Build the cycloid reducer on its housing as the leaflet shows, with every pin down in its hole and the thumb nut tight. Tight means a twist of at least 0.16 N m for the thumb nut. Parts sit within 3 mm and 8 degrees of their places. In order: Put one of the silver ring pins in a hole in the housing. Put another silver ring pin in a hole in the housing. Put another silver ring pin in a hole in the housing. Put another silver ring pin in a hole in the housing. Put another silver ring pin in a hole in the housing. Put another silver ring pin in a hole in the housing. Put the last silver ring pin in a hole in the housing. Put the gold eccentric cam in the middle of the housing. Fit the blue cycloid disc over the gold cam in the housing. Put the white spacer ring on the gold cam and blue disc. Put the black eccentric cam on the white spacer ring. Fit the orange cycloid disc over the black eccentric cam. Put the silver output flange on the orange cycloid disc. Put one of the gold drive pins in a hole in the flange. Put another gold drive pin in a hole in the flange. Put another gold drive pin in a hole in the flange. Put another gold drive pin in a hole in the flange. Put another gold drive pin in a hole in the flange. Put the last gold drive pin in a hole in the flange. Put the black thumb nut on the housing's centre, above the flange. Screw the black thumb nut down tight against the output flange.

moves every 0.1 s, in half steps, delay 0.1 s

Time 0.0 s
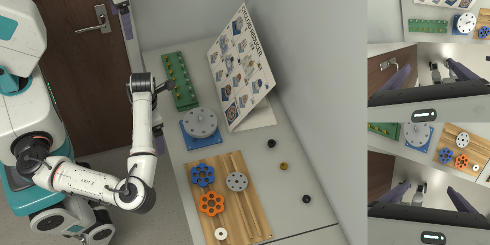C557 R462795431500600500542500409128e459746358 L436763524500600500542500409128e366708548

hold
B500500497
B500500490
B500500480
B500500470
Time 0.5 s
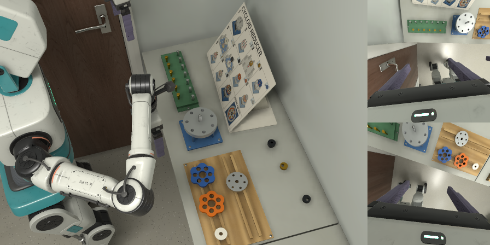C557 R461795429500600500540500408128e458746357 L437763522500600500540500408128e367708548

R500500497 L502500499 B500500460
B500500451
L500500497 B500500444
B500500438
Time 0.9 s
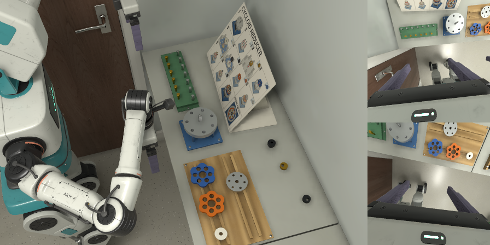C557 R459795414500600500527500404128e447746345 L448763510500600500527500404128e380708546

B500500432
B500500428
R499500498 L502500499 B500500425
B500500423
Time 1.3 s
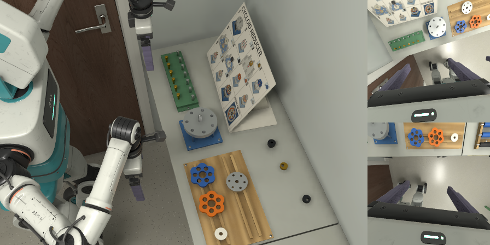C557 R452795391500600500506500400128e426746327 L461763488500600500506500400128e402708537

B500500422
B500500423
R500500500 B500500426
B500500430
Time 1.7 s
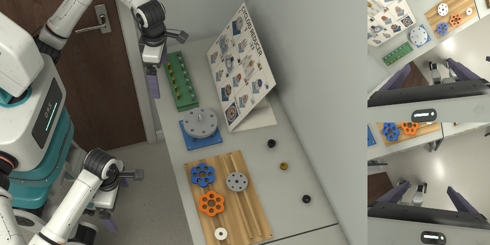C557 R438795369500600500482500402128e397746312 L470763460500600500482500402128e425708522

B500500434
B500500440
B500500447
R501500502 B500500455
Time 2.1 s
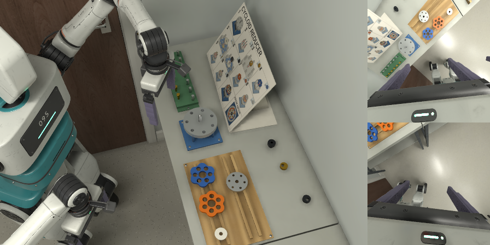C557 R422795353500600500463500407128e370746305 L472763436500600500463500407128e441708505

L500500503 B500500464
B500500473
B500500483
R501500502 L501500502 B500500493
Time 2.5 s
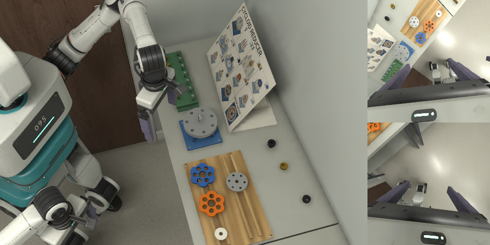C557 R413795346500600500453500412128e354746304 L471763423500600500453500412128e448708494

B506500499
B517500500
B530500500
B542500500
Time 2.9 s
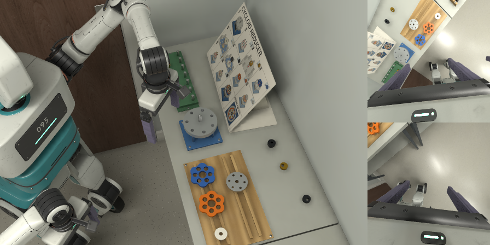C557 R417795344501600500453500412128e356746303 L475762421501600500453500412128e451708492

B551500500
B557500500
B561500499
L500500500 B561500499
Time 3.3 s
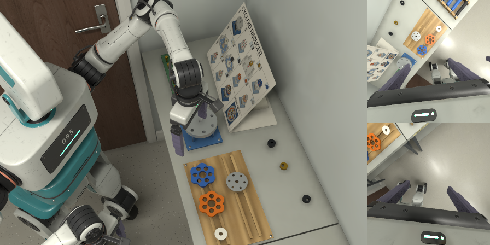C557 R438795333500600500453500412128e375746293 L496763410501600500453500412128e470708482

B559500500
B554500500
B546500500
B535500500
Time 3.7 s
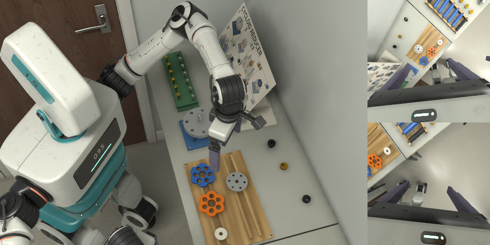C557 R461795320500600500453500412128e398746280 L519763397500600500453500412128e494708469

B523500500
B511500500
B502500503
B499500510
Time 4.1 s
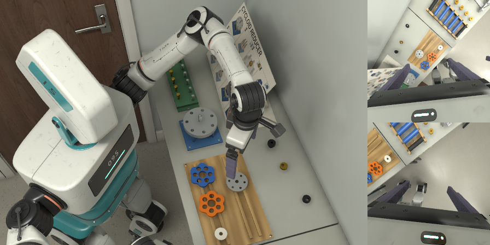C557 R469795316500600500453500412128e408746275 L527763393500600500453500412128e504708464

B499500519
B500500528
R503500500 B501500537
L500500503 B501500545
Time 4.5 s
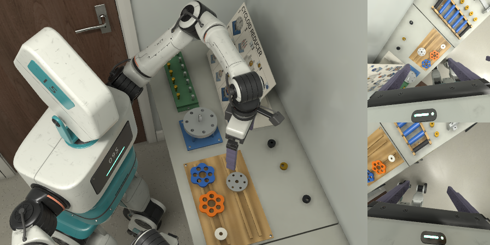C557 R474795321500600500459500409128e415746275 L527763402500600500459500409128e500708469

R501500502 B501500552
B500500559
R501500502 L501500502 B500500564
B500500569
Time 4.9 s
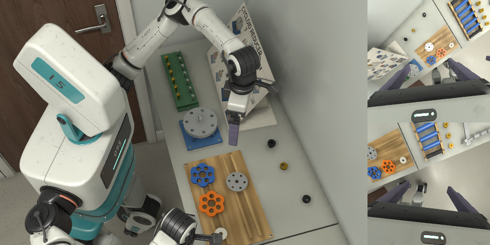C557 R488795334500600500475500403128e437746278 L527763423500600500475500403128e490708484

B500500573
B500500576
B500500578
B500500579
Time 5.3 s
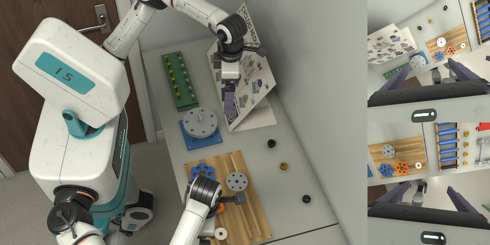C557 R503795355500600500498500400128e465746289 L520763450500600500498500400128e471708500

B500500579
B500500578
B500500575
B500500572
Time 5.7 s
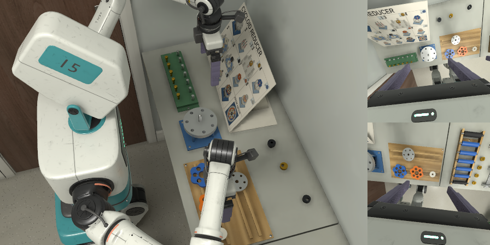C557 R513795380500600500522500403128e493746306 L507763476500600500522500403128e446708513

B500500568
B500500562
B500500556
B500500549
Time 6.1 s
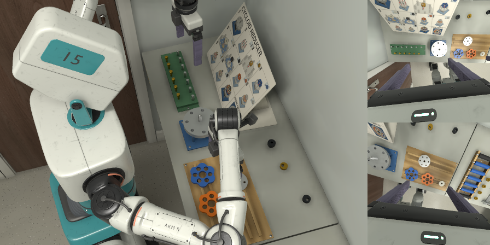C557 R517795402500600500542500409128e512746327 L491763495500600500542500409128e423708519

B500500542
B500500534
R500500497 L502500499 B500500525
B500500516
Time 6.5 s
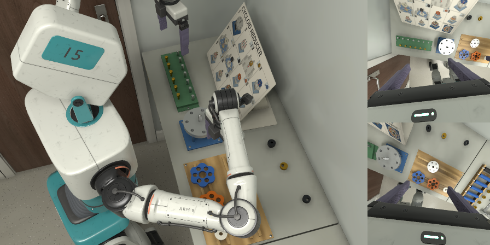C557 R517795416500600500552500415128e522746342 L479763505500600500552500415128e408708520

L502500496
hold
hold
hold
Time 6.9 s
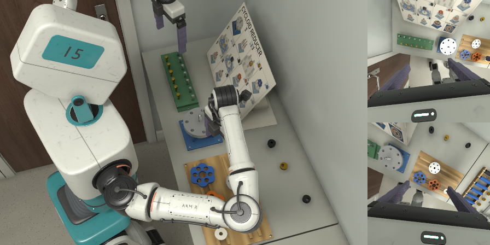C557 R517795417500600500554500416128e524746345 L478763505500600500554500416128e405708520

hold
L504520502500500500460
L510542503500500500460
L514566504500500500460
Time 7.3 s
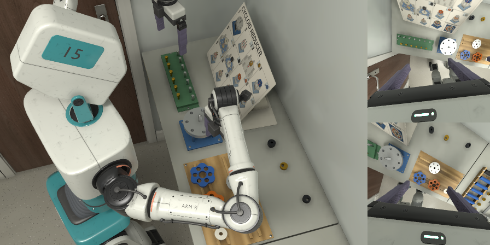C557 R517795417500600500554500416128e524746345 L478766506500600500554500416128e405709520

L518584504e514524514
L519594505500500500460e518526514
L519594505500500500460e521530514
L521594507500500500460e524532514
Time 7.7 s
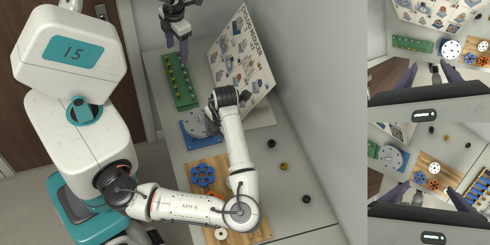C557 R517795417500600500554500416128e524746345 L482785507500600500554501416068e409714524

L521594507500500497469e526534513
L519594505e526534510
L519594505e529536508
L519594505500500500500e532538505
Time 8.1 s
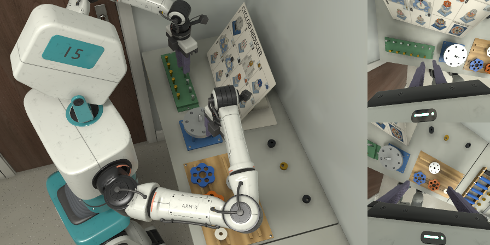C557 R517795417500600500554500416128e524746345 L487806508500600500554500416026e415722526

L519594505
L521594507
L519594505
L517588505e525556506
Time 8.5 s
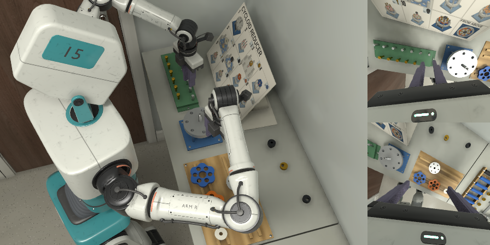C557 R517795417500600500554500416128e524746345 L491827509499600500554500416026e423732527

L514578504e521558507
L507554502e512536503
L503530500
L500514500
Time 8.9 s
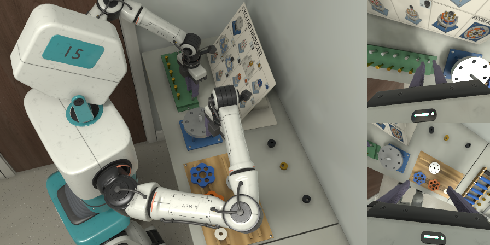C557 R517795417500600500554500416128e524746345 L494842510500600500554500416026e428743528

L500506500
L500502500
hold
hold
L499524498
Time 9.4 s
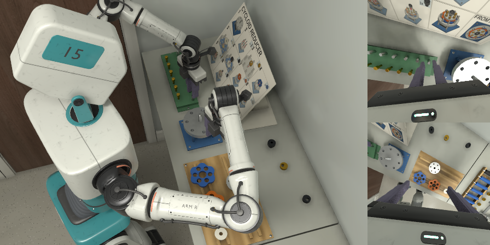C557 R517795417500600500554500416128e524746345 L494843510500600500554500416026e428744528

L497544500500500500474
L497534500
L500512500
hold
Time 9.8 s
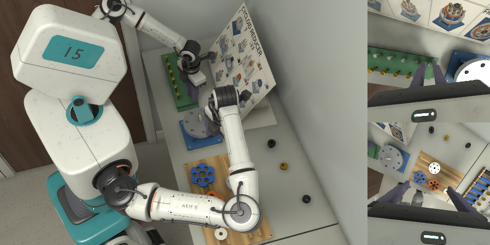C557 R517795417500600500554500416128e524746345 L493850510500600500554500416014e429747528

L500502500
hold
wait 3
L500474500
L498446497
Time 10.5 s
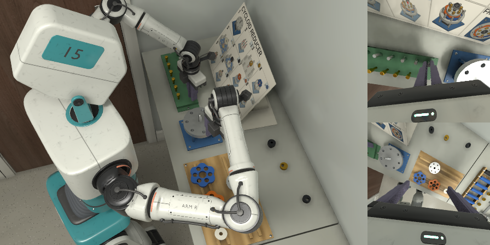C557 R517795417500600500554500416128e524746345 L493850510500600500554500416011e429747528

L491436479
L482440458
L479446435e496454488
L479452419e505456481
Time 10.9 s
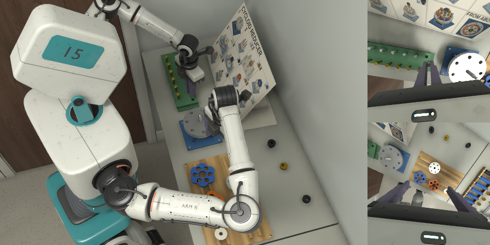C557 R517795417500600500554500416128e524747345 L491837505501600500554500416011e426740528

L486458409e517466474
L497462406e527470466
L513468408e539476456
L529474408e549488449
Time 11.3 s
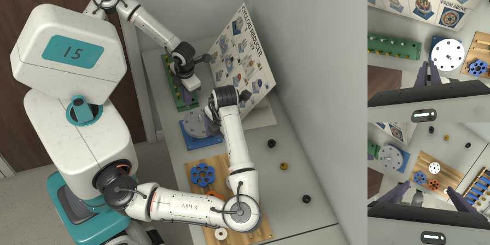C557 R517795417500600500554500416128e524746345 L488827486500600501554501416011e430731522

L546482413e555498441
L556494422
L552512441
L540526460
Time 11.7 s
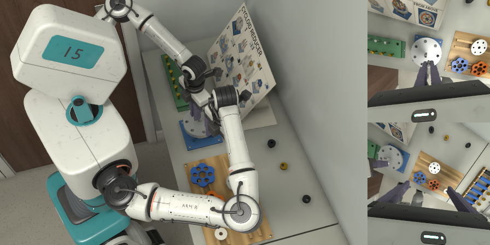C557 R517795417500600500554500416128e524746345 L498823466499600501554501416011e442730509

L521528481
L506524495
L501514502
L500508503
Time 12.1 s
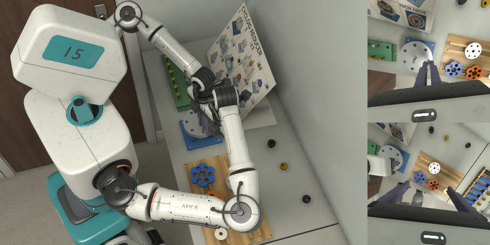C557 R517795417500600500554500416128e524746345 L503829461500600500554500416011e448735504

hold
hold
L500500500
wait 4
L499504498
L499508498
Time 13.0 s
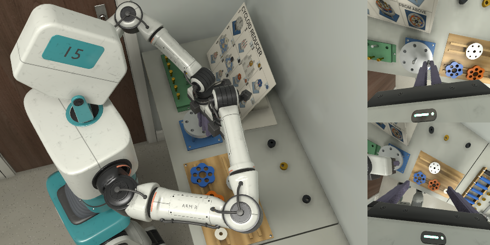C557 R517795417500600500554500416128e524746345 L503830461500600500554500416011e448736504

L499512498
L500512500
hold
L500502500
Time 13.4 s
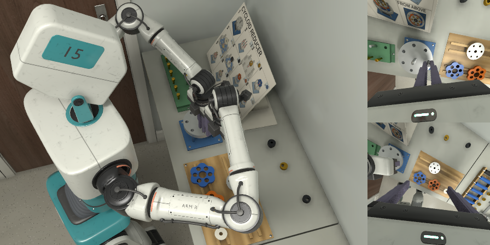C557 R517795417500600500554500416128e524746345 L503832461500600500554500416011e448737504

hold
hold
L500506500
L500512500
L500512500
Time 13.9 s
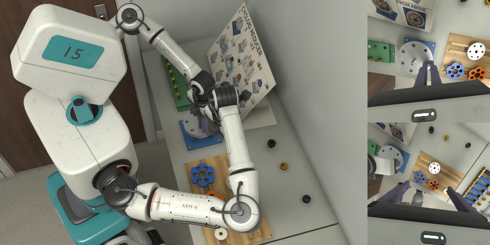C557 R517795417500600500554500416128e524746345 L503834461500600500554500416011e448737504

L500506500500500500510
hold
hold
hold
hold
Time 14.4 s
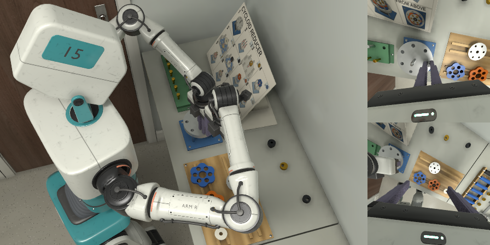C557 R517795417500600500554500416128e524746345 L503835461500600500554500416011e449738504

hold
hold
hold
L500480500
L500458503
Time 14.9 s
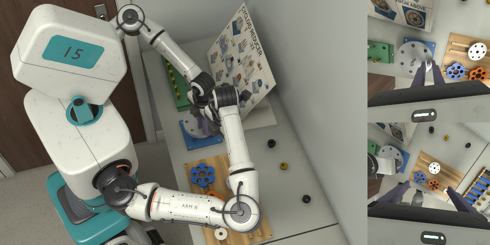C557 R517795417500600500554500416128e524746345 L503834461500600500554500416021e449738504

L497444512e481466508
L494442531500500500505e474466518
L488454558e465476536
L482474581e457488549
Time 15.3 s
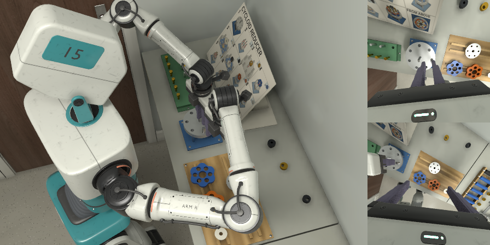C557 R517795417500600500554500416128e524746345 L502822466501600500554500416021e445732506

L481494592e457500552
L481508595e459510551
L482518593e460514547
L482524593e461516541
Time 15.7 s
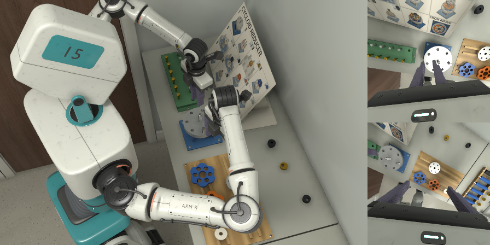C557 R517795417500600500554500416128e524746345 L498822486500600500554500416026e435731518

L482530591e464522539
L481536589e469526535
L482542586e472524530
L482548581
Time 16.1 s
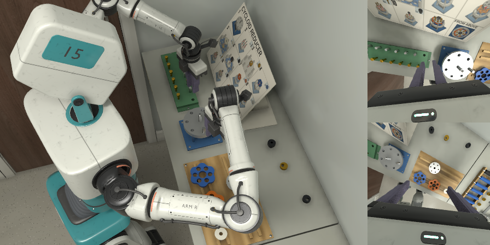C557 R517795417500600500554500416128e524746345 L493829506500600500554500416026e426736527

L487554567
L490556549
L497544525
L499528508
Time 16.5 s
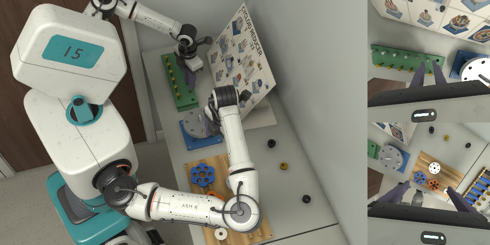C557 R517795417500600500554500416128e524746345 L491841520500600500554500416026e423743531

L501514502
L500508500
hold
hold
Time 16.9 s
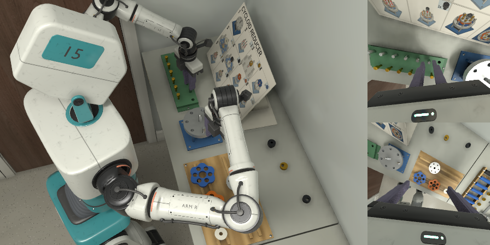C557 R517795417500600500554500416128e524746345 L491844520500600500554500416026e423745532

hold
L500522497
L500542497500500500474
L500534500
L501514502
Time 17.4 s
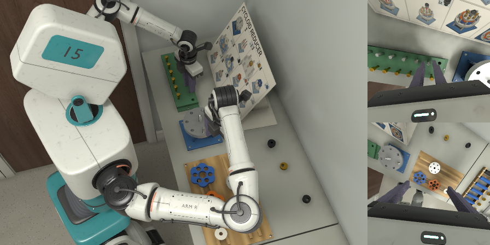C557 R517795417500600500554500416128e524746345 L491848520500600500554500416026e424748531

hold
hold
hold
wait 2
L500484500
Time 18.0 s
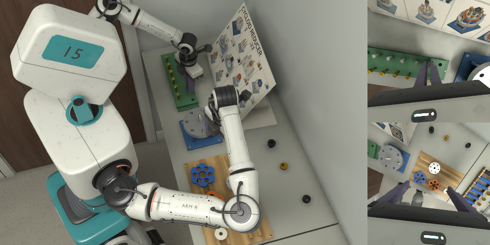C557 R517795417500600500554500416128e524746345 L491850520500600500554500416011e425749531

L502464496
L507448479e499466493
L516442459e512462483
L526442436e526466474
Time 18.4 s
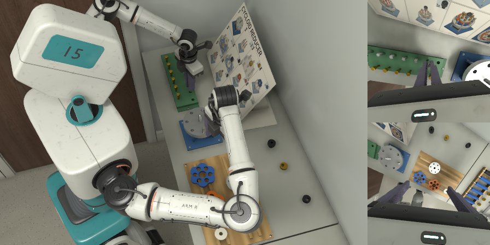C557 R517795417500600500554500416128e524746345 L492843518501600500554500416011e424745531

L531446420e535470467
L533454413e541478462
L536460407e544478455
L538466406
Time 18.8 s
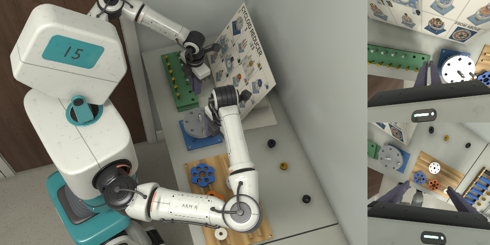C557 R517795417500600500554500416128e524746345 L498831501500600501554501416011e431738524

L538472406
L537480405
L536490407
L532506424
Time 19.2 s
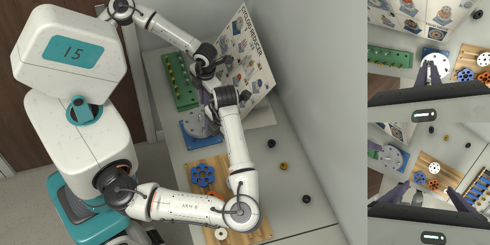C557 R517795417500600500554500416128e524746345 L506825480500600501554501416011e442736512

L523522446
L512528473
L502524493
L500514500e500502500
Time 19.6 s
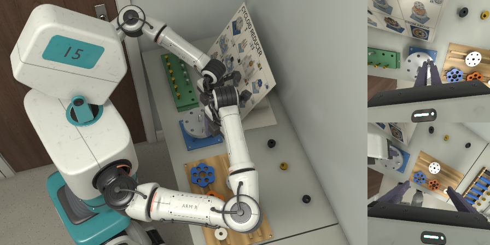C557 R517795417500600500554500416128e524746345 L511829468500600501554501416011e449739503

L500508500e500498497
hold
hold
hold
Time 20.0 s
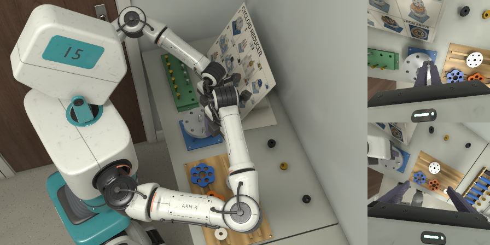C557 R517795417500600500554500416128e524747345 L511831468500600500554500416011e450739503

L500504503
L498508504
L500510503
L500510500
L500508500
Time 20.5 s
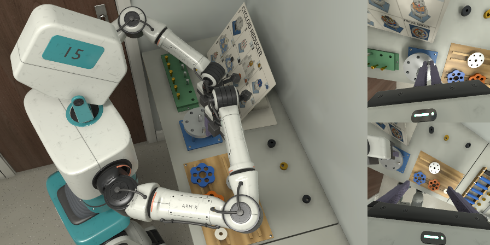C557 R517795417500600500554500416128e524747345 L511832468500600500554500416011e450740503

hold
L500500500
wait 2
L500504500
L500510500
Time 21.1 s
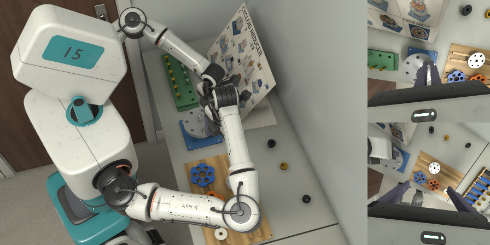C557 R517795417500600500554500416128e524747345 L511833468500600500554500416011e450741503

L500512500
L500508500500500500510
hold
hold
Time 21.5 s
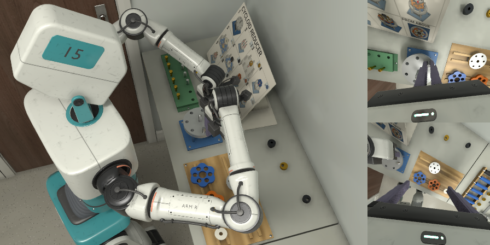C557 R517795417500600500554500416128e524747345 L511835468500600500554500416011e450742503

hold
hold
hold
L500480500
L498460504
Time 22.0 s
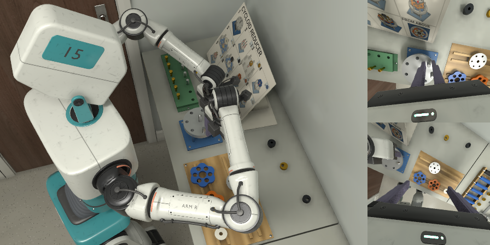C557 R517795417500600500554500416128e524747345 L511835468500600500554500416021e450742503

L493456521
L485464542500500500505
L474476567
L469490586e454486554
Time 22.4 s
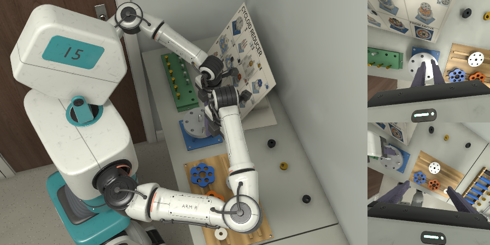C557 R517795417500600500554500416128e524747345 L510827473500600500554500416021e446737507

L467500593e453492553
L465506594e451500551
L465512594e452506549
L465516594
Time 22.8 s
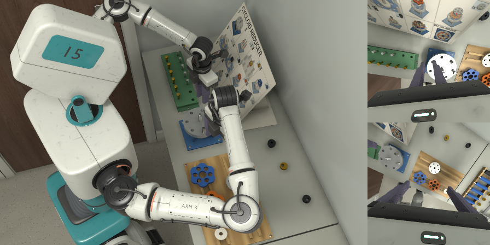C557 R517795417500600500554500416128e524746345 L502826493501600500554500416026e435736519

L465520591
L465524591
L467528590
L469534586
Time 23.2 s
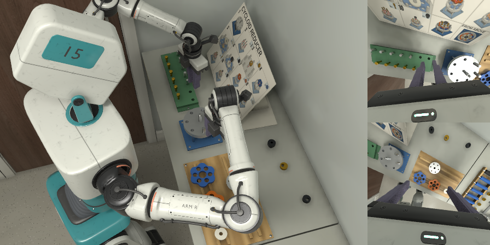C557 R517795417500600500554500416128e524746345 L494830513500600500554500416026e425739529

L475544571e478520517
L483548552
L491538527
L496526508
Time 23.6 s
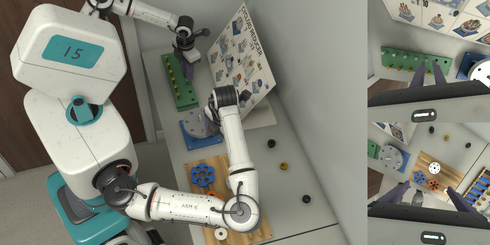C557 R517795417500600500554500416128e524746345 L489840529500600500554500416026e419744534

L500514500
L502508499
hold
hold
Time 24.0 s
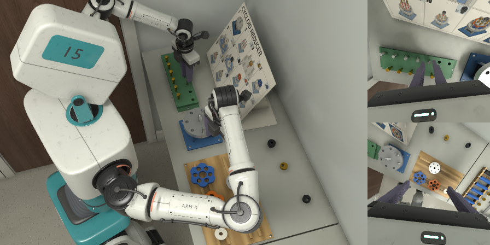C557 R517795417500600500554500416128e524746345 L488844530500600500554500416026e419746534

hold
L500522497e504520502
L500544497500500500474e504540505
L499536498
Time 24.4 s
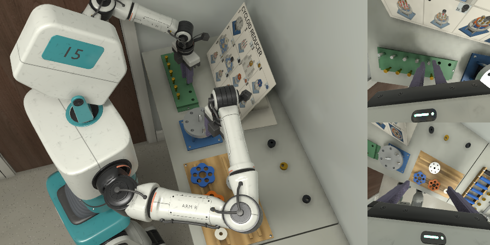C557 R517795417500600500554500416128e524746345 L488847530500600500554500416026e420748534

L500512500
hold
hold
hold
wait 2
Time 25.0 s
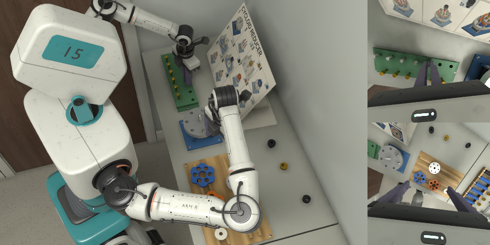C557 R517795417500600500554500416128e524746345 L488850530500600500554500416011e420752534

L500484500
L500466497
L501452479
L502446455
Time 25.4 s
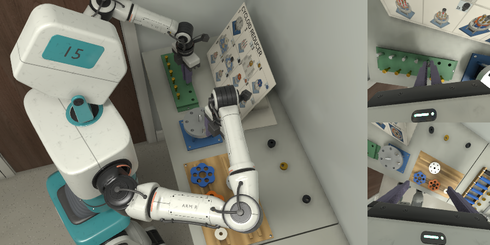C557 R517795417500600500554500416128e524746345 L488845529500600500554500416011e419750535

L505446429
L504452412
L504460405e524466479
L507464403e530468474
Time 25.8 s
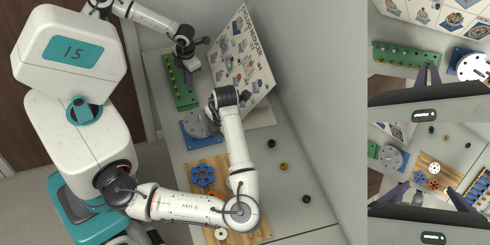C557 R517795417500600500554500416128e524746345 L489834513501600501554500416000e420743533

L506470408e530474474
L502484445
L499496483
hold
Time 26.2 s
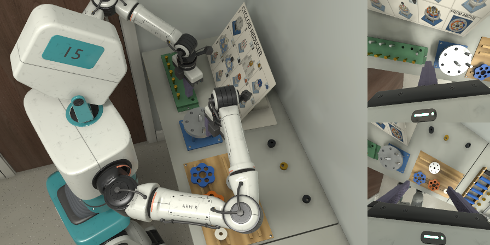C557 R517795417500600500554500416128e524746345 L490829497500600501554501416000e426737528

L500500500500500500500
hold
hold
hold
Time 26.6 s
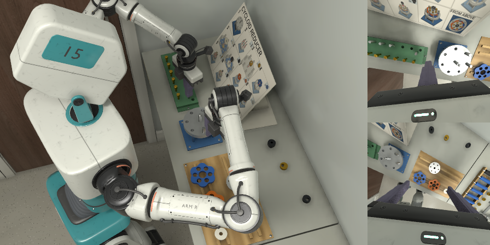C557 R517795417500600500554500416128e524746345 L490829497500600501554501416000e426737527

L500506528500500500526
L499514557498500501500
L498528568
L499536562
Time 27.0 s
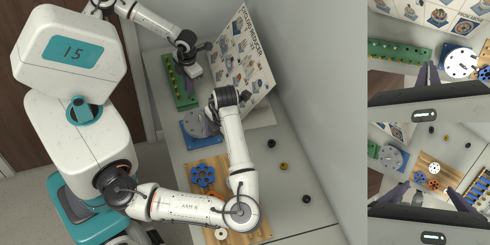C557 R517795417500600500554500416128e524746345 L490831505500600500554500416019e424739529

L499532537
L499522511
L501514502
L500508500
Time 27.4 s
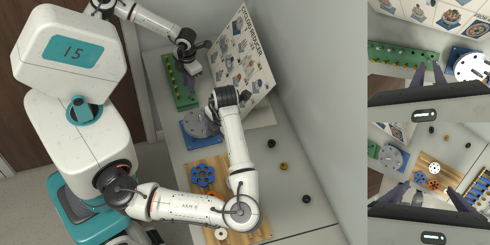C557 R517795417500600500554500416128e524746345 L490837512500600500554500416026e422744532

L500504500
hold
hold
L499534498
L497564500500500500474
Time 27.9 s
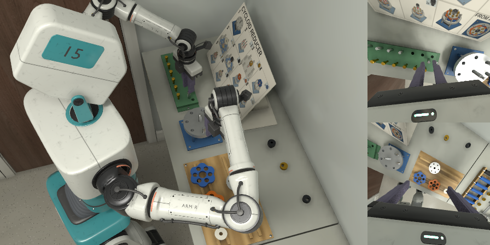C557 R517795417500600500554500416128e524746345 L490838512500600500554500416026e422744532

L497548500e509518498
L500516500
L502502499
hold
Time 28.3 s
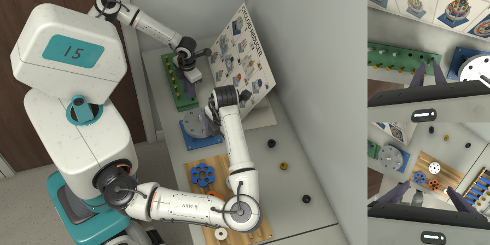C557 R517795417500600500554500416128e524746345 L490847512500600500554500416026e424748531

hold
hold
hold
L500484500
L500466497
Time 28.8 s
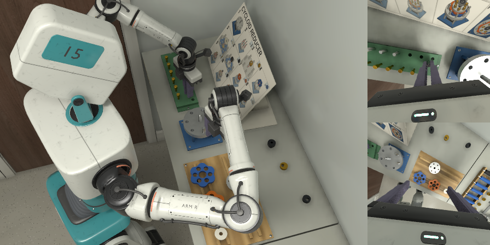C557 R517795417500600500554500416128e524746345 L490847512500600500554500416011e424748531

L502452483
L503446465
L504446443
L504450425
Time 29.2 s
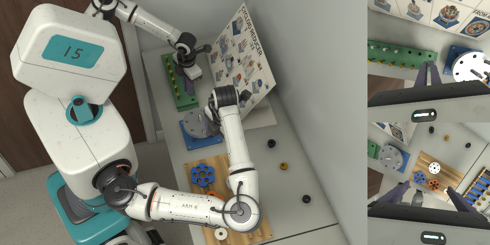C557 R517795417500600500554500416128e524746345 L490838508500600500554500416011e423743531

L504456415e526466472
L504464412e531470468
L505470409e534476465
L506476408e536480461
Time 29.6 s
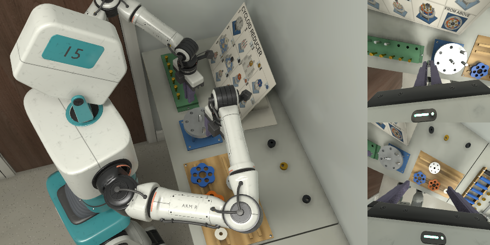C557 R517795417500600500554500416128e524746345 L491828490500600501554501416011e429736525

L506484408e539484456
L506494411
L504510428
L503526452497500500500
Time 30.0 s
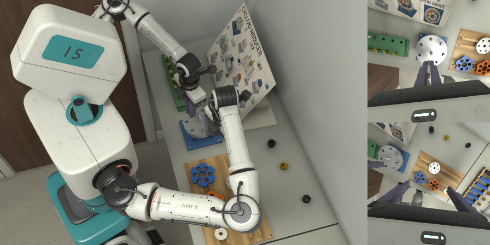C557 R517795417500600500554500416128e524746345 L492824470500600501554501416011e438733515

L501530476
L501524494
L500516500
L500508500
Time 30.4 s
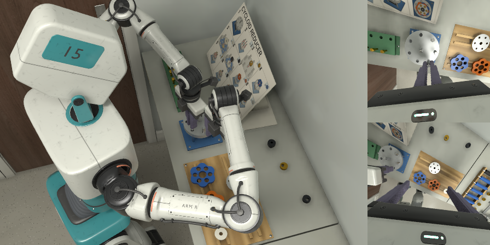C557 R517795417500600500554500416128e524746345 L492830463500600500554500416011e442736512

hold
hold
L498502501
L498506501
L500510500
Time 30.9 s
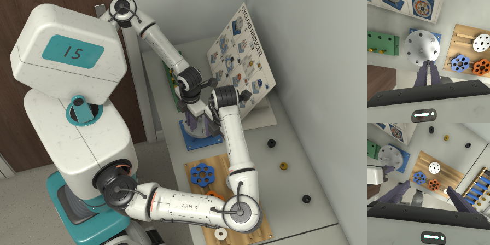C557 R517795417500600500554500416128e524746345 L492831463500600500554500416011e442736512

L500512500
hold
hold
hold
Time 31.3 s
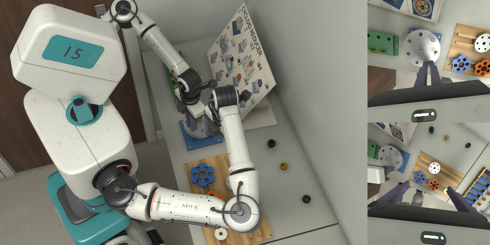C557 R517795417500600500554500416128e524746345 L492833463500600500554500416011e443737512

L500506500
L500512500
L500512500
L501508502500500500510
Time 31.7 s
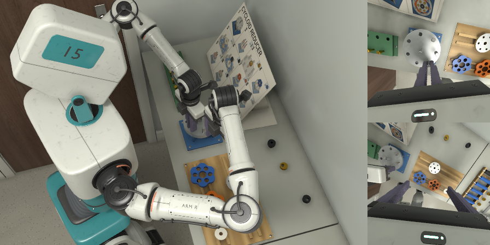C557 R517795417500600500554500416128e524746345 L492835463500600500554500416011e443738512

hold
hold
hold
hold
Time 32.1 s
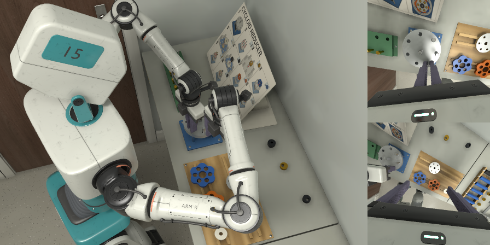C557 R517795417500600500554500416128e524746345 L492835463500600500554500416018e443739512

L500500500
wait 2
L500478500
L497460502
L488458520
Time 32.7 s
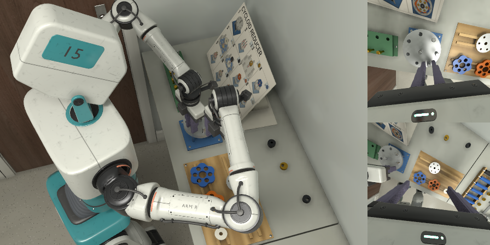C557 R517795417500600500554500416128e524746345 L492834463500600500554500416021e443738512

L475466540500500500505e462474530
L464476567e446480545
L459488586e434490555
L462498597
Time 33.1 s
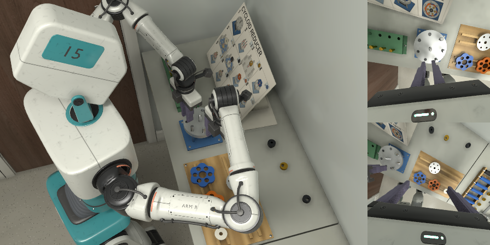C557 R517795417500600500554500416128e524746345 L487826472500600500554500416021e434733519

L469504599
L477510600
L484514599
L493514600e459514525
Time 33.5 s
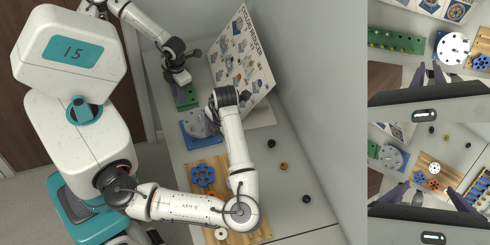C557 R517795417500600500554500416128e524746345 L480826494500600499554499416026e419735531

L500516602e467512519
L507520602
L513524600
L520528596
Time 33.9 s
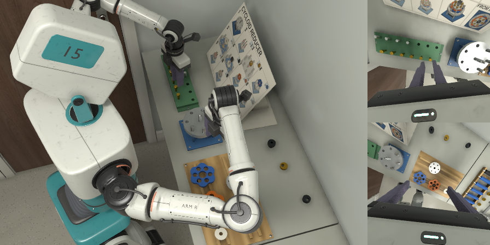C557 R517795417500600500554500416128e524746345 L480830517500600499554499416026e411739536

L524532591
L523538577
L519542556
L512536528
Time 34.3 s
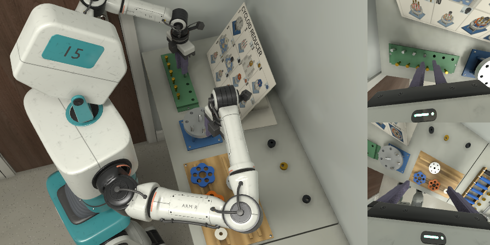C557 R517795417500600500554500416128e524746345 L484837537499600499554499416026e413746537

L505524506
L502514499
L502508499
hold
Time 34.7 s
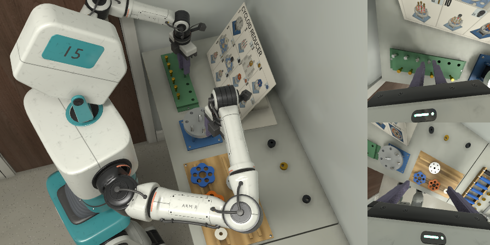C557 R517795417500600500554500416128e524746345 L486843540500600499554500416026e415750536

hold
L500500500
hold
L500504500
L500524500
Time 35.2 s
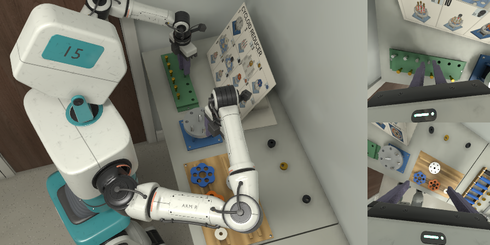C557 R517795417500600500554500416128e524746345 L486844540500600500554500416026e415750536

L503540500500500500474
L502532499
L502512499
hold
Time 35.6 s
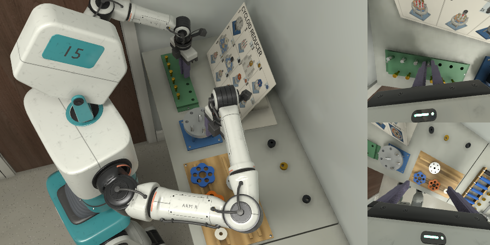C557 R517795417500600500554500416128e524746345 L486850540500600500554500416011e417754536

L498502501
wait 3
L500502500
hold
hold
L500486500
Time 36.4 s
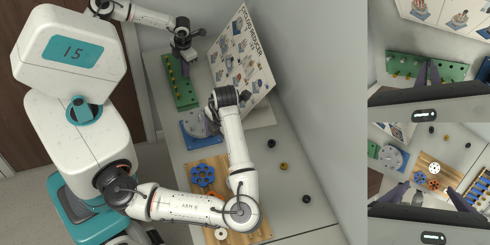C557 R517795417500600500554500416128e524746345 L486850540500600500554500416011e417754536

L500468497e499476498
L509450480
L518444458
L526446436
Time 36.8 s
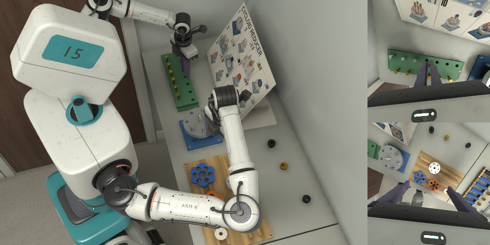C557 R517795417500600500554500416128e524746345 L487842537500600500554500416011e416750536

L533452420
L536458413
L537462412
L538468409e544476465
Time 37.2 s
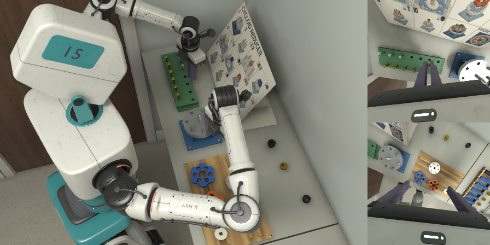C557 R517795417500600500554500416128e524746345 L494832519500600500554500416011e422744532

L539472408e547478460
L539476408e548482457
L539478408
L539484408
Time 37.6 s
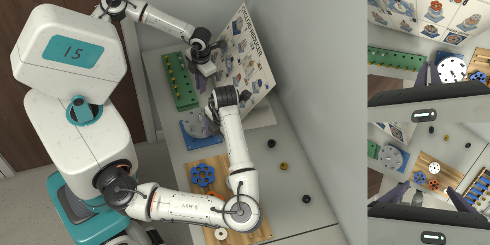C557 R517795417500600500554500416128e524746345 L503826499500600500554500416011e433739523

L536494407
L530510425
L520524448
L512528473
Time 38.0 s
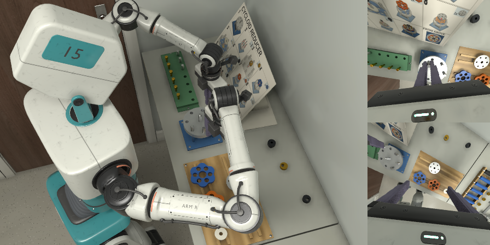C557 R517795417500600500554500416128e524746345 L510826481499600500554500416011e444739512

L505522493
L500514500
L498508501
hold
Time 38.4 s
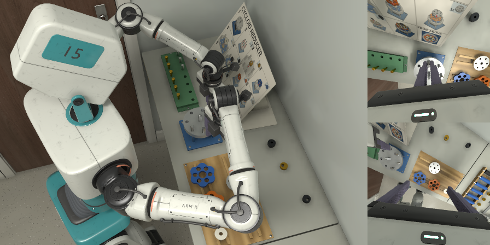C557 R517795417500600500554500416128e524746345 L511830479500600500554500416011e446742510

hold
L500500500
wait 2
L500504500
L501508502
L501510502
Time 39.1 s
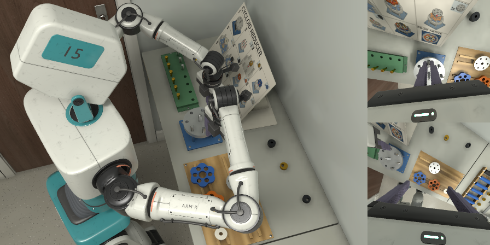C557 R517795417500600500554500416128e524746345 L511831479500600500554500416011e446743510

L500510500
L500508500
L500504500
hold
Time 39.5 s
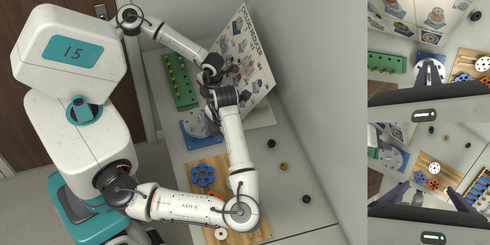C557 R517795417500600500554500416128e524746345 L511833479500600500554500416011e446744510

hold
L500506500
L500512500
L500510500
L500506500500500500510
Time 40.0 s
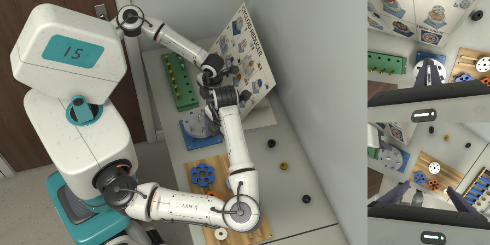C557 R517795417500600500554500416128e524746345 L511835479500600500554500416011e447745510

hold
hold
hold
hold
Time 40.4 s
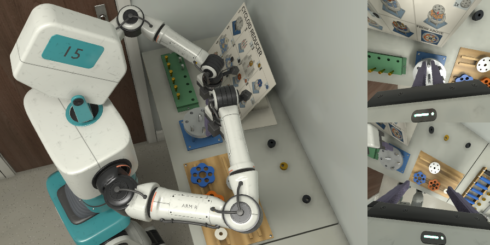C557 R517795417500600500554500416128e524746345 L511835479500600500554500416021e447745510

hold
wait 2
L500480500
L500460503
L493458521500498500500
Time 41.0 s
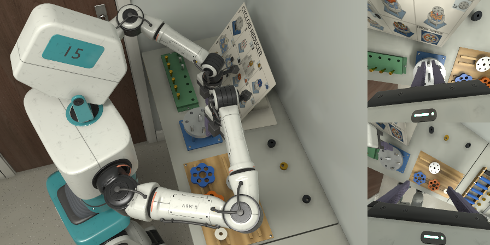C557 R517795417500600500554500416128e524746345 L511832479500600500554500416021e446744510

L482466542500498500505e473472524
L474476567500496500500
L468488585500494500500
L464498593500494500500
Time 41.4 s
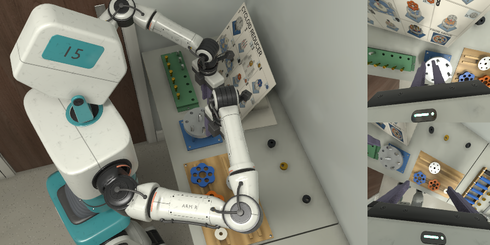C557 R517795417500600500554500416128e524746345 L507826490500600500556500417021e440739515

L464502593500492500500
L464506593501492502500
L464512593501494502500
L462516591500494503500e458508531
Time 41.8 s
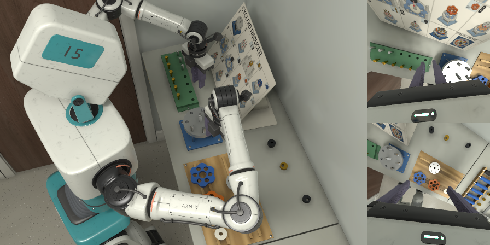C557 R517795417500600500554500416128e524746345 L499826511501600500561500420026e429740526

L464516590500494500500e458508528
L467518590500494500500e463512524
L464524590501494502500
L466528589501494502500
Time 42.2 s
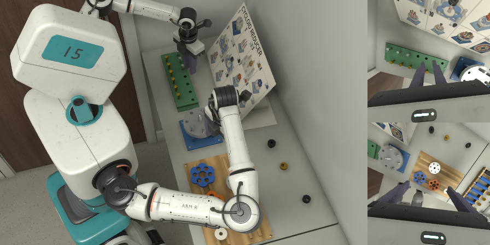C557 R517795417500600500554500416128e524746345 L491830531500600499564499423026e419742533

L468534585500494500500
L472540571502494499500
L480544552
L491536527
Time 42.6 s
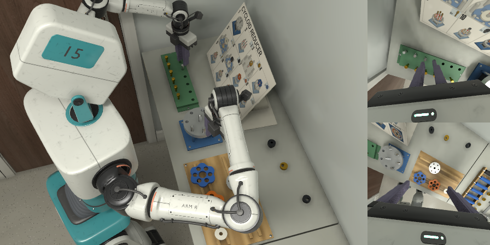C557 R517795417500600500554500416128e524746345 L484839548500600499567500426026e413748537

L498524507
L500514500
L500508500
L500504500500498500500
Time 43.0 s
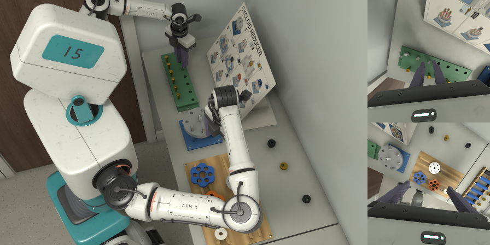C557 R517795417500600500554500416128e524746345 L483844551500600500567500426026e413751537

hold
hold
L502522499
L502542499500500500474
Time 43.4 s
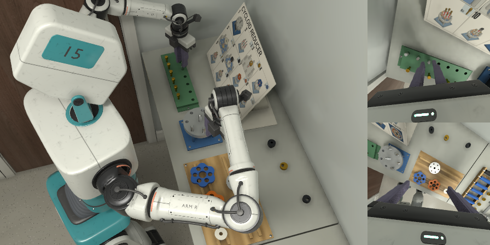C557 R517795417500600500554500416128e524746345 L483844551500600500568500427026e413752537

L502532499
L500512500
L500502500
hold
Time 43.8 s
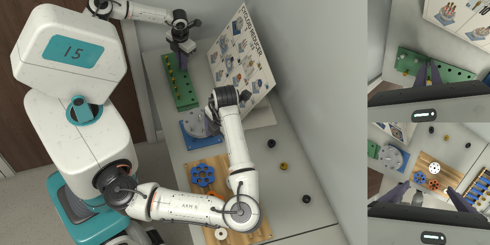C557 R517795417500600500554500416128e524746345 L483850550500600500568500427011e415755537

hold
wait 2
L500484500
L500466497
L503452478e492466499
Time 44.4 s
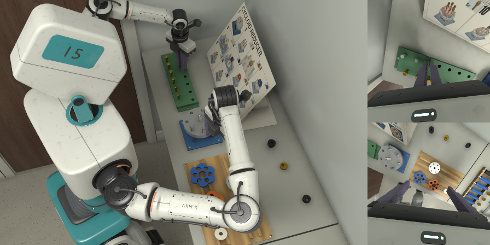C557 R517795417500600500554500416128e524746345 L483849550500600500568500427011e415754537

L501450453
L504450431
L504456415
L505462407
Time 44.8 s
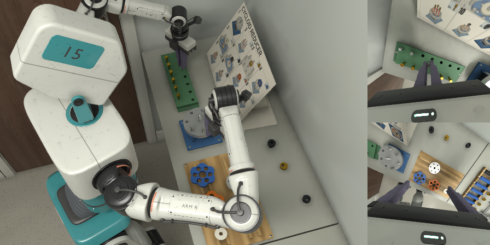C557 R517795417500600500554500416128e524746345 L484838541500600500568500427011e413746537

L505466404
L506470401e522468483
L506474401
L506476401
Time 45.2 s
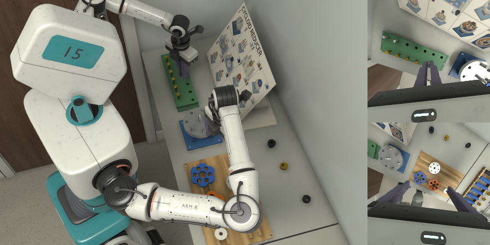C557 R517795417500600500554500416128e524746345 L485830519500600500568500427011e415740534

L506478401
L506482401
L506486398e541476465
L506490398
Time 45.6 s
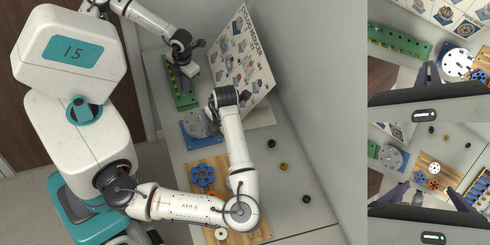C557 R517795417500600500554500416128e524746345 L486826497500600500568500427011e422735529

L505496404
L505512419
L502526442
L502526470
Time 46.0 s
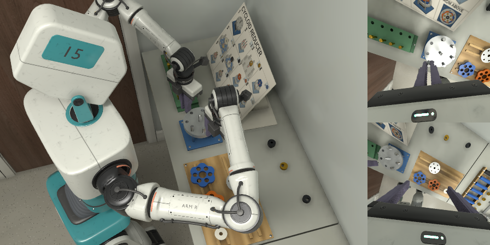C557 R517795417500600500554500416128e524746345 L488826476500600500568500427011e432732520

L502522493
L500516500
L498508501
hold
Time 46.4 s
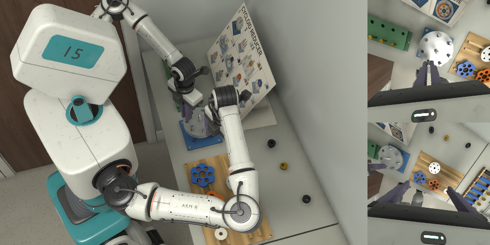C557 R517795417500600500554500416128e524746345 L488831473500600500568500427011e436734519

L501500502
hold
hold
L498504501
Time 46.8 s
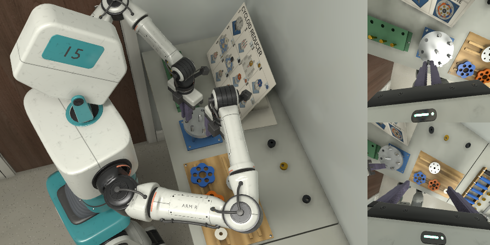C557 R517795417500600500554500416128e524746345 L488831473500600500568500427011e435735519

L497506500
L497510500
L500512500
hold
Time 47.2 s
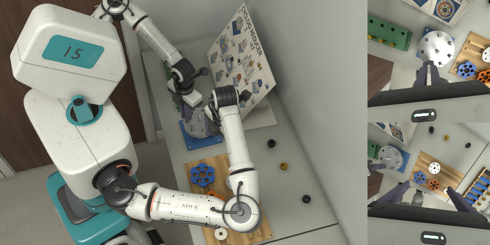C557 R517795417500600500554500416128e524746345 L487832473500600500568500427011e436735519

hold
hold
L500506500
L500512500
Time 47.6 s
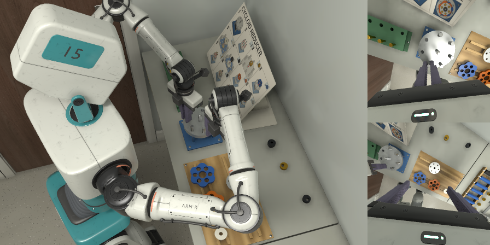C557 R517795417500600500554500416128e524746345 L488833473500600500568500427011e436736519

L500512500
L500506500500500500510
hold
hold
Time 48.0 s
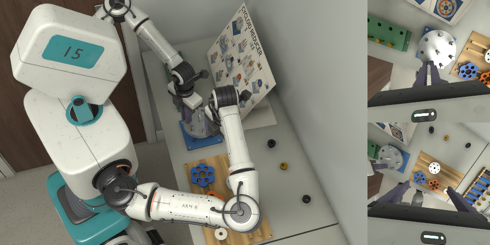C557 R517795417500600500554500416128e524746345 L487835473500600500568500427014e437737519

hold
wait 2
L500480500
L501460504
L499458521500498500500e477476510
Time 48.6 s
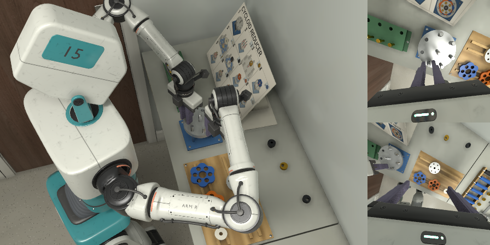C557 R517795417500600500554500416128e524746345 L487834473500600500568500427021e436736519

L495468545500496500505e470478516
L493478572500492500500e458492531
L492488590500490500500e453504537
L493496597500488500500
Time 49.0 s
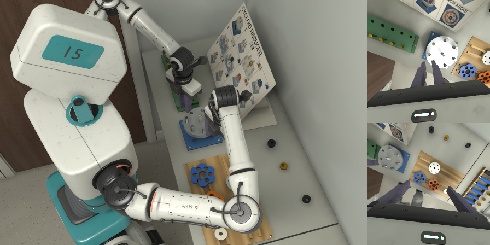C557 R517795417500600500554500416128e524746345 L487826482500600500571500429021e429732523

L492500599501488502500
L492504599501490502500
L494508599500490500500
L493510600500488500500e468512520
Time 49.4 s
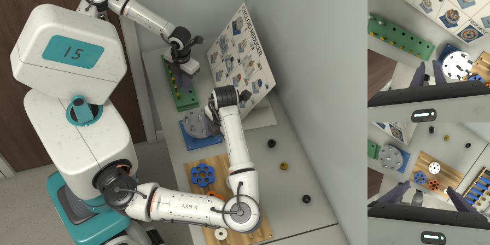C557 R517795417500600500554500416128e524746345 L485826504500600499576500435026e418735531

L492512599503488500500
L493514597503488500500
L493518597500488500500
L493518597500490500500
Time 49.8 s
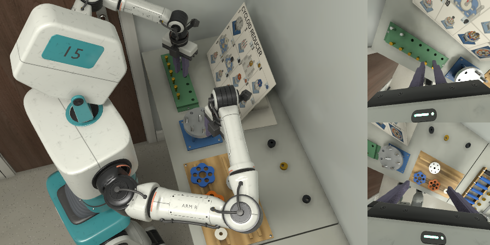C557 R517795417500600500554500416128e524746345 L483828526500600500582500443026e412739535

L492520596503490500500
L493526595503488500500
L494532592502490499500
L496538575502492499500e513526500
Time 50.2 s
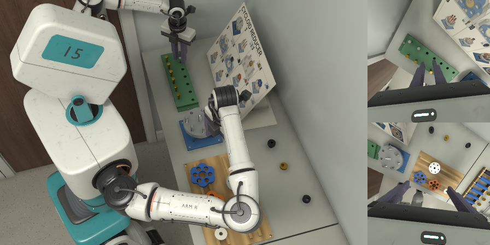C557 R517795417500600500554500416128e524746345 L482833548499600499587500450026e411745537

L497540554502494499500
L500534528
L501524507
L502514499
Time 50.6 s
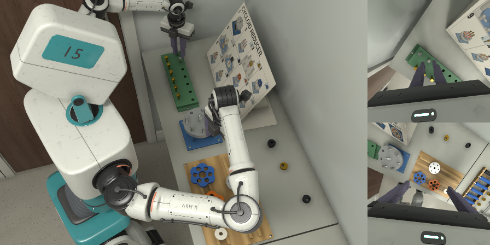C557 R517795417500600500554500416128e524746345 L480842561500600499589500454026e413751537

L500508500
L500504500
hold
hold
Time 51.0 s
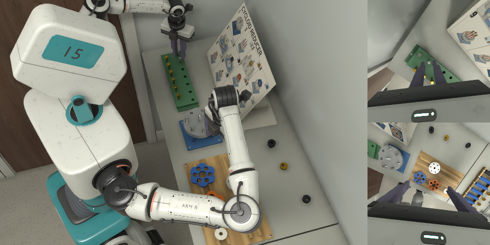C557 R517795417500600500554500416128e524746345 L481844561500600500589500454026e413752537

L500522500
L502542499500498500474
L503534500
L501512502
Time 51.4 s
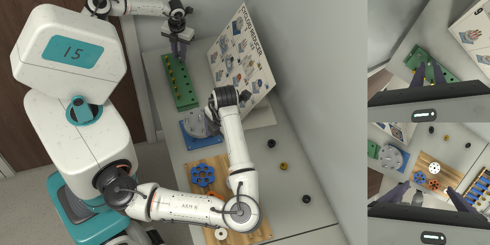C557 R517795417500600500554500416128e524746345 L481849560500600499589500454026e414755537

L500502500
hold
hold
hold
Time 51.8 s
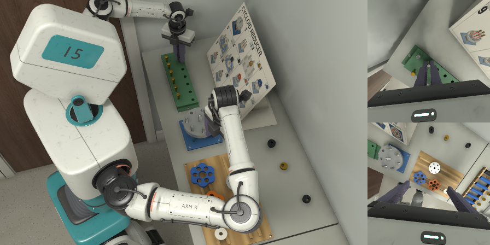C557 R517795417500600500554500416128e524746345 L481850560500600500589500454011e415756537

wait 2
L500484500
L500466497
L505452478
L512448454
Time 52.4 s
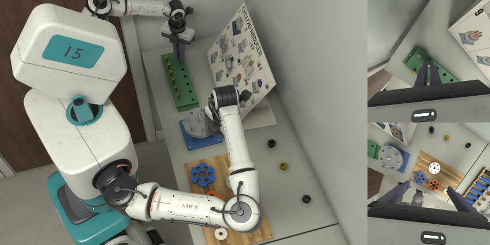C557 R517795417500600500554500416128e524746345 L481847560500600500589500454011e414754537

L521450433
L525456416e511460488
L528462409
L528466406
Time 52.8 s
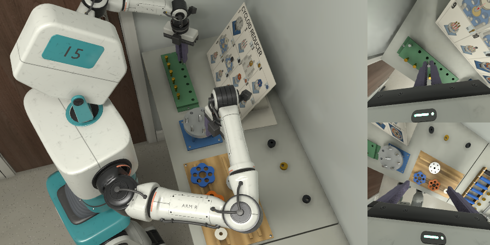C557 R517795417500600500554500416128e524746345 L485836546500600500589500454011e414746536

L527470405
L527474405
L528476404e537476473
L528478404e542478469
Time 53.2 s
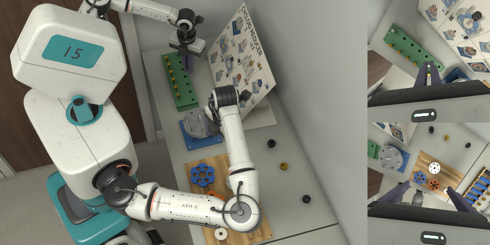C557 R517795417500600500554500416128e524746345 L491829525500600500589500454011e419740532

L528480404e542480466
L528486404
L530490402
L527498405
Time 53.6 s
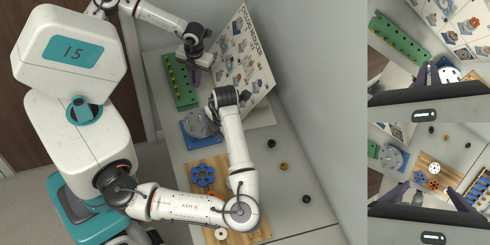C557 R517795417500600500554500416128e524746345 L497825504500600500589500455011e429735525

L523512423
L516524446
L509526473
L504522492
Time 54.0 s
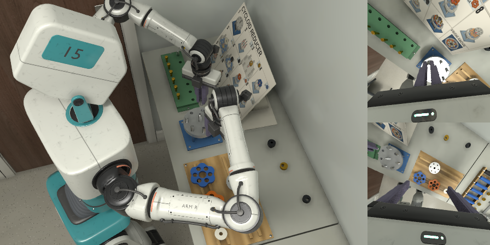C557 R517795417500600500554500416128e524746345 L502827486500600500589500454011e438736517

L500514500
L500508500
L500504500
hold
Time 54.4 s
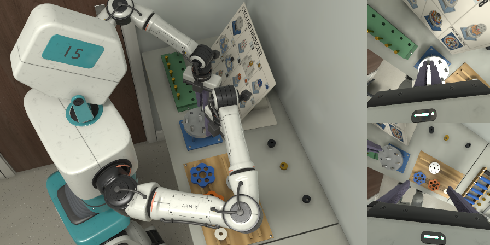C557 R517795417500600500554500416128e524746345 L503831485500600500589500454011e439738517

hold
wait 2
L498504501
L498508501
L498510501
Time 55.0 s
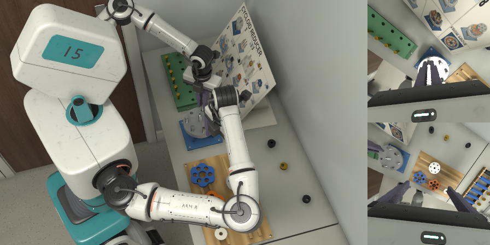C557 R517795417500600500554500416128e524746345 L503831485500600500589500454011e439738517

L498510501
L500506500
L500502500
hold
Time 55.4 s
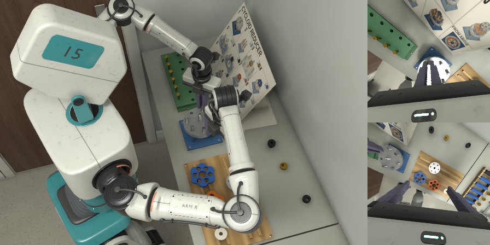C557 R517795417500600500554500416128e524746345 L503833485500600499589500454011e439739517

hold
L500506500
L500512500
L500512500e503498495
L500508500500500500510e503496495
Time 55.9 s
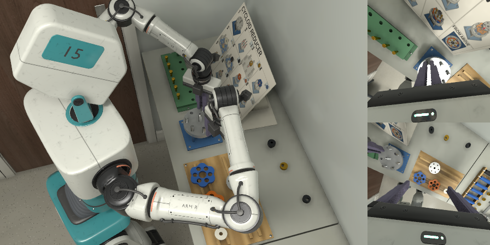C557 R517795417500600500554500416128e524746345 L503835485500600500589500454011e440740517

Le502500499
hold
hold
hold
hold
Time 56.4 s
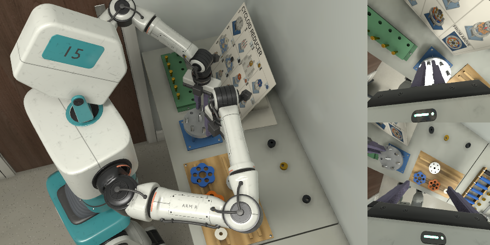C557 R517795417500600500554500416128e524746345 L503835485500600500589500454021e440740516

L500480500
L498460504
L493454521500496500500
L488462540500490500505
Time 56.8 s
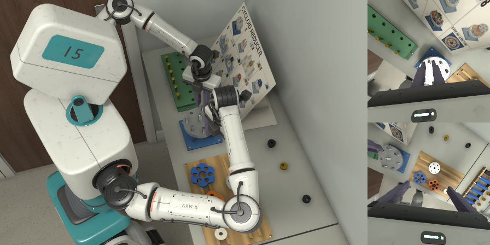C557 R517795417500600500554500416128e524746345 L502830486500600500589499455021e439737517

L479478567500484500500
L473492588501480502500
L472498596501480502500
L472504596500480500500e455502533
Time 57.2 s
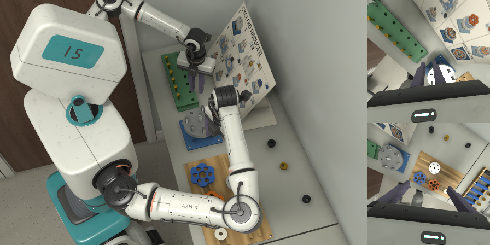C557 R517795417500600500554500416128e524746345 L497825502500600500594500467026e430735523

L472508596500480500500e460504530
L473510595500482500500e463510527
L472514596500484500500
L473514595501484502500
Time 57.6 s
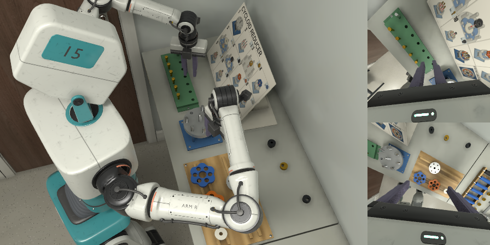C557 R517795417500600500554500416128e524746345 L491827524500600499598499480026e421737531

L473514595501484502500
L473518595500486500500
L473520595502486499500e477534519
L473520595503486500500
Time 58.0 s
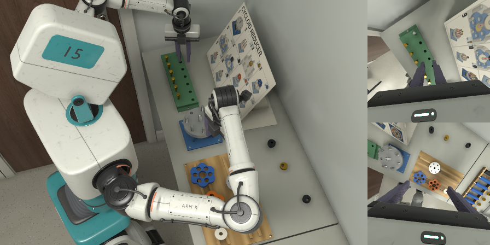C557 R517795417500600500554500416128e524746345 L485831545500600499600500492026e414742535

L475524594501486502500
L477528590500488500500
L479534573502490499500
L485536552502492499500
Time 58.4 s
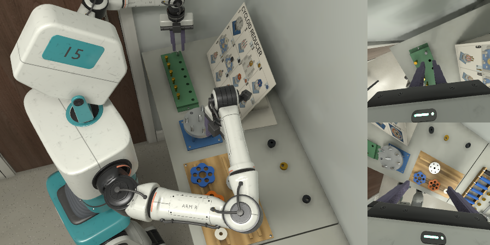C557 R517795417500600500554500416128e524746345 L479837566500600499600500502026e413750537

L494530528
L499524508
L501516502503500500500
L502508499
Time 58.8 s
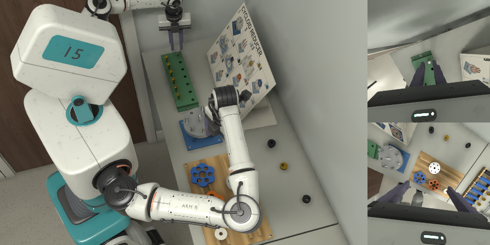C557 R517795417500600500554500416128e524746345 L478843571500600499600500505026e414755537

L502502499
hold
hold
hold
L502524499
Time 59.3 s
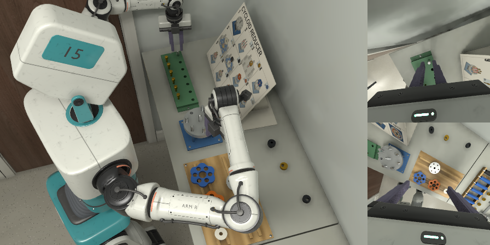C557 R517795417500600500554500416128e524746345 L478844571500600500600500505026e414755537

L503544500500500500474
L501534502
L501512502
hold
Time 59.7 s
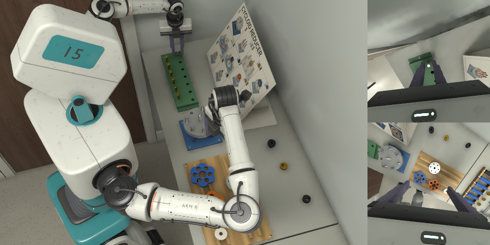C557 R517795417500600500554500416128e524746345 L478850571500600500600500505026e416759537

hold
hold
hold
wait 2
R517512505500502500460 L500484500
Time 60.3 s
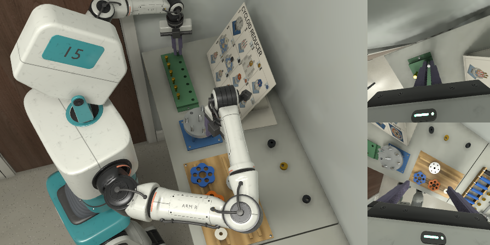C557 R517795417500600500554500416128e524746345 L478850571500600500600500505011e416759537

R536526510500504500460 L499468496
R555542515500506500460 L504458476
R571552518500508500460 L510458454
R577558520500510500460 L514460430e487456500
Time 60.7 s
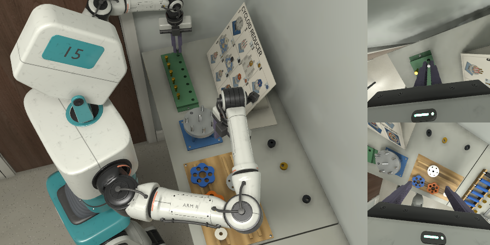C557 R524800419500600500552500414101e525749346 L479844569500600500600500505011e414755537

R579560522502510499460 L514464412
R577562520500510497466 L515468404
R577562520500510497500 L515472404
R579562522500510497500 L517474405
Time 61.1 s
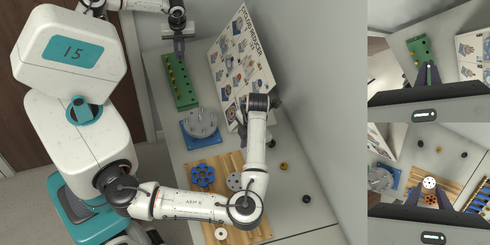C557 R541814424499600500545500411044e526755351 L482836550500600501600500505011e411746537

R579564522500510497500 L517474402
R576564522502508499500 L516476401e520470484
R573566521503508498500 L516478401
R572568520502508496500 L516480401
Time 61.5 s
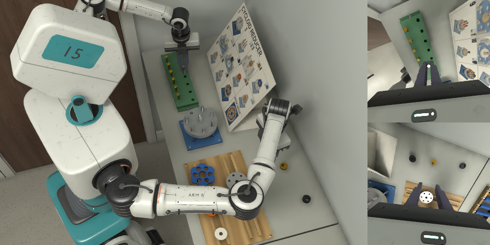C557 R558828429499600499538500408044e528761361 L485830529500600501600500505011e414740535

R569570519500508497500 L516480401
R558572518500508497500 L516480401
R544568514500506497500 L514484402
R526550507 L513490400e539480466
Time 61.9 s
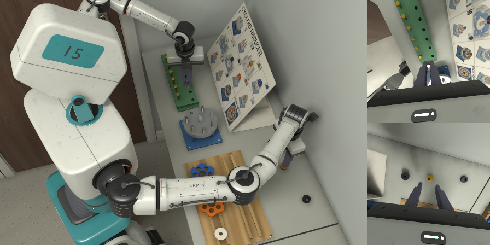C557 R572844433499600500533500405044e526768375 L489826507500600501600500505011e421735530

R510530503 L513496403
R501516502 L509508421
R501508502 L506524444
L503528472
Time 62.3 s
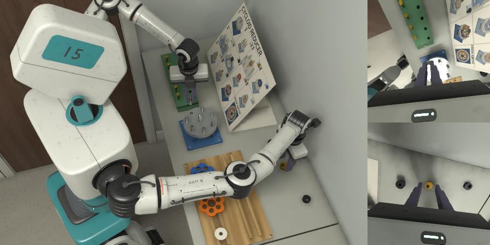C557 R575852433500600500532500405044e525772380 L492825486500600501600500505011e431733522

L499522493
L500514500
L501508502
hold
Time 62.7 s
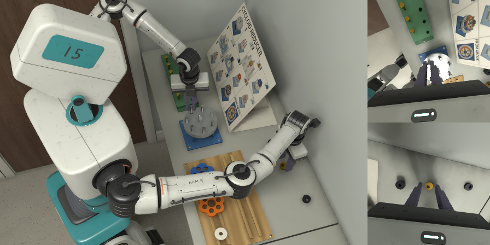C557 R576852434500600500532500405044e525772380 L492830482500600500600500505011e434735521

hold
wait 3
L501504502
L500508503
L498510501
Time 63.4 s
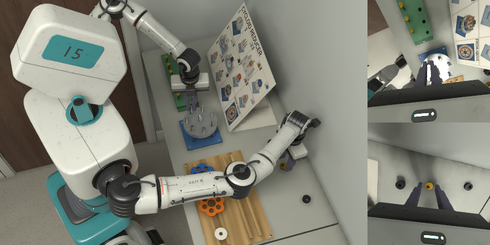C557 R576852434500600500532500405044e525772379 L492831483500600500600500505011e434735521

L500510500
L500508500
hold
L500500500
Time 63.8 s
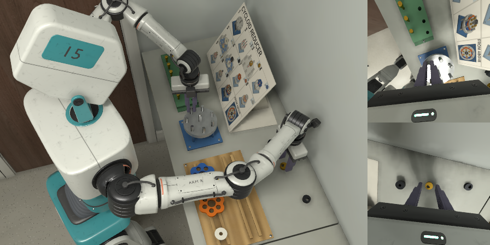C557 R576852434500600500532500405044e525772379 L492833483500600500600500505011e434736521

hold
L500500500
L500506500
R500502500 L500512500
R499520498 L500510500
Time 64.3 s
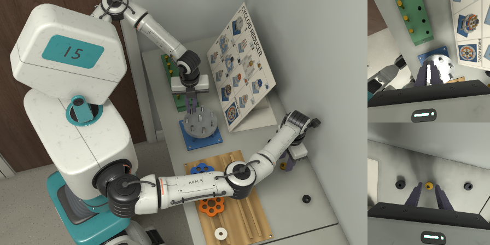C557 R576852434500600500532500405044e525772379 L492834483500600500600500505011e434737521

R498534497 L500506500
R498526497
hold
hold
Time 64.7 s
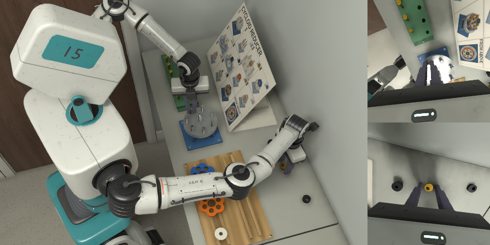C557 R575857433500600500532500405044e525774380 L492835483500600500600500505011e435737521

R500500500500500500460 L500502500500500500510
R500500500500500500460
R500500500500500500460
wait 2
R500500500500500500473
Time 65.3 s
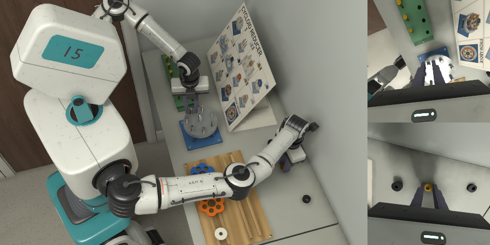C557 R575857433500600500532500405027e525774380 L492835483500600500600500505021e435737521

hold
hold
R500492500 L500480500
R496482501500502500500 L498458504500502500500
R475468504500506500500 L487444516500508500500e470468511
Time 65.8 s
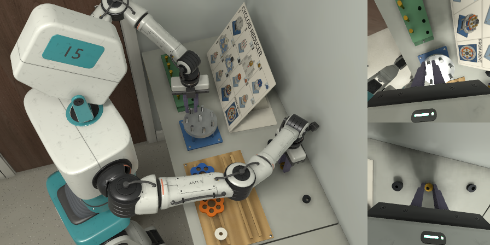C557 R575856433500600500531500405027e525774379 L492832483500600500600500504021e434737521

R449458507500510500500 L471440534500516500500e455470523
R425456511500514500500 L457442552500526500500e435476537
R407456515501518502500e506472457 L447450565498534501500e423482541
R400460518500520503500 L440460573498538501500
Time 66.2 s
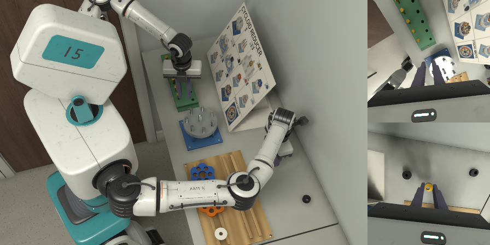C557 R562847435501600500523500403027e527770370 L485820492501600500599499489021e424731526

R399460521500522503500 L437466575501538502500
R399462524500524503500 L437472575501538502500
R399462527500526503500 L437480575501540502500
R400464531500526503500 L439492574501538502500
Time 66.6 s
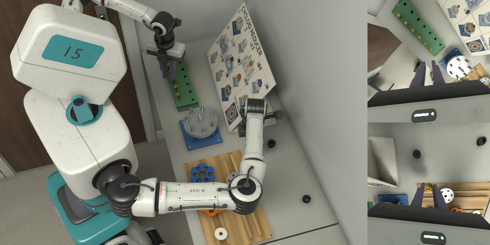C557 R540838440501600500505500400027e527765366 L471812509501600500592499460021e404731535

R403462536500528503500 L445504569501534502500e431520516
R406462542501530502500 L462516548501524502500e456514509
R409460547500532500500 L479522525501514502500
R417460556498536501500 L492516509
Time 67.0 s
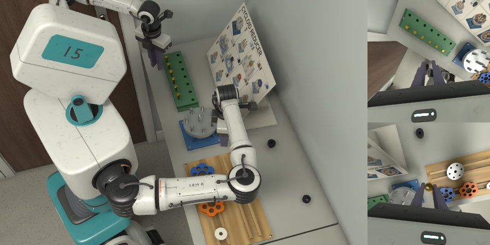C557 R518830448501600500483500401027e527762372 L460814521501600500580499441021e389735539

R423460564500540503500
R439462574501544502500
R454468580500546500500 L500500500
R473488570502538499500
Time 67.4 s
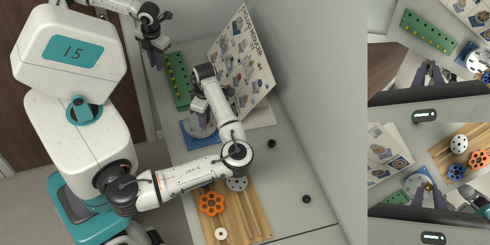C557 R503821463500600499453499412027e524758389 L460815522500600500580500440021e388736540

R491510550503524500500
R500522526503512500500
R501522507
R501514502
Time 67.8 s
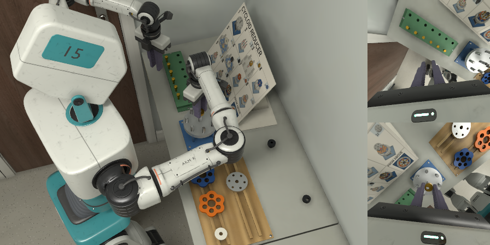C557 R501823472500600500439500421027e519758399 L460815522500600500580500440021e388736540

R500508500
hold
hold
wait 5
R500516500499494498500
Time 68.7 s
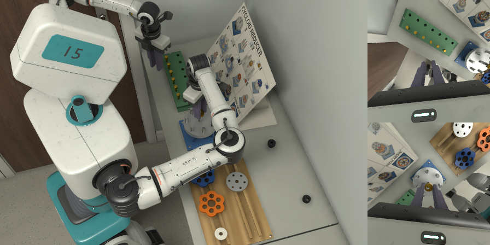C557 R501825472500600500439500421027e519759399 L460815522500600500580500440021e388736540

R500530500497488500500
R498528501
R500516503
L500500500
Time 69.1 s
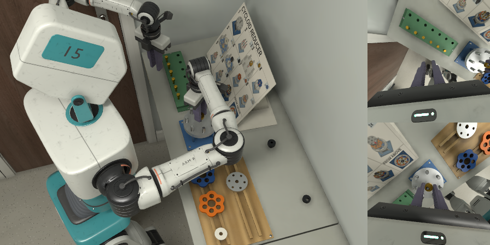C557 R500829472500600499444499417027e519761400 L460815522500600500580500440021e388736540

hold
hold
R500514500
R500530500
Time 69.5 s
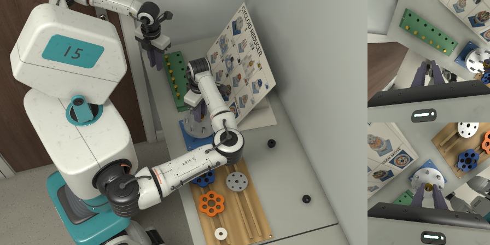C557 R500831473500600499444499417027e519762400 L460815522500600500580500440021e388736540

R502534499
R500530500
R500520500
R500510500500500500510
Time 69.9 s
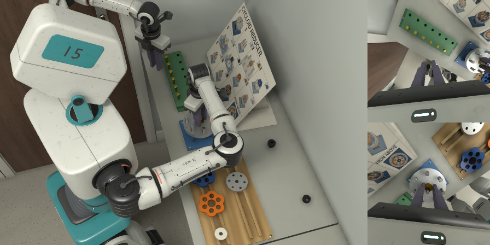C557 R500838472500600499444499417027e518765400 L460815522500600500580500440021e388736540

hold
hold
hold
hold
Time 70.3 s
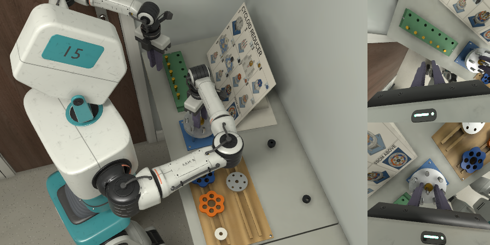C557 R500838472500600499444499417037e518766400 L460815522500600500580500440021e388736540

hold
R500484500
R500468500
R500454500
R500446497
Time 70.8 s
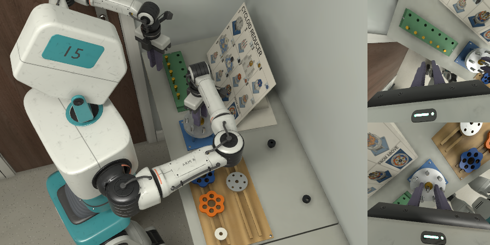C557 R500834472500600499444499417037e519764400 L460815522500600500580500440021e388736540

R501448479500504500500
R501458456500512500500
R502474429500518500500
R501492408500522500540
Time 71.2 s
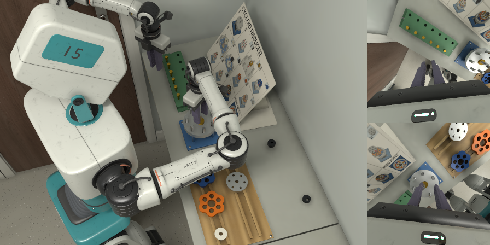C557 R501823466501600500439500421037e521759396 L460815522500600500580500440021e388736540

R501508402500524500540
R501518402498526501540
R500530403498524501540e513508410
R501540408498522501540
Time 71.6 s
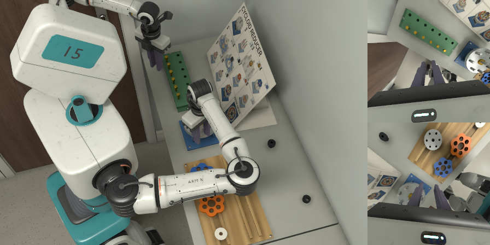C557 R501825444501600500425501434042e527759376 L460815522500600500580500440021e388737540

R501552415500522503540
R502564425498520501532
R501572446498514501500
R499572467498508501500
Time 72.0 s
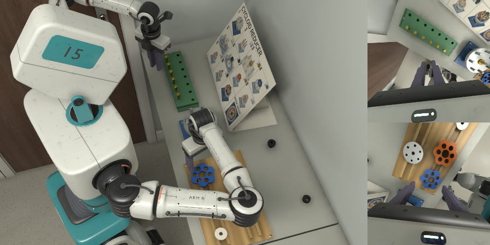C557 R502838426500600500416500446102e527764357 L460815522500600500580500440021e388737540

R500554484
R500532497
R500516500
R500506500
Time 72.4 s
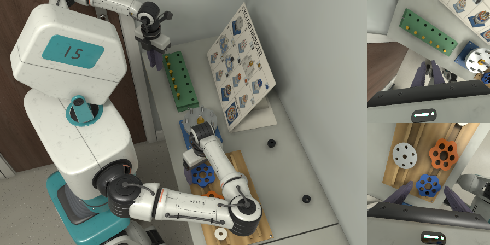C557 R501848423500600500415500448107e526770353 L460815522500600500580500440021e388737540

R500502500
hold
hold
R501520502
R501536502500500500460
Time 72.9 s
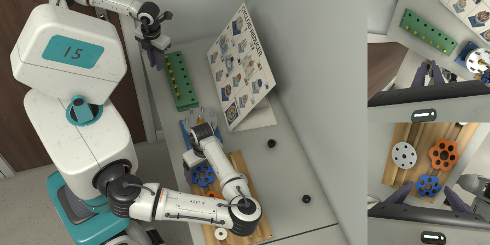C557 R501849423500600500415500448107e526770353 L460815522500600500580500440021e388737540

R500526500500500500460
R500506500502500499460
R500500500
R502500499500500500460
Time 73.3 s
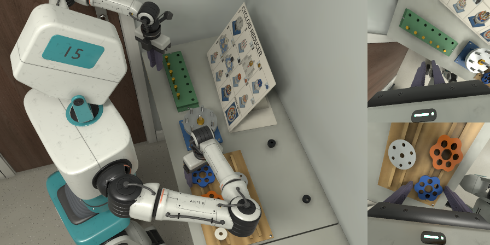C557 R502854423500600500415500448099e526773353 L460815522500600500580500440021e388737540

R502500499500500500490
R500500500500500500490
R500500500500500500490
hold
R500500500
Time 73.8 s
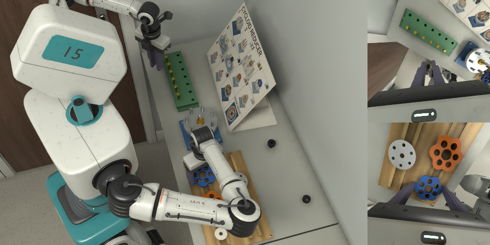C557 R502854423500600500415500448094e526773353 L460815522500600500580500440021e388737540

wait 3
R500492500
R498480501
R499456508500502500500
R501434520500504500500
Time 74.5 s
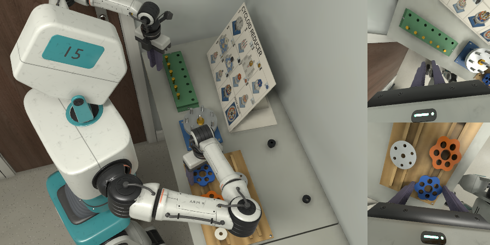C557 R501851424500600500414500448094e526772353 L460815522500600500580500440021e388737540

R501422540498508501500e510458538
R499422560498510501500
R498428575500514500500
R499436585500516500500
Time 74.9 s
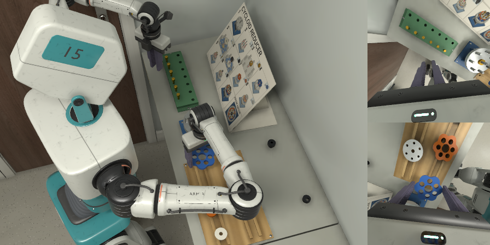C557 R501834434500600500411500454094e527764362 L460815522500600500580500440021e388737540

R499444592500516500500
R500454597502516499500
R500466600502518499500
R497478599502518499500
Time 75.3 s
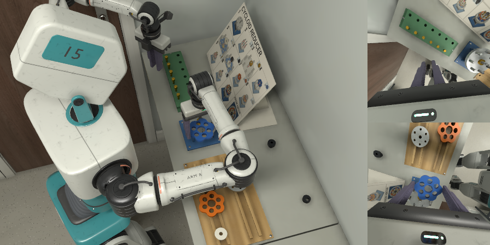C557 R501822455500600499406499466094e526758381 L460815522500600500580500440021e388737540

R499502582503514498500
R502524557503510498500
R502540529
R502544509
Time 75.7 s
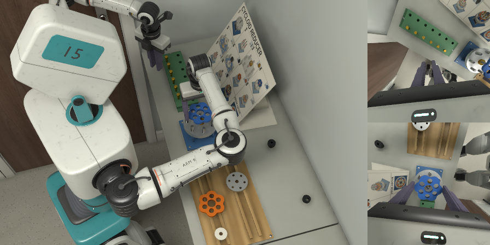C557 R501824471500600499403500476094e520758398 L460815522500600500580500440021e388737540

R500532500
R502514499
R502504499
hold
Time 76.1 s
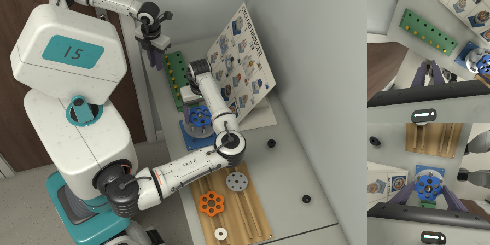C557 R501829471500600500403500476094e520761398 L460815522500600500580500440021e388737540

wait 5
R498502501
R498508501
R500522500
R500530500
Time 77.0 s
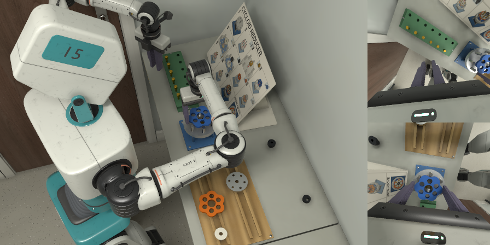C557 R501831471500600500403500475094e520762398 L460815522500600500580500440021e388737540

R500520500
hold
hold
R500506500
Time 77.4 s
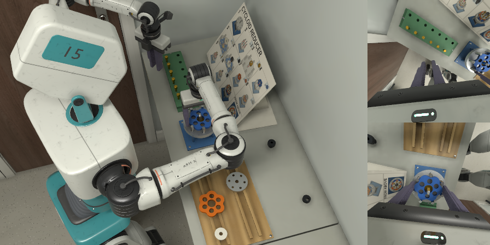C557 R501834471500600500403500475094e520764398 L460815522500600500580500440021e388737540

R500510500
R499508498
hold
R500500500
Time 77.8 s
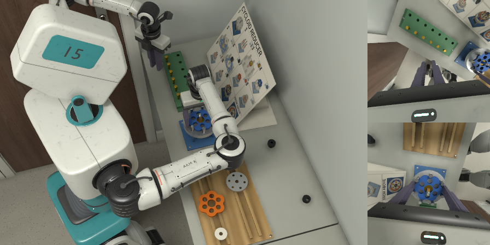C557 R501836471500600500403500475094e520765398 L460815522500600500580500440021e388737540

hold
hold
R500504500
R500508500
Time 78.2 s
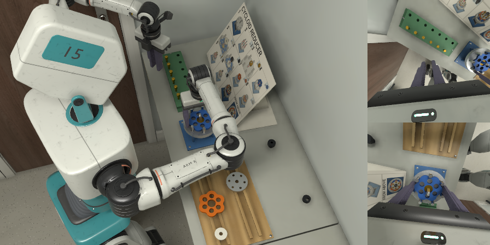C557 R501836471500600500403500475094e520765398 L460815522500600500580500440021e388737540

R500508500
R500506500500500500510
R500504500500500500508
R500502500
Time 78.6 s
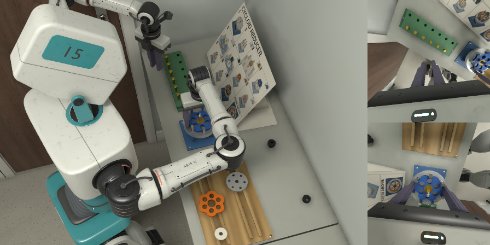C557 R501838471500600500403500475094e519766398 L460815522500600500580500440021e388737540

hold
hold
hold
hold
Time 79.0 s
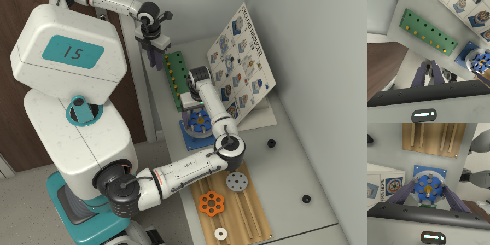C557 R501838471500600500403500475102e519766398 L460815522500600500580500440021e388737540

hold
R500474500
R500448497
R504438479
R505442455
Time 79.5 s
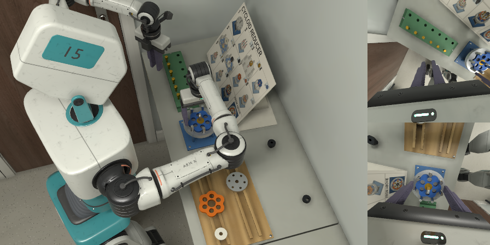C557 R501830470500600500403500475102e520763398 L460815522500600500580500440021e388737540

R508460427
R512478409498500501460
R513492398498500501460
R514500395498500501460
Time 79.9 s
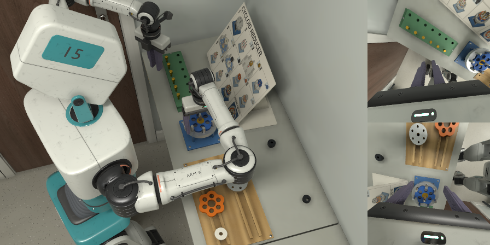C557 R503823453500600500403501475102e525759384 L460815522500600500580500440021e388737540

R512508396
R513514398498500501471
R513518398e494504393
R513522398e485502392
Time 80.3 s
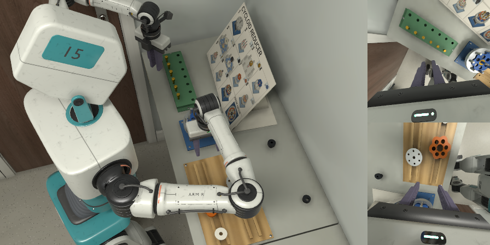C557 R506825430500600501403501475062e528760360 L460815522500600500580500440021e388737540

R513524398
R513524398
R514526399
R513530400
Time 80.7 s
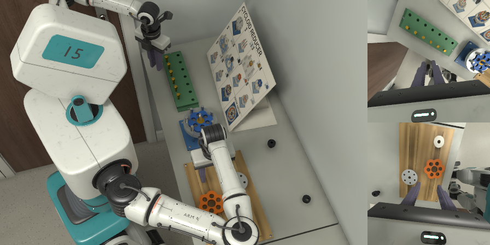C557 R509830407500600501403500475056e522761336 L460816522500600500580500440021e388737540

R511532402
R511534402
R511538404
R512542409
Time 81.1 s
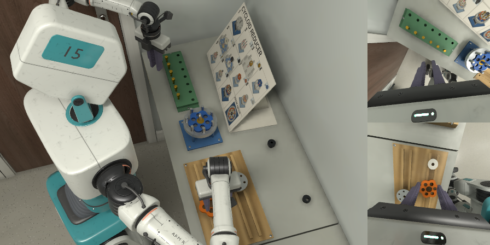C557 R512837385500600501403500475056e508762313 L460815522500600500580500440021e388737540

R512546424
R508548443
R504538469
R501524492
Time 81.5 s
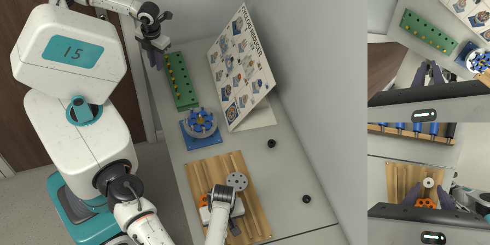C557 R514847370500600500403500475056e494761301 L460815522500600500580500440021e388737540

R500514500
R501508502
hold
hold
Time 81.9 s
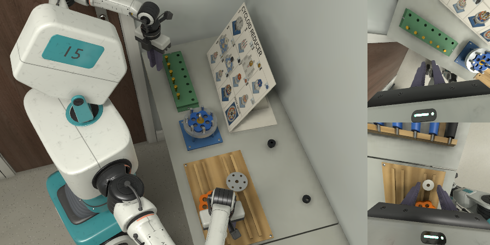C557 R514850370500600500403500475056e495761301 L460815522500600500580500440021e388737540

R500500500
hold
R500502500
R500514500
R501526502
R501520502
hold
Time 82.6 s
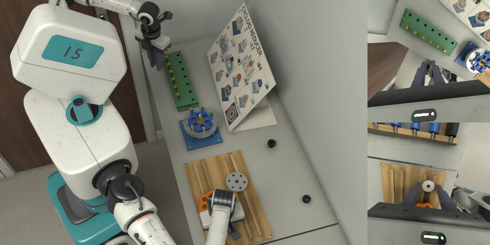C557 R514853370500600500403500475056e496762301 L460815522500600500580500440021e388737540

hold
R499500498500500500460
R500500500500500500460
R500500500500500500460
hold
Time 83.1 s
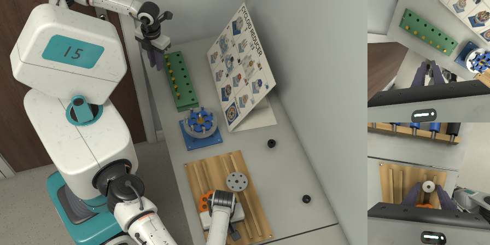C557 R515854370500600500403500475056e496762302 L460815522500600500580500440021e388737540

hold
R500500500500500500460
R500500500500500500490
R500500500500500500490
R500500500500500500490
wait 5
R500492500
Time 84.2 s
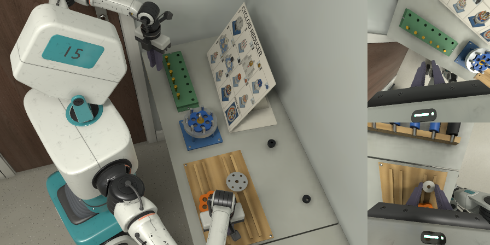C557 R515854370500600500403500475041e496762302 L460815522500600500580500440021e388737540

R500482503
R496466524
R493452549
R492450573
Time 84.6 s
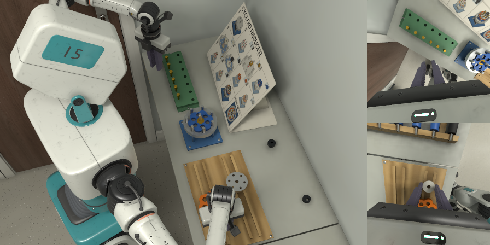C557 R514848374500600500403500475041e496762302 L460815522500600500580500440021e388737540

R490452590e573504567
R487458597
R486460598
R486464601
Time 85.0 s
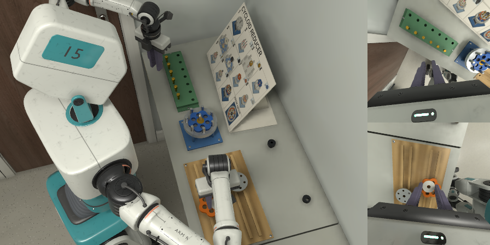C557 R511838394500600500403500475041e511763316 L460815522500600500580500440021e388737540

R487466602
R486468601
R486468601
R487470602e526486610
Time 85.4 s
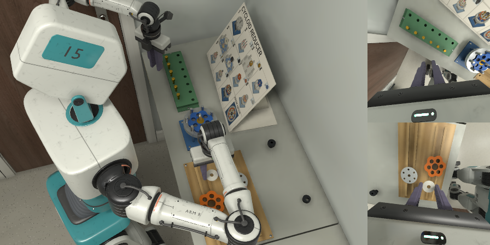C557 R508830416500600499403500476041e524763340 L460815522500600500580500440021e388737540

R487472602e518480606
R487474602e508486606
R485476604e498490607
R486478605
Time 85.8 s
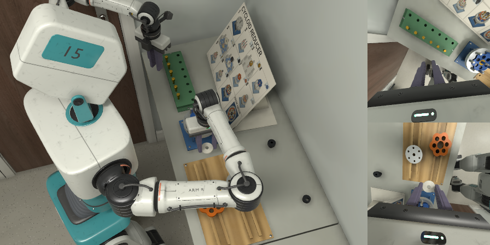C557 R505824439500600499403500475041e528759365 L460815522500600500580500440021e388736540

R486480605
R486484605
R488490601
R492504583
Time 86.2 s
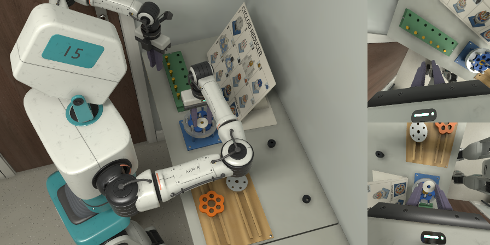C557 R501820463499600499403499476041e524757389 L460815522500600500580500440021e388736540

R494518561
R496524531
R502522509
R503516500
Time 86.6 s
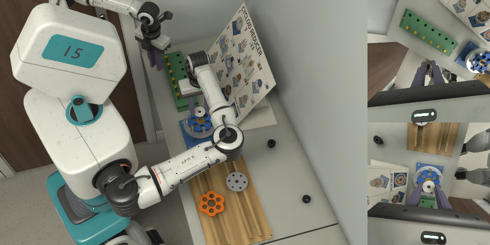C557 R500824474500600500403500475041e518758401 L460815522500600500580500440021e388736540

hold
R499504498
hold
hold
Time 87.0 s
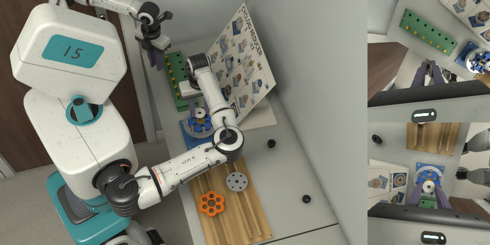C557 R500825474500600500403500475041e519759401 L460815522500600500580500440021e388736540

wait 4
R503514500
R503526500
R501524502
R501514502
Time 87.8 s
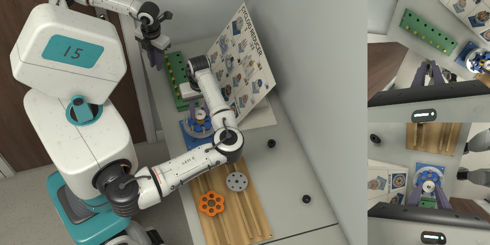C557 R500828473500600500403500475041e519761401 L460815522500600500580500440021e388736540

R500508500
hold
hold
hold
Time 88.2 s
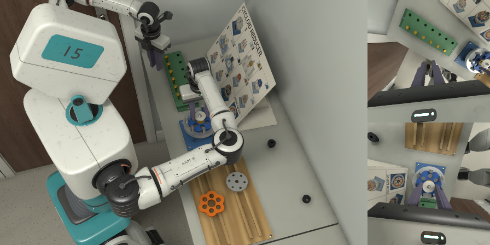C557 R500830474500600500403500475041e518762401 L460815522500600500580500440021e388736540

R500510500
R500520500
R500522500
R500518500
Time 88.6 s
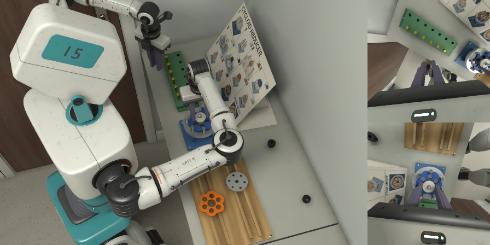C557 R500833474500600500403500475041e518763401 L460815522500600500580500440021e388736540

R500514500
R500508500500500500510
hold
R500502500
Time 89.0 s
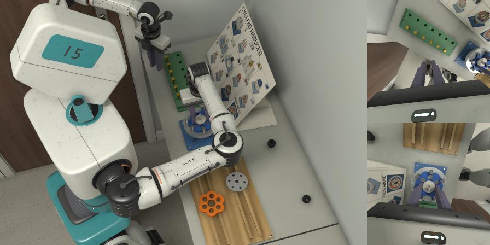C557 R500836474500600500403500475041e518765401 L460815522500600500580500440021e388736540

hold
hold
hold
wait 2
R500486500
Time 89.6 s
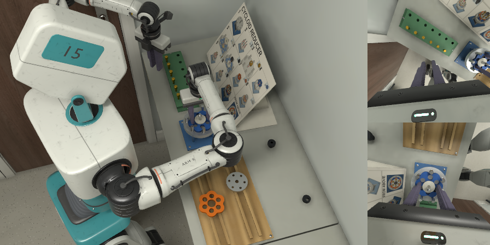C557 R500836474500600500403500475051e518765401 L460815522500600500580500440021e388736540

R500472500
R500462500
R503458498500498500500
R518464484500492500500
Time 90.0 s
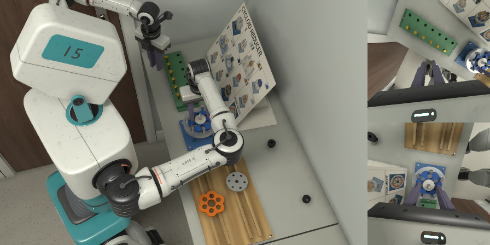C557 R500831474500600500403500475051e518762401 L460815522500600500580500440021e388736540

R534474465497486500500
R553484445496478498500
R568494431496470498493
R576500425494468499500
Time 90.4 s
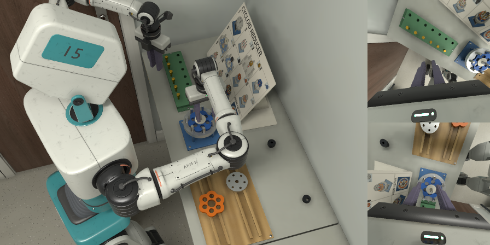C557 R507824466501600499406501465051e522759393 L460815522500600500580500440021e388736540

R576504425494466499500
R574508426495466497500
R577510426495466497500
R579512429495464497500
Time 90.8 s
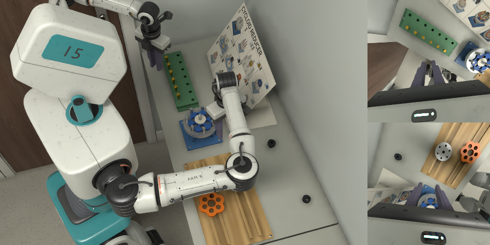C557 R524825450503600496419500442044e527759377 L460815522500600500580500440021e388736540

R579514429495464497500
R581516431496464495500
R582518433496462495500
R580518434496462495500
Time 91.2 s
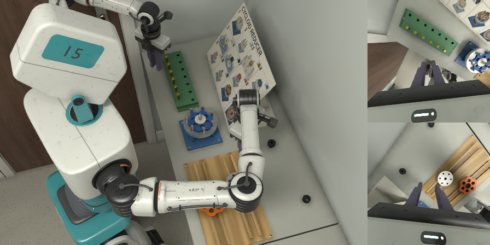C557 R542828434507600495438500422044e528760363 L460815522500600500580500440021e388736540

R581520435496462495500
R583522437497460492500
R582524440497460492500
R584528441498460494500
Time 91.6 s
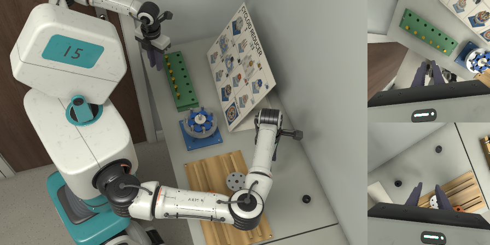C557 R561833419512599495464500407044e527761352 L460815522500600500580500440021e388736540

R585530443499458493500
R586534444499458493500
R581538451499460493500
R567542462499466493500
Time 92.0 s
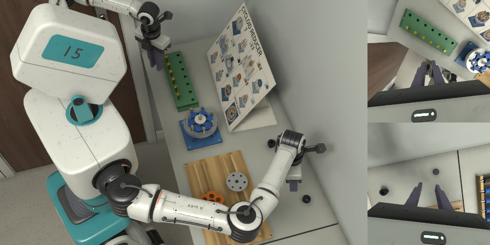C557 R580840406517598499495500400044e525764346 L460815522500600500580500440021e388736540

R549544474501474494500
R526536487500486497500
R507526499e501504507
R500516503
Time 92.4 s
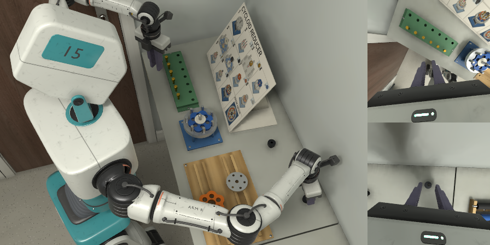C557 R591849400520598503514500401044e525768346 L460815522500600500580500440021e388736540

hold
R500504500
hold
hold
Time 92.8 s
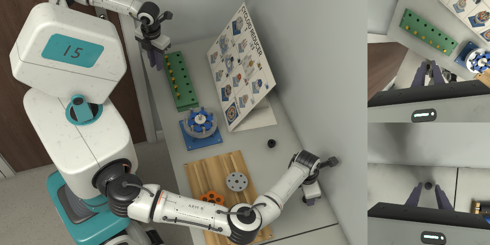C557 R591851400520598503514500401044e525768347 L460815522500600500580500440021e388736540

hold
R497518500
R496536501500500500460
R498528501500500500460
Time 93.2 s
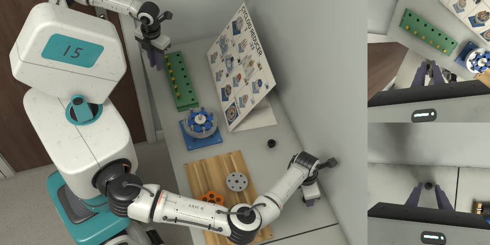C557 R590854400520598503514500401044e525769347 L460815522500600500580500440021e388736540

R500508500500500500460
hold
R500498500500500500464
hold
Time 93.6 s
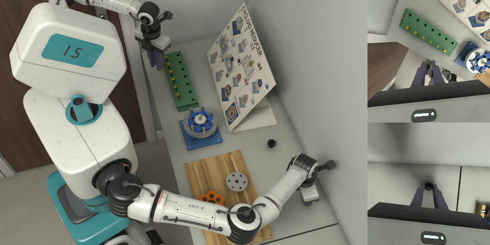C557 R590856400520598503514500401027e525770348 L460815522500600500580500440021e388736540

hold
hold
R500492500
R497482502
R481466515500502500500
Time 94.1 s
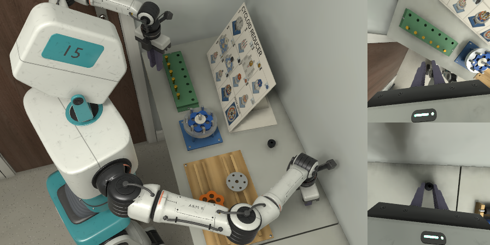C557 R590855400520598503514500401027e525770347 L460815522500600500580500440021e388736540

R461454531500504500500
R442450546500506500500
R431454558500508500500
R424458562500510500500
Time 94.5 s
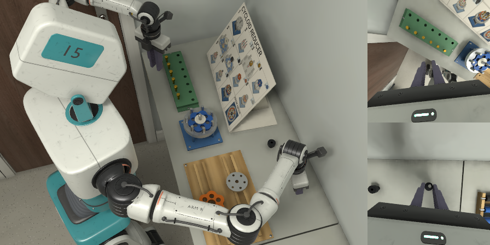C557 R580845408521598502510500401027e525766345 L460815522500600500580500440021e388736540

R421462565500510503500
R421462565500510503500
R420466566501510502500e509480537
R421468565500510500500
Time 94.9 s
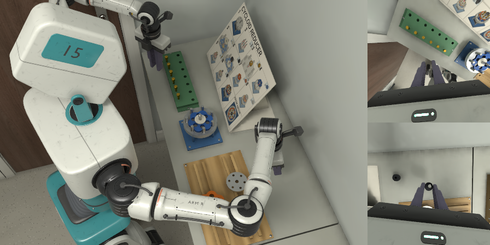C557 R563836423521598501502500400027e526763350 L460815522500600500580500440021e388736540

R421468565498510501500
R420468566500510503500
R420470566501508502500
R420472566500508500500
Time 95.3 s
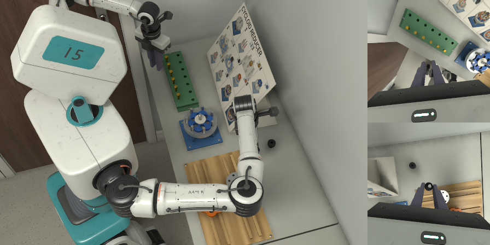C557 R545829437521598499495500400027e528759362 L460815522500600500580500440021e388737540

R420474566500510500500
R418474567500510500500
R418476567501510502500
R418478567501510502500
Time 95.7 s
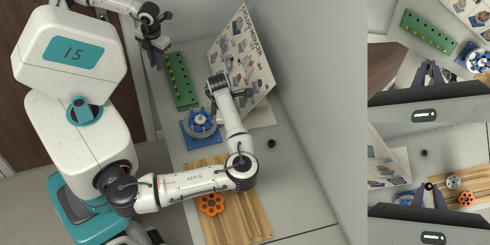C557 R527823452521598497487500401027e526756378 L460815522500600500580500440021e388737540

R418480567500510500500
R418484567500510500500
R423490567501508502500
R435504554503506500500
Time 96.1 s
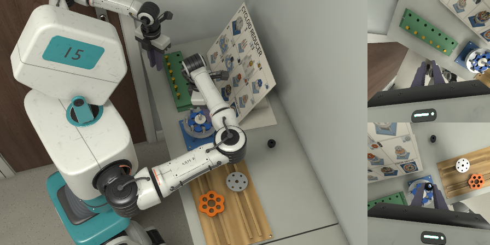C557 R508819467520598495479499402027e520754397 L460815522500600500580500440021e388737540

R453516540503506500500
R475522520
R492522506500500500500
R500516500
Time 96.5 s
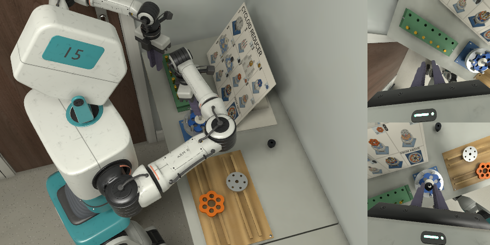C557 R500823474520598495476500403027e514756408 L460815522500600500580500440021e388737540

R502508499
hold
R500500500
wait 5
R501514502500502500500
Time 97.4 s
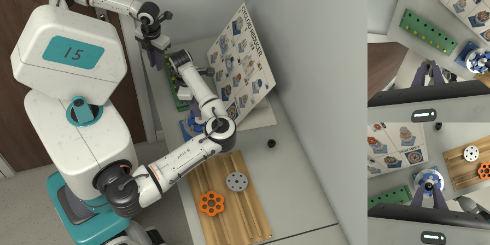C557 R500824474520598495476500403027e514757408 L460815522500600500580500440021e388737540

R501528502
R500526500
R498516501
hold
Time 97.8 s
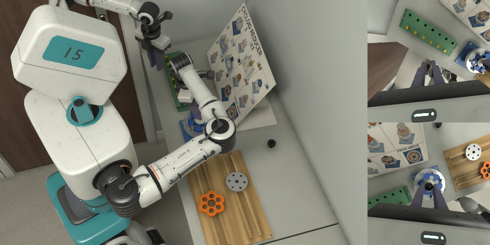C557 R500829475520598495475500403027e514759408 L460816522500600500580500440021e388737540

R500502500
hold
hold
R500514500
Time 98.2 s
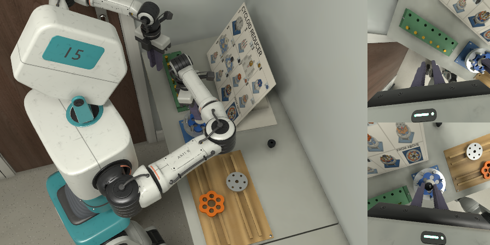C557 R500830475520598495475500403027e514759408 L460815522500600500580500440021e388737540

R500528500
R500524500
R500510500500500500510
hold
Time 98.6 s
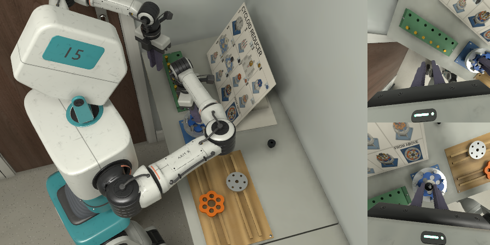C557 R500834475520598495475500403027e514762408 L460815522500600500580500440021e388737540

hold
hold
hold
hold
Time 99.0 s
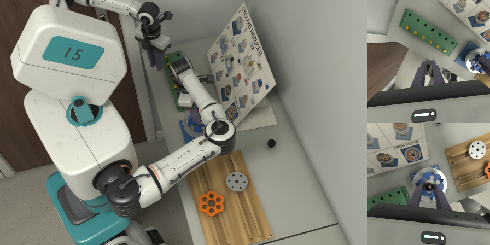C557 R500834475520598495475500403037e514762408 L460815522500600500580500440021e388737540

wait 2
R500472500
R502446496
R503446475500504503500
R506460449501506504500
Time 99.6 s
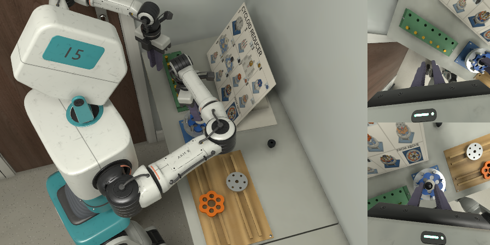C557 R500828474520598495475500403037e514758408 L460815522500600500580500440021e388737540

R512476422502510506500
R514488402501512507540
R515498394501512507540
R514504392502514509540
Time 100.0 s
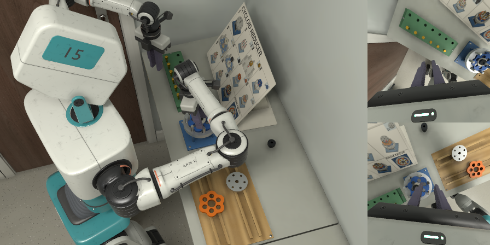C557 R502822458516599496469501405037e522756393 L460815522500600500580500440021e388737540

R514510392502514509540
R515516394499512508536
R514522395499512508500
R514526395502514509500
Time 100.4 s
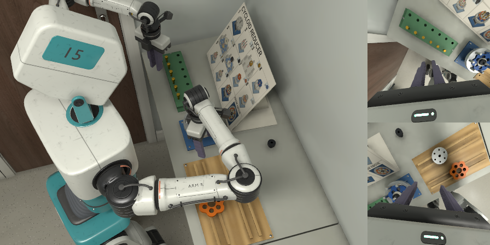C557 R505823435510599497460501408077e528759367 L460815522500600500580500440021e388737540

R514530395502514509500
R513534398501512507500
R513544403502510506500e458512383
R512554412502510506500e452508395
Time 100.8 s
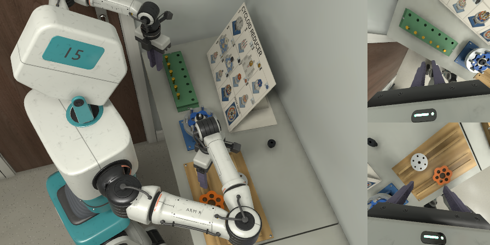C557 R509830411504600498451500413100e523763339 L460815522500600500580500440021e388737540

R509566431501508504500
R507572454500506503500
R503554478
R501530492
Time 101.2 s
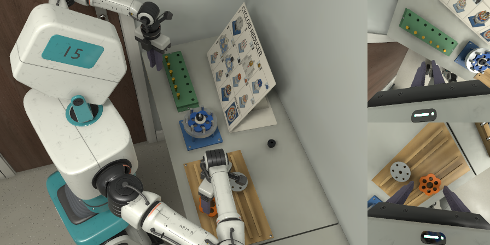C557 R511844396500600500446500416100e515766322 L460815522500600500580500440021e388736540

R500514500500500500500
R501506502
R501502502
hold
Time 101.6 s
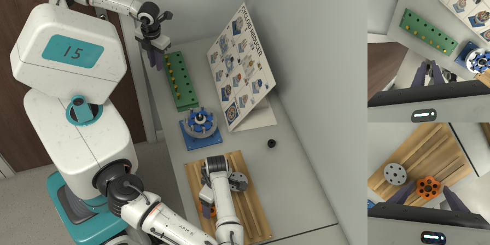C557 R511849395500600500446500416100e514767321 L460815522500600500580500440021e388736540

hold
R502520499
R502536499500498500460
R500526500500498500460
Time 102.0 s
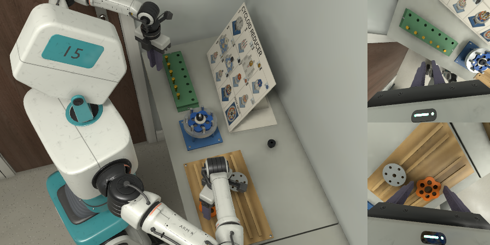C557 R511852395500600500446500416100e514768322 L460815522500600500580500440021e388736540

R500508500500500500460
hold
hold
R500500500500500500460
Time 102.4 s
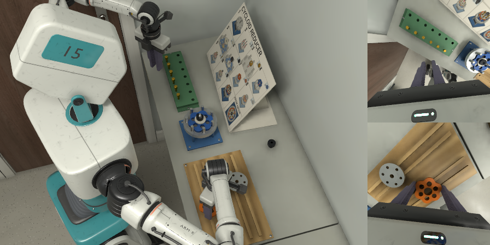C557 R511854395500600500446500416086e514769322 L460815522500600500580500440021e388736540

R500498500500500500490
R500498500500500500490
R500500500500500500490
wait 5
R500492500
R501480504
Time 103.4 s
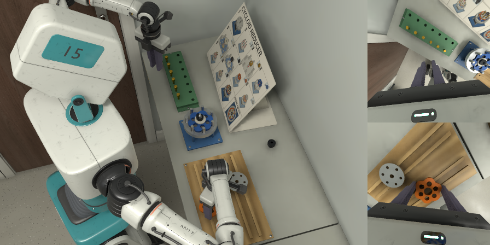C557 R511854395500600500446500416086e514769322 L460815522500600500580500440021e388736540

R497462522500506500500
R494448543500514500500
R491444566500520500500e536490561
R491446581500522500500e542486584
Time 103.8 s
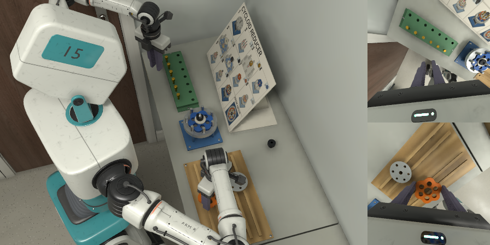C557 R510844402500600500440500420086e517768326 L460815522500600500580500440021e388736540

R490450590500524500500
R488454594500526500500
R487458597502528499500
R487460597502528499500
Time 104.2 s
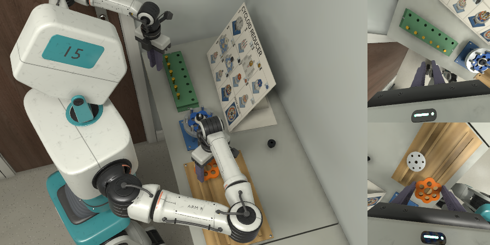C557 R507834422500600499426499433086e525765347 L460815522500600500580500440021e388736540

R487462597503528500500
R486464598503528500500
R487468600502528499500
R487472600502528499500
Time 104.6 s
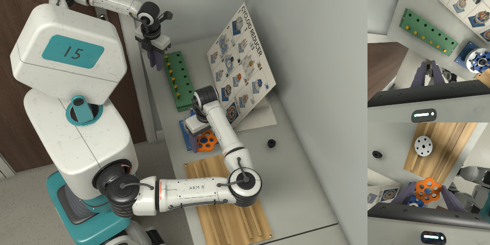C557 R504825444500600500413500451086e527763370 L460815522500600500580500440021e388736540

R487478602502528499500
R486486598502526499500
R491502579502522499500
R495518555503516500500
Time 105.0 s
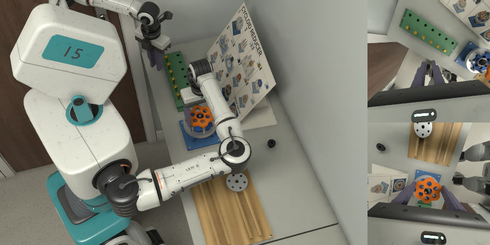C557 R501821466500600499404500471086e522760392 L460815522500600500580500440021e388736540

R498534527
R501542507
R500532500502500499500
R502514499
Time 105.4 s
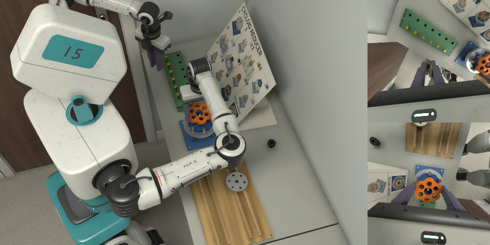C557 R500829471500600500403500476086e520763398 L460815522500600500580500440021e388737540

hold
hold
R500500500
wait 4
R500502500
R501506502
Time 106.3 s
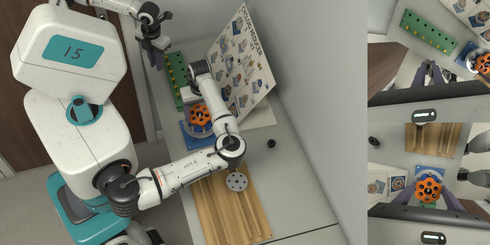C557 R501830471500600500403500476086e520764398 L460815522500600500580500440021e388737540

R501508502
R500506500
hold
hold
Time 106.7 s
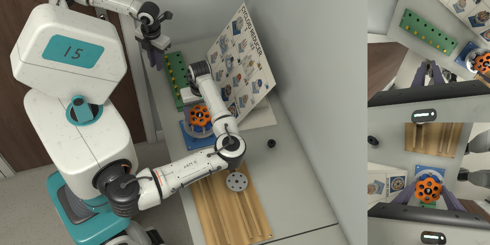C557 R501831471500600500403500476086e520765398 L460815522500600500580500440021e388737540

R500500500
hold
R500502500
R500506500
R500510500500498500500
hold
R500502500
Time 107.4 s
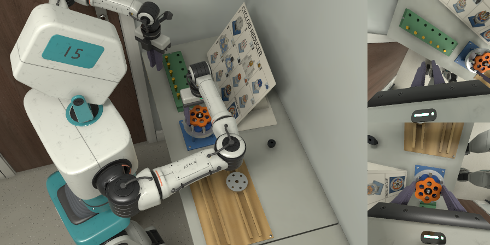C557 R501832471500600500403500475086e520765398 L460815522500600500580500440021e388737540

hold
hold
R500506500
R500510500
R500508500
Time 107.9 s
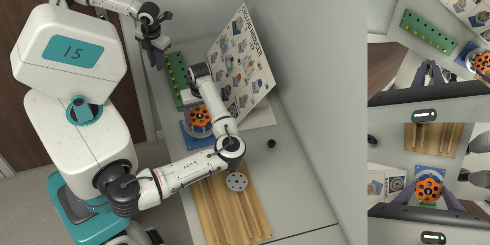C557 R501833471500600500403500475086e520766398 L460815522500600500580500440021e388737540

R500506500500500500510
R500504500500500500508
hold
hold
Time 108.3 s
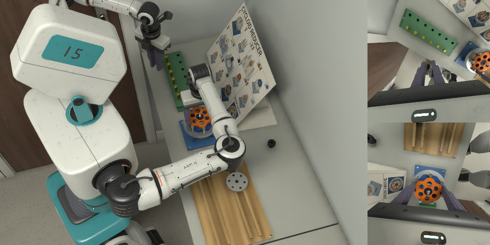C557 R501834471500600500403500475086e520766398 L460815522500600500580500440021e388737540

hold
hold
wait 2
R500482500
R502466499
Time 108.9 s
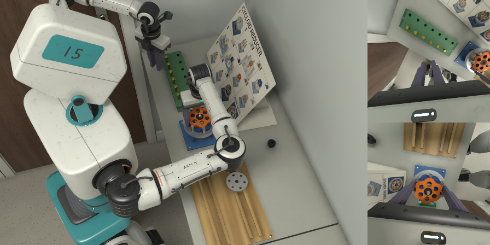C557 R501835471500600500403500475094e519766398 L460815522500600500580500440021e388737540

R510464484
R520470464
R532482441500502500500e524484443
R542496424
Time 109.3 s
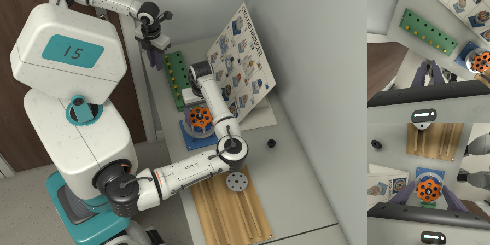C557 R503828467500600500403500475094e522763394 L460815522500600500580500440021e388737540

R547506417
R547514417
R544520417498502501500
R545522418
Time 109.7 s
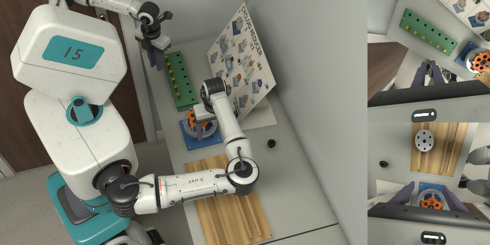C557 R513828449500600501403501476094e527763375 L460815522500600500580500440021e388737540

R546526420
R543532420
R542536421
R540542428498502501500
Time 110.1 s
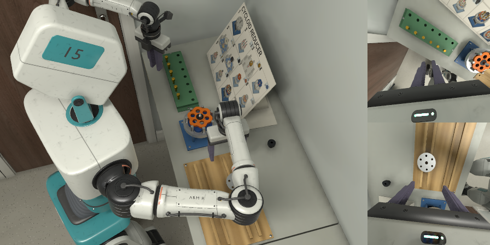C557 R523834431500600501403500477094e527765356 L460815522500600500580500440021e388737540

R534548440
R525550454
R514540476
R505528493
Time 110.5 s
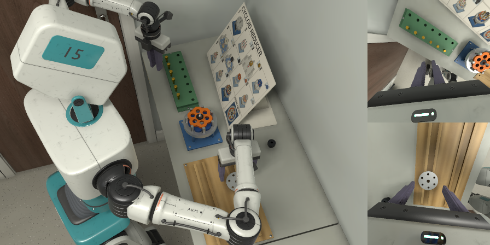C557 R530844418499600500403499477094e524769343 L460815522500600500580500440021e388737540

R501516502
R498508501
hold
hold
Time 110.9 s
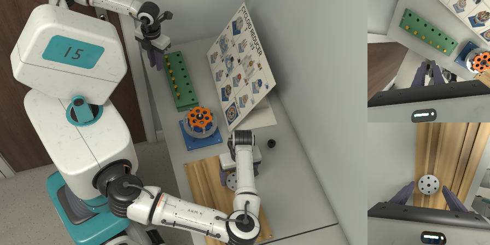C557 R531849417499600500403499477094e524770343 L460815522500600500580500440021e388737540

hold
R500516500
R500528500502500499460e500504503
R500522500502500499460
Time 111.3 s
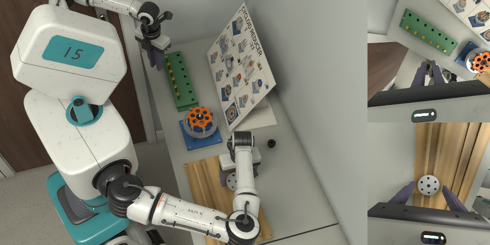C557 R531851417500600500403500477094e524771343 L460815522500600500580500440021e388737540

R500506500500500500460
hold
R500500500500500500460
R500500500500500500490
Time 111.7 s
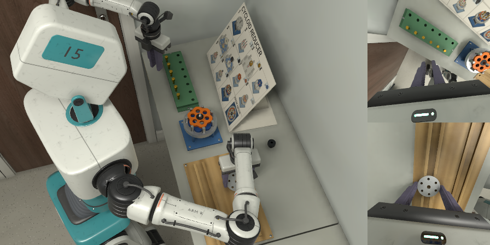C557 R531853417500600500403500477075e524771343 L460815522500600500580500440021e388737540

R500500500500500500490
R500500500500500500490
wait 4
R500492500 L502508519500494500506
R498482504 L507516541500486500500
R491460520500502500500 L510526564500476500500
R481440538499504498500 L512534583500470500500
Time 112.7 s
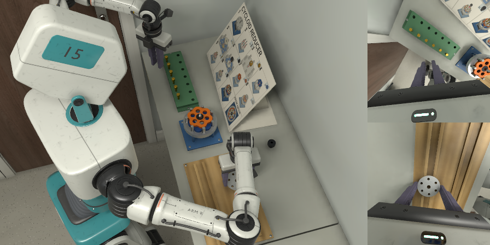C557 R530850418500600500403500478075e524770343 L461818528500600500584500446024e388738540

R471434556499504498500 L512540593500466500500
R460438572500506500500 L513544594500466500500e518518504
R457442578498506501500 L514548591502466499500e524514501
R457446580500506500500 L513552584502468499500
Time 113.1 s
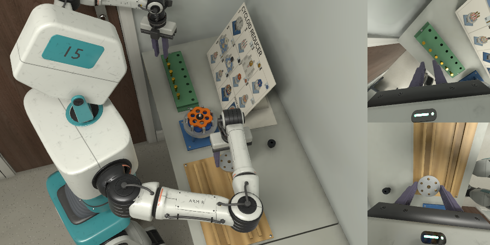C557 R523836431500600500402500482075e527766354 L464827548499600499595500469027e391742541

R455450584501506502500 L510558571502474499500
R453454586501506502500 L509562554503480500500
R454458587502508499500 L507548528
R454462587502508499500 L503528508502498499500
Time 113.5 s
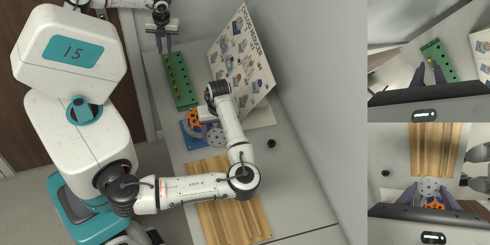C557 R513825450500600500401500487075e527762374 L466840562499600499599501487027e398748541

R453466589500506500500 L500514500
R453474586502506499500 L500508500
R462494571502506499500
R473514550
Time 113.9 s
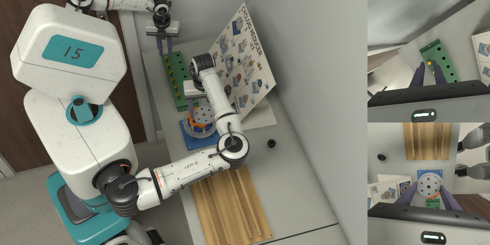C557 R502819469500600499400500492075e521758395 L466843563500600500599500487027e399750541

R486522524
R498520507
R501514502
R502508499
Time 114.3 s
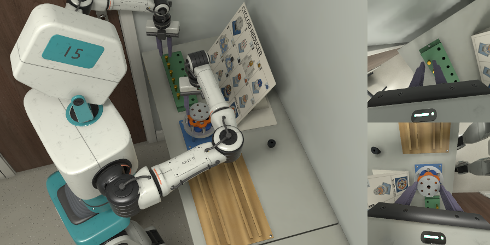C557 R500823474500600500400500493075e518760401 L466843562500600500599500487027e399750541

hold
hold
R500500500
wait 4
R500512500
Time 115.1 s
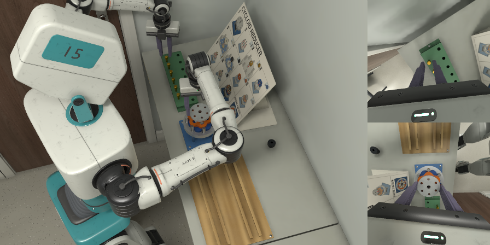C557 R500824474500600500400500493075e518761401 L466843562500600500599500487027e399750541

R499526498
R499526498
R500514500
R501504502
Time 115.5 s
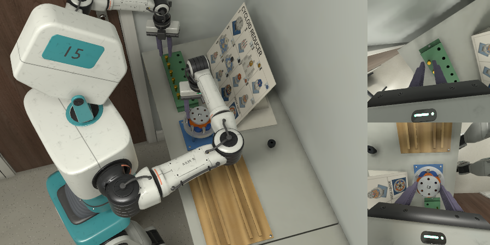C557 R500829474500600500400500493075e518763401 L466843562500600500599500487027e399750541

R500502500
R500500500
hold
R500500500 L500502500
R500504500 L502516499
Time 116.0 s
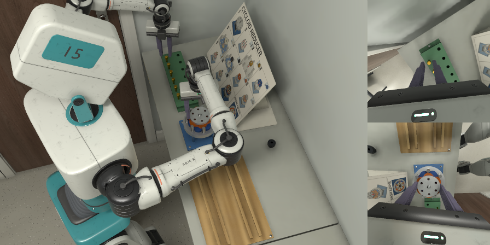C557 R500829474500600500400500493075e518763401 L466843562500600500599500487027e399750541

R500508500 L502530499500500500473
R500508500 L502524499
R500506500500500500510 L500510500
R500504500 L500502500502500499500
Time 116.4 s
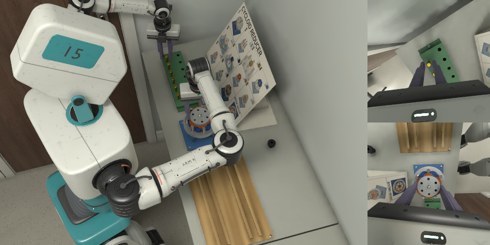C557 R500831474500600500400500493075e518764401 L466848562500600499599500487017e400752541

hold
hold
R500500500
hold
hold
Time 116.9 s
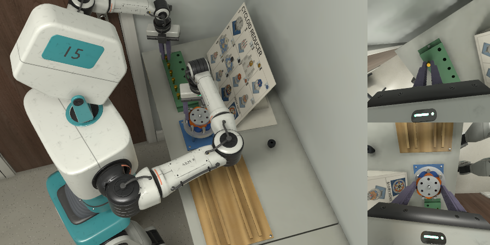C557 R500831474500600500400500493085e518764401 L466848562500600500599500487013e399752541

R500486500 L500474500
R500470497 L502444496
R509458480 L507426479500506500500
R520452461 L515424458498514501500e495460494
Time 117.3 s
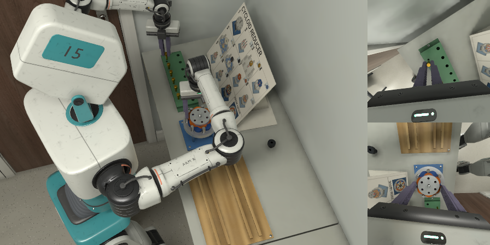C557 R500827473500600500400500493085e518763401 L467840561500600500599500487013e398750541

R530456441 L524432437498524501500
R537462425500500500461 L529444421500530500500
R541470416 L532456411500532500500
R542474415498500501500 L535462409498532501500
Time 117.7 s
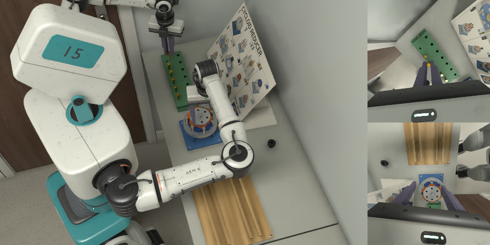C557 R507817459501600501400501493085e524758388 L472826546501600501595500468013e398742540

R542478415 L536468407498532501500
R542482415 L535472406498534501500e539474482
R541486414 L535474403499534498500
R541488414e497490413 L535476403499534498500
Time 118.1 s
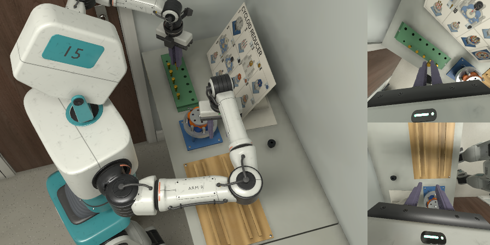C557 R517813440500600501400500493046e527757368 L480818526500600500583500445013e406737537

R543492412 L535480403498534501500
R544496414 L535484403498534501500
R542506418 L535486403500536500500e557486465
R537512425 L535488403499536498500e559488461
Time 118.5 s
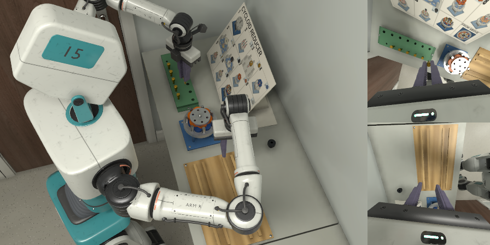C557 R527812420500600501400500493046e526756348 L488814504500600500566501424013e417734531

R526520446 L537492402499534498500e559492458
R515524470 L537496402499534498500e561498454
R506516488 L535500403499536498500e560502450
L533506407499534498500e557506447
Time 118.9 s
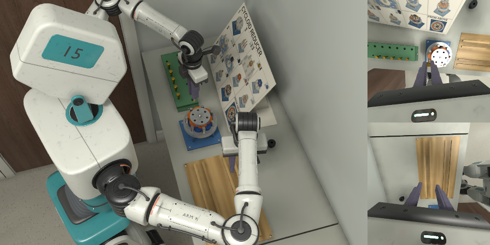C557 R532816410500600500400500493046e522758336 L496813482500600500542500409013e431732521

L527516425500526500500
L521526445500520500500
L512528473
L504522492499502498500
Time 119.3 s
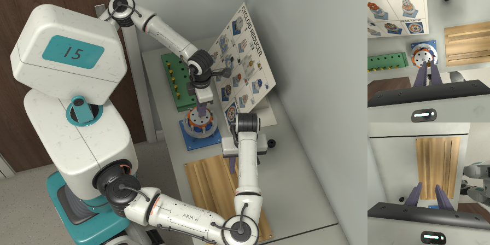C557 R532816410500600500400500493046e522758336 L501817467500600501525501403013e442734511

L498514501
L500508503
hold
hold
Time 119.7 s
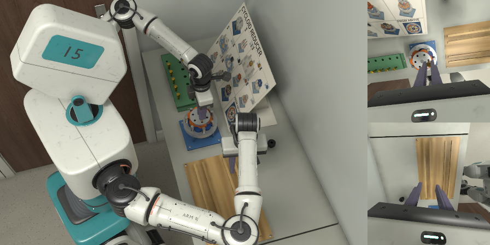C557 R532816410500600500400500493046e522758336 L502820467500600500524500403013e443736511

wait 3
L500504500
L500508500500500503500
L500510500
L500510500501500502500
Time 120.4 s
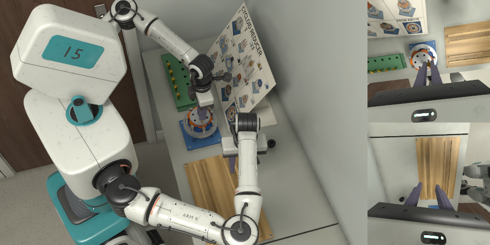C557 R532816410500600500400500493046e522758336 L502821467499600500525500403013e444737511

L500506500
L499502498
hold
L500500500
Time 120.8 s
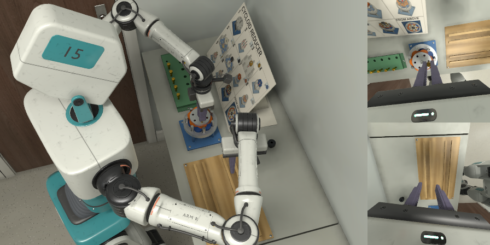C557 R532816410500600500400500493046e522758336 L501822467499600501525501403013e444738510

L500502500
L500514500
L500524500
L500528500
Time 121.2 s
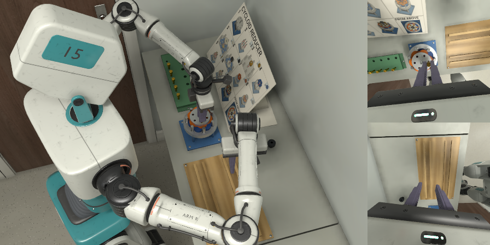C557 R532816410500600500400500493046e522758336 L501824467499600501525501403013e444738510

L500528500
L500518500
L500508500500500500510
L500504500500500500506
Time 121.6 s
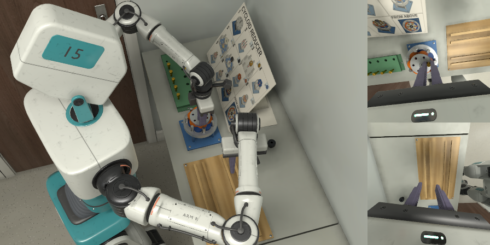C557 R532816410500600500400500493046e522758336 L501829467499600501525501403013e445741510

hold
hold
hold
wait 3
L500484500
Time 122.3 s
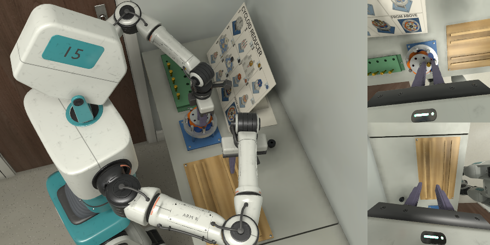C557 R532816410500600500400500493046e522758336 L501829466499600501525501403019e445741510

L498470504
L491466517
L482470535e471476525
L471482556
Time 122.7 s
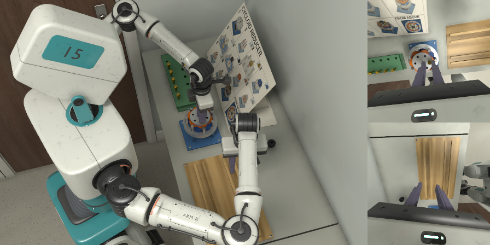C557 R532816410500600500400500493046e522758336 L501824468499600501525501403019e443739512

L463498575500500500508
L458512585
L456518583500500500500
L458526582e440510547
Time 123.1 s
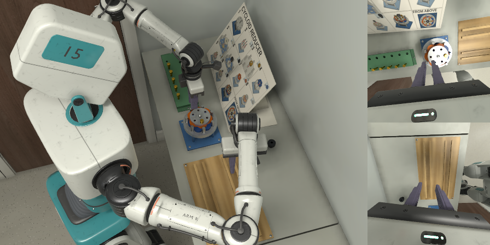C557 R532816410500600500400500493046e522758336 L493823484499600500525501403019e432737523

L459532581500500500500e443510540
L461536577
L463542573500500500500
L469552560
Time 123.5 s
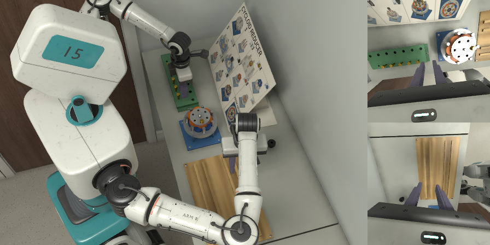C557 R532816410500600500400500493046e522758336 L484830501500600500525500403027e419740533

L478556543
L489544522
L498526507
L501514502
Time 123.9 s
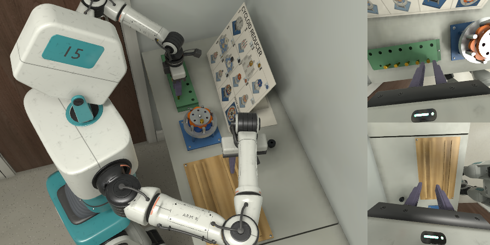C557 R532816410500600500400500493046e522758336 L479841511500600500525500403027e413746537

L500508500
hold
hold
hold
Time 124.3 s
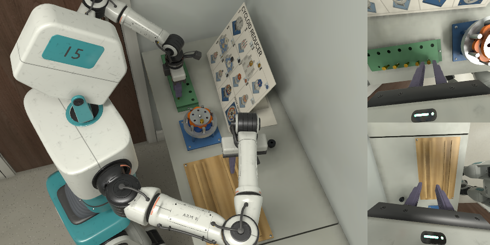C557 R532816410500600500400500493046e522758336 L479843511500600500525500403027e414748537

L500516500
L500530500500500500473
L500526500
L500510500
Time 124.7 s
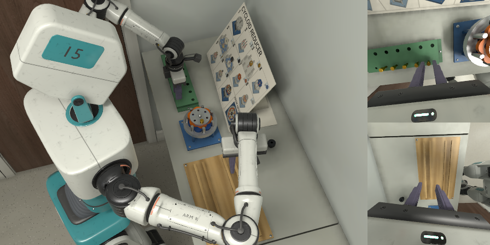C557 R532816410500600500400500493046e522758336 L479847511500600500525500403027e415749537

L500502500
hold
hold
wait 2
L500484500
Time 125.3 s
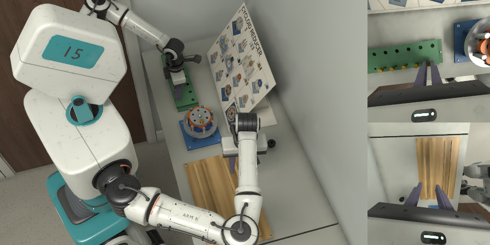C557 R532816410500600500400500493046e522758336 L479848511500600500525500403013e415750536

L502466496e494478499
L510446484e501468494
L519434469e513466487
L530428454e525464480
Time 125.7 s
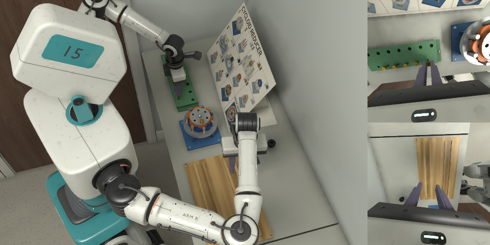C557 R532816410500600500400500493046e522758336 L480841510500600500525500403013e414746536

L537428440e539466472
L542432431e547468466
L545438428e550470460
L547446427e552474456
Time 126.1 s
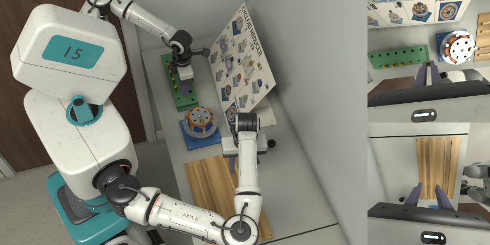C557 R532816410500600500400500493046e522758336 L487825497500600500525501403013e423738530

L544456427e550478453
L537480440
L526502459
L512518480
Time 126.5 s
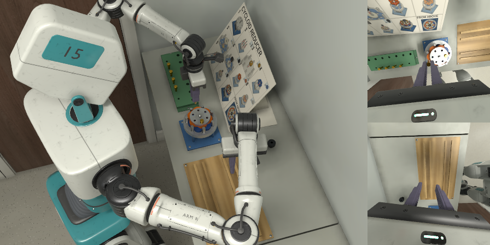C557 R532816410500600500400500493046e522758336 L497816482499600501525501403013e434734520

L505520496
L500516500
L500508500
hold
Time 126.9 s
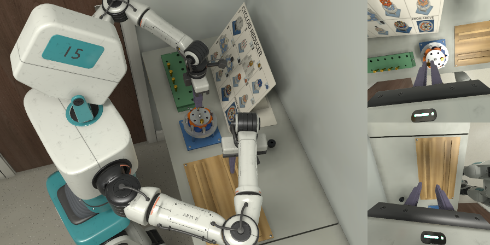C557 R532816410500600500400500493046e522758336 L498819480500600500525500403013e436736518

hold
L498506501
L498510501
L498512501
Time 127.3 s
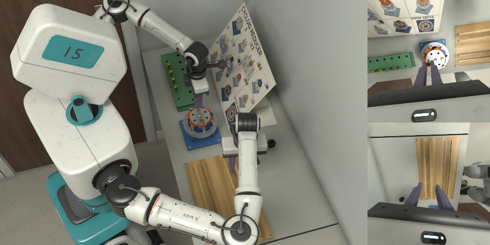C557 R532816410500600500400500493046e522758336 L498821480500600500525500403013e436736519

L500510500
L500506500
hold
hold
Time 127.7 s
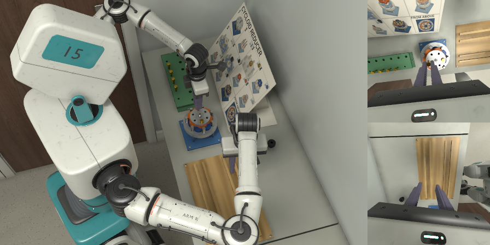C557 R532816410500600500400500493046e522758336 L498822480500600500525500403013e437737519

L499514498
L499528498
L500530500
L500526500
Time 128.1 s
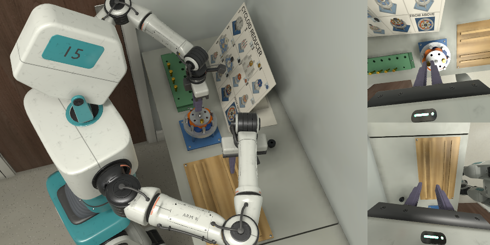C557 R532816410500600500400500493046e522758336 L498826480500600500525500403013e437739519

L500518500
L500508500499500498510
L501504502499500498506
hold
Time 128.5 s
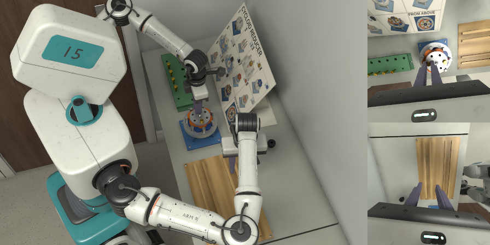C557 R532816410500600500400500493046e522758336 L498829480500600500525500403013e438741519

L500502500
hold
hold
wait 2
L500486500
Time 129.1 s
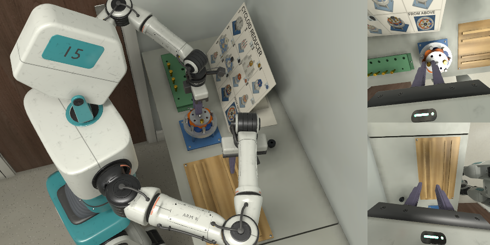C557 R532816410500600500400500493046e522758336 L498830480500600500525500403019e437741519

L498472504
L489464522
L476468544e465476523
L465484571e449486538
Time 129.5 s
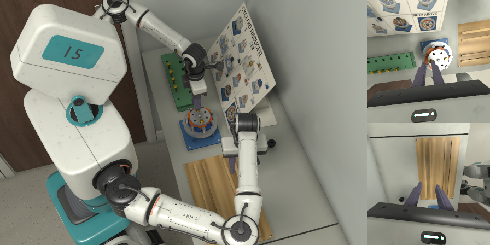C557 R532816410500600500400500493046e522758336 L496824483500600500525500403019e435739521

L454504587500500500508
L451522593
L452532594
L452540591
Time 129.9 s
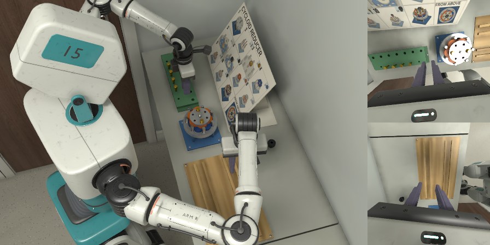C557 R532816410500600500400500493046e522758336 L486825502501600500525499403020e421738531

L455546584e450522527
L462558571501500502500
L474562554
L485550530
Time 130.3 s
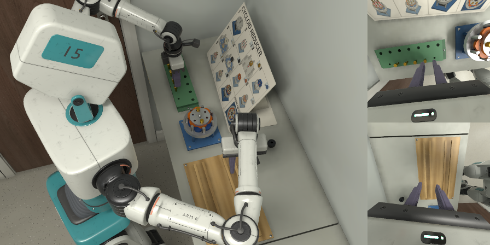C557 R532816410500600500400500493046e522758336 L477837519500600499525499403027e409744538

L496528508
L500514500
L500508500
hold
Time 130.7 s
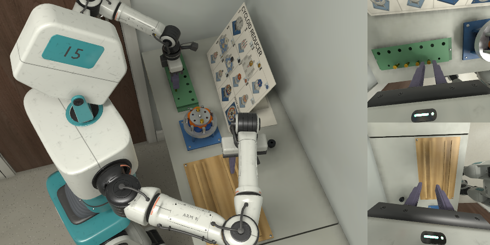C557 R532816410500600500400500493046e522758336 L476843522500600500524500403027e408748539

hold
hold
L502516499
L502530499500500500473
L500524500
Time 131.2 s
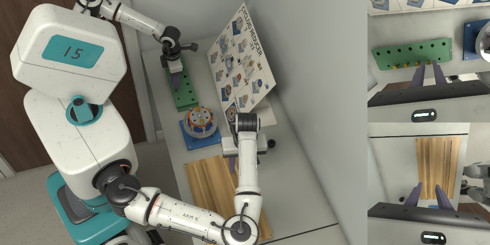C557 R532816410500600500400500493046e522758336 L476844522500600500525500403027e409749539

L500510500
hold
hold
hold
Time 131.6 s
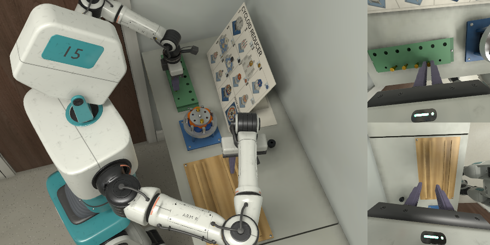C557 R532816410500600500400500493046e522758336 L476847522500600500525500403013e409750539

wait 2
L500486500
L502468499
L505446491500496500500
L511434481500490500500e504462492
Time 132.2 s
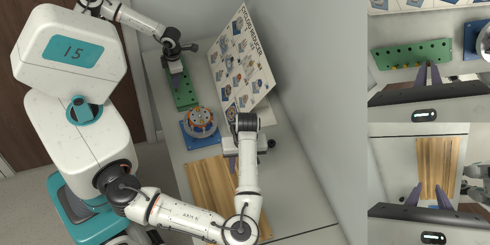C557 R532816410500600500400500493046e522758336 L477843521500600500525500403013e408749539

L523428464498478501500
L533428445498468501500
L541434432501460502500
L544442424500456500500
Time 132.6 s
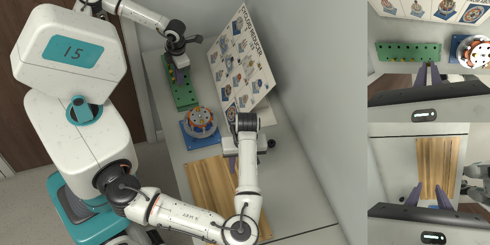C557 R532816410500600500400500493046e522758336 L482827512500600500543500410013e412741536

L547452421500454500500
L549458420500450500500e560468453
L551466416499448498500e562470446
L551472413499450498500e559478443
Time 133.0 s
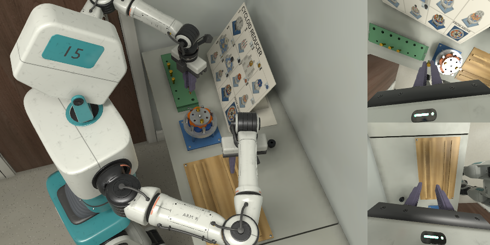C557 R532816410500600500400500493046e522758336 L493816494500600501573501432013e425734527

L551482413499450498500e561486439
L549492417499450498500e557490437
L540510435499460498500
L528524455499474498500
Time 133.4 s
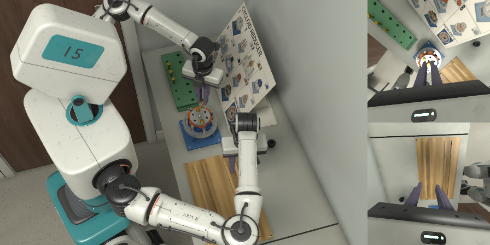C557 R532816410500600500400500493046e522758336 L504813476500600500593500464013e439730513

L514528479499486498500
L503524495
L500516500
L498508501
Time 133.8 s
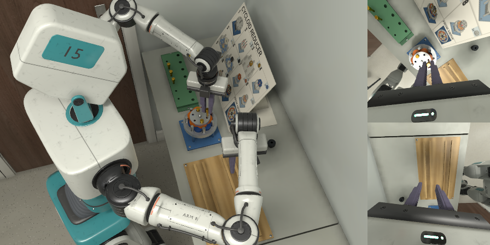C557 R532816410500600500400500493046e522758336 L507819471500600500596500473013e444732508

hold
L500500500
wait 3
L500504500501500502500
L500508500500500503500
L499512498
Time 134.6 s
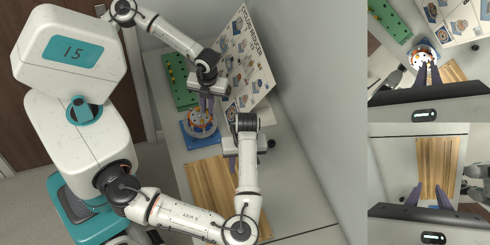C557 R532816410500600500400500493046e522758336 L507820471500600500596500473013e444733508

L500512500
hold
L500502500
hold
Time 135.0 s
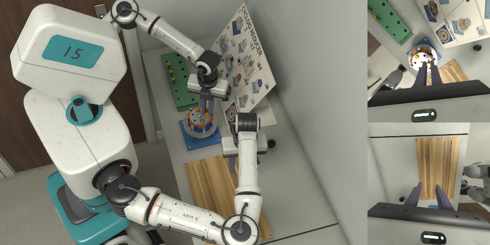C557 R532816410500600500400500493046e522758336 L506822471499600500596501473013e445734508

hold
L500512500
L500526500
L500532500
L500526500
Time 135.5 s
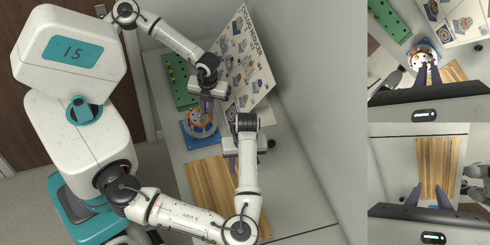C557 R532816410500600500400500493046e522758336 L506825471499600500596501473013e445736508

L500516500
L500508500500500500510
L500504500500500500506
hold
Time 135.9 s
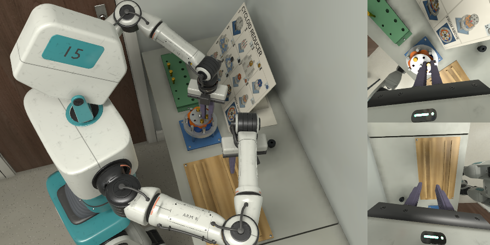C557 R532816410500600500400500493046e522758336 L506829471499600500596501473013e446738508

hold
hold
hold
L500484500
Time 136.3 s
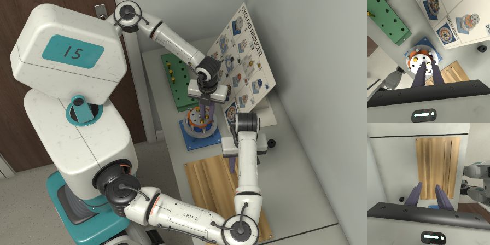C557 R532816410500600500400500493046e522758336 L506829471499600500596501473019e446738508

L498470504
L489466519
L477470541500500500508
L465482569
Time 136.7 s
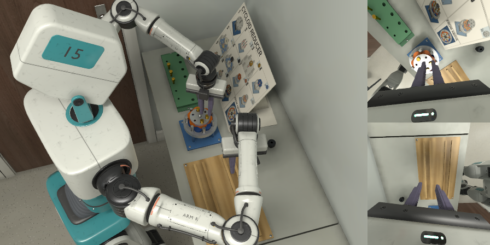C557 R532816410500600500400500493046e522758336 L505823474499600500596501473019e444735510

L455496584e444488555
L450506591e438490554
L450510591
L452516591
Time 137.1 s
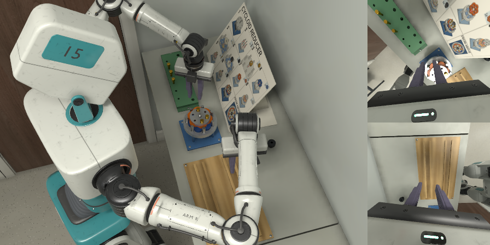C557 R532816410500600500400500493046e522758336 L495823493500600499596500473027e431733521

L452522591
L453526589
L453528589
L453534586502500499500e444516529
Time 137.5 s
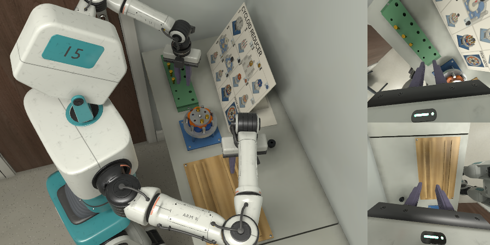C557 R532816410500600500400500493046e522758336 L484828513500600499596500473027e417736532

L455542582e449520525
L462548568e460540524
L473552552e472546520
L485540530
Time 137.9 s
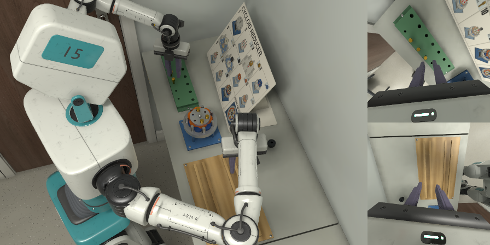C557 R532816410500600500400500493046e522758336 L475838529500600499596500473027e406742538

L496526508
L500514500
L502508499
hold
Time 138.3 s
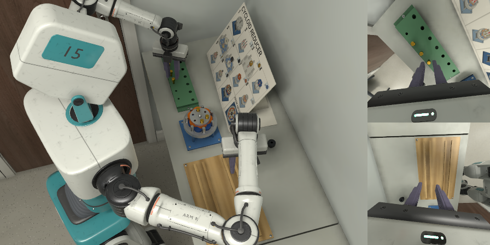C557 R532816410500600500400500493046e522758336 L474843532500600500596500472027e404747540

hold
hold
L499516498
L499530498500500500473
L500524500
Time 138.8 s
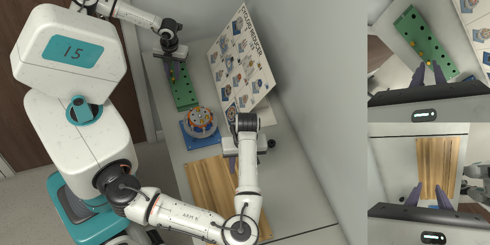C557 R532816410500600500400500493046e522758336 L474844532500600500596500473027e405748540

L502510499
hold
hold
hold
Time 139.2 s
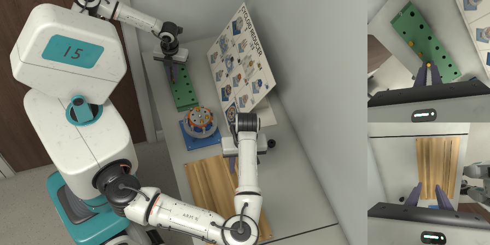C557 R532816410500600500400500493046e522758336 L474847532500600500596500473013e406749540

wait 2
L500486500
L500468497
L506450482
L513440464
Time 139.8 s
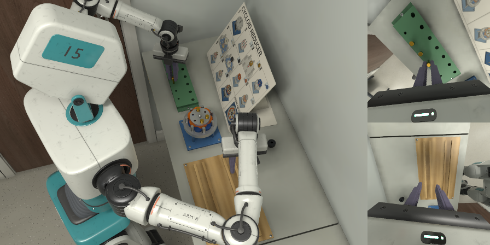C557 R532816410500600500400500493046e522758336 L474844531500600500596500473013e405748540

L519438444e520464487
L525442429e531462481
L527446422e538466477
L529450418
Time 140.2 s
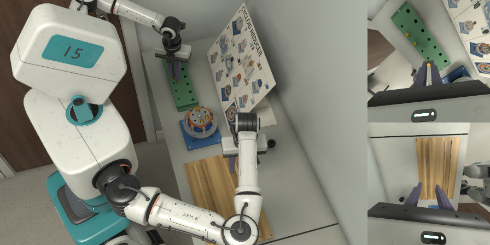C557 R532816410500600500400500493046e522758336 L478831520500600500596500473013e408740537

L528454416
L530458415
L531462414
L532466411e552474459
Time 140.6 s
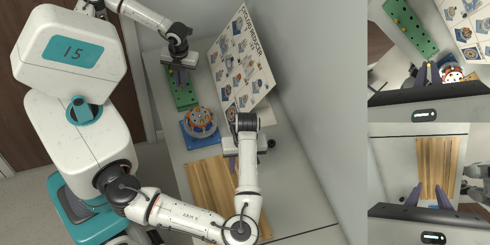C557 R532816410500600500400500493046e522758336 L484821501500600500596500473013e418734531

L532472411e554478455
L531480414e552484453
L524500430
L517516451
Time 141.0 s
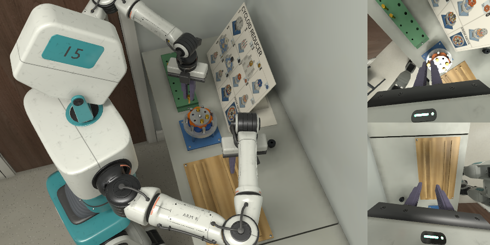C557 R532816410500600500400500493046e522758336 L491814482500600500596500473013e430730521

L509524475
L503522495
L498516501
L498508501
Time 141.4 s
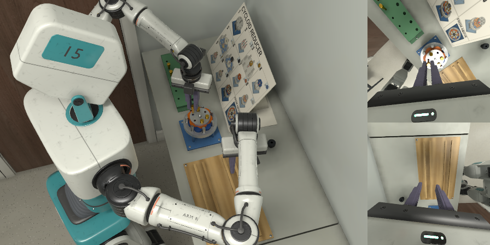C557 R532816410500600500400500493046e522758336 L494819475500600500596500473013e435731518

hold
hold
hold
L500504500
L500508500
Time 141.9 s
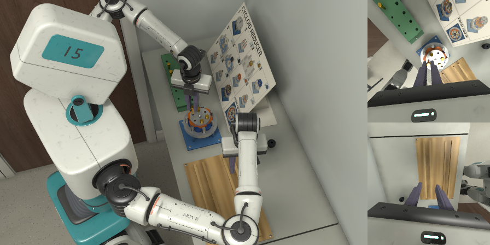C557 R532816410500600500400500493046e522758336 L494820475500600500596500473013e435732518

L500510500
L500510500
L500508500
hold
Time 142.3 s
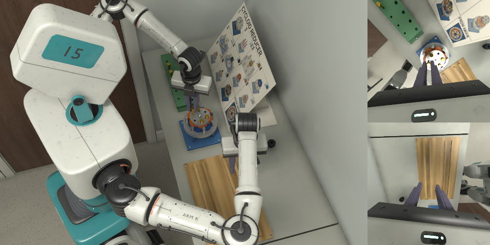C557 R532816410500600500400500493046e522758336 L494822475500600500596500473013e436733518

hold
hold
L500512500
L500526500
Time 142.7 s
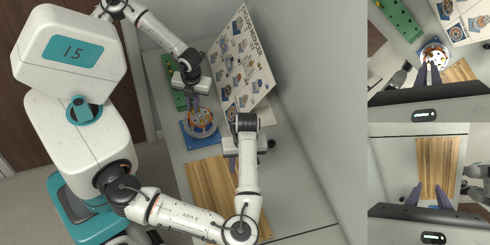C557 R532816410500600500400500493046e522758336 L494822475500600500596500472013e436733518

L500530500
L500526500
L500518500
L500508500500500500510
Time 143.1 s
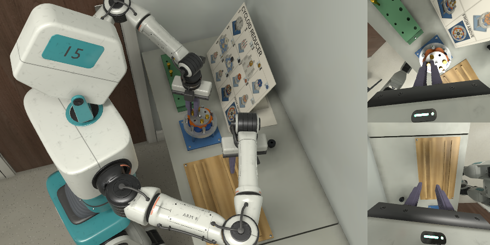C557 R532816410500600500400500493046e522758336 L494829475500600500596500472013e437736518

L500502500500500500506
hold
hold
hold
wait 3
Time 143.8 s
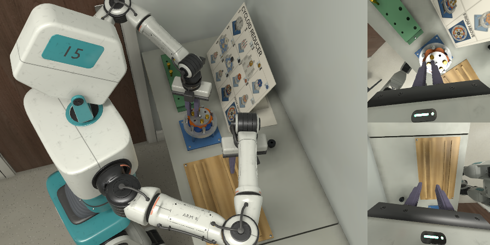C557 R532816410500600500400500493046e522758336 L494829475500600500596500472019e437737518

hold
hold
L500486500
L500472503500498500500
L493466521500490500500
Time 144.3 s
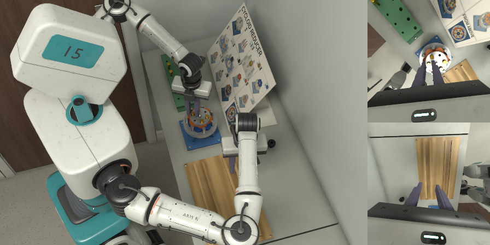C557 R532816410500600500400500493046e522758336 L494827475500600500596500473019e437736518

L485470545500480500508
L476482573500468500500e452482533
L469494593500458500500
L467504600500456500500
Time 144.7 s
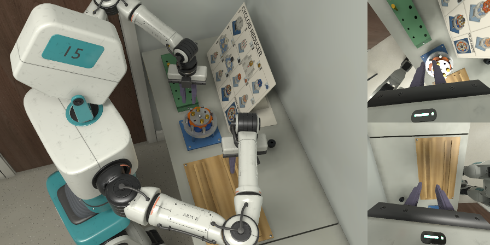C557 R532816410500600500400500493046e522758336 L490822487500600500600500492027e429732523

L466512601501454502500
L466518601501454502500
L466522601500456500500e446510528
L466526601500456500500
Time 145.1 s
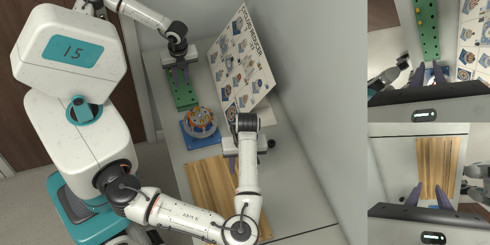C557 R532816410500600500400500493046e522758336 L482825510500600500596500527027e415734532

L469528599501456502500e453530527
L467534597501456502500e457540526
L469540593501458502500
L474548577501466502500
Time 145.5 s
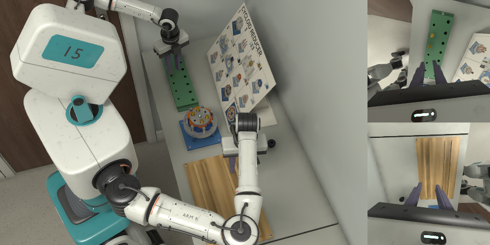C557 R532816410500600500400500493046e522758336 L475832532500600499582500558027e404740538

L482550555502476499500
L490540529502488499500e489532509
L496528508e497526505
L500516500e501512502
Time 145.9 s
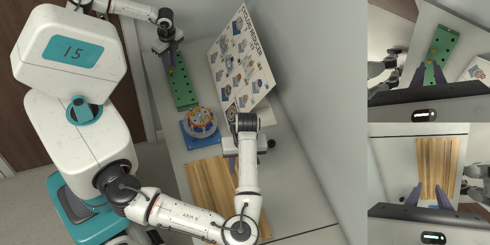C557 R532816410500600500400500493046e522758336 L471841542500600499572501569027e401747541

L503506500e503506500
L502502499
hold
hold
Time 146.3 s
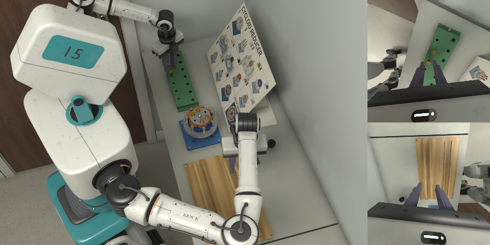C557 R532816410500600500400500493046e522758336 L471843542500600500572500569027e401749541

hold
L500516500
L500532500500498500473
L500526500
L502510499
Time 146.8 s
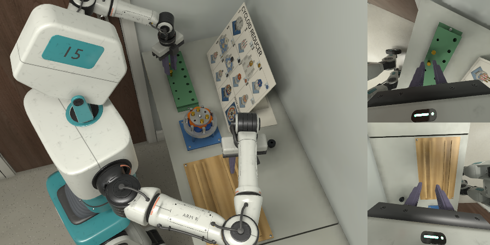C557 R532816410500600500400500493046e522758336 L471846542500600500572500570027e402751541

hold
hold
hold
hold
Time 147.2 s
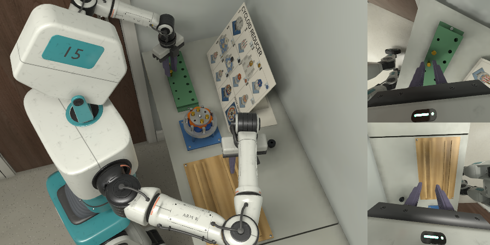C557 R532816410500600500400500493046e522758336 L471848542500600500571500570027e402751541

hold
hold
hold
L500484500
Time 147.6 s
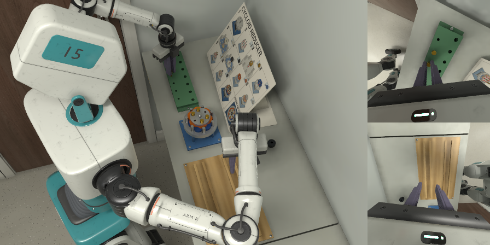C557 R532816410500600500400500493046e522758336 L471848542500600500571500570013e402751541

L500466497
L507452479
L515444458
L522442434
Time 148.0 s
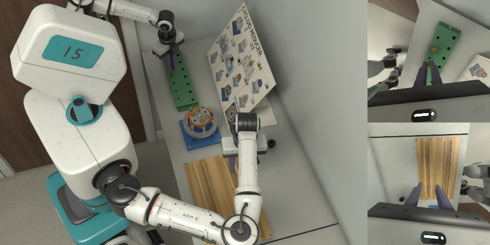C557 R532816410500600500400500493046e522758336 L472840539500600500571500570013e401748541

L525448419e530468486
L527454412e539466482
L530456410e542470479
L530460410e545474477
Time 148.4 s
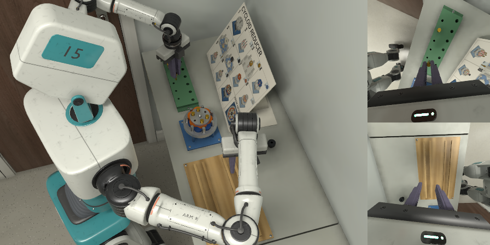C557 R532816410500600500400500493046e522758336 L478828521500600500571500570013e407741538

L529462408e547474473
L529464405e549474469
L529468405
L532470405
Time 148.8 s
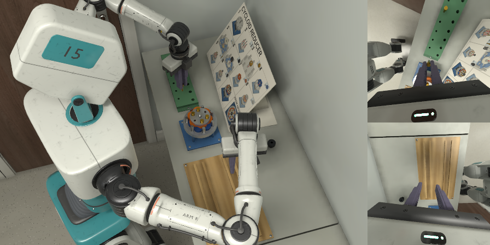C557 R532816410500600500400500493046e522758336 L485820500500600500571500570013e417735532

L532474405
L531480404
L529488405
L526504423e547492453
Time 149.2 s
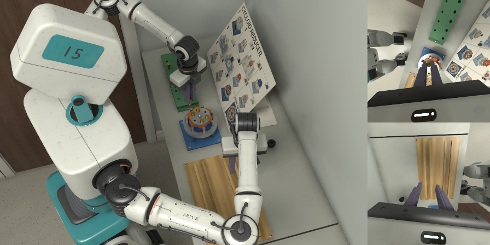C557 R532816410500600500400500493046e522758336 L492815478500600500572500570013e430731522

L519518447e534500465
L510522474
L502522493
L500514500
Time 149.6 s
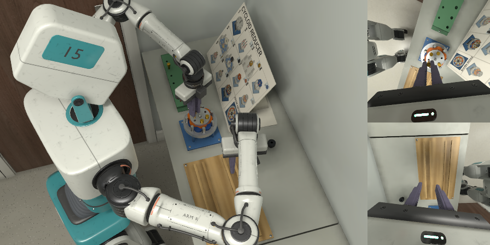C557 R532816410500600500400500493046e522758336 L495818469500600500571500570013e439732514

L500508500
hold
hold
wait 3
L500504500498500501500
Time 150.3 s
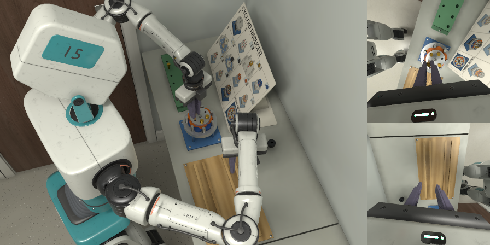C557 R532816410500600500400500493046e522758336 L495820468500600500572500570013e439733514

L500508500497500502500
L500510500
L500510500
hold
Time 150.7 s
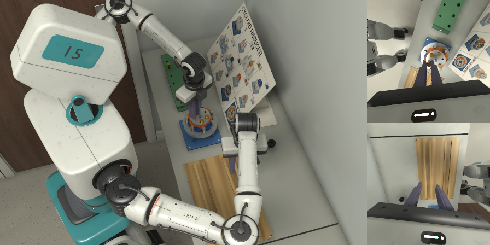C557 R532816410500600500400500493046e522758336 L495822469499600498572502570013e439734514

hold
hold
L500514500
L500528500
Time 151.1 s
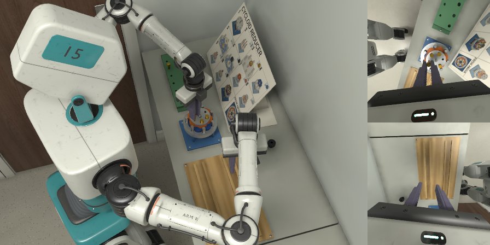C557 R532816410500600500400500493046e522758336 L495822468499600498572502570013e439734515

L500530500
L500526500
L500518500
L500508500500502500510
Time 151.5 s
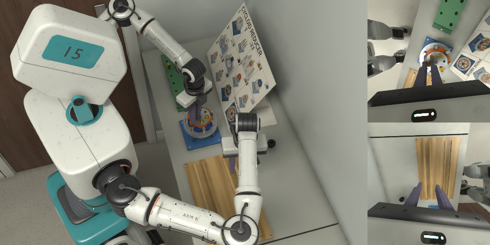C557 R532816410500600500400500493046e522758336 L495829468499600498571502570013e441737515

L500502500500500500506
L500502500500500500500
hold
hold
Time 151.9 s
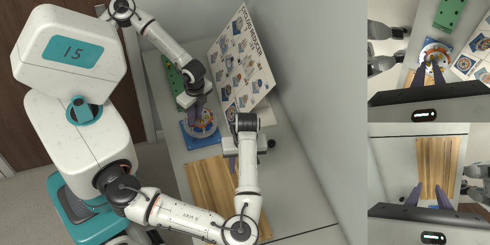C557 R532816410500600500400500493046e522758336 L495829468499600498572502570023e441738515

hold
hold
hold
L500474500
L498450504
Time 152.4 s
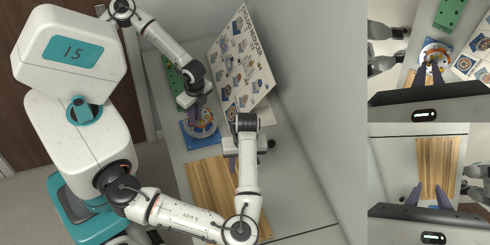C557 R532816410500600500400500493046e522758336 L495830468499600498572502570019e441738515

L493452521
L485466542500500500508
L478482569
L473494588
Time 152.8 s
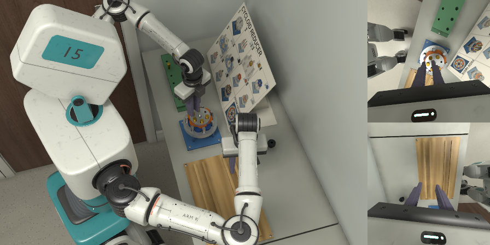C557 R532816410500600500400500493046e522758336 L494820473499600499572502569019e436734518

L471504595e442502546
L471508595
L469512593
L468516595503500500500
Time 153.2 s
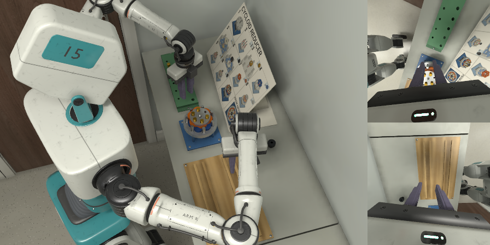C557 R532816410500600500400500493046e522758336 L487820494500600498572502569027e423735528

L471518595
L471518595
L469520593e453514522
L471524592e458514518
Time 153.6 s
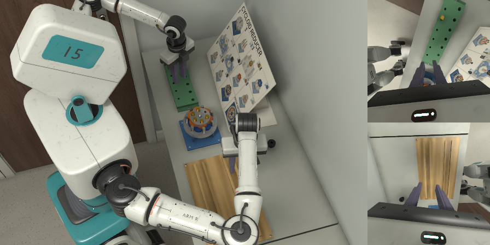C557 R532816410500600500400500493046e522758336 L480824515500600499572501569027e411739536

L472526594e460518517
L471528592e463520514
L471532589e469524512
L473538585e475526510
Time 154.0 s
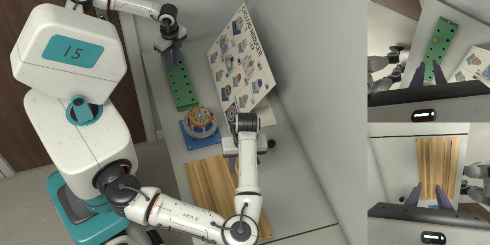C557 R532816410500600500400500493046e522758336 L474830535500600499572501569027e401743540

L478544571502500499500e485522507
L484544554
L492536529
L498526507
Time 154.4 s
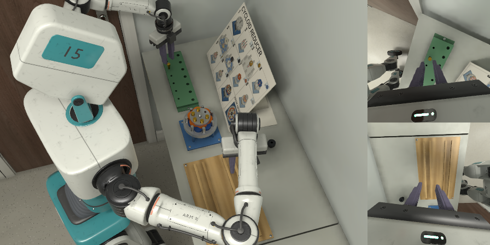C557 R532816410500600500400500493046e522758336 L469839551500600499572501569027e398748541

L500516500
hold
L500502500
hold
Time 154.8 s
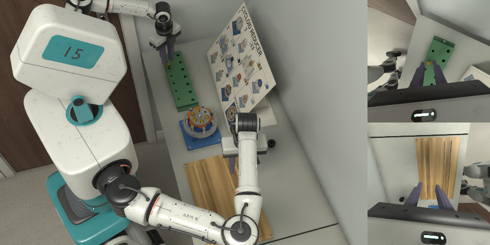C557 R532816410500600500400500493046e522758336 L468843552500600499572500569027e398750541

hold
L503518498
L503532498500500500473
L502526499
L501510502
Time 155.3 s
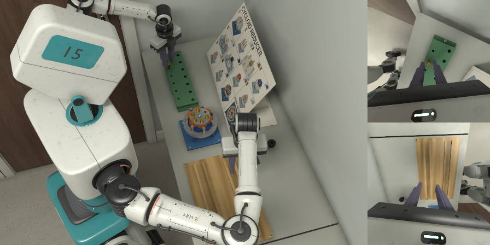C557 R532816410500600500400500493046e522758336 L469846552500600499572500569027e400752541

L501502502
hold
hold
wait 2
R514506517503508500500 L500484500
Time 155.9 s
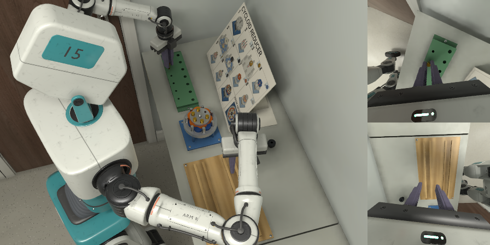C557 R532816410500600500400500493046e522758336 L469848552500600500572500569013e400752541

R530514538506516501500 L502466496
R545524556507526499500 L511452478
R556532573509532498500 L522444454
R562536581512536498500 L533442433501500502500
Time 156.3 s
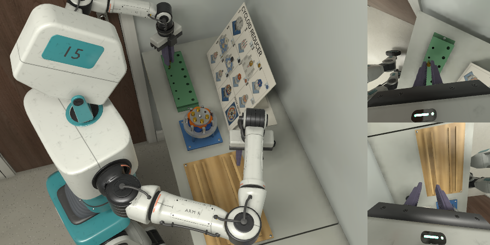C557 R539820420500600504400500508046e524760342 L471840549500600500572500569014e399750541

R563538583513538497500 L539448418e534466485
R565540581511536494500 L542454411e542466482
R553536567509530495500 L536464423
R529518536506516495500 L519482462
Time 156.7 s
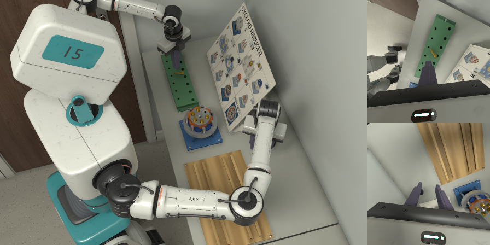C557 R553828438503599511406499535046e527764357 L479828531500600501572500569000e406742538

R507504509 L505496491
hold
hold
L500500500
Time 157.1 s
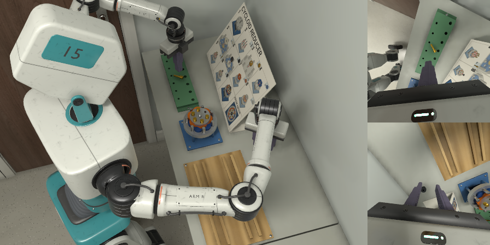C557 R555830440506599513408500539046e527765361 L481827528500600500572500569000e409741537

R500500500 L500500500
R500492500 L500502503501498502527
R500472500 L501508507508492507500
R500450500 L500518513513486513500
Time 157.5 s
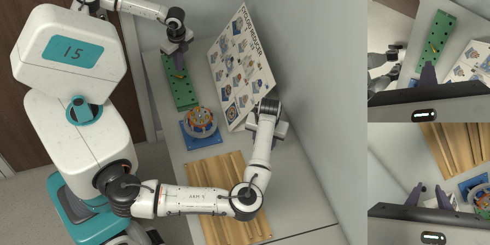C557 R555828440506599513408501539046e527765360 L481828528499600501571500571000e409741537

R500438500 L500530523517478522500
R502446503 L499540531524470530500
R511480514500504500500 L499548534525466534500
R519516523503508500500 L501548533523468533500
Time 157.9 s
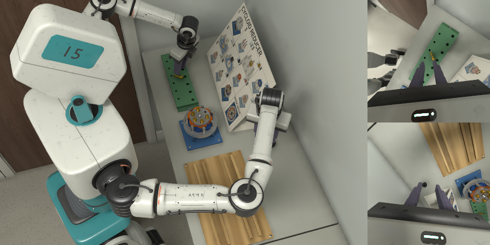C557 R555817441506599513408501539046e528760361 L481835534478597514556501583027e422743532

R526550536504512499500 L500542526518474526500
R532570541506514498500 L500534516512484518500
R534580542505514496500 L499526508505492509500
R531582539505514496500 L500518503
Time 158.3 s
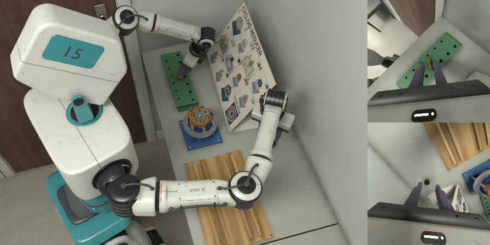C557 R561828449508599515412500548046e527764368 L481844538458589518540500591027e439754521

R525578534505510496500 L500512500e500514503
R520568525505508496500 L500506500502502499500e498514507
R510546513 L500504500
R502526503
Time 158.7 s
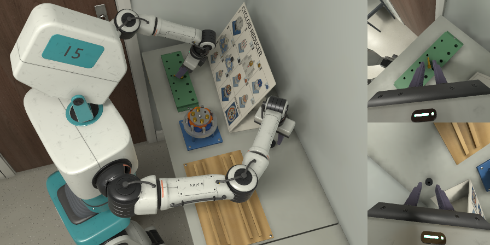C557 R566844455510598517416500554046e526772377 L481846539458589519540500591027e439758521

R500514500
R502506499
hold
R500502500
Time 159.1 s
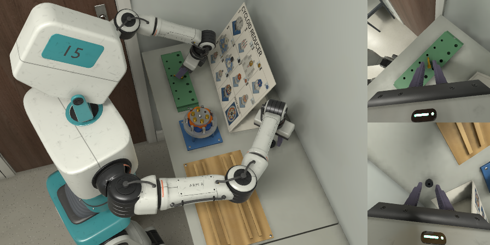C557 R567847455511598517416500554046e525773377 L481846539458589519541500591027e439758521

hold
hold
L498504501
L496512501
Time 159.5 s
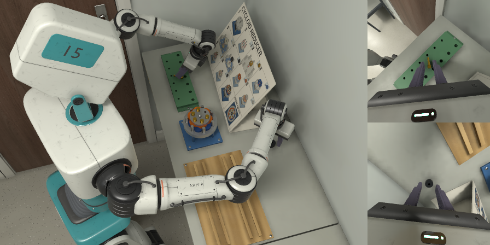C557 R566847456511598518416500554046e525773377 L481846539458589519541500591027e439758521

L497516500
L500518500
L500518500
L500516500
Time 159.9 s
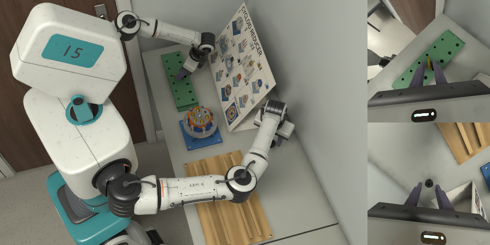C557 R566847456511598518416500554046e525773377 L480850539458589519540500591027e439760521

hold
hold
L500500500500500500473
hold
hold
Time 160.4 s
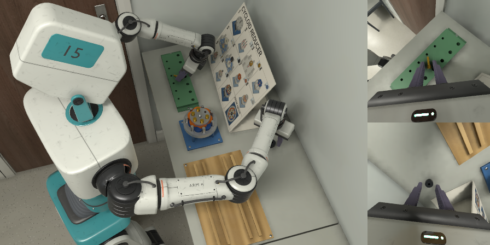C557 R566847456511598518416500554046e525773377 L480851539458589519540500591027e440761520

hold
hold
hold
L500486500
L500474497499500498500
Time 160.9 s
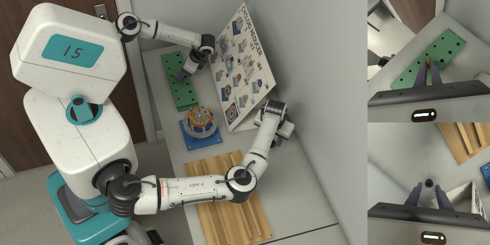C557 R566847456511598518416500554046e525773377 L480851539458589519540500591013e440761520

L500468490493500485500
L498466478485498468500
L496470470478496453500
L496476460472496443500
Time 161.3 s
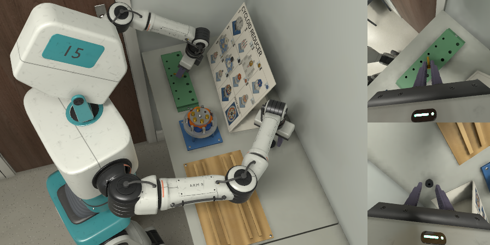C557 R567847455511598518416500554046e525773377 L480845536469594514540499591013e431753528

L498482453471498434500
L499486450470496430500
L497488448468496428500
L497492448467498426500
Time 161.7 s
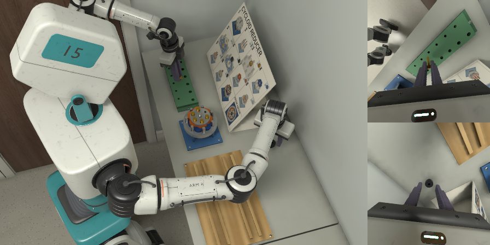C557 R566847456511598518416500554046e525773377 L479840527517598494538499593013e397751542

L500496449468498428500
L499500450470498430500
L497506464478498446500
L496510482488496466500
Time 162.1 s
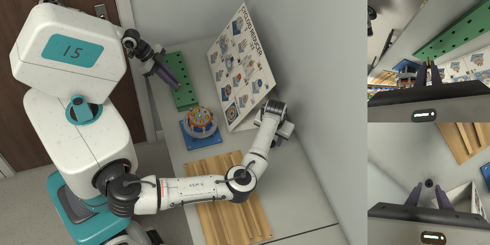C557 R566847456511598518416500554046e525773377 L479839515565571474537501593013e366762541

L499514486491498476500
L498518491495498484500
L499520498
L500518500500500497500
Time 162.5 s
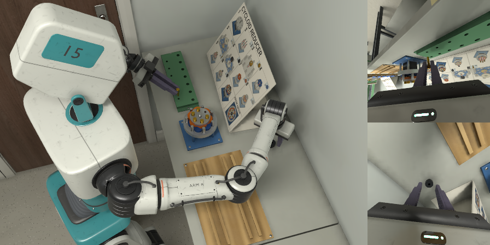C557 R566847456511598518416500554046e525773377 L479842512579555471535500594013e360768539

L502514499
hold
L500502500
hold
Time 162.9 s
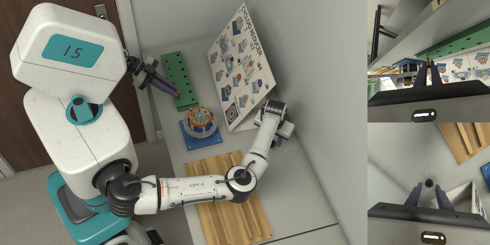C557 R566847456511598518416500554046e525773377 L479845512579554471534500594013e361771539

hold
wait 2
L499504498501500502500
L500510500501500504500
L500512500
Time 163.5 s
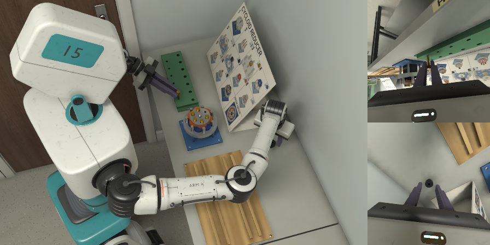C557 R566847456511598518416500554046e525773377 L479846511579555471535500594013e361770539

L500512500
L500508500
hold
hold
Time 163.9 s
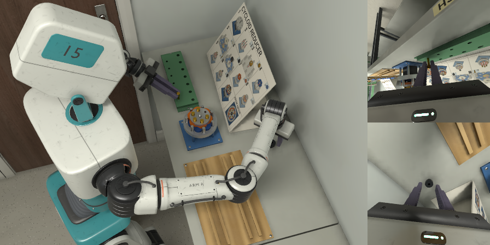C557 R566847456511598518416500554046e525773377 L479848511578555471534500594013e362771539

hold
L500506500
L500512500
L499512498
L500506500500500500510
hold
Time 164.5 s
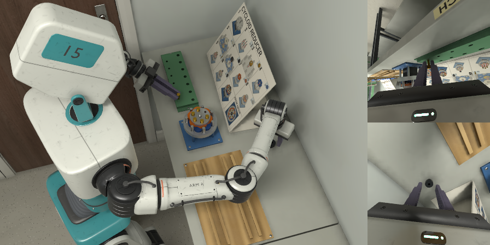C557 R566847456511598518416500554046e525773377 L479849511578555471534500594013e363772539

L498506501501500502500
L500504500
hold
hold
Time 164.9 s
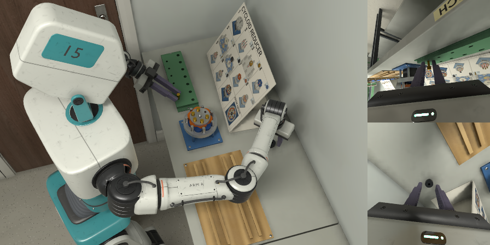C557 R566847456511598518416500554046e525773377 L479850511578556471535500594023e363772539

hold
L498474501500500500504
L500450500
L500462497503502508500
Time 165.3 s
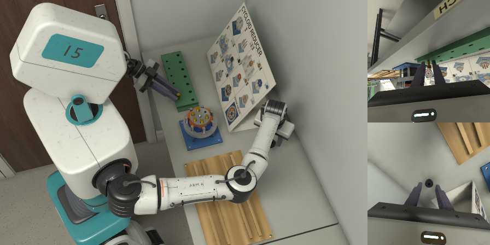C557 R566847456511598518416500554046e525773377 L479848511578556471535500594023e362771539

L500486497505504516500
L503496500506504518500e533460512
L501498502506504518500
R500498500 L500498500511506530500e542468508
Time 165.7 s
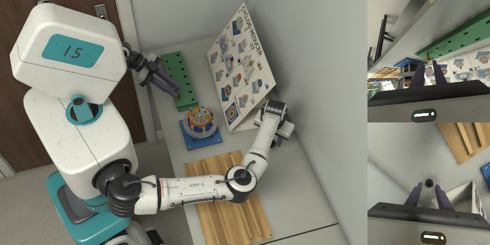C557 R566847456511598517416500554046e525774377 L479842511572563472537499593027e366761541

L500496500522510554500e576464512
L501492502532512569500
L502490503536512574500
L500488500533512568500
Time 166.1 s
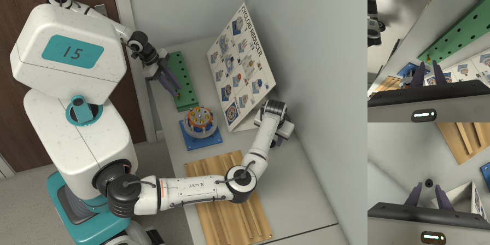C557 R566847456511598517416500554046e525774377 L479842511542588480543500590027e383753543

L499490496528512554500
L499498496521508537500
L500510497511504517500
L499518498
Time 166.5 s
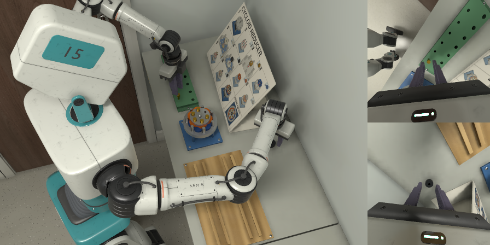C557 R567847456511598518416500554046e525774377 L479840512502600499550500586027e412744536

L500514500
L502506499
hold
hold
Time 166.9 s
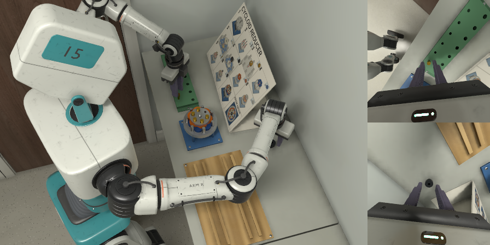C557 R566847456511598518416500554046e525774377 L479843511500600500551500586027e415745536

hold
L502518499
L503532498500500500473
L502526499
L503510500
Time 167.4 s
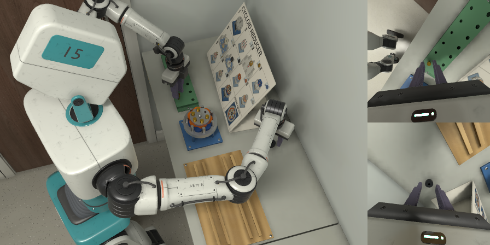C557 R566847456511598518416500554046e525774377 L479846511500600500551500586027e416747536

hold
hold
hold
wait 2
L500484500
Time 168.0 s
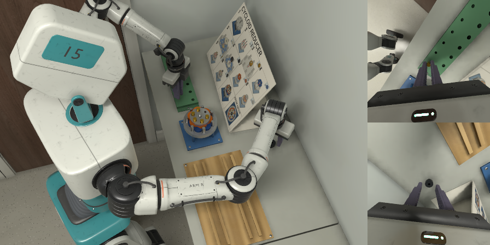C557 R566847456511598518416500554046e525774377 L479848511500600500551500586013e416747535

L502466499
L503448495
L508436488498502501500
L520428474498506501500e512462486
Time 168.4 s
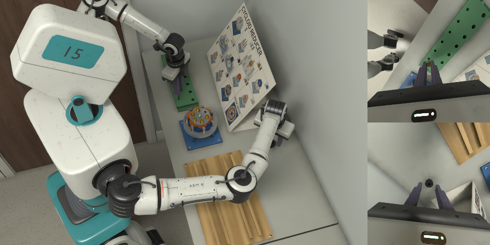C557 R566847456511598518416500554046e525774377 L480839510500600500551500586013e415744536

L532424460500510500500
L542428446500512500500
L544440440500514500500
L550448435500516500500
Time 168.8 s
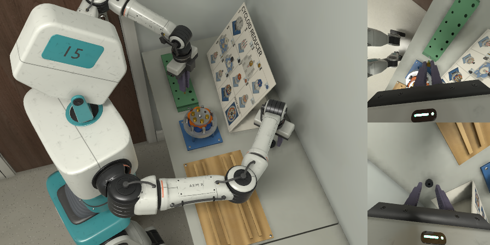C557 R566847455511598518416500554046e525774377 L487823500500600500558500582013e420737531

L553456432500516500500
L555468428500516500500
L555482428500516500500
L544502442500514500500e548504454
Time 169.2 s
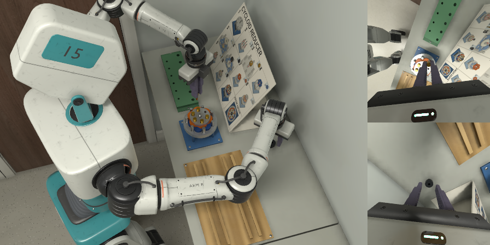C557 R566847456511598517416500554046e525774377 L499814485500600500568500574013e432733521

L529520462499510498500e532508470
L515526483
L505524496
L500516500
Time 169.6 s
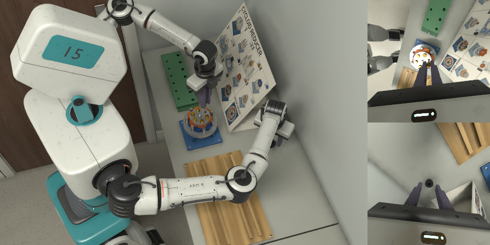C557 R566847456511598518416500554046e525774377 L505818478500600500572500570013e440735514

L500508500
hold
hold
hold
L500504500
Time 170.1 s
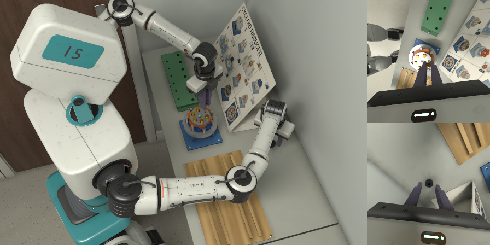C557 R566847456511598518416500554046e525774377 L505820478500600500572500570013e441736514

L502508499
L502512499
L500512500
hold
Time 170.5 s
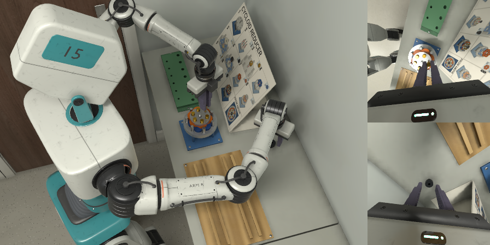C557 R567847456511598518416500554046e525774377 L505822478500600500572500570013e441737514

hold
hold
L500514500
R500502500 L500526500
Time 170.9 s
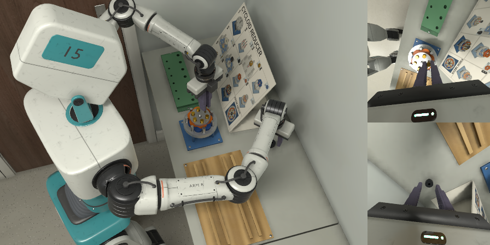C557 R566847456511598518416500554046e525774377 L505823478500600500572500570013e441738514

R500512500 L500530500
R500524500 L500526500
R497526500 L500518500
R497522500 L500508500
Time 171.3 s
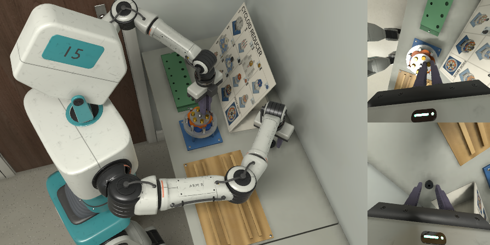C557 R566851456511598518416500554046e525775377 L505829478500600500572500570013e442741514

R500512500
L500502500
hold
R500500500500500500460 L500502500500500500510
R500500500500500500460 L500502500500500500506
R500500500500500500460
hold
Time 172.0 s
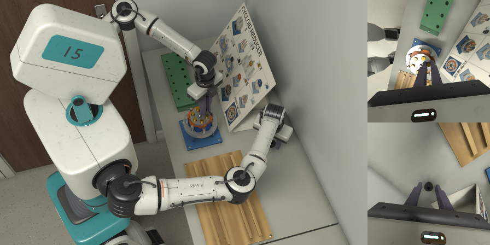C557 R566853456511598518416500554046e525776378 L505829478500600500572500570013e442741514

hold
R500500500500500500471
hold
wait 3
R500482500 L500486500
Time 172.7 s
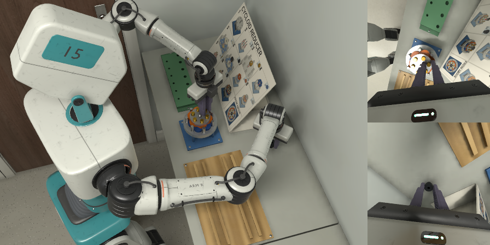C557 R566853455511598517416500554029e525776377 L505829478500600500572500570019e442741514

R500462500 L498470501
R500436500 L482452509
R500418500 L461440521
R498408501 L442438533
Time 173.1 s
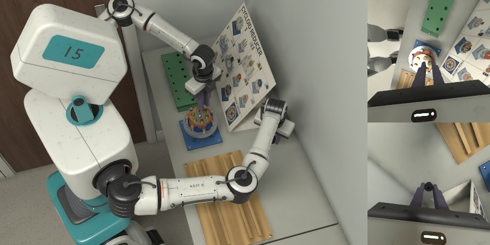C557 R566843455511598518416500554029e526773376 L502821479500600500572500570019e440738515

R496414501500498500500 L427442540
R485432504500486500500 L421448542e422466544
R466448509498472501500 L420452543e419470539
R444458516498456501500 L418458545e415480537
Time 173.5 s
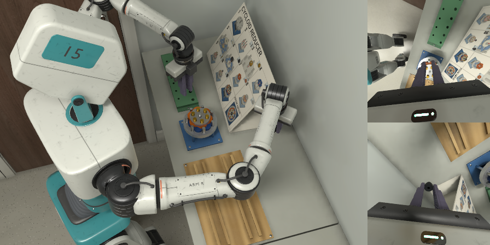C557 R564825456510598518412500547029e527765375 L486809488501600500572499570019e424730525

R428464522500440500500 L415462547
R416470523500430500500 L413464548
R412474524498426501500 L413468548
R410478525500424503500 L413478548
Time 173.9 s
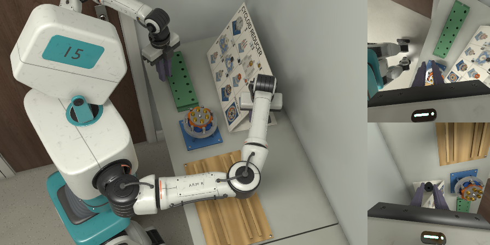C557 R547818461501598521400501502029e527762374 L468800498501600500572499570019e404727534

R410480525500426503500 L419490546
R410484525500426500500 L441506534e437518511
R410488525500424500500 L465518520
R410494525500424503500 L486514508
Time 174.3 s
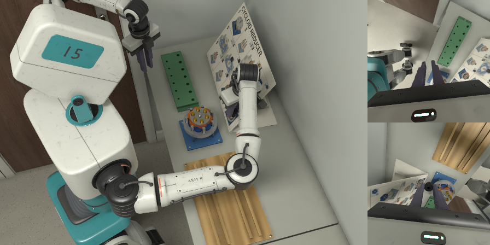C557 R527814466490598517416501446029e526761380 L453799507501600500572499570019e384732538

R410498525500426503500 L496506501
R415504524500430500500
R422508521500436500500
R441518516500450500500
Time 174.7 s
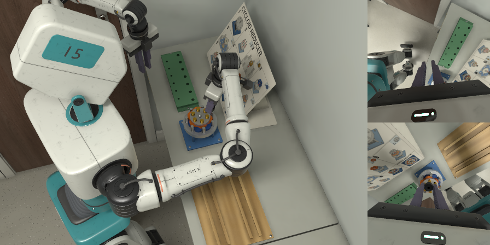C557 R507814472482598509457500410029e523761390 L451801507500600500572500570019e383733538

R460528511501466502500
R481528505501484502500
R496522501500496500500
R500514500
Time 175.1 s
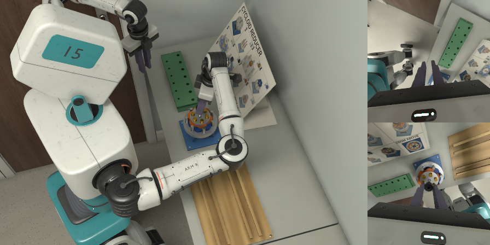C557 R500819474480598505478500402029e520764396 L451801507500600500572500570019e383733538

R500508500
hold
hold
hold
hold
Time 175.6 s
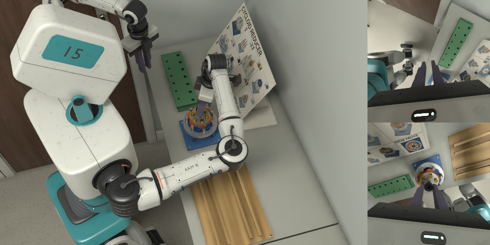C557 R500821474480598504478500402029e520765396 L451801507500600500572500570019e383733538

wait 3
R500504500
R501508502
R500510500
R500510500
R500508500
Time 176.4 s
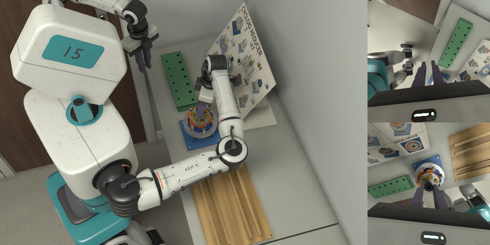C557 R500822474480598504478500402029e520765396 L451801507500600500572500570019e383733538

hold
hold
hold
R500502500
R500506500500500500510
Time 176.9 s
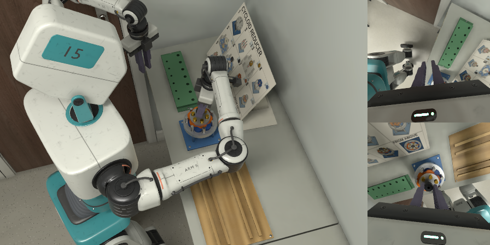C557 R500823474480598504478500403029e520766396 L451801507500600500572500570019e383733538

R500506500500500500508
hold
hold
hold
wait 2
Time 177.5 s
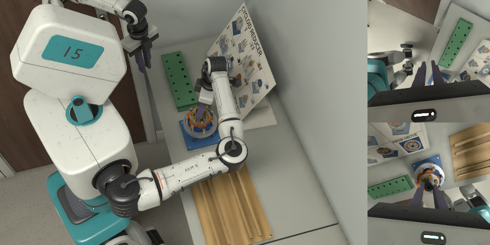C557 R500824474480598504478500402029e520766396 L451801507500600500572500570019e383733538

hold
hold
hold
R500500500499488496500
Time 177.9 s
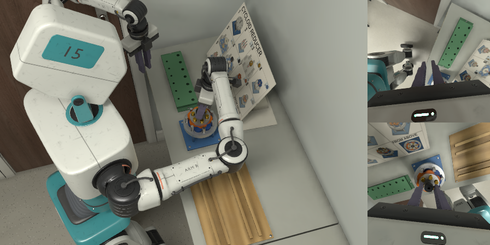C557 R500824474480598504478500402037e520766396 L451801507500600500572500570019e383733538

R500500500498476488500
R500500500499472486500
R500500500499470486500
R500500500499468486500
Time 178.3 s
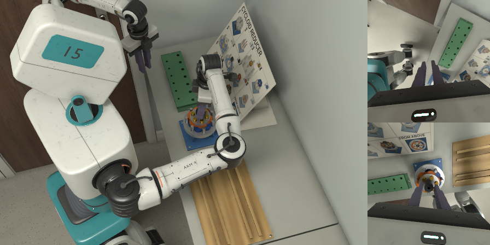C557 R500824474487599501495500400037e519765399 L451801507500600500572500570019e383733538

R500500500500468484500
R500500500502472486500
R500500500501472489500
R500502500501448494500
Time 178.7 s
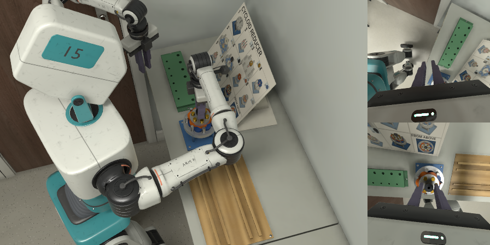C557 R500824474498600500519500402037e518763401 L451801507500600500572500570019e383733538

R500500500502422499500
R500500500500412500500
R500500500500412500500
R500500500500412500500
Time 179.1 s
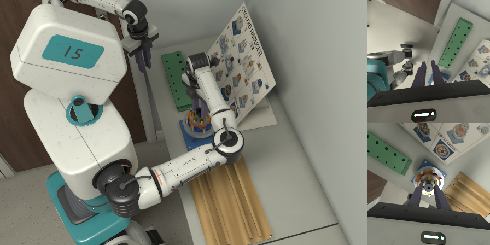C557 R500825474500600500570500428037e518762401 L451801507500600500572500570019e383733538

R502500499500416500500
R500500500500448500500
hold
R500500500500498500500
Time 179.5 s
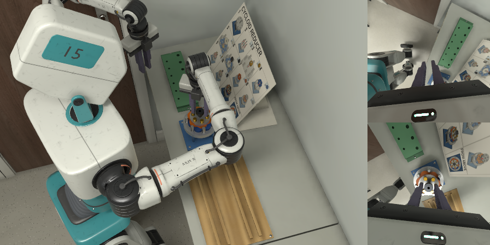C557 R500825474500600500595500469037e518761401 L451801507500600500572500570019e383733538

R500500500500500500481
hold
hold
hold
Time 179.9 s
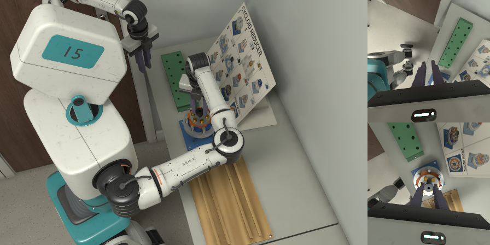C557 R500825474500600500595500470029e518761401 L451801507500600500572500570019e383733538

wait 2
R500500500500550500500
R500500500500600500500
R500500500500614500500
R500500500500616500500
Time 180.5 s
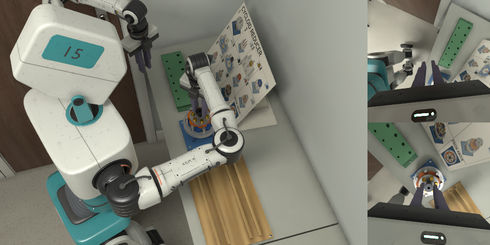C557 R500825474500600500577500436029e518761401 L451801507500600500572500570019e383733538

R500500500500618500500
R500500500500616500500
R500500500500616500500
R500500500500616500500
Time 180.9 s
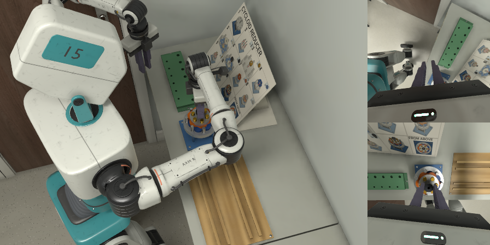C557 R500825474500600500499500400029e518762401 L451801507500600500572500570019e383733538

R498500501500616500500
R498500501500618500500
R498500501500618500500
R500500503500616500500
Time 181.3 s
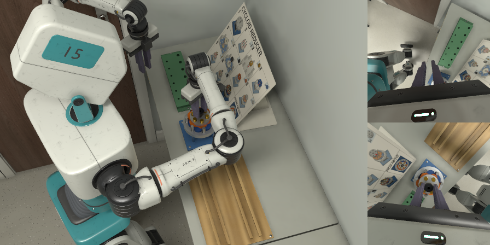C557 R500825473500600500421500439029e518762401 L451800507500600500572500570019e383733538

R501500502500616500500
R501500502502616499500
R501500502502616499500
R501500502500618500500
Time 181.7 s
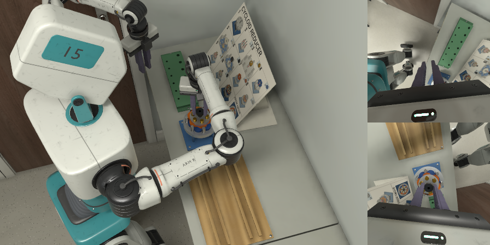C557 R500825473500600500403500524029e518763401 L451800507500600500572500570019e383733538

R501500502500618500500
R501500502502616499500
R501500502499616498500
R501500502499616498500
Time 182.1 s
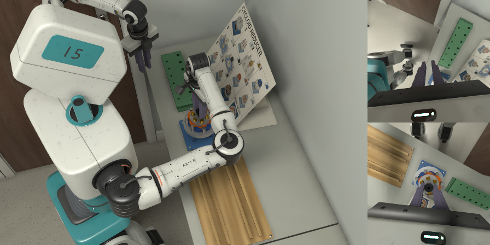C557 R500825473500600500458500591029e518764401 L451800507500600500572500570019e383733538

R501500502502618499500
R503500500500618500500
R503500500500616500500
R503500500499608498510
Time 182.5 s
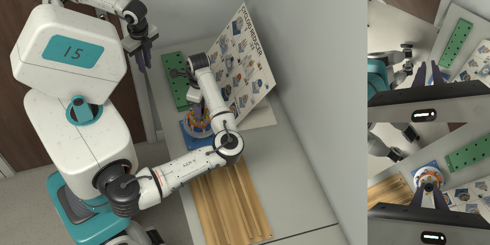C557 R500825474500600500545500589029e518765401 L451801507500600500572500570019e383733538

R503500500499566498508
R502500499500522500500
R502500499500504500500
hold
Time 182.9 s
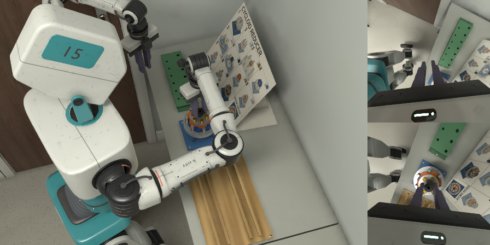C557 R500825474500600500584500555039e518766401 L451801507500600500572500570019e383733538

hold
hold
hold
hold
hold
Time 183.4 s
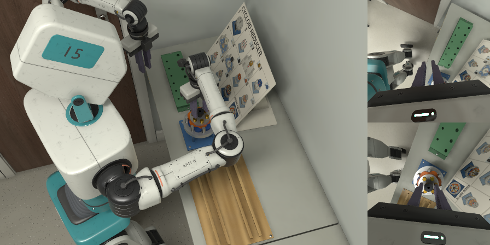C557 R500825473500600500584500555037e518766401 L451801507500600500572500570019e383733538

hold
R500500500500454500500
R500500500500406500500
R500500500500392500500
R500500500500392500500
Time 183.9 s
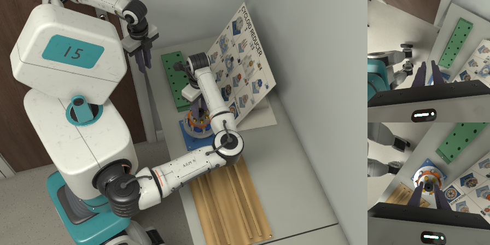C557 R500825473500600500559500580037e518765401 L451801507500600500572500570019e383733538

R501500502500390500500
R501500502500390500500
R500500500501392502500
R500500500501392502500
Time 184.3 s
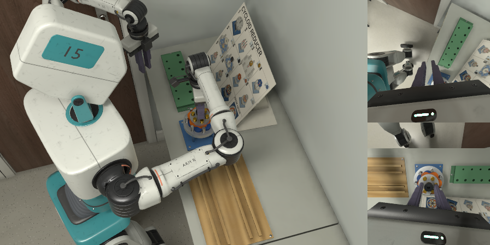C557 R500825474500600500480501598037e518764401 L451801507500600500572500570019e383733538

R500500500500390500500
R500500500500390500500
R500500500500392500500
R500500500500392500500
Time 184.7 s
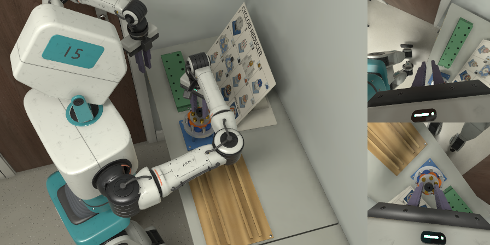C557 R500825474500600500413500550037e518763401 L451801507500600500572500570019e383733538

R500500500500390500500
R500500500500390500500
R500500500500392500500
R500500500500392500500
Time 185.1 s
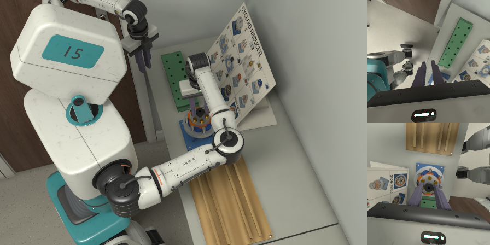C557 R500825474500600500405500468037e518762401 L451801507500600500572500570019e383733538

R500500500500392500500
R500500500500392500500
R500500500498390501500
R500500500498390501500
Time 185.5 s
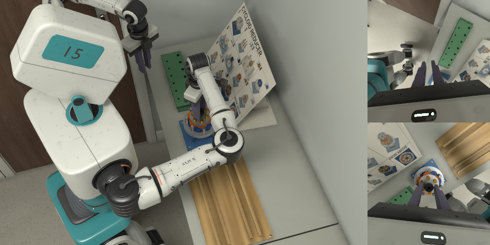C557 R500825474501600500460500409037e518762401 L451801507500600500572500570019e383733538

R500500500500392500500
R500500500500392500500
R500500500500390500500
R500500500500390500500
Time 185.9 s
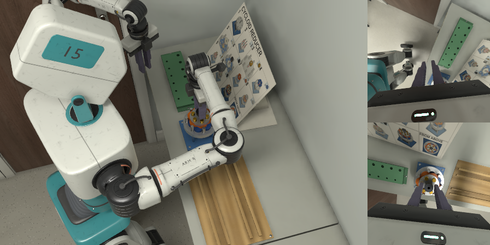C557 R500825474500600500541500409037e518761401 L451801507500600500572500570019e383733538

R500500500500392500500
R500500500500400500481
R500500500500438500500
R500500500500478500500
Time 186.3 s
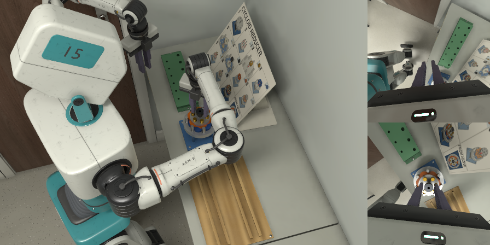C557 R500825474500600500595500468037e518761401 L451801507500600500572500570019e383733538

hold
hold
hold
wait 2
R500500500500550500500
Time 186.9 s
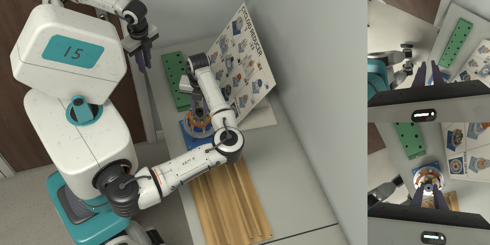C557 R500825474500600500597500477029e518761401 L451801507500600500572500570019e383733538

R500500500500600500500
R500500500500616500500
R500500500500616500500
R500500500500616500500
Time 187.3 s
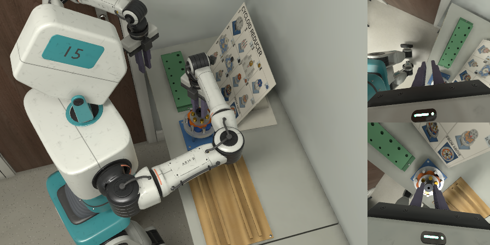C557 R500825474500600500567500426029e518761401 L451801507500600500572500570019e383733538

R500500500500616500500
R500500500500616500500
R500500500500618500500
R500500500500618500500
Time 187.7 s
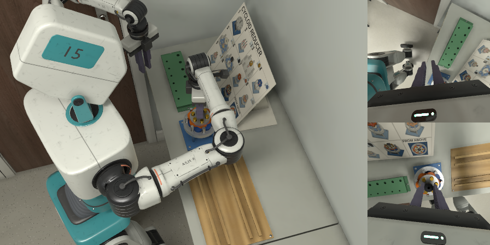C557 R500825473500600500485500401029e518761401 L451801507500600500572500570019e383733538

R500500500500616500500
R500500500500616500500
R501500502500616500500
R501500502500616500500
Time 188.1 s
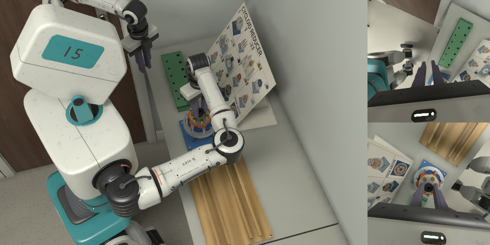C557 R500825473500600500413500451029e518762401 L451801507500600500572500570019e383733538

R501500502500618500500
R501500502500618500500e498510504
R501500502500616500500
R501500502500616500500
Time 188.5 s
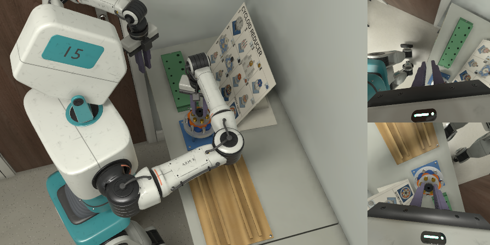C557 R500825473500600500407500538029e518763401 L451801507500600500572500570019e383733538

R501500502500618500500
R501500502500618500500
R501500502502616499500
R501500502502616499500
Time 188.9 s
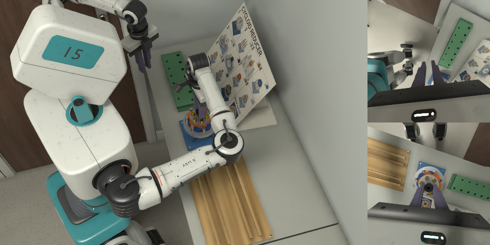C557 R500825473500600500472500596029e518764401 L451800507500600500572500570019e383733538

R501500502500616500500
R501500502500616500500
R501500502500608500510
R501500502500568500508
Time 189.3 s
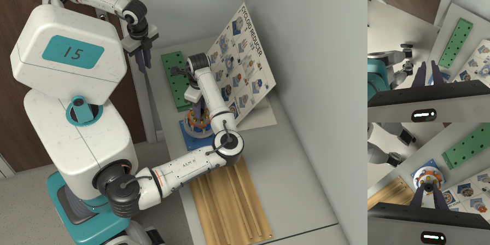C557 R500825474500600500557500582029e518765401 L451800507500600500572500570019e383733538

hold
hold
R500500500500500500500
R499500498
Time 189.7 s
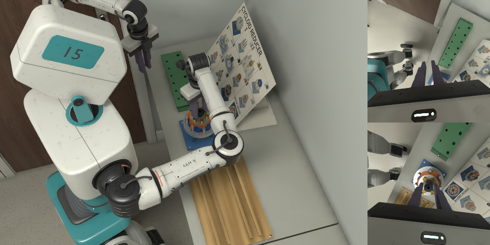C557 R500825474500600500579500561037e518765401 L451801507500600500572500570019e383733538

hold
hold
hold
R500500500500454500500
R500500500500408500500
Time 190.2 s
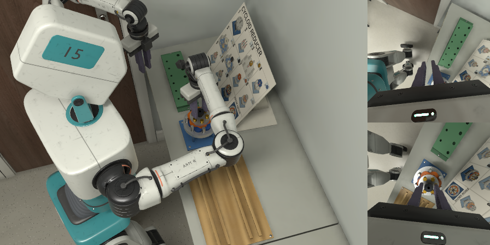C557 R500825474500600500579500561037e518765401 L451801507500600500572500570019e383733538

R500500500500394500500
R500500500500392500500
R500500500500392500500
R500500500500392500500
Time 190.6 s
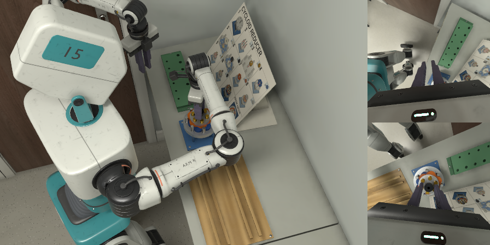C557 R500825474500600500515500599037e518764401 L451801507500600500572500570019e383733538

R500500500500392500500
R500500500500392500500
R500500500500392500500
R500500500500394500500
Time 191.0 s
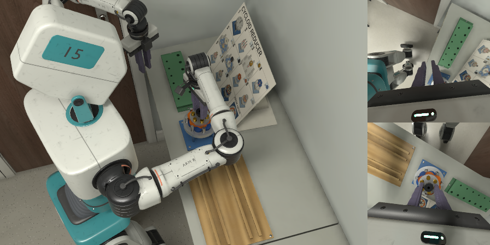C557 R500825474500600500437500578037e518763401 L451801507500600500572500570019e383733538

R500500500500394500500
R500500500501392502500
R500500500501392502500
R501500502500392500500
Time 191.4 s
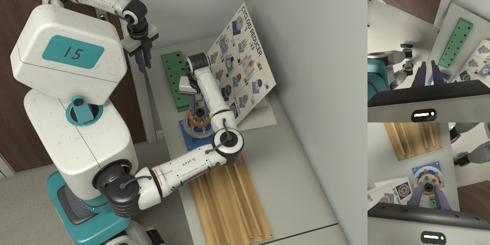C557 R500825474500600500400500506037e518763401 L451801507500600500572500570019e383733538

R501500502500392500500
R500500500500394500500
R500500497500394500500
R500500500500392500500
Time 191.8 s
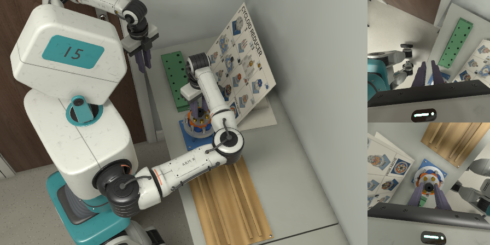C557 R500825474500600500428500430037e518762401 L451801507500600500572500570019e383733538

R500500500500392500500
R500500500500392500500
R500500500500392500500
R500500500500394500500
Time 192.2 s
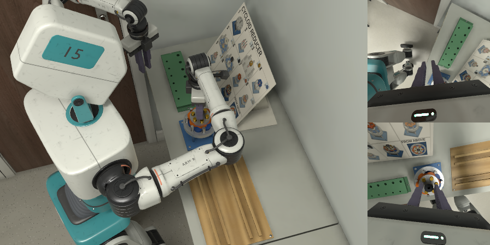C557 R500825474500600500503500400037e519762401 L451801507500600500572500570019e383733538

R500500500500394500500
R500500500499392498500
R500500500499392498500
R500500500500400500481
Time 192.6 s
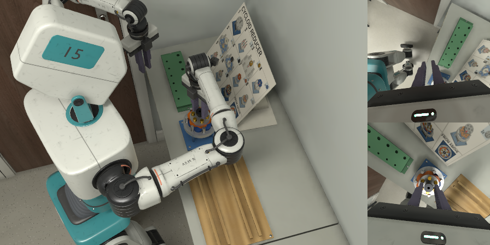C557 R500825474500600500576500435037e518761401 L451801507500600500572500570019e383733538

R500500500500438500500
hold
R500500500500498500500
hold
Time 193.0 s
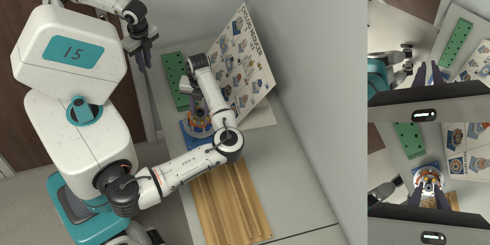C557 R500825474500600500597500477034e518761401 L451801507500600500572500570019e383733538

hold
hold
hold
R500500500500550500500
R500500500500600500500
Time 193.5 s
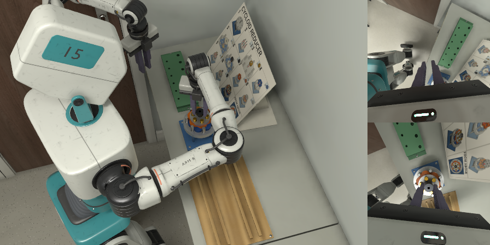C557 R500825474500600500596500472029e518761401 L451801507500600500572500570019e383733538

R500500500500616500500
R500500500500616500500
R500500500500616500500
R500500500500616500500
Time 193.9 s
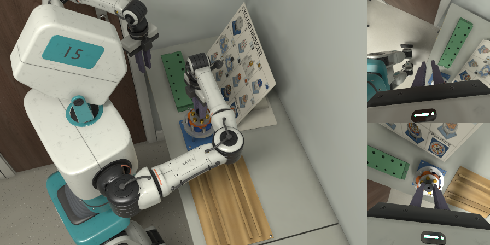C557 R500825474500600500539500408029e518761401 L451801507500600500572500570019e383733538

R500500500500616500500
R500500500500616500500
R500500500500616500500
R500500500500618500500
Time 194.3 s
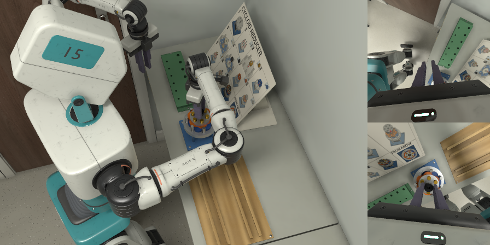C557 R500825473500600500453500412029e518762401 L451801507500600500572500570019e383733538

R500500500500618500500
R501500502500616500500
R501500502500616500500
R501500502500616500500e498510504
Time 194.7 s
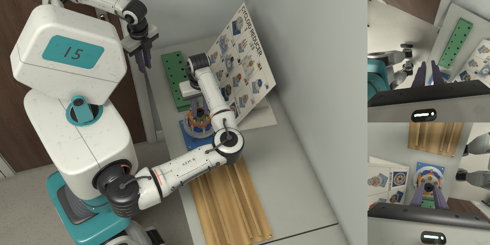C557 R500825473500600500402500482029e518762401 L451800507500600500572500570019e383733538

R501500502500616500500
R501500502500618500500
R501500502499618498500
R501500502499616498500
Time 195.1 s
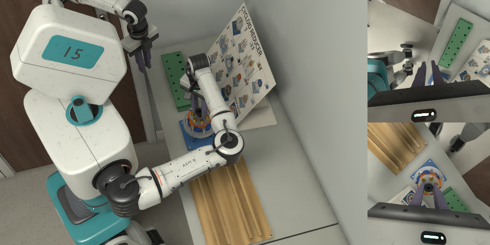C557 R500825473500600500425500566029e518764401 L451800507500600500572500570019e383733538

R501500502500616500500
R501500502500616500500
R501500502499616498500
R501500502499618498500
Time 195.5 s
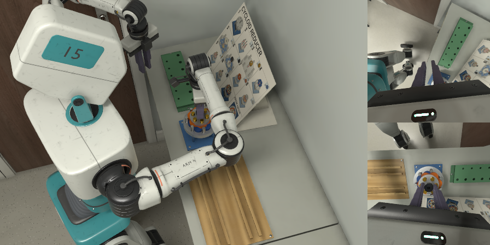C557 R500825474500600500504500600029e518764401 L451801507500600500572500570019e383733538

R501500502500618500500
R501500502500608500510
R500500500499566498508
R500500500500522500500
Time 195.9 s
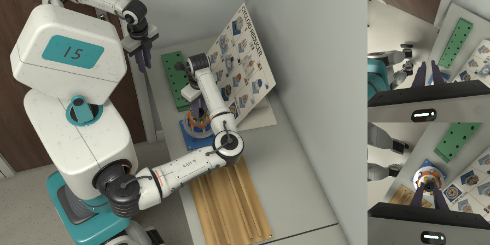C557 R500825474500600500576500565029e518765401 L451801507500600500572500570019e383733538

hold
R500500500500500500500
hold
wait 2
R500500500500450500500
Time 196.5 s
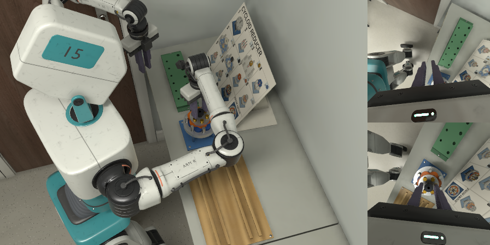C557 R500825474500600500579500561037e518765401 L451801507500600500572500570019e383733538

R500500500500400500500
R500500500500384500500
R502500499500384500500
R502500499500384500500
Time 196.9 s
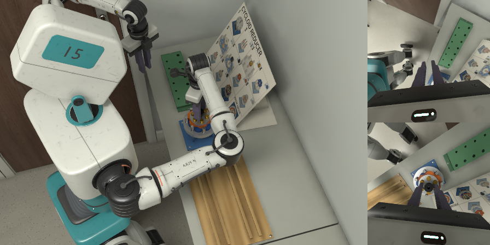C557 R500825474500600500530500595037e518765401 L451801507500600500572500570019e383733538

R500500500500384500500
R500500500500384500500
R500500500500384500500
R500500500500384500500
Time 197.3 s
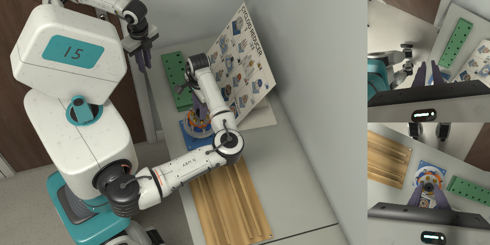C557 R500825474500600500444500583037e518764401 L451801507500600500572500570019e383733538

R498500501500382500500
R498500501500382500500
R500500500500384500500
R500500500501384502500
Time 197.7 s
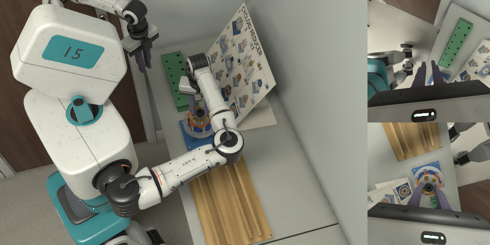C557 R500825474500600500400500508037e518763401 L451801507500600500572500570019e383733538

R500500500501384502500
R502500499500384500500
R500500500499384498500
R501500502500384500500
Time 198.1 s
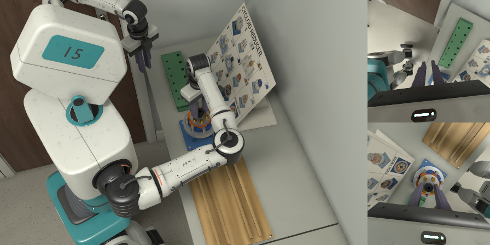C557 R500826473500600500432500427037e519762400 L451801507500600500572500570019e383733538

R500500500498384501500
R502500499500384500500
R500500500500382500500
R500500500500384500500
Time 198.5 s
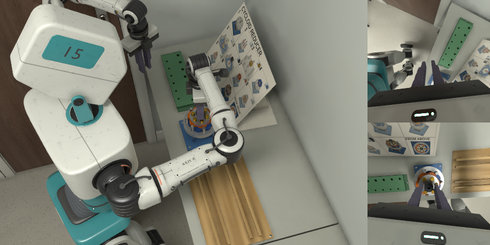C557 R500825474500600500514500401037e519761401 L451801507500600500572500570019e383733538

R498500501500384500500
R500500500500384500500
R500500500500392500481
R500500500500434500500
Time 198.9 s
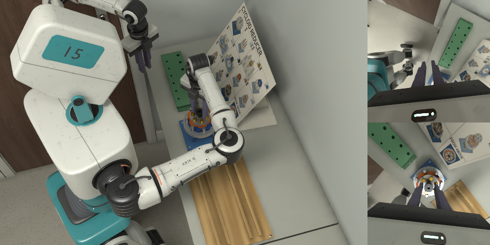C557 R500825474500600500586500450037e519761401 L451801507500600500572500570019e383733538

R500500500500478500500
hold
hold
hold
R500500500499550498500
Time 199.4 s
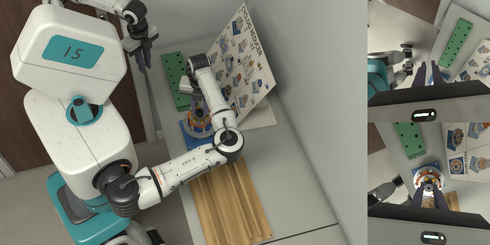C557 R500825474500600500597500477029e519761401 L451801507500600500572500570019e383733538

R500500500499600498500
R500500500500614500500
R500500500500616500500
R500500500500616500500
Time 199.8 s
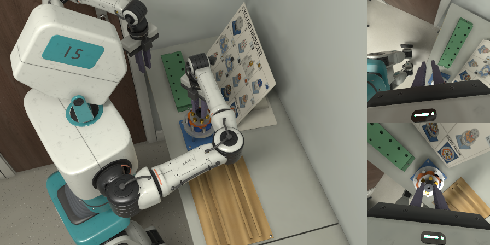C557 R500826474500600500568500426029e518761401 L451801507500600500572500570019e383733538

R500500500500616500500
R500500500500618500500
R500500500500618500500
R500500500500616500500
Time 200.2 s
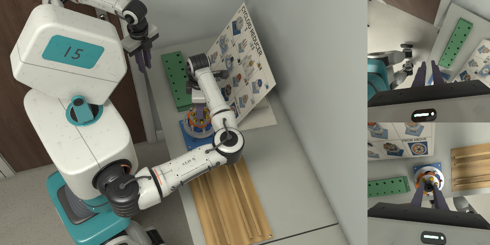C557 R500826473500600500484500401029e519762401 L451801507500600500572500570019e383733538

R500500500500616500500
R500500500500616500500
R501500502500616500500
R501500502500616500500
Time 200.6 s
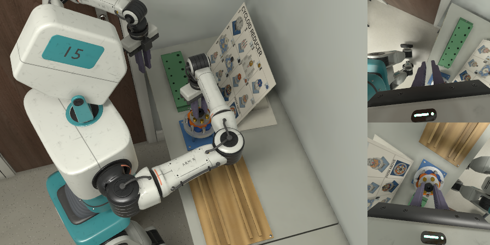C557 R500826473500600500413500451029e519762400 L451801507500600500572500570019e383733538

R501500502500618500500
R501500502500618500500e498512501
R501500502500616500500
R501500502500616500500
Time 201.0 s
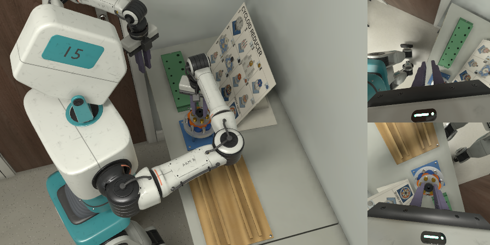C557 R500826473500600500407500537029e518763401 L451800507500600500572500570019e383733538

R501500502500616500500
R501500502500618500500
R501500502500618500500
R501500502500616500500
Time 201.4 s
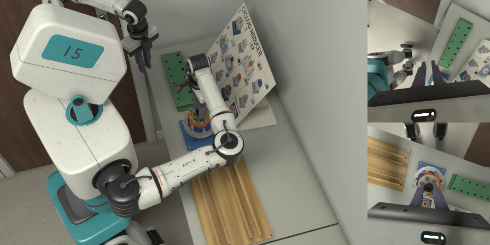C557 R500826473500600500472500596029e518765401 L451801507500600500572500570019e383732538

R501500502500616500500
R501500502500616500500
R501500502500608500510
R501500502500568500508
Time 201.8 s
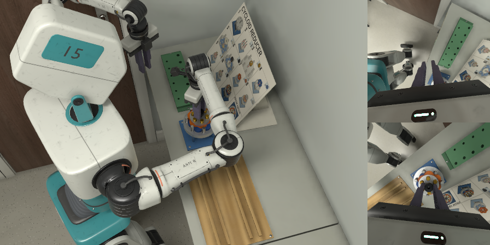C557 R500826474500600500557500582029e518766401 L451801507500600500572500570019e383732538

hold
hold
R500500500500500500500
hold
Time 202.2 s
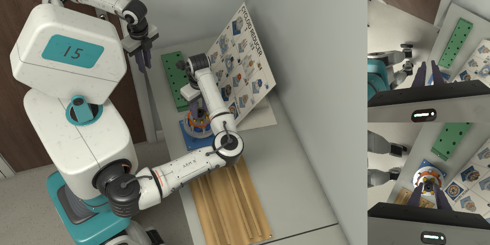C557 R500826474500600500579500562039e518766401 L451801507500600500572500570019e383732538

hold
hold
R502500499500454500500
R502500499500408500500
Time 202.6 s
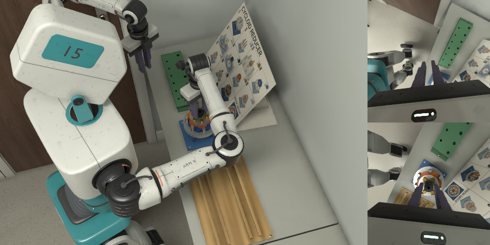C557 R500826474500600500576500565037e518766401 L451801507500600500572500570019e383732538

R500500500500394500500
R498500501500394500500
R498500501500394500500
R500500500500392500500
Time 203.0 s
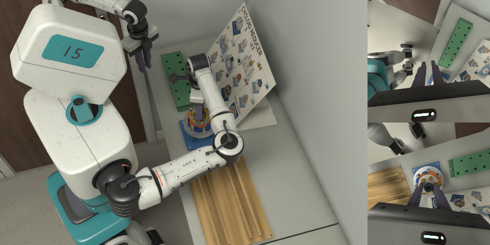C557 R500826474500600500505500600037e518765401 L451801507500600500572500570019e383732538

R502500499500392500500
R502500499500394500500
R500500500500394500500
R500500500500394500500
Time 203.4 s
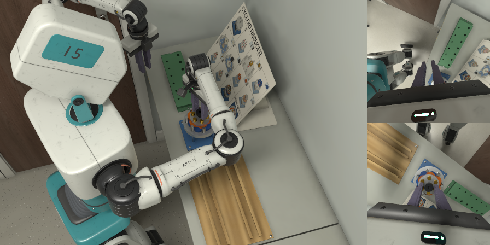C557 R500826474500600500430500571037e518764401 L451801507500600500572500570019e383732538

R498500501500392500500
R500500500500392500500
R500500500501394502500
R500500500501394502500
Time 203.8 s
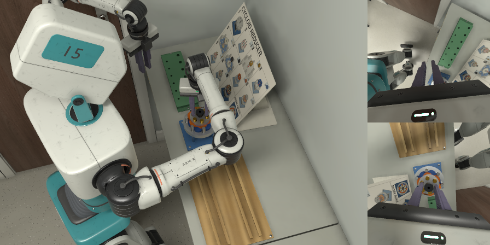C557 R500826474500600500400500497037e518763401 L451801507500600500572500570019e383732538

R500500500500394500500
R500500500500394500500
R500500500500392500500
R500500500500392500500
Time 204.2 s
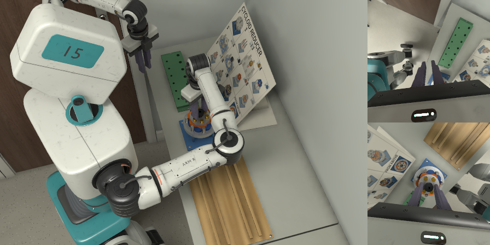C557 R500826474500600500434500425037e518762401 L451801507500600500572500570019e383732538

R500500500500394500500
R500500500500394500500
R500500500500394500500
R500500500500400500463
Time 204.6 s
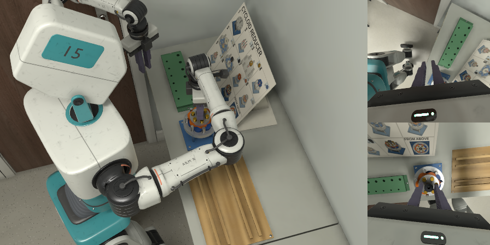C557 R500826474500600500511500401037e519762401 L451801507500600500572500570019e383732538

R500500500500438500500
hold
hold
hold
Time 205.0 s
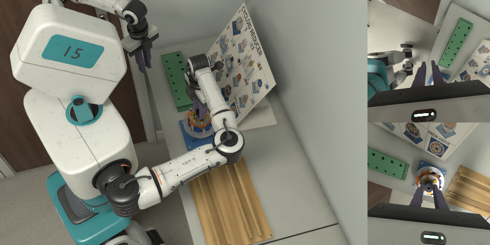C557 R500826474500600500547500412029e519761400 L451801507500600500572500570019e383732538

hold
R500500500499548498500
R500500500499596498500
R500500500500612500500
R500500500500614500500
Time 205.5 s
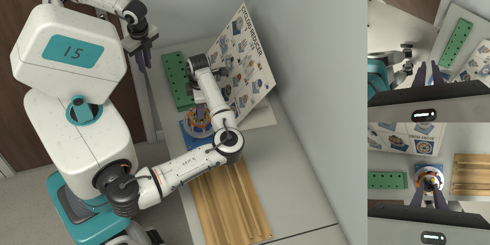C557 R500826474500600500501500400029e518761401 L451801507500600500572500570019e383732538

R500500500500614500500
R500500500500612500500
R500500500500612500500
R501500502500614500500
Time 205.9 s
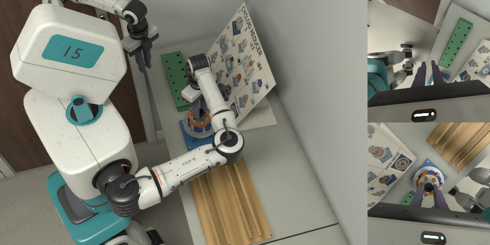C557 R500826473500600500424500435029e518762401 L451801507500600500572500570019e383732538

R501500502500614500500
R501500502500612500500
R501500502500612500500
R501500502500614500500
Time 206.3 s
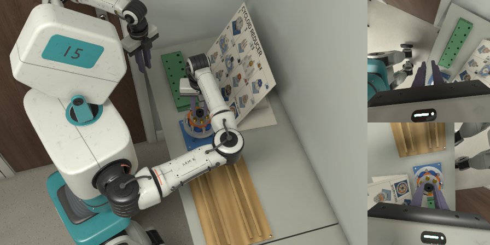C557 R500826473500600500401500516029e518763401 L451800507500600500572500570019e383732538

R501500502500614500500
R501500502500614500500
R501500502500614500500
R501500502500606500500
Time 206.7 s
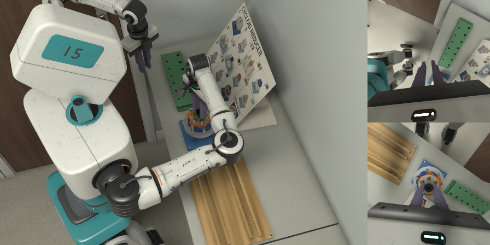C557 R500826473500600500449500586029e518763401 L451800507500600500572500570019e383732538

R501500502500564500500
R501500502500522500500
hold
hold
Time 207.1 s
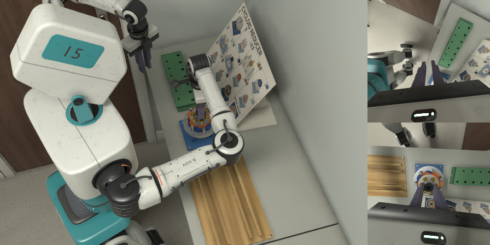C557 R500826474500600500486500599029e518764401 L451800507500600500572500570019e383732538

R498500501500526500500e498508504
R498500501500550500500
R498500501500556500500
R498500501500554500500
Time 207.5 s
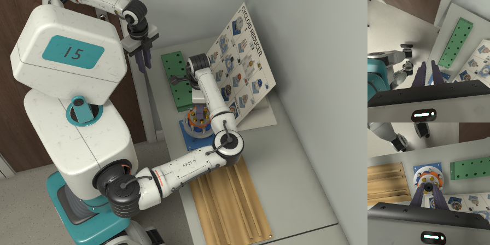C557 R500826473500600500509500600029e518765401 L451800507500600500572500570019e383733538

R498500501500534500500
hold
hold
R501500502500504500511
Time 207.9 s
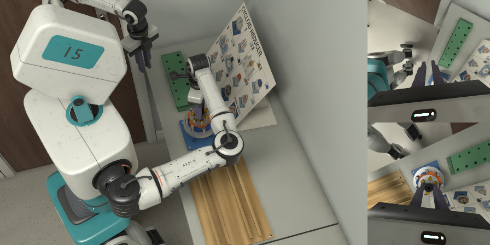C557 R500826474500600500528500596029e518765401 L451800507500600500572500570019e383733538

hold
hold
hold
hold
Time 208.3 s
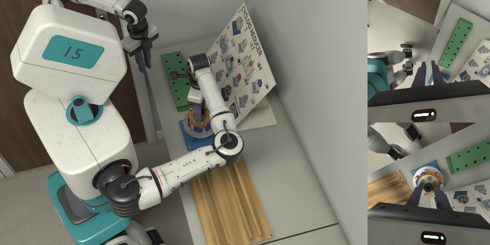C557 R500826474500600500529500596040e518765401 L451801507500600500572500570019e383733538

hold
R502484499
R502468496
R505454483
R509448467
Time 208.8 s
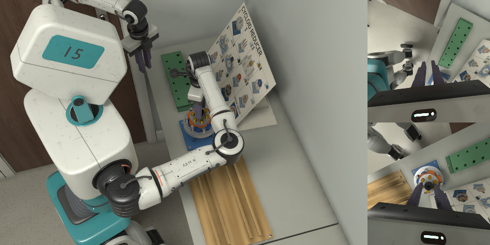C557 R500822473500600500530500596040e518763401 L451801507500600500572500570019e383733538

R520446448
R525452432e526460433
R526458423e524460427
R526464420
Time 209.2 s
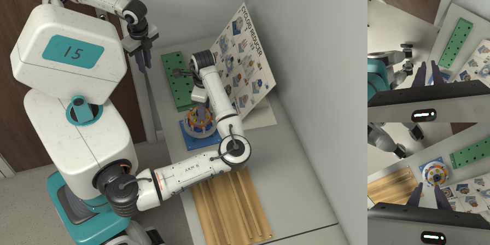C557 R504811463500600500529500596040e523756391 L451800507500600500572500570019e383733538

R527476422
R527488428e511486427
R517504448e505480445
R510514471 L498500501
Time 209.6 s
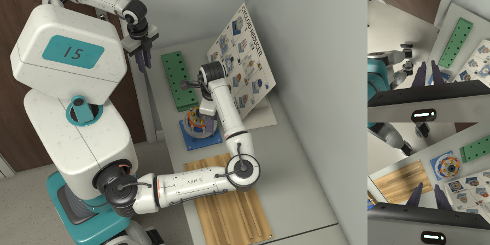C557 R510805445500600501530500596040e527753373 L452800507500600500572500570019e383733538

R504512489
hold
hold
hold
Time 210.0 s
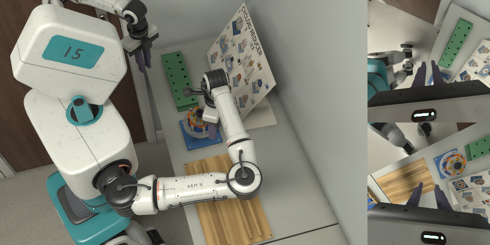C557 R512807442500600500530500596040e527752369 L451800507500600500572500570019e383733538

hold
hold
hold
hold
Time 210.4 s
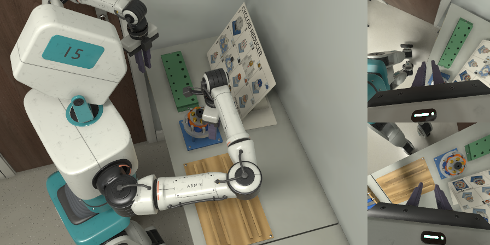C557 R512807442500600500530500596040e527752369 L451800507500600500572500570019e383733538

hold
hold
hold
hold
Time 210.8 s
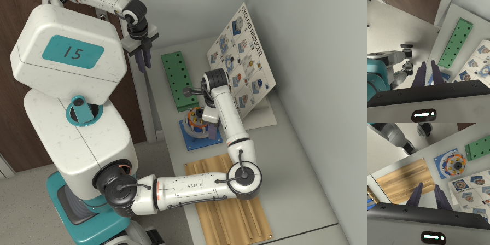C557 R512807442500600500530500596040e527752369 L451800507500600500572500570019e383733538

done
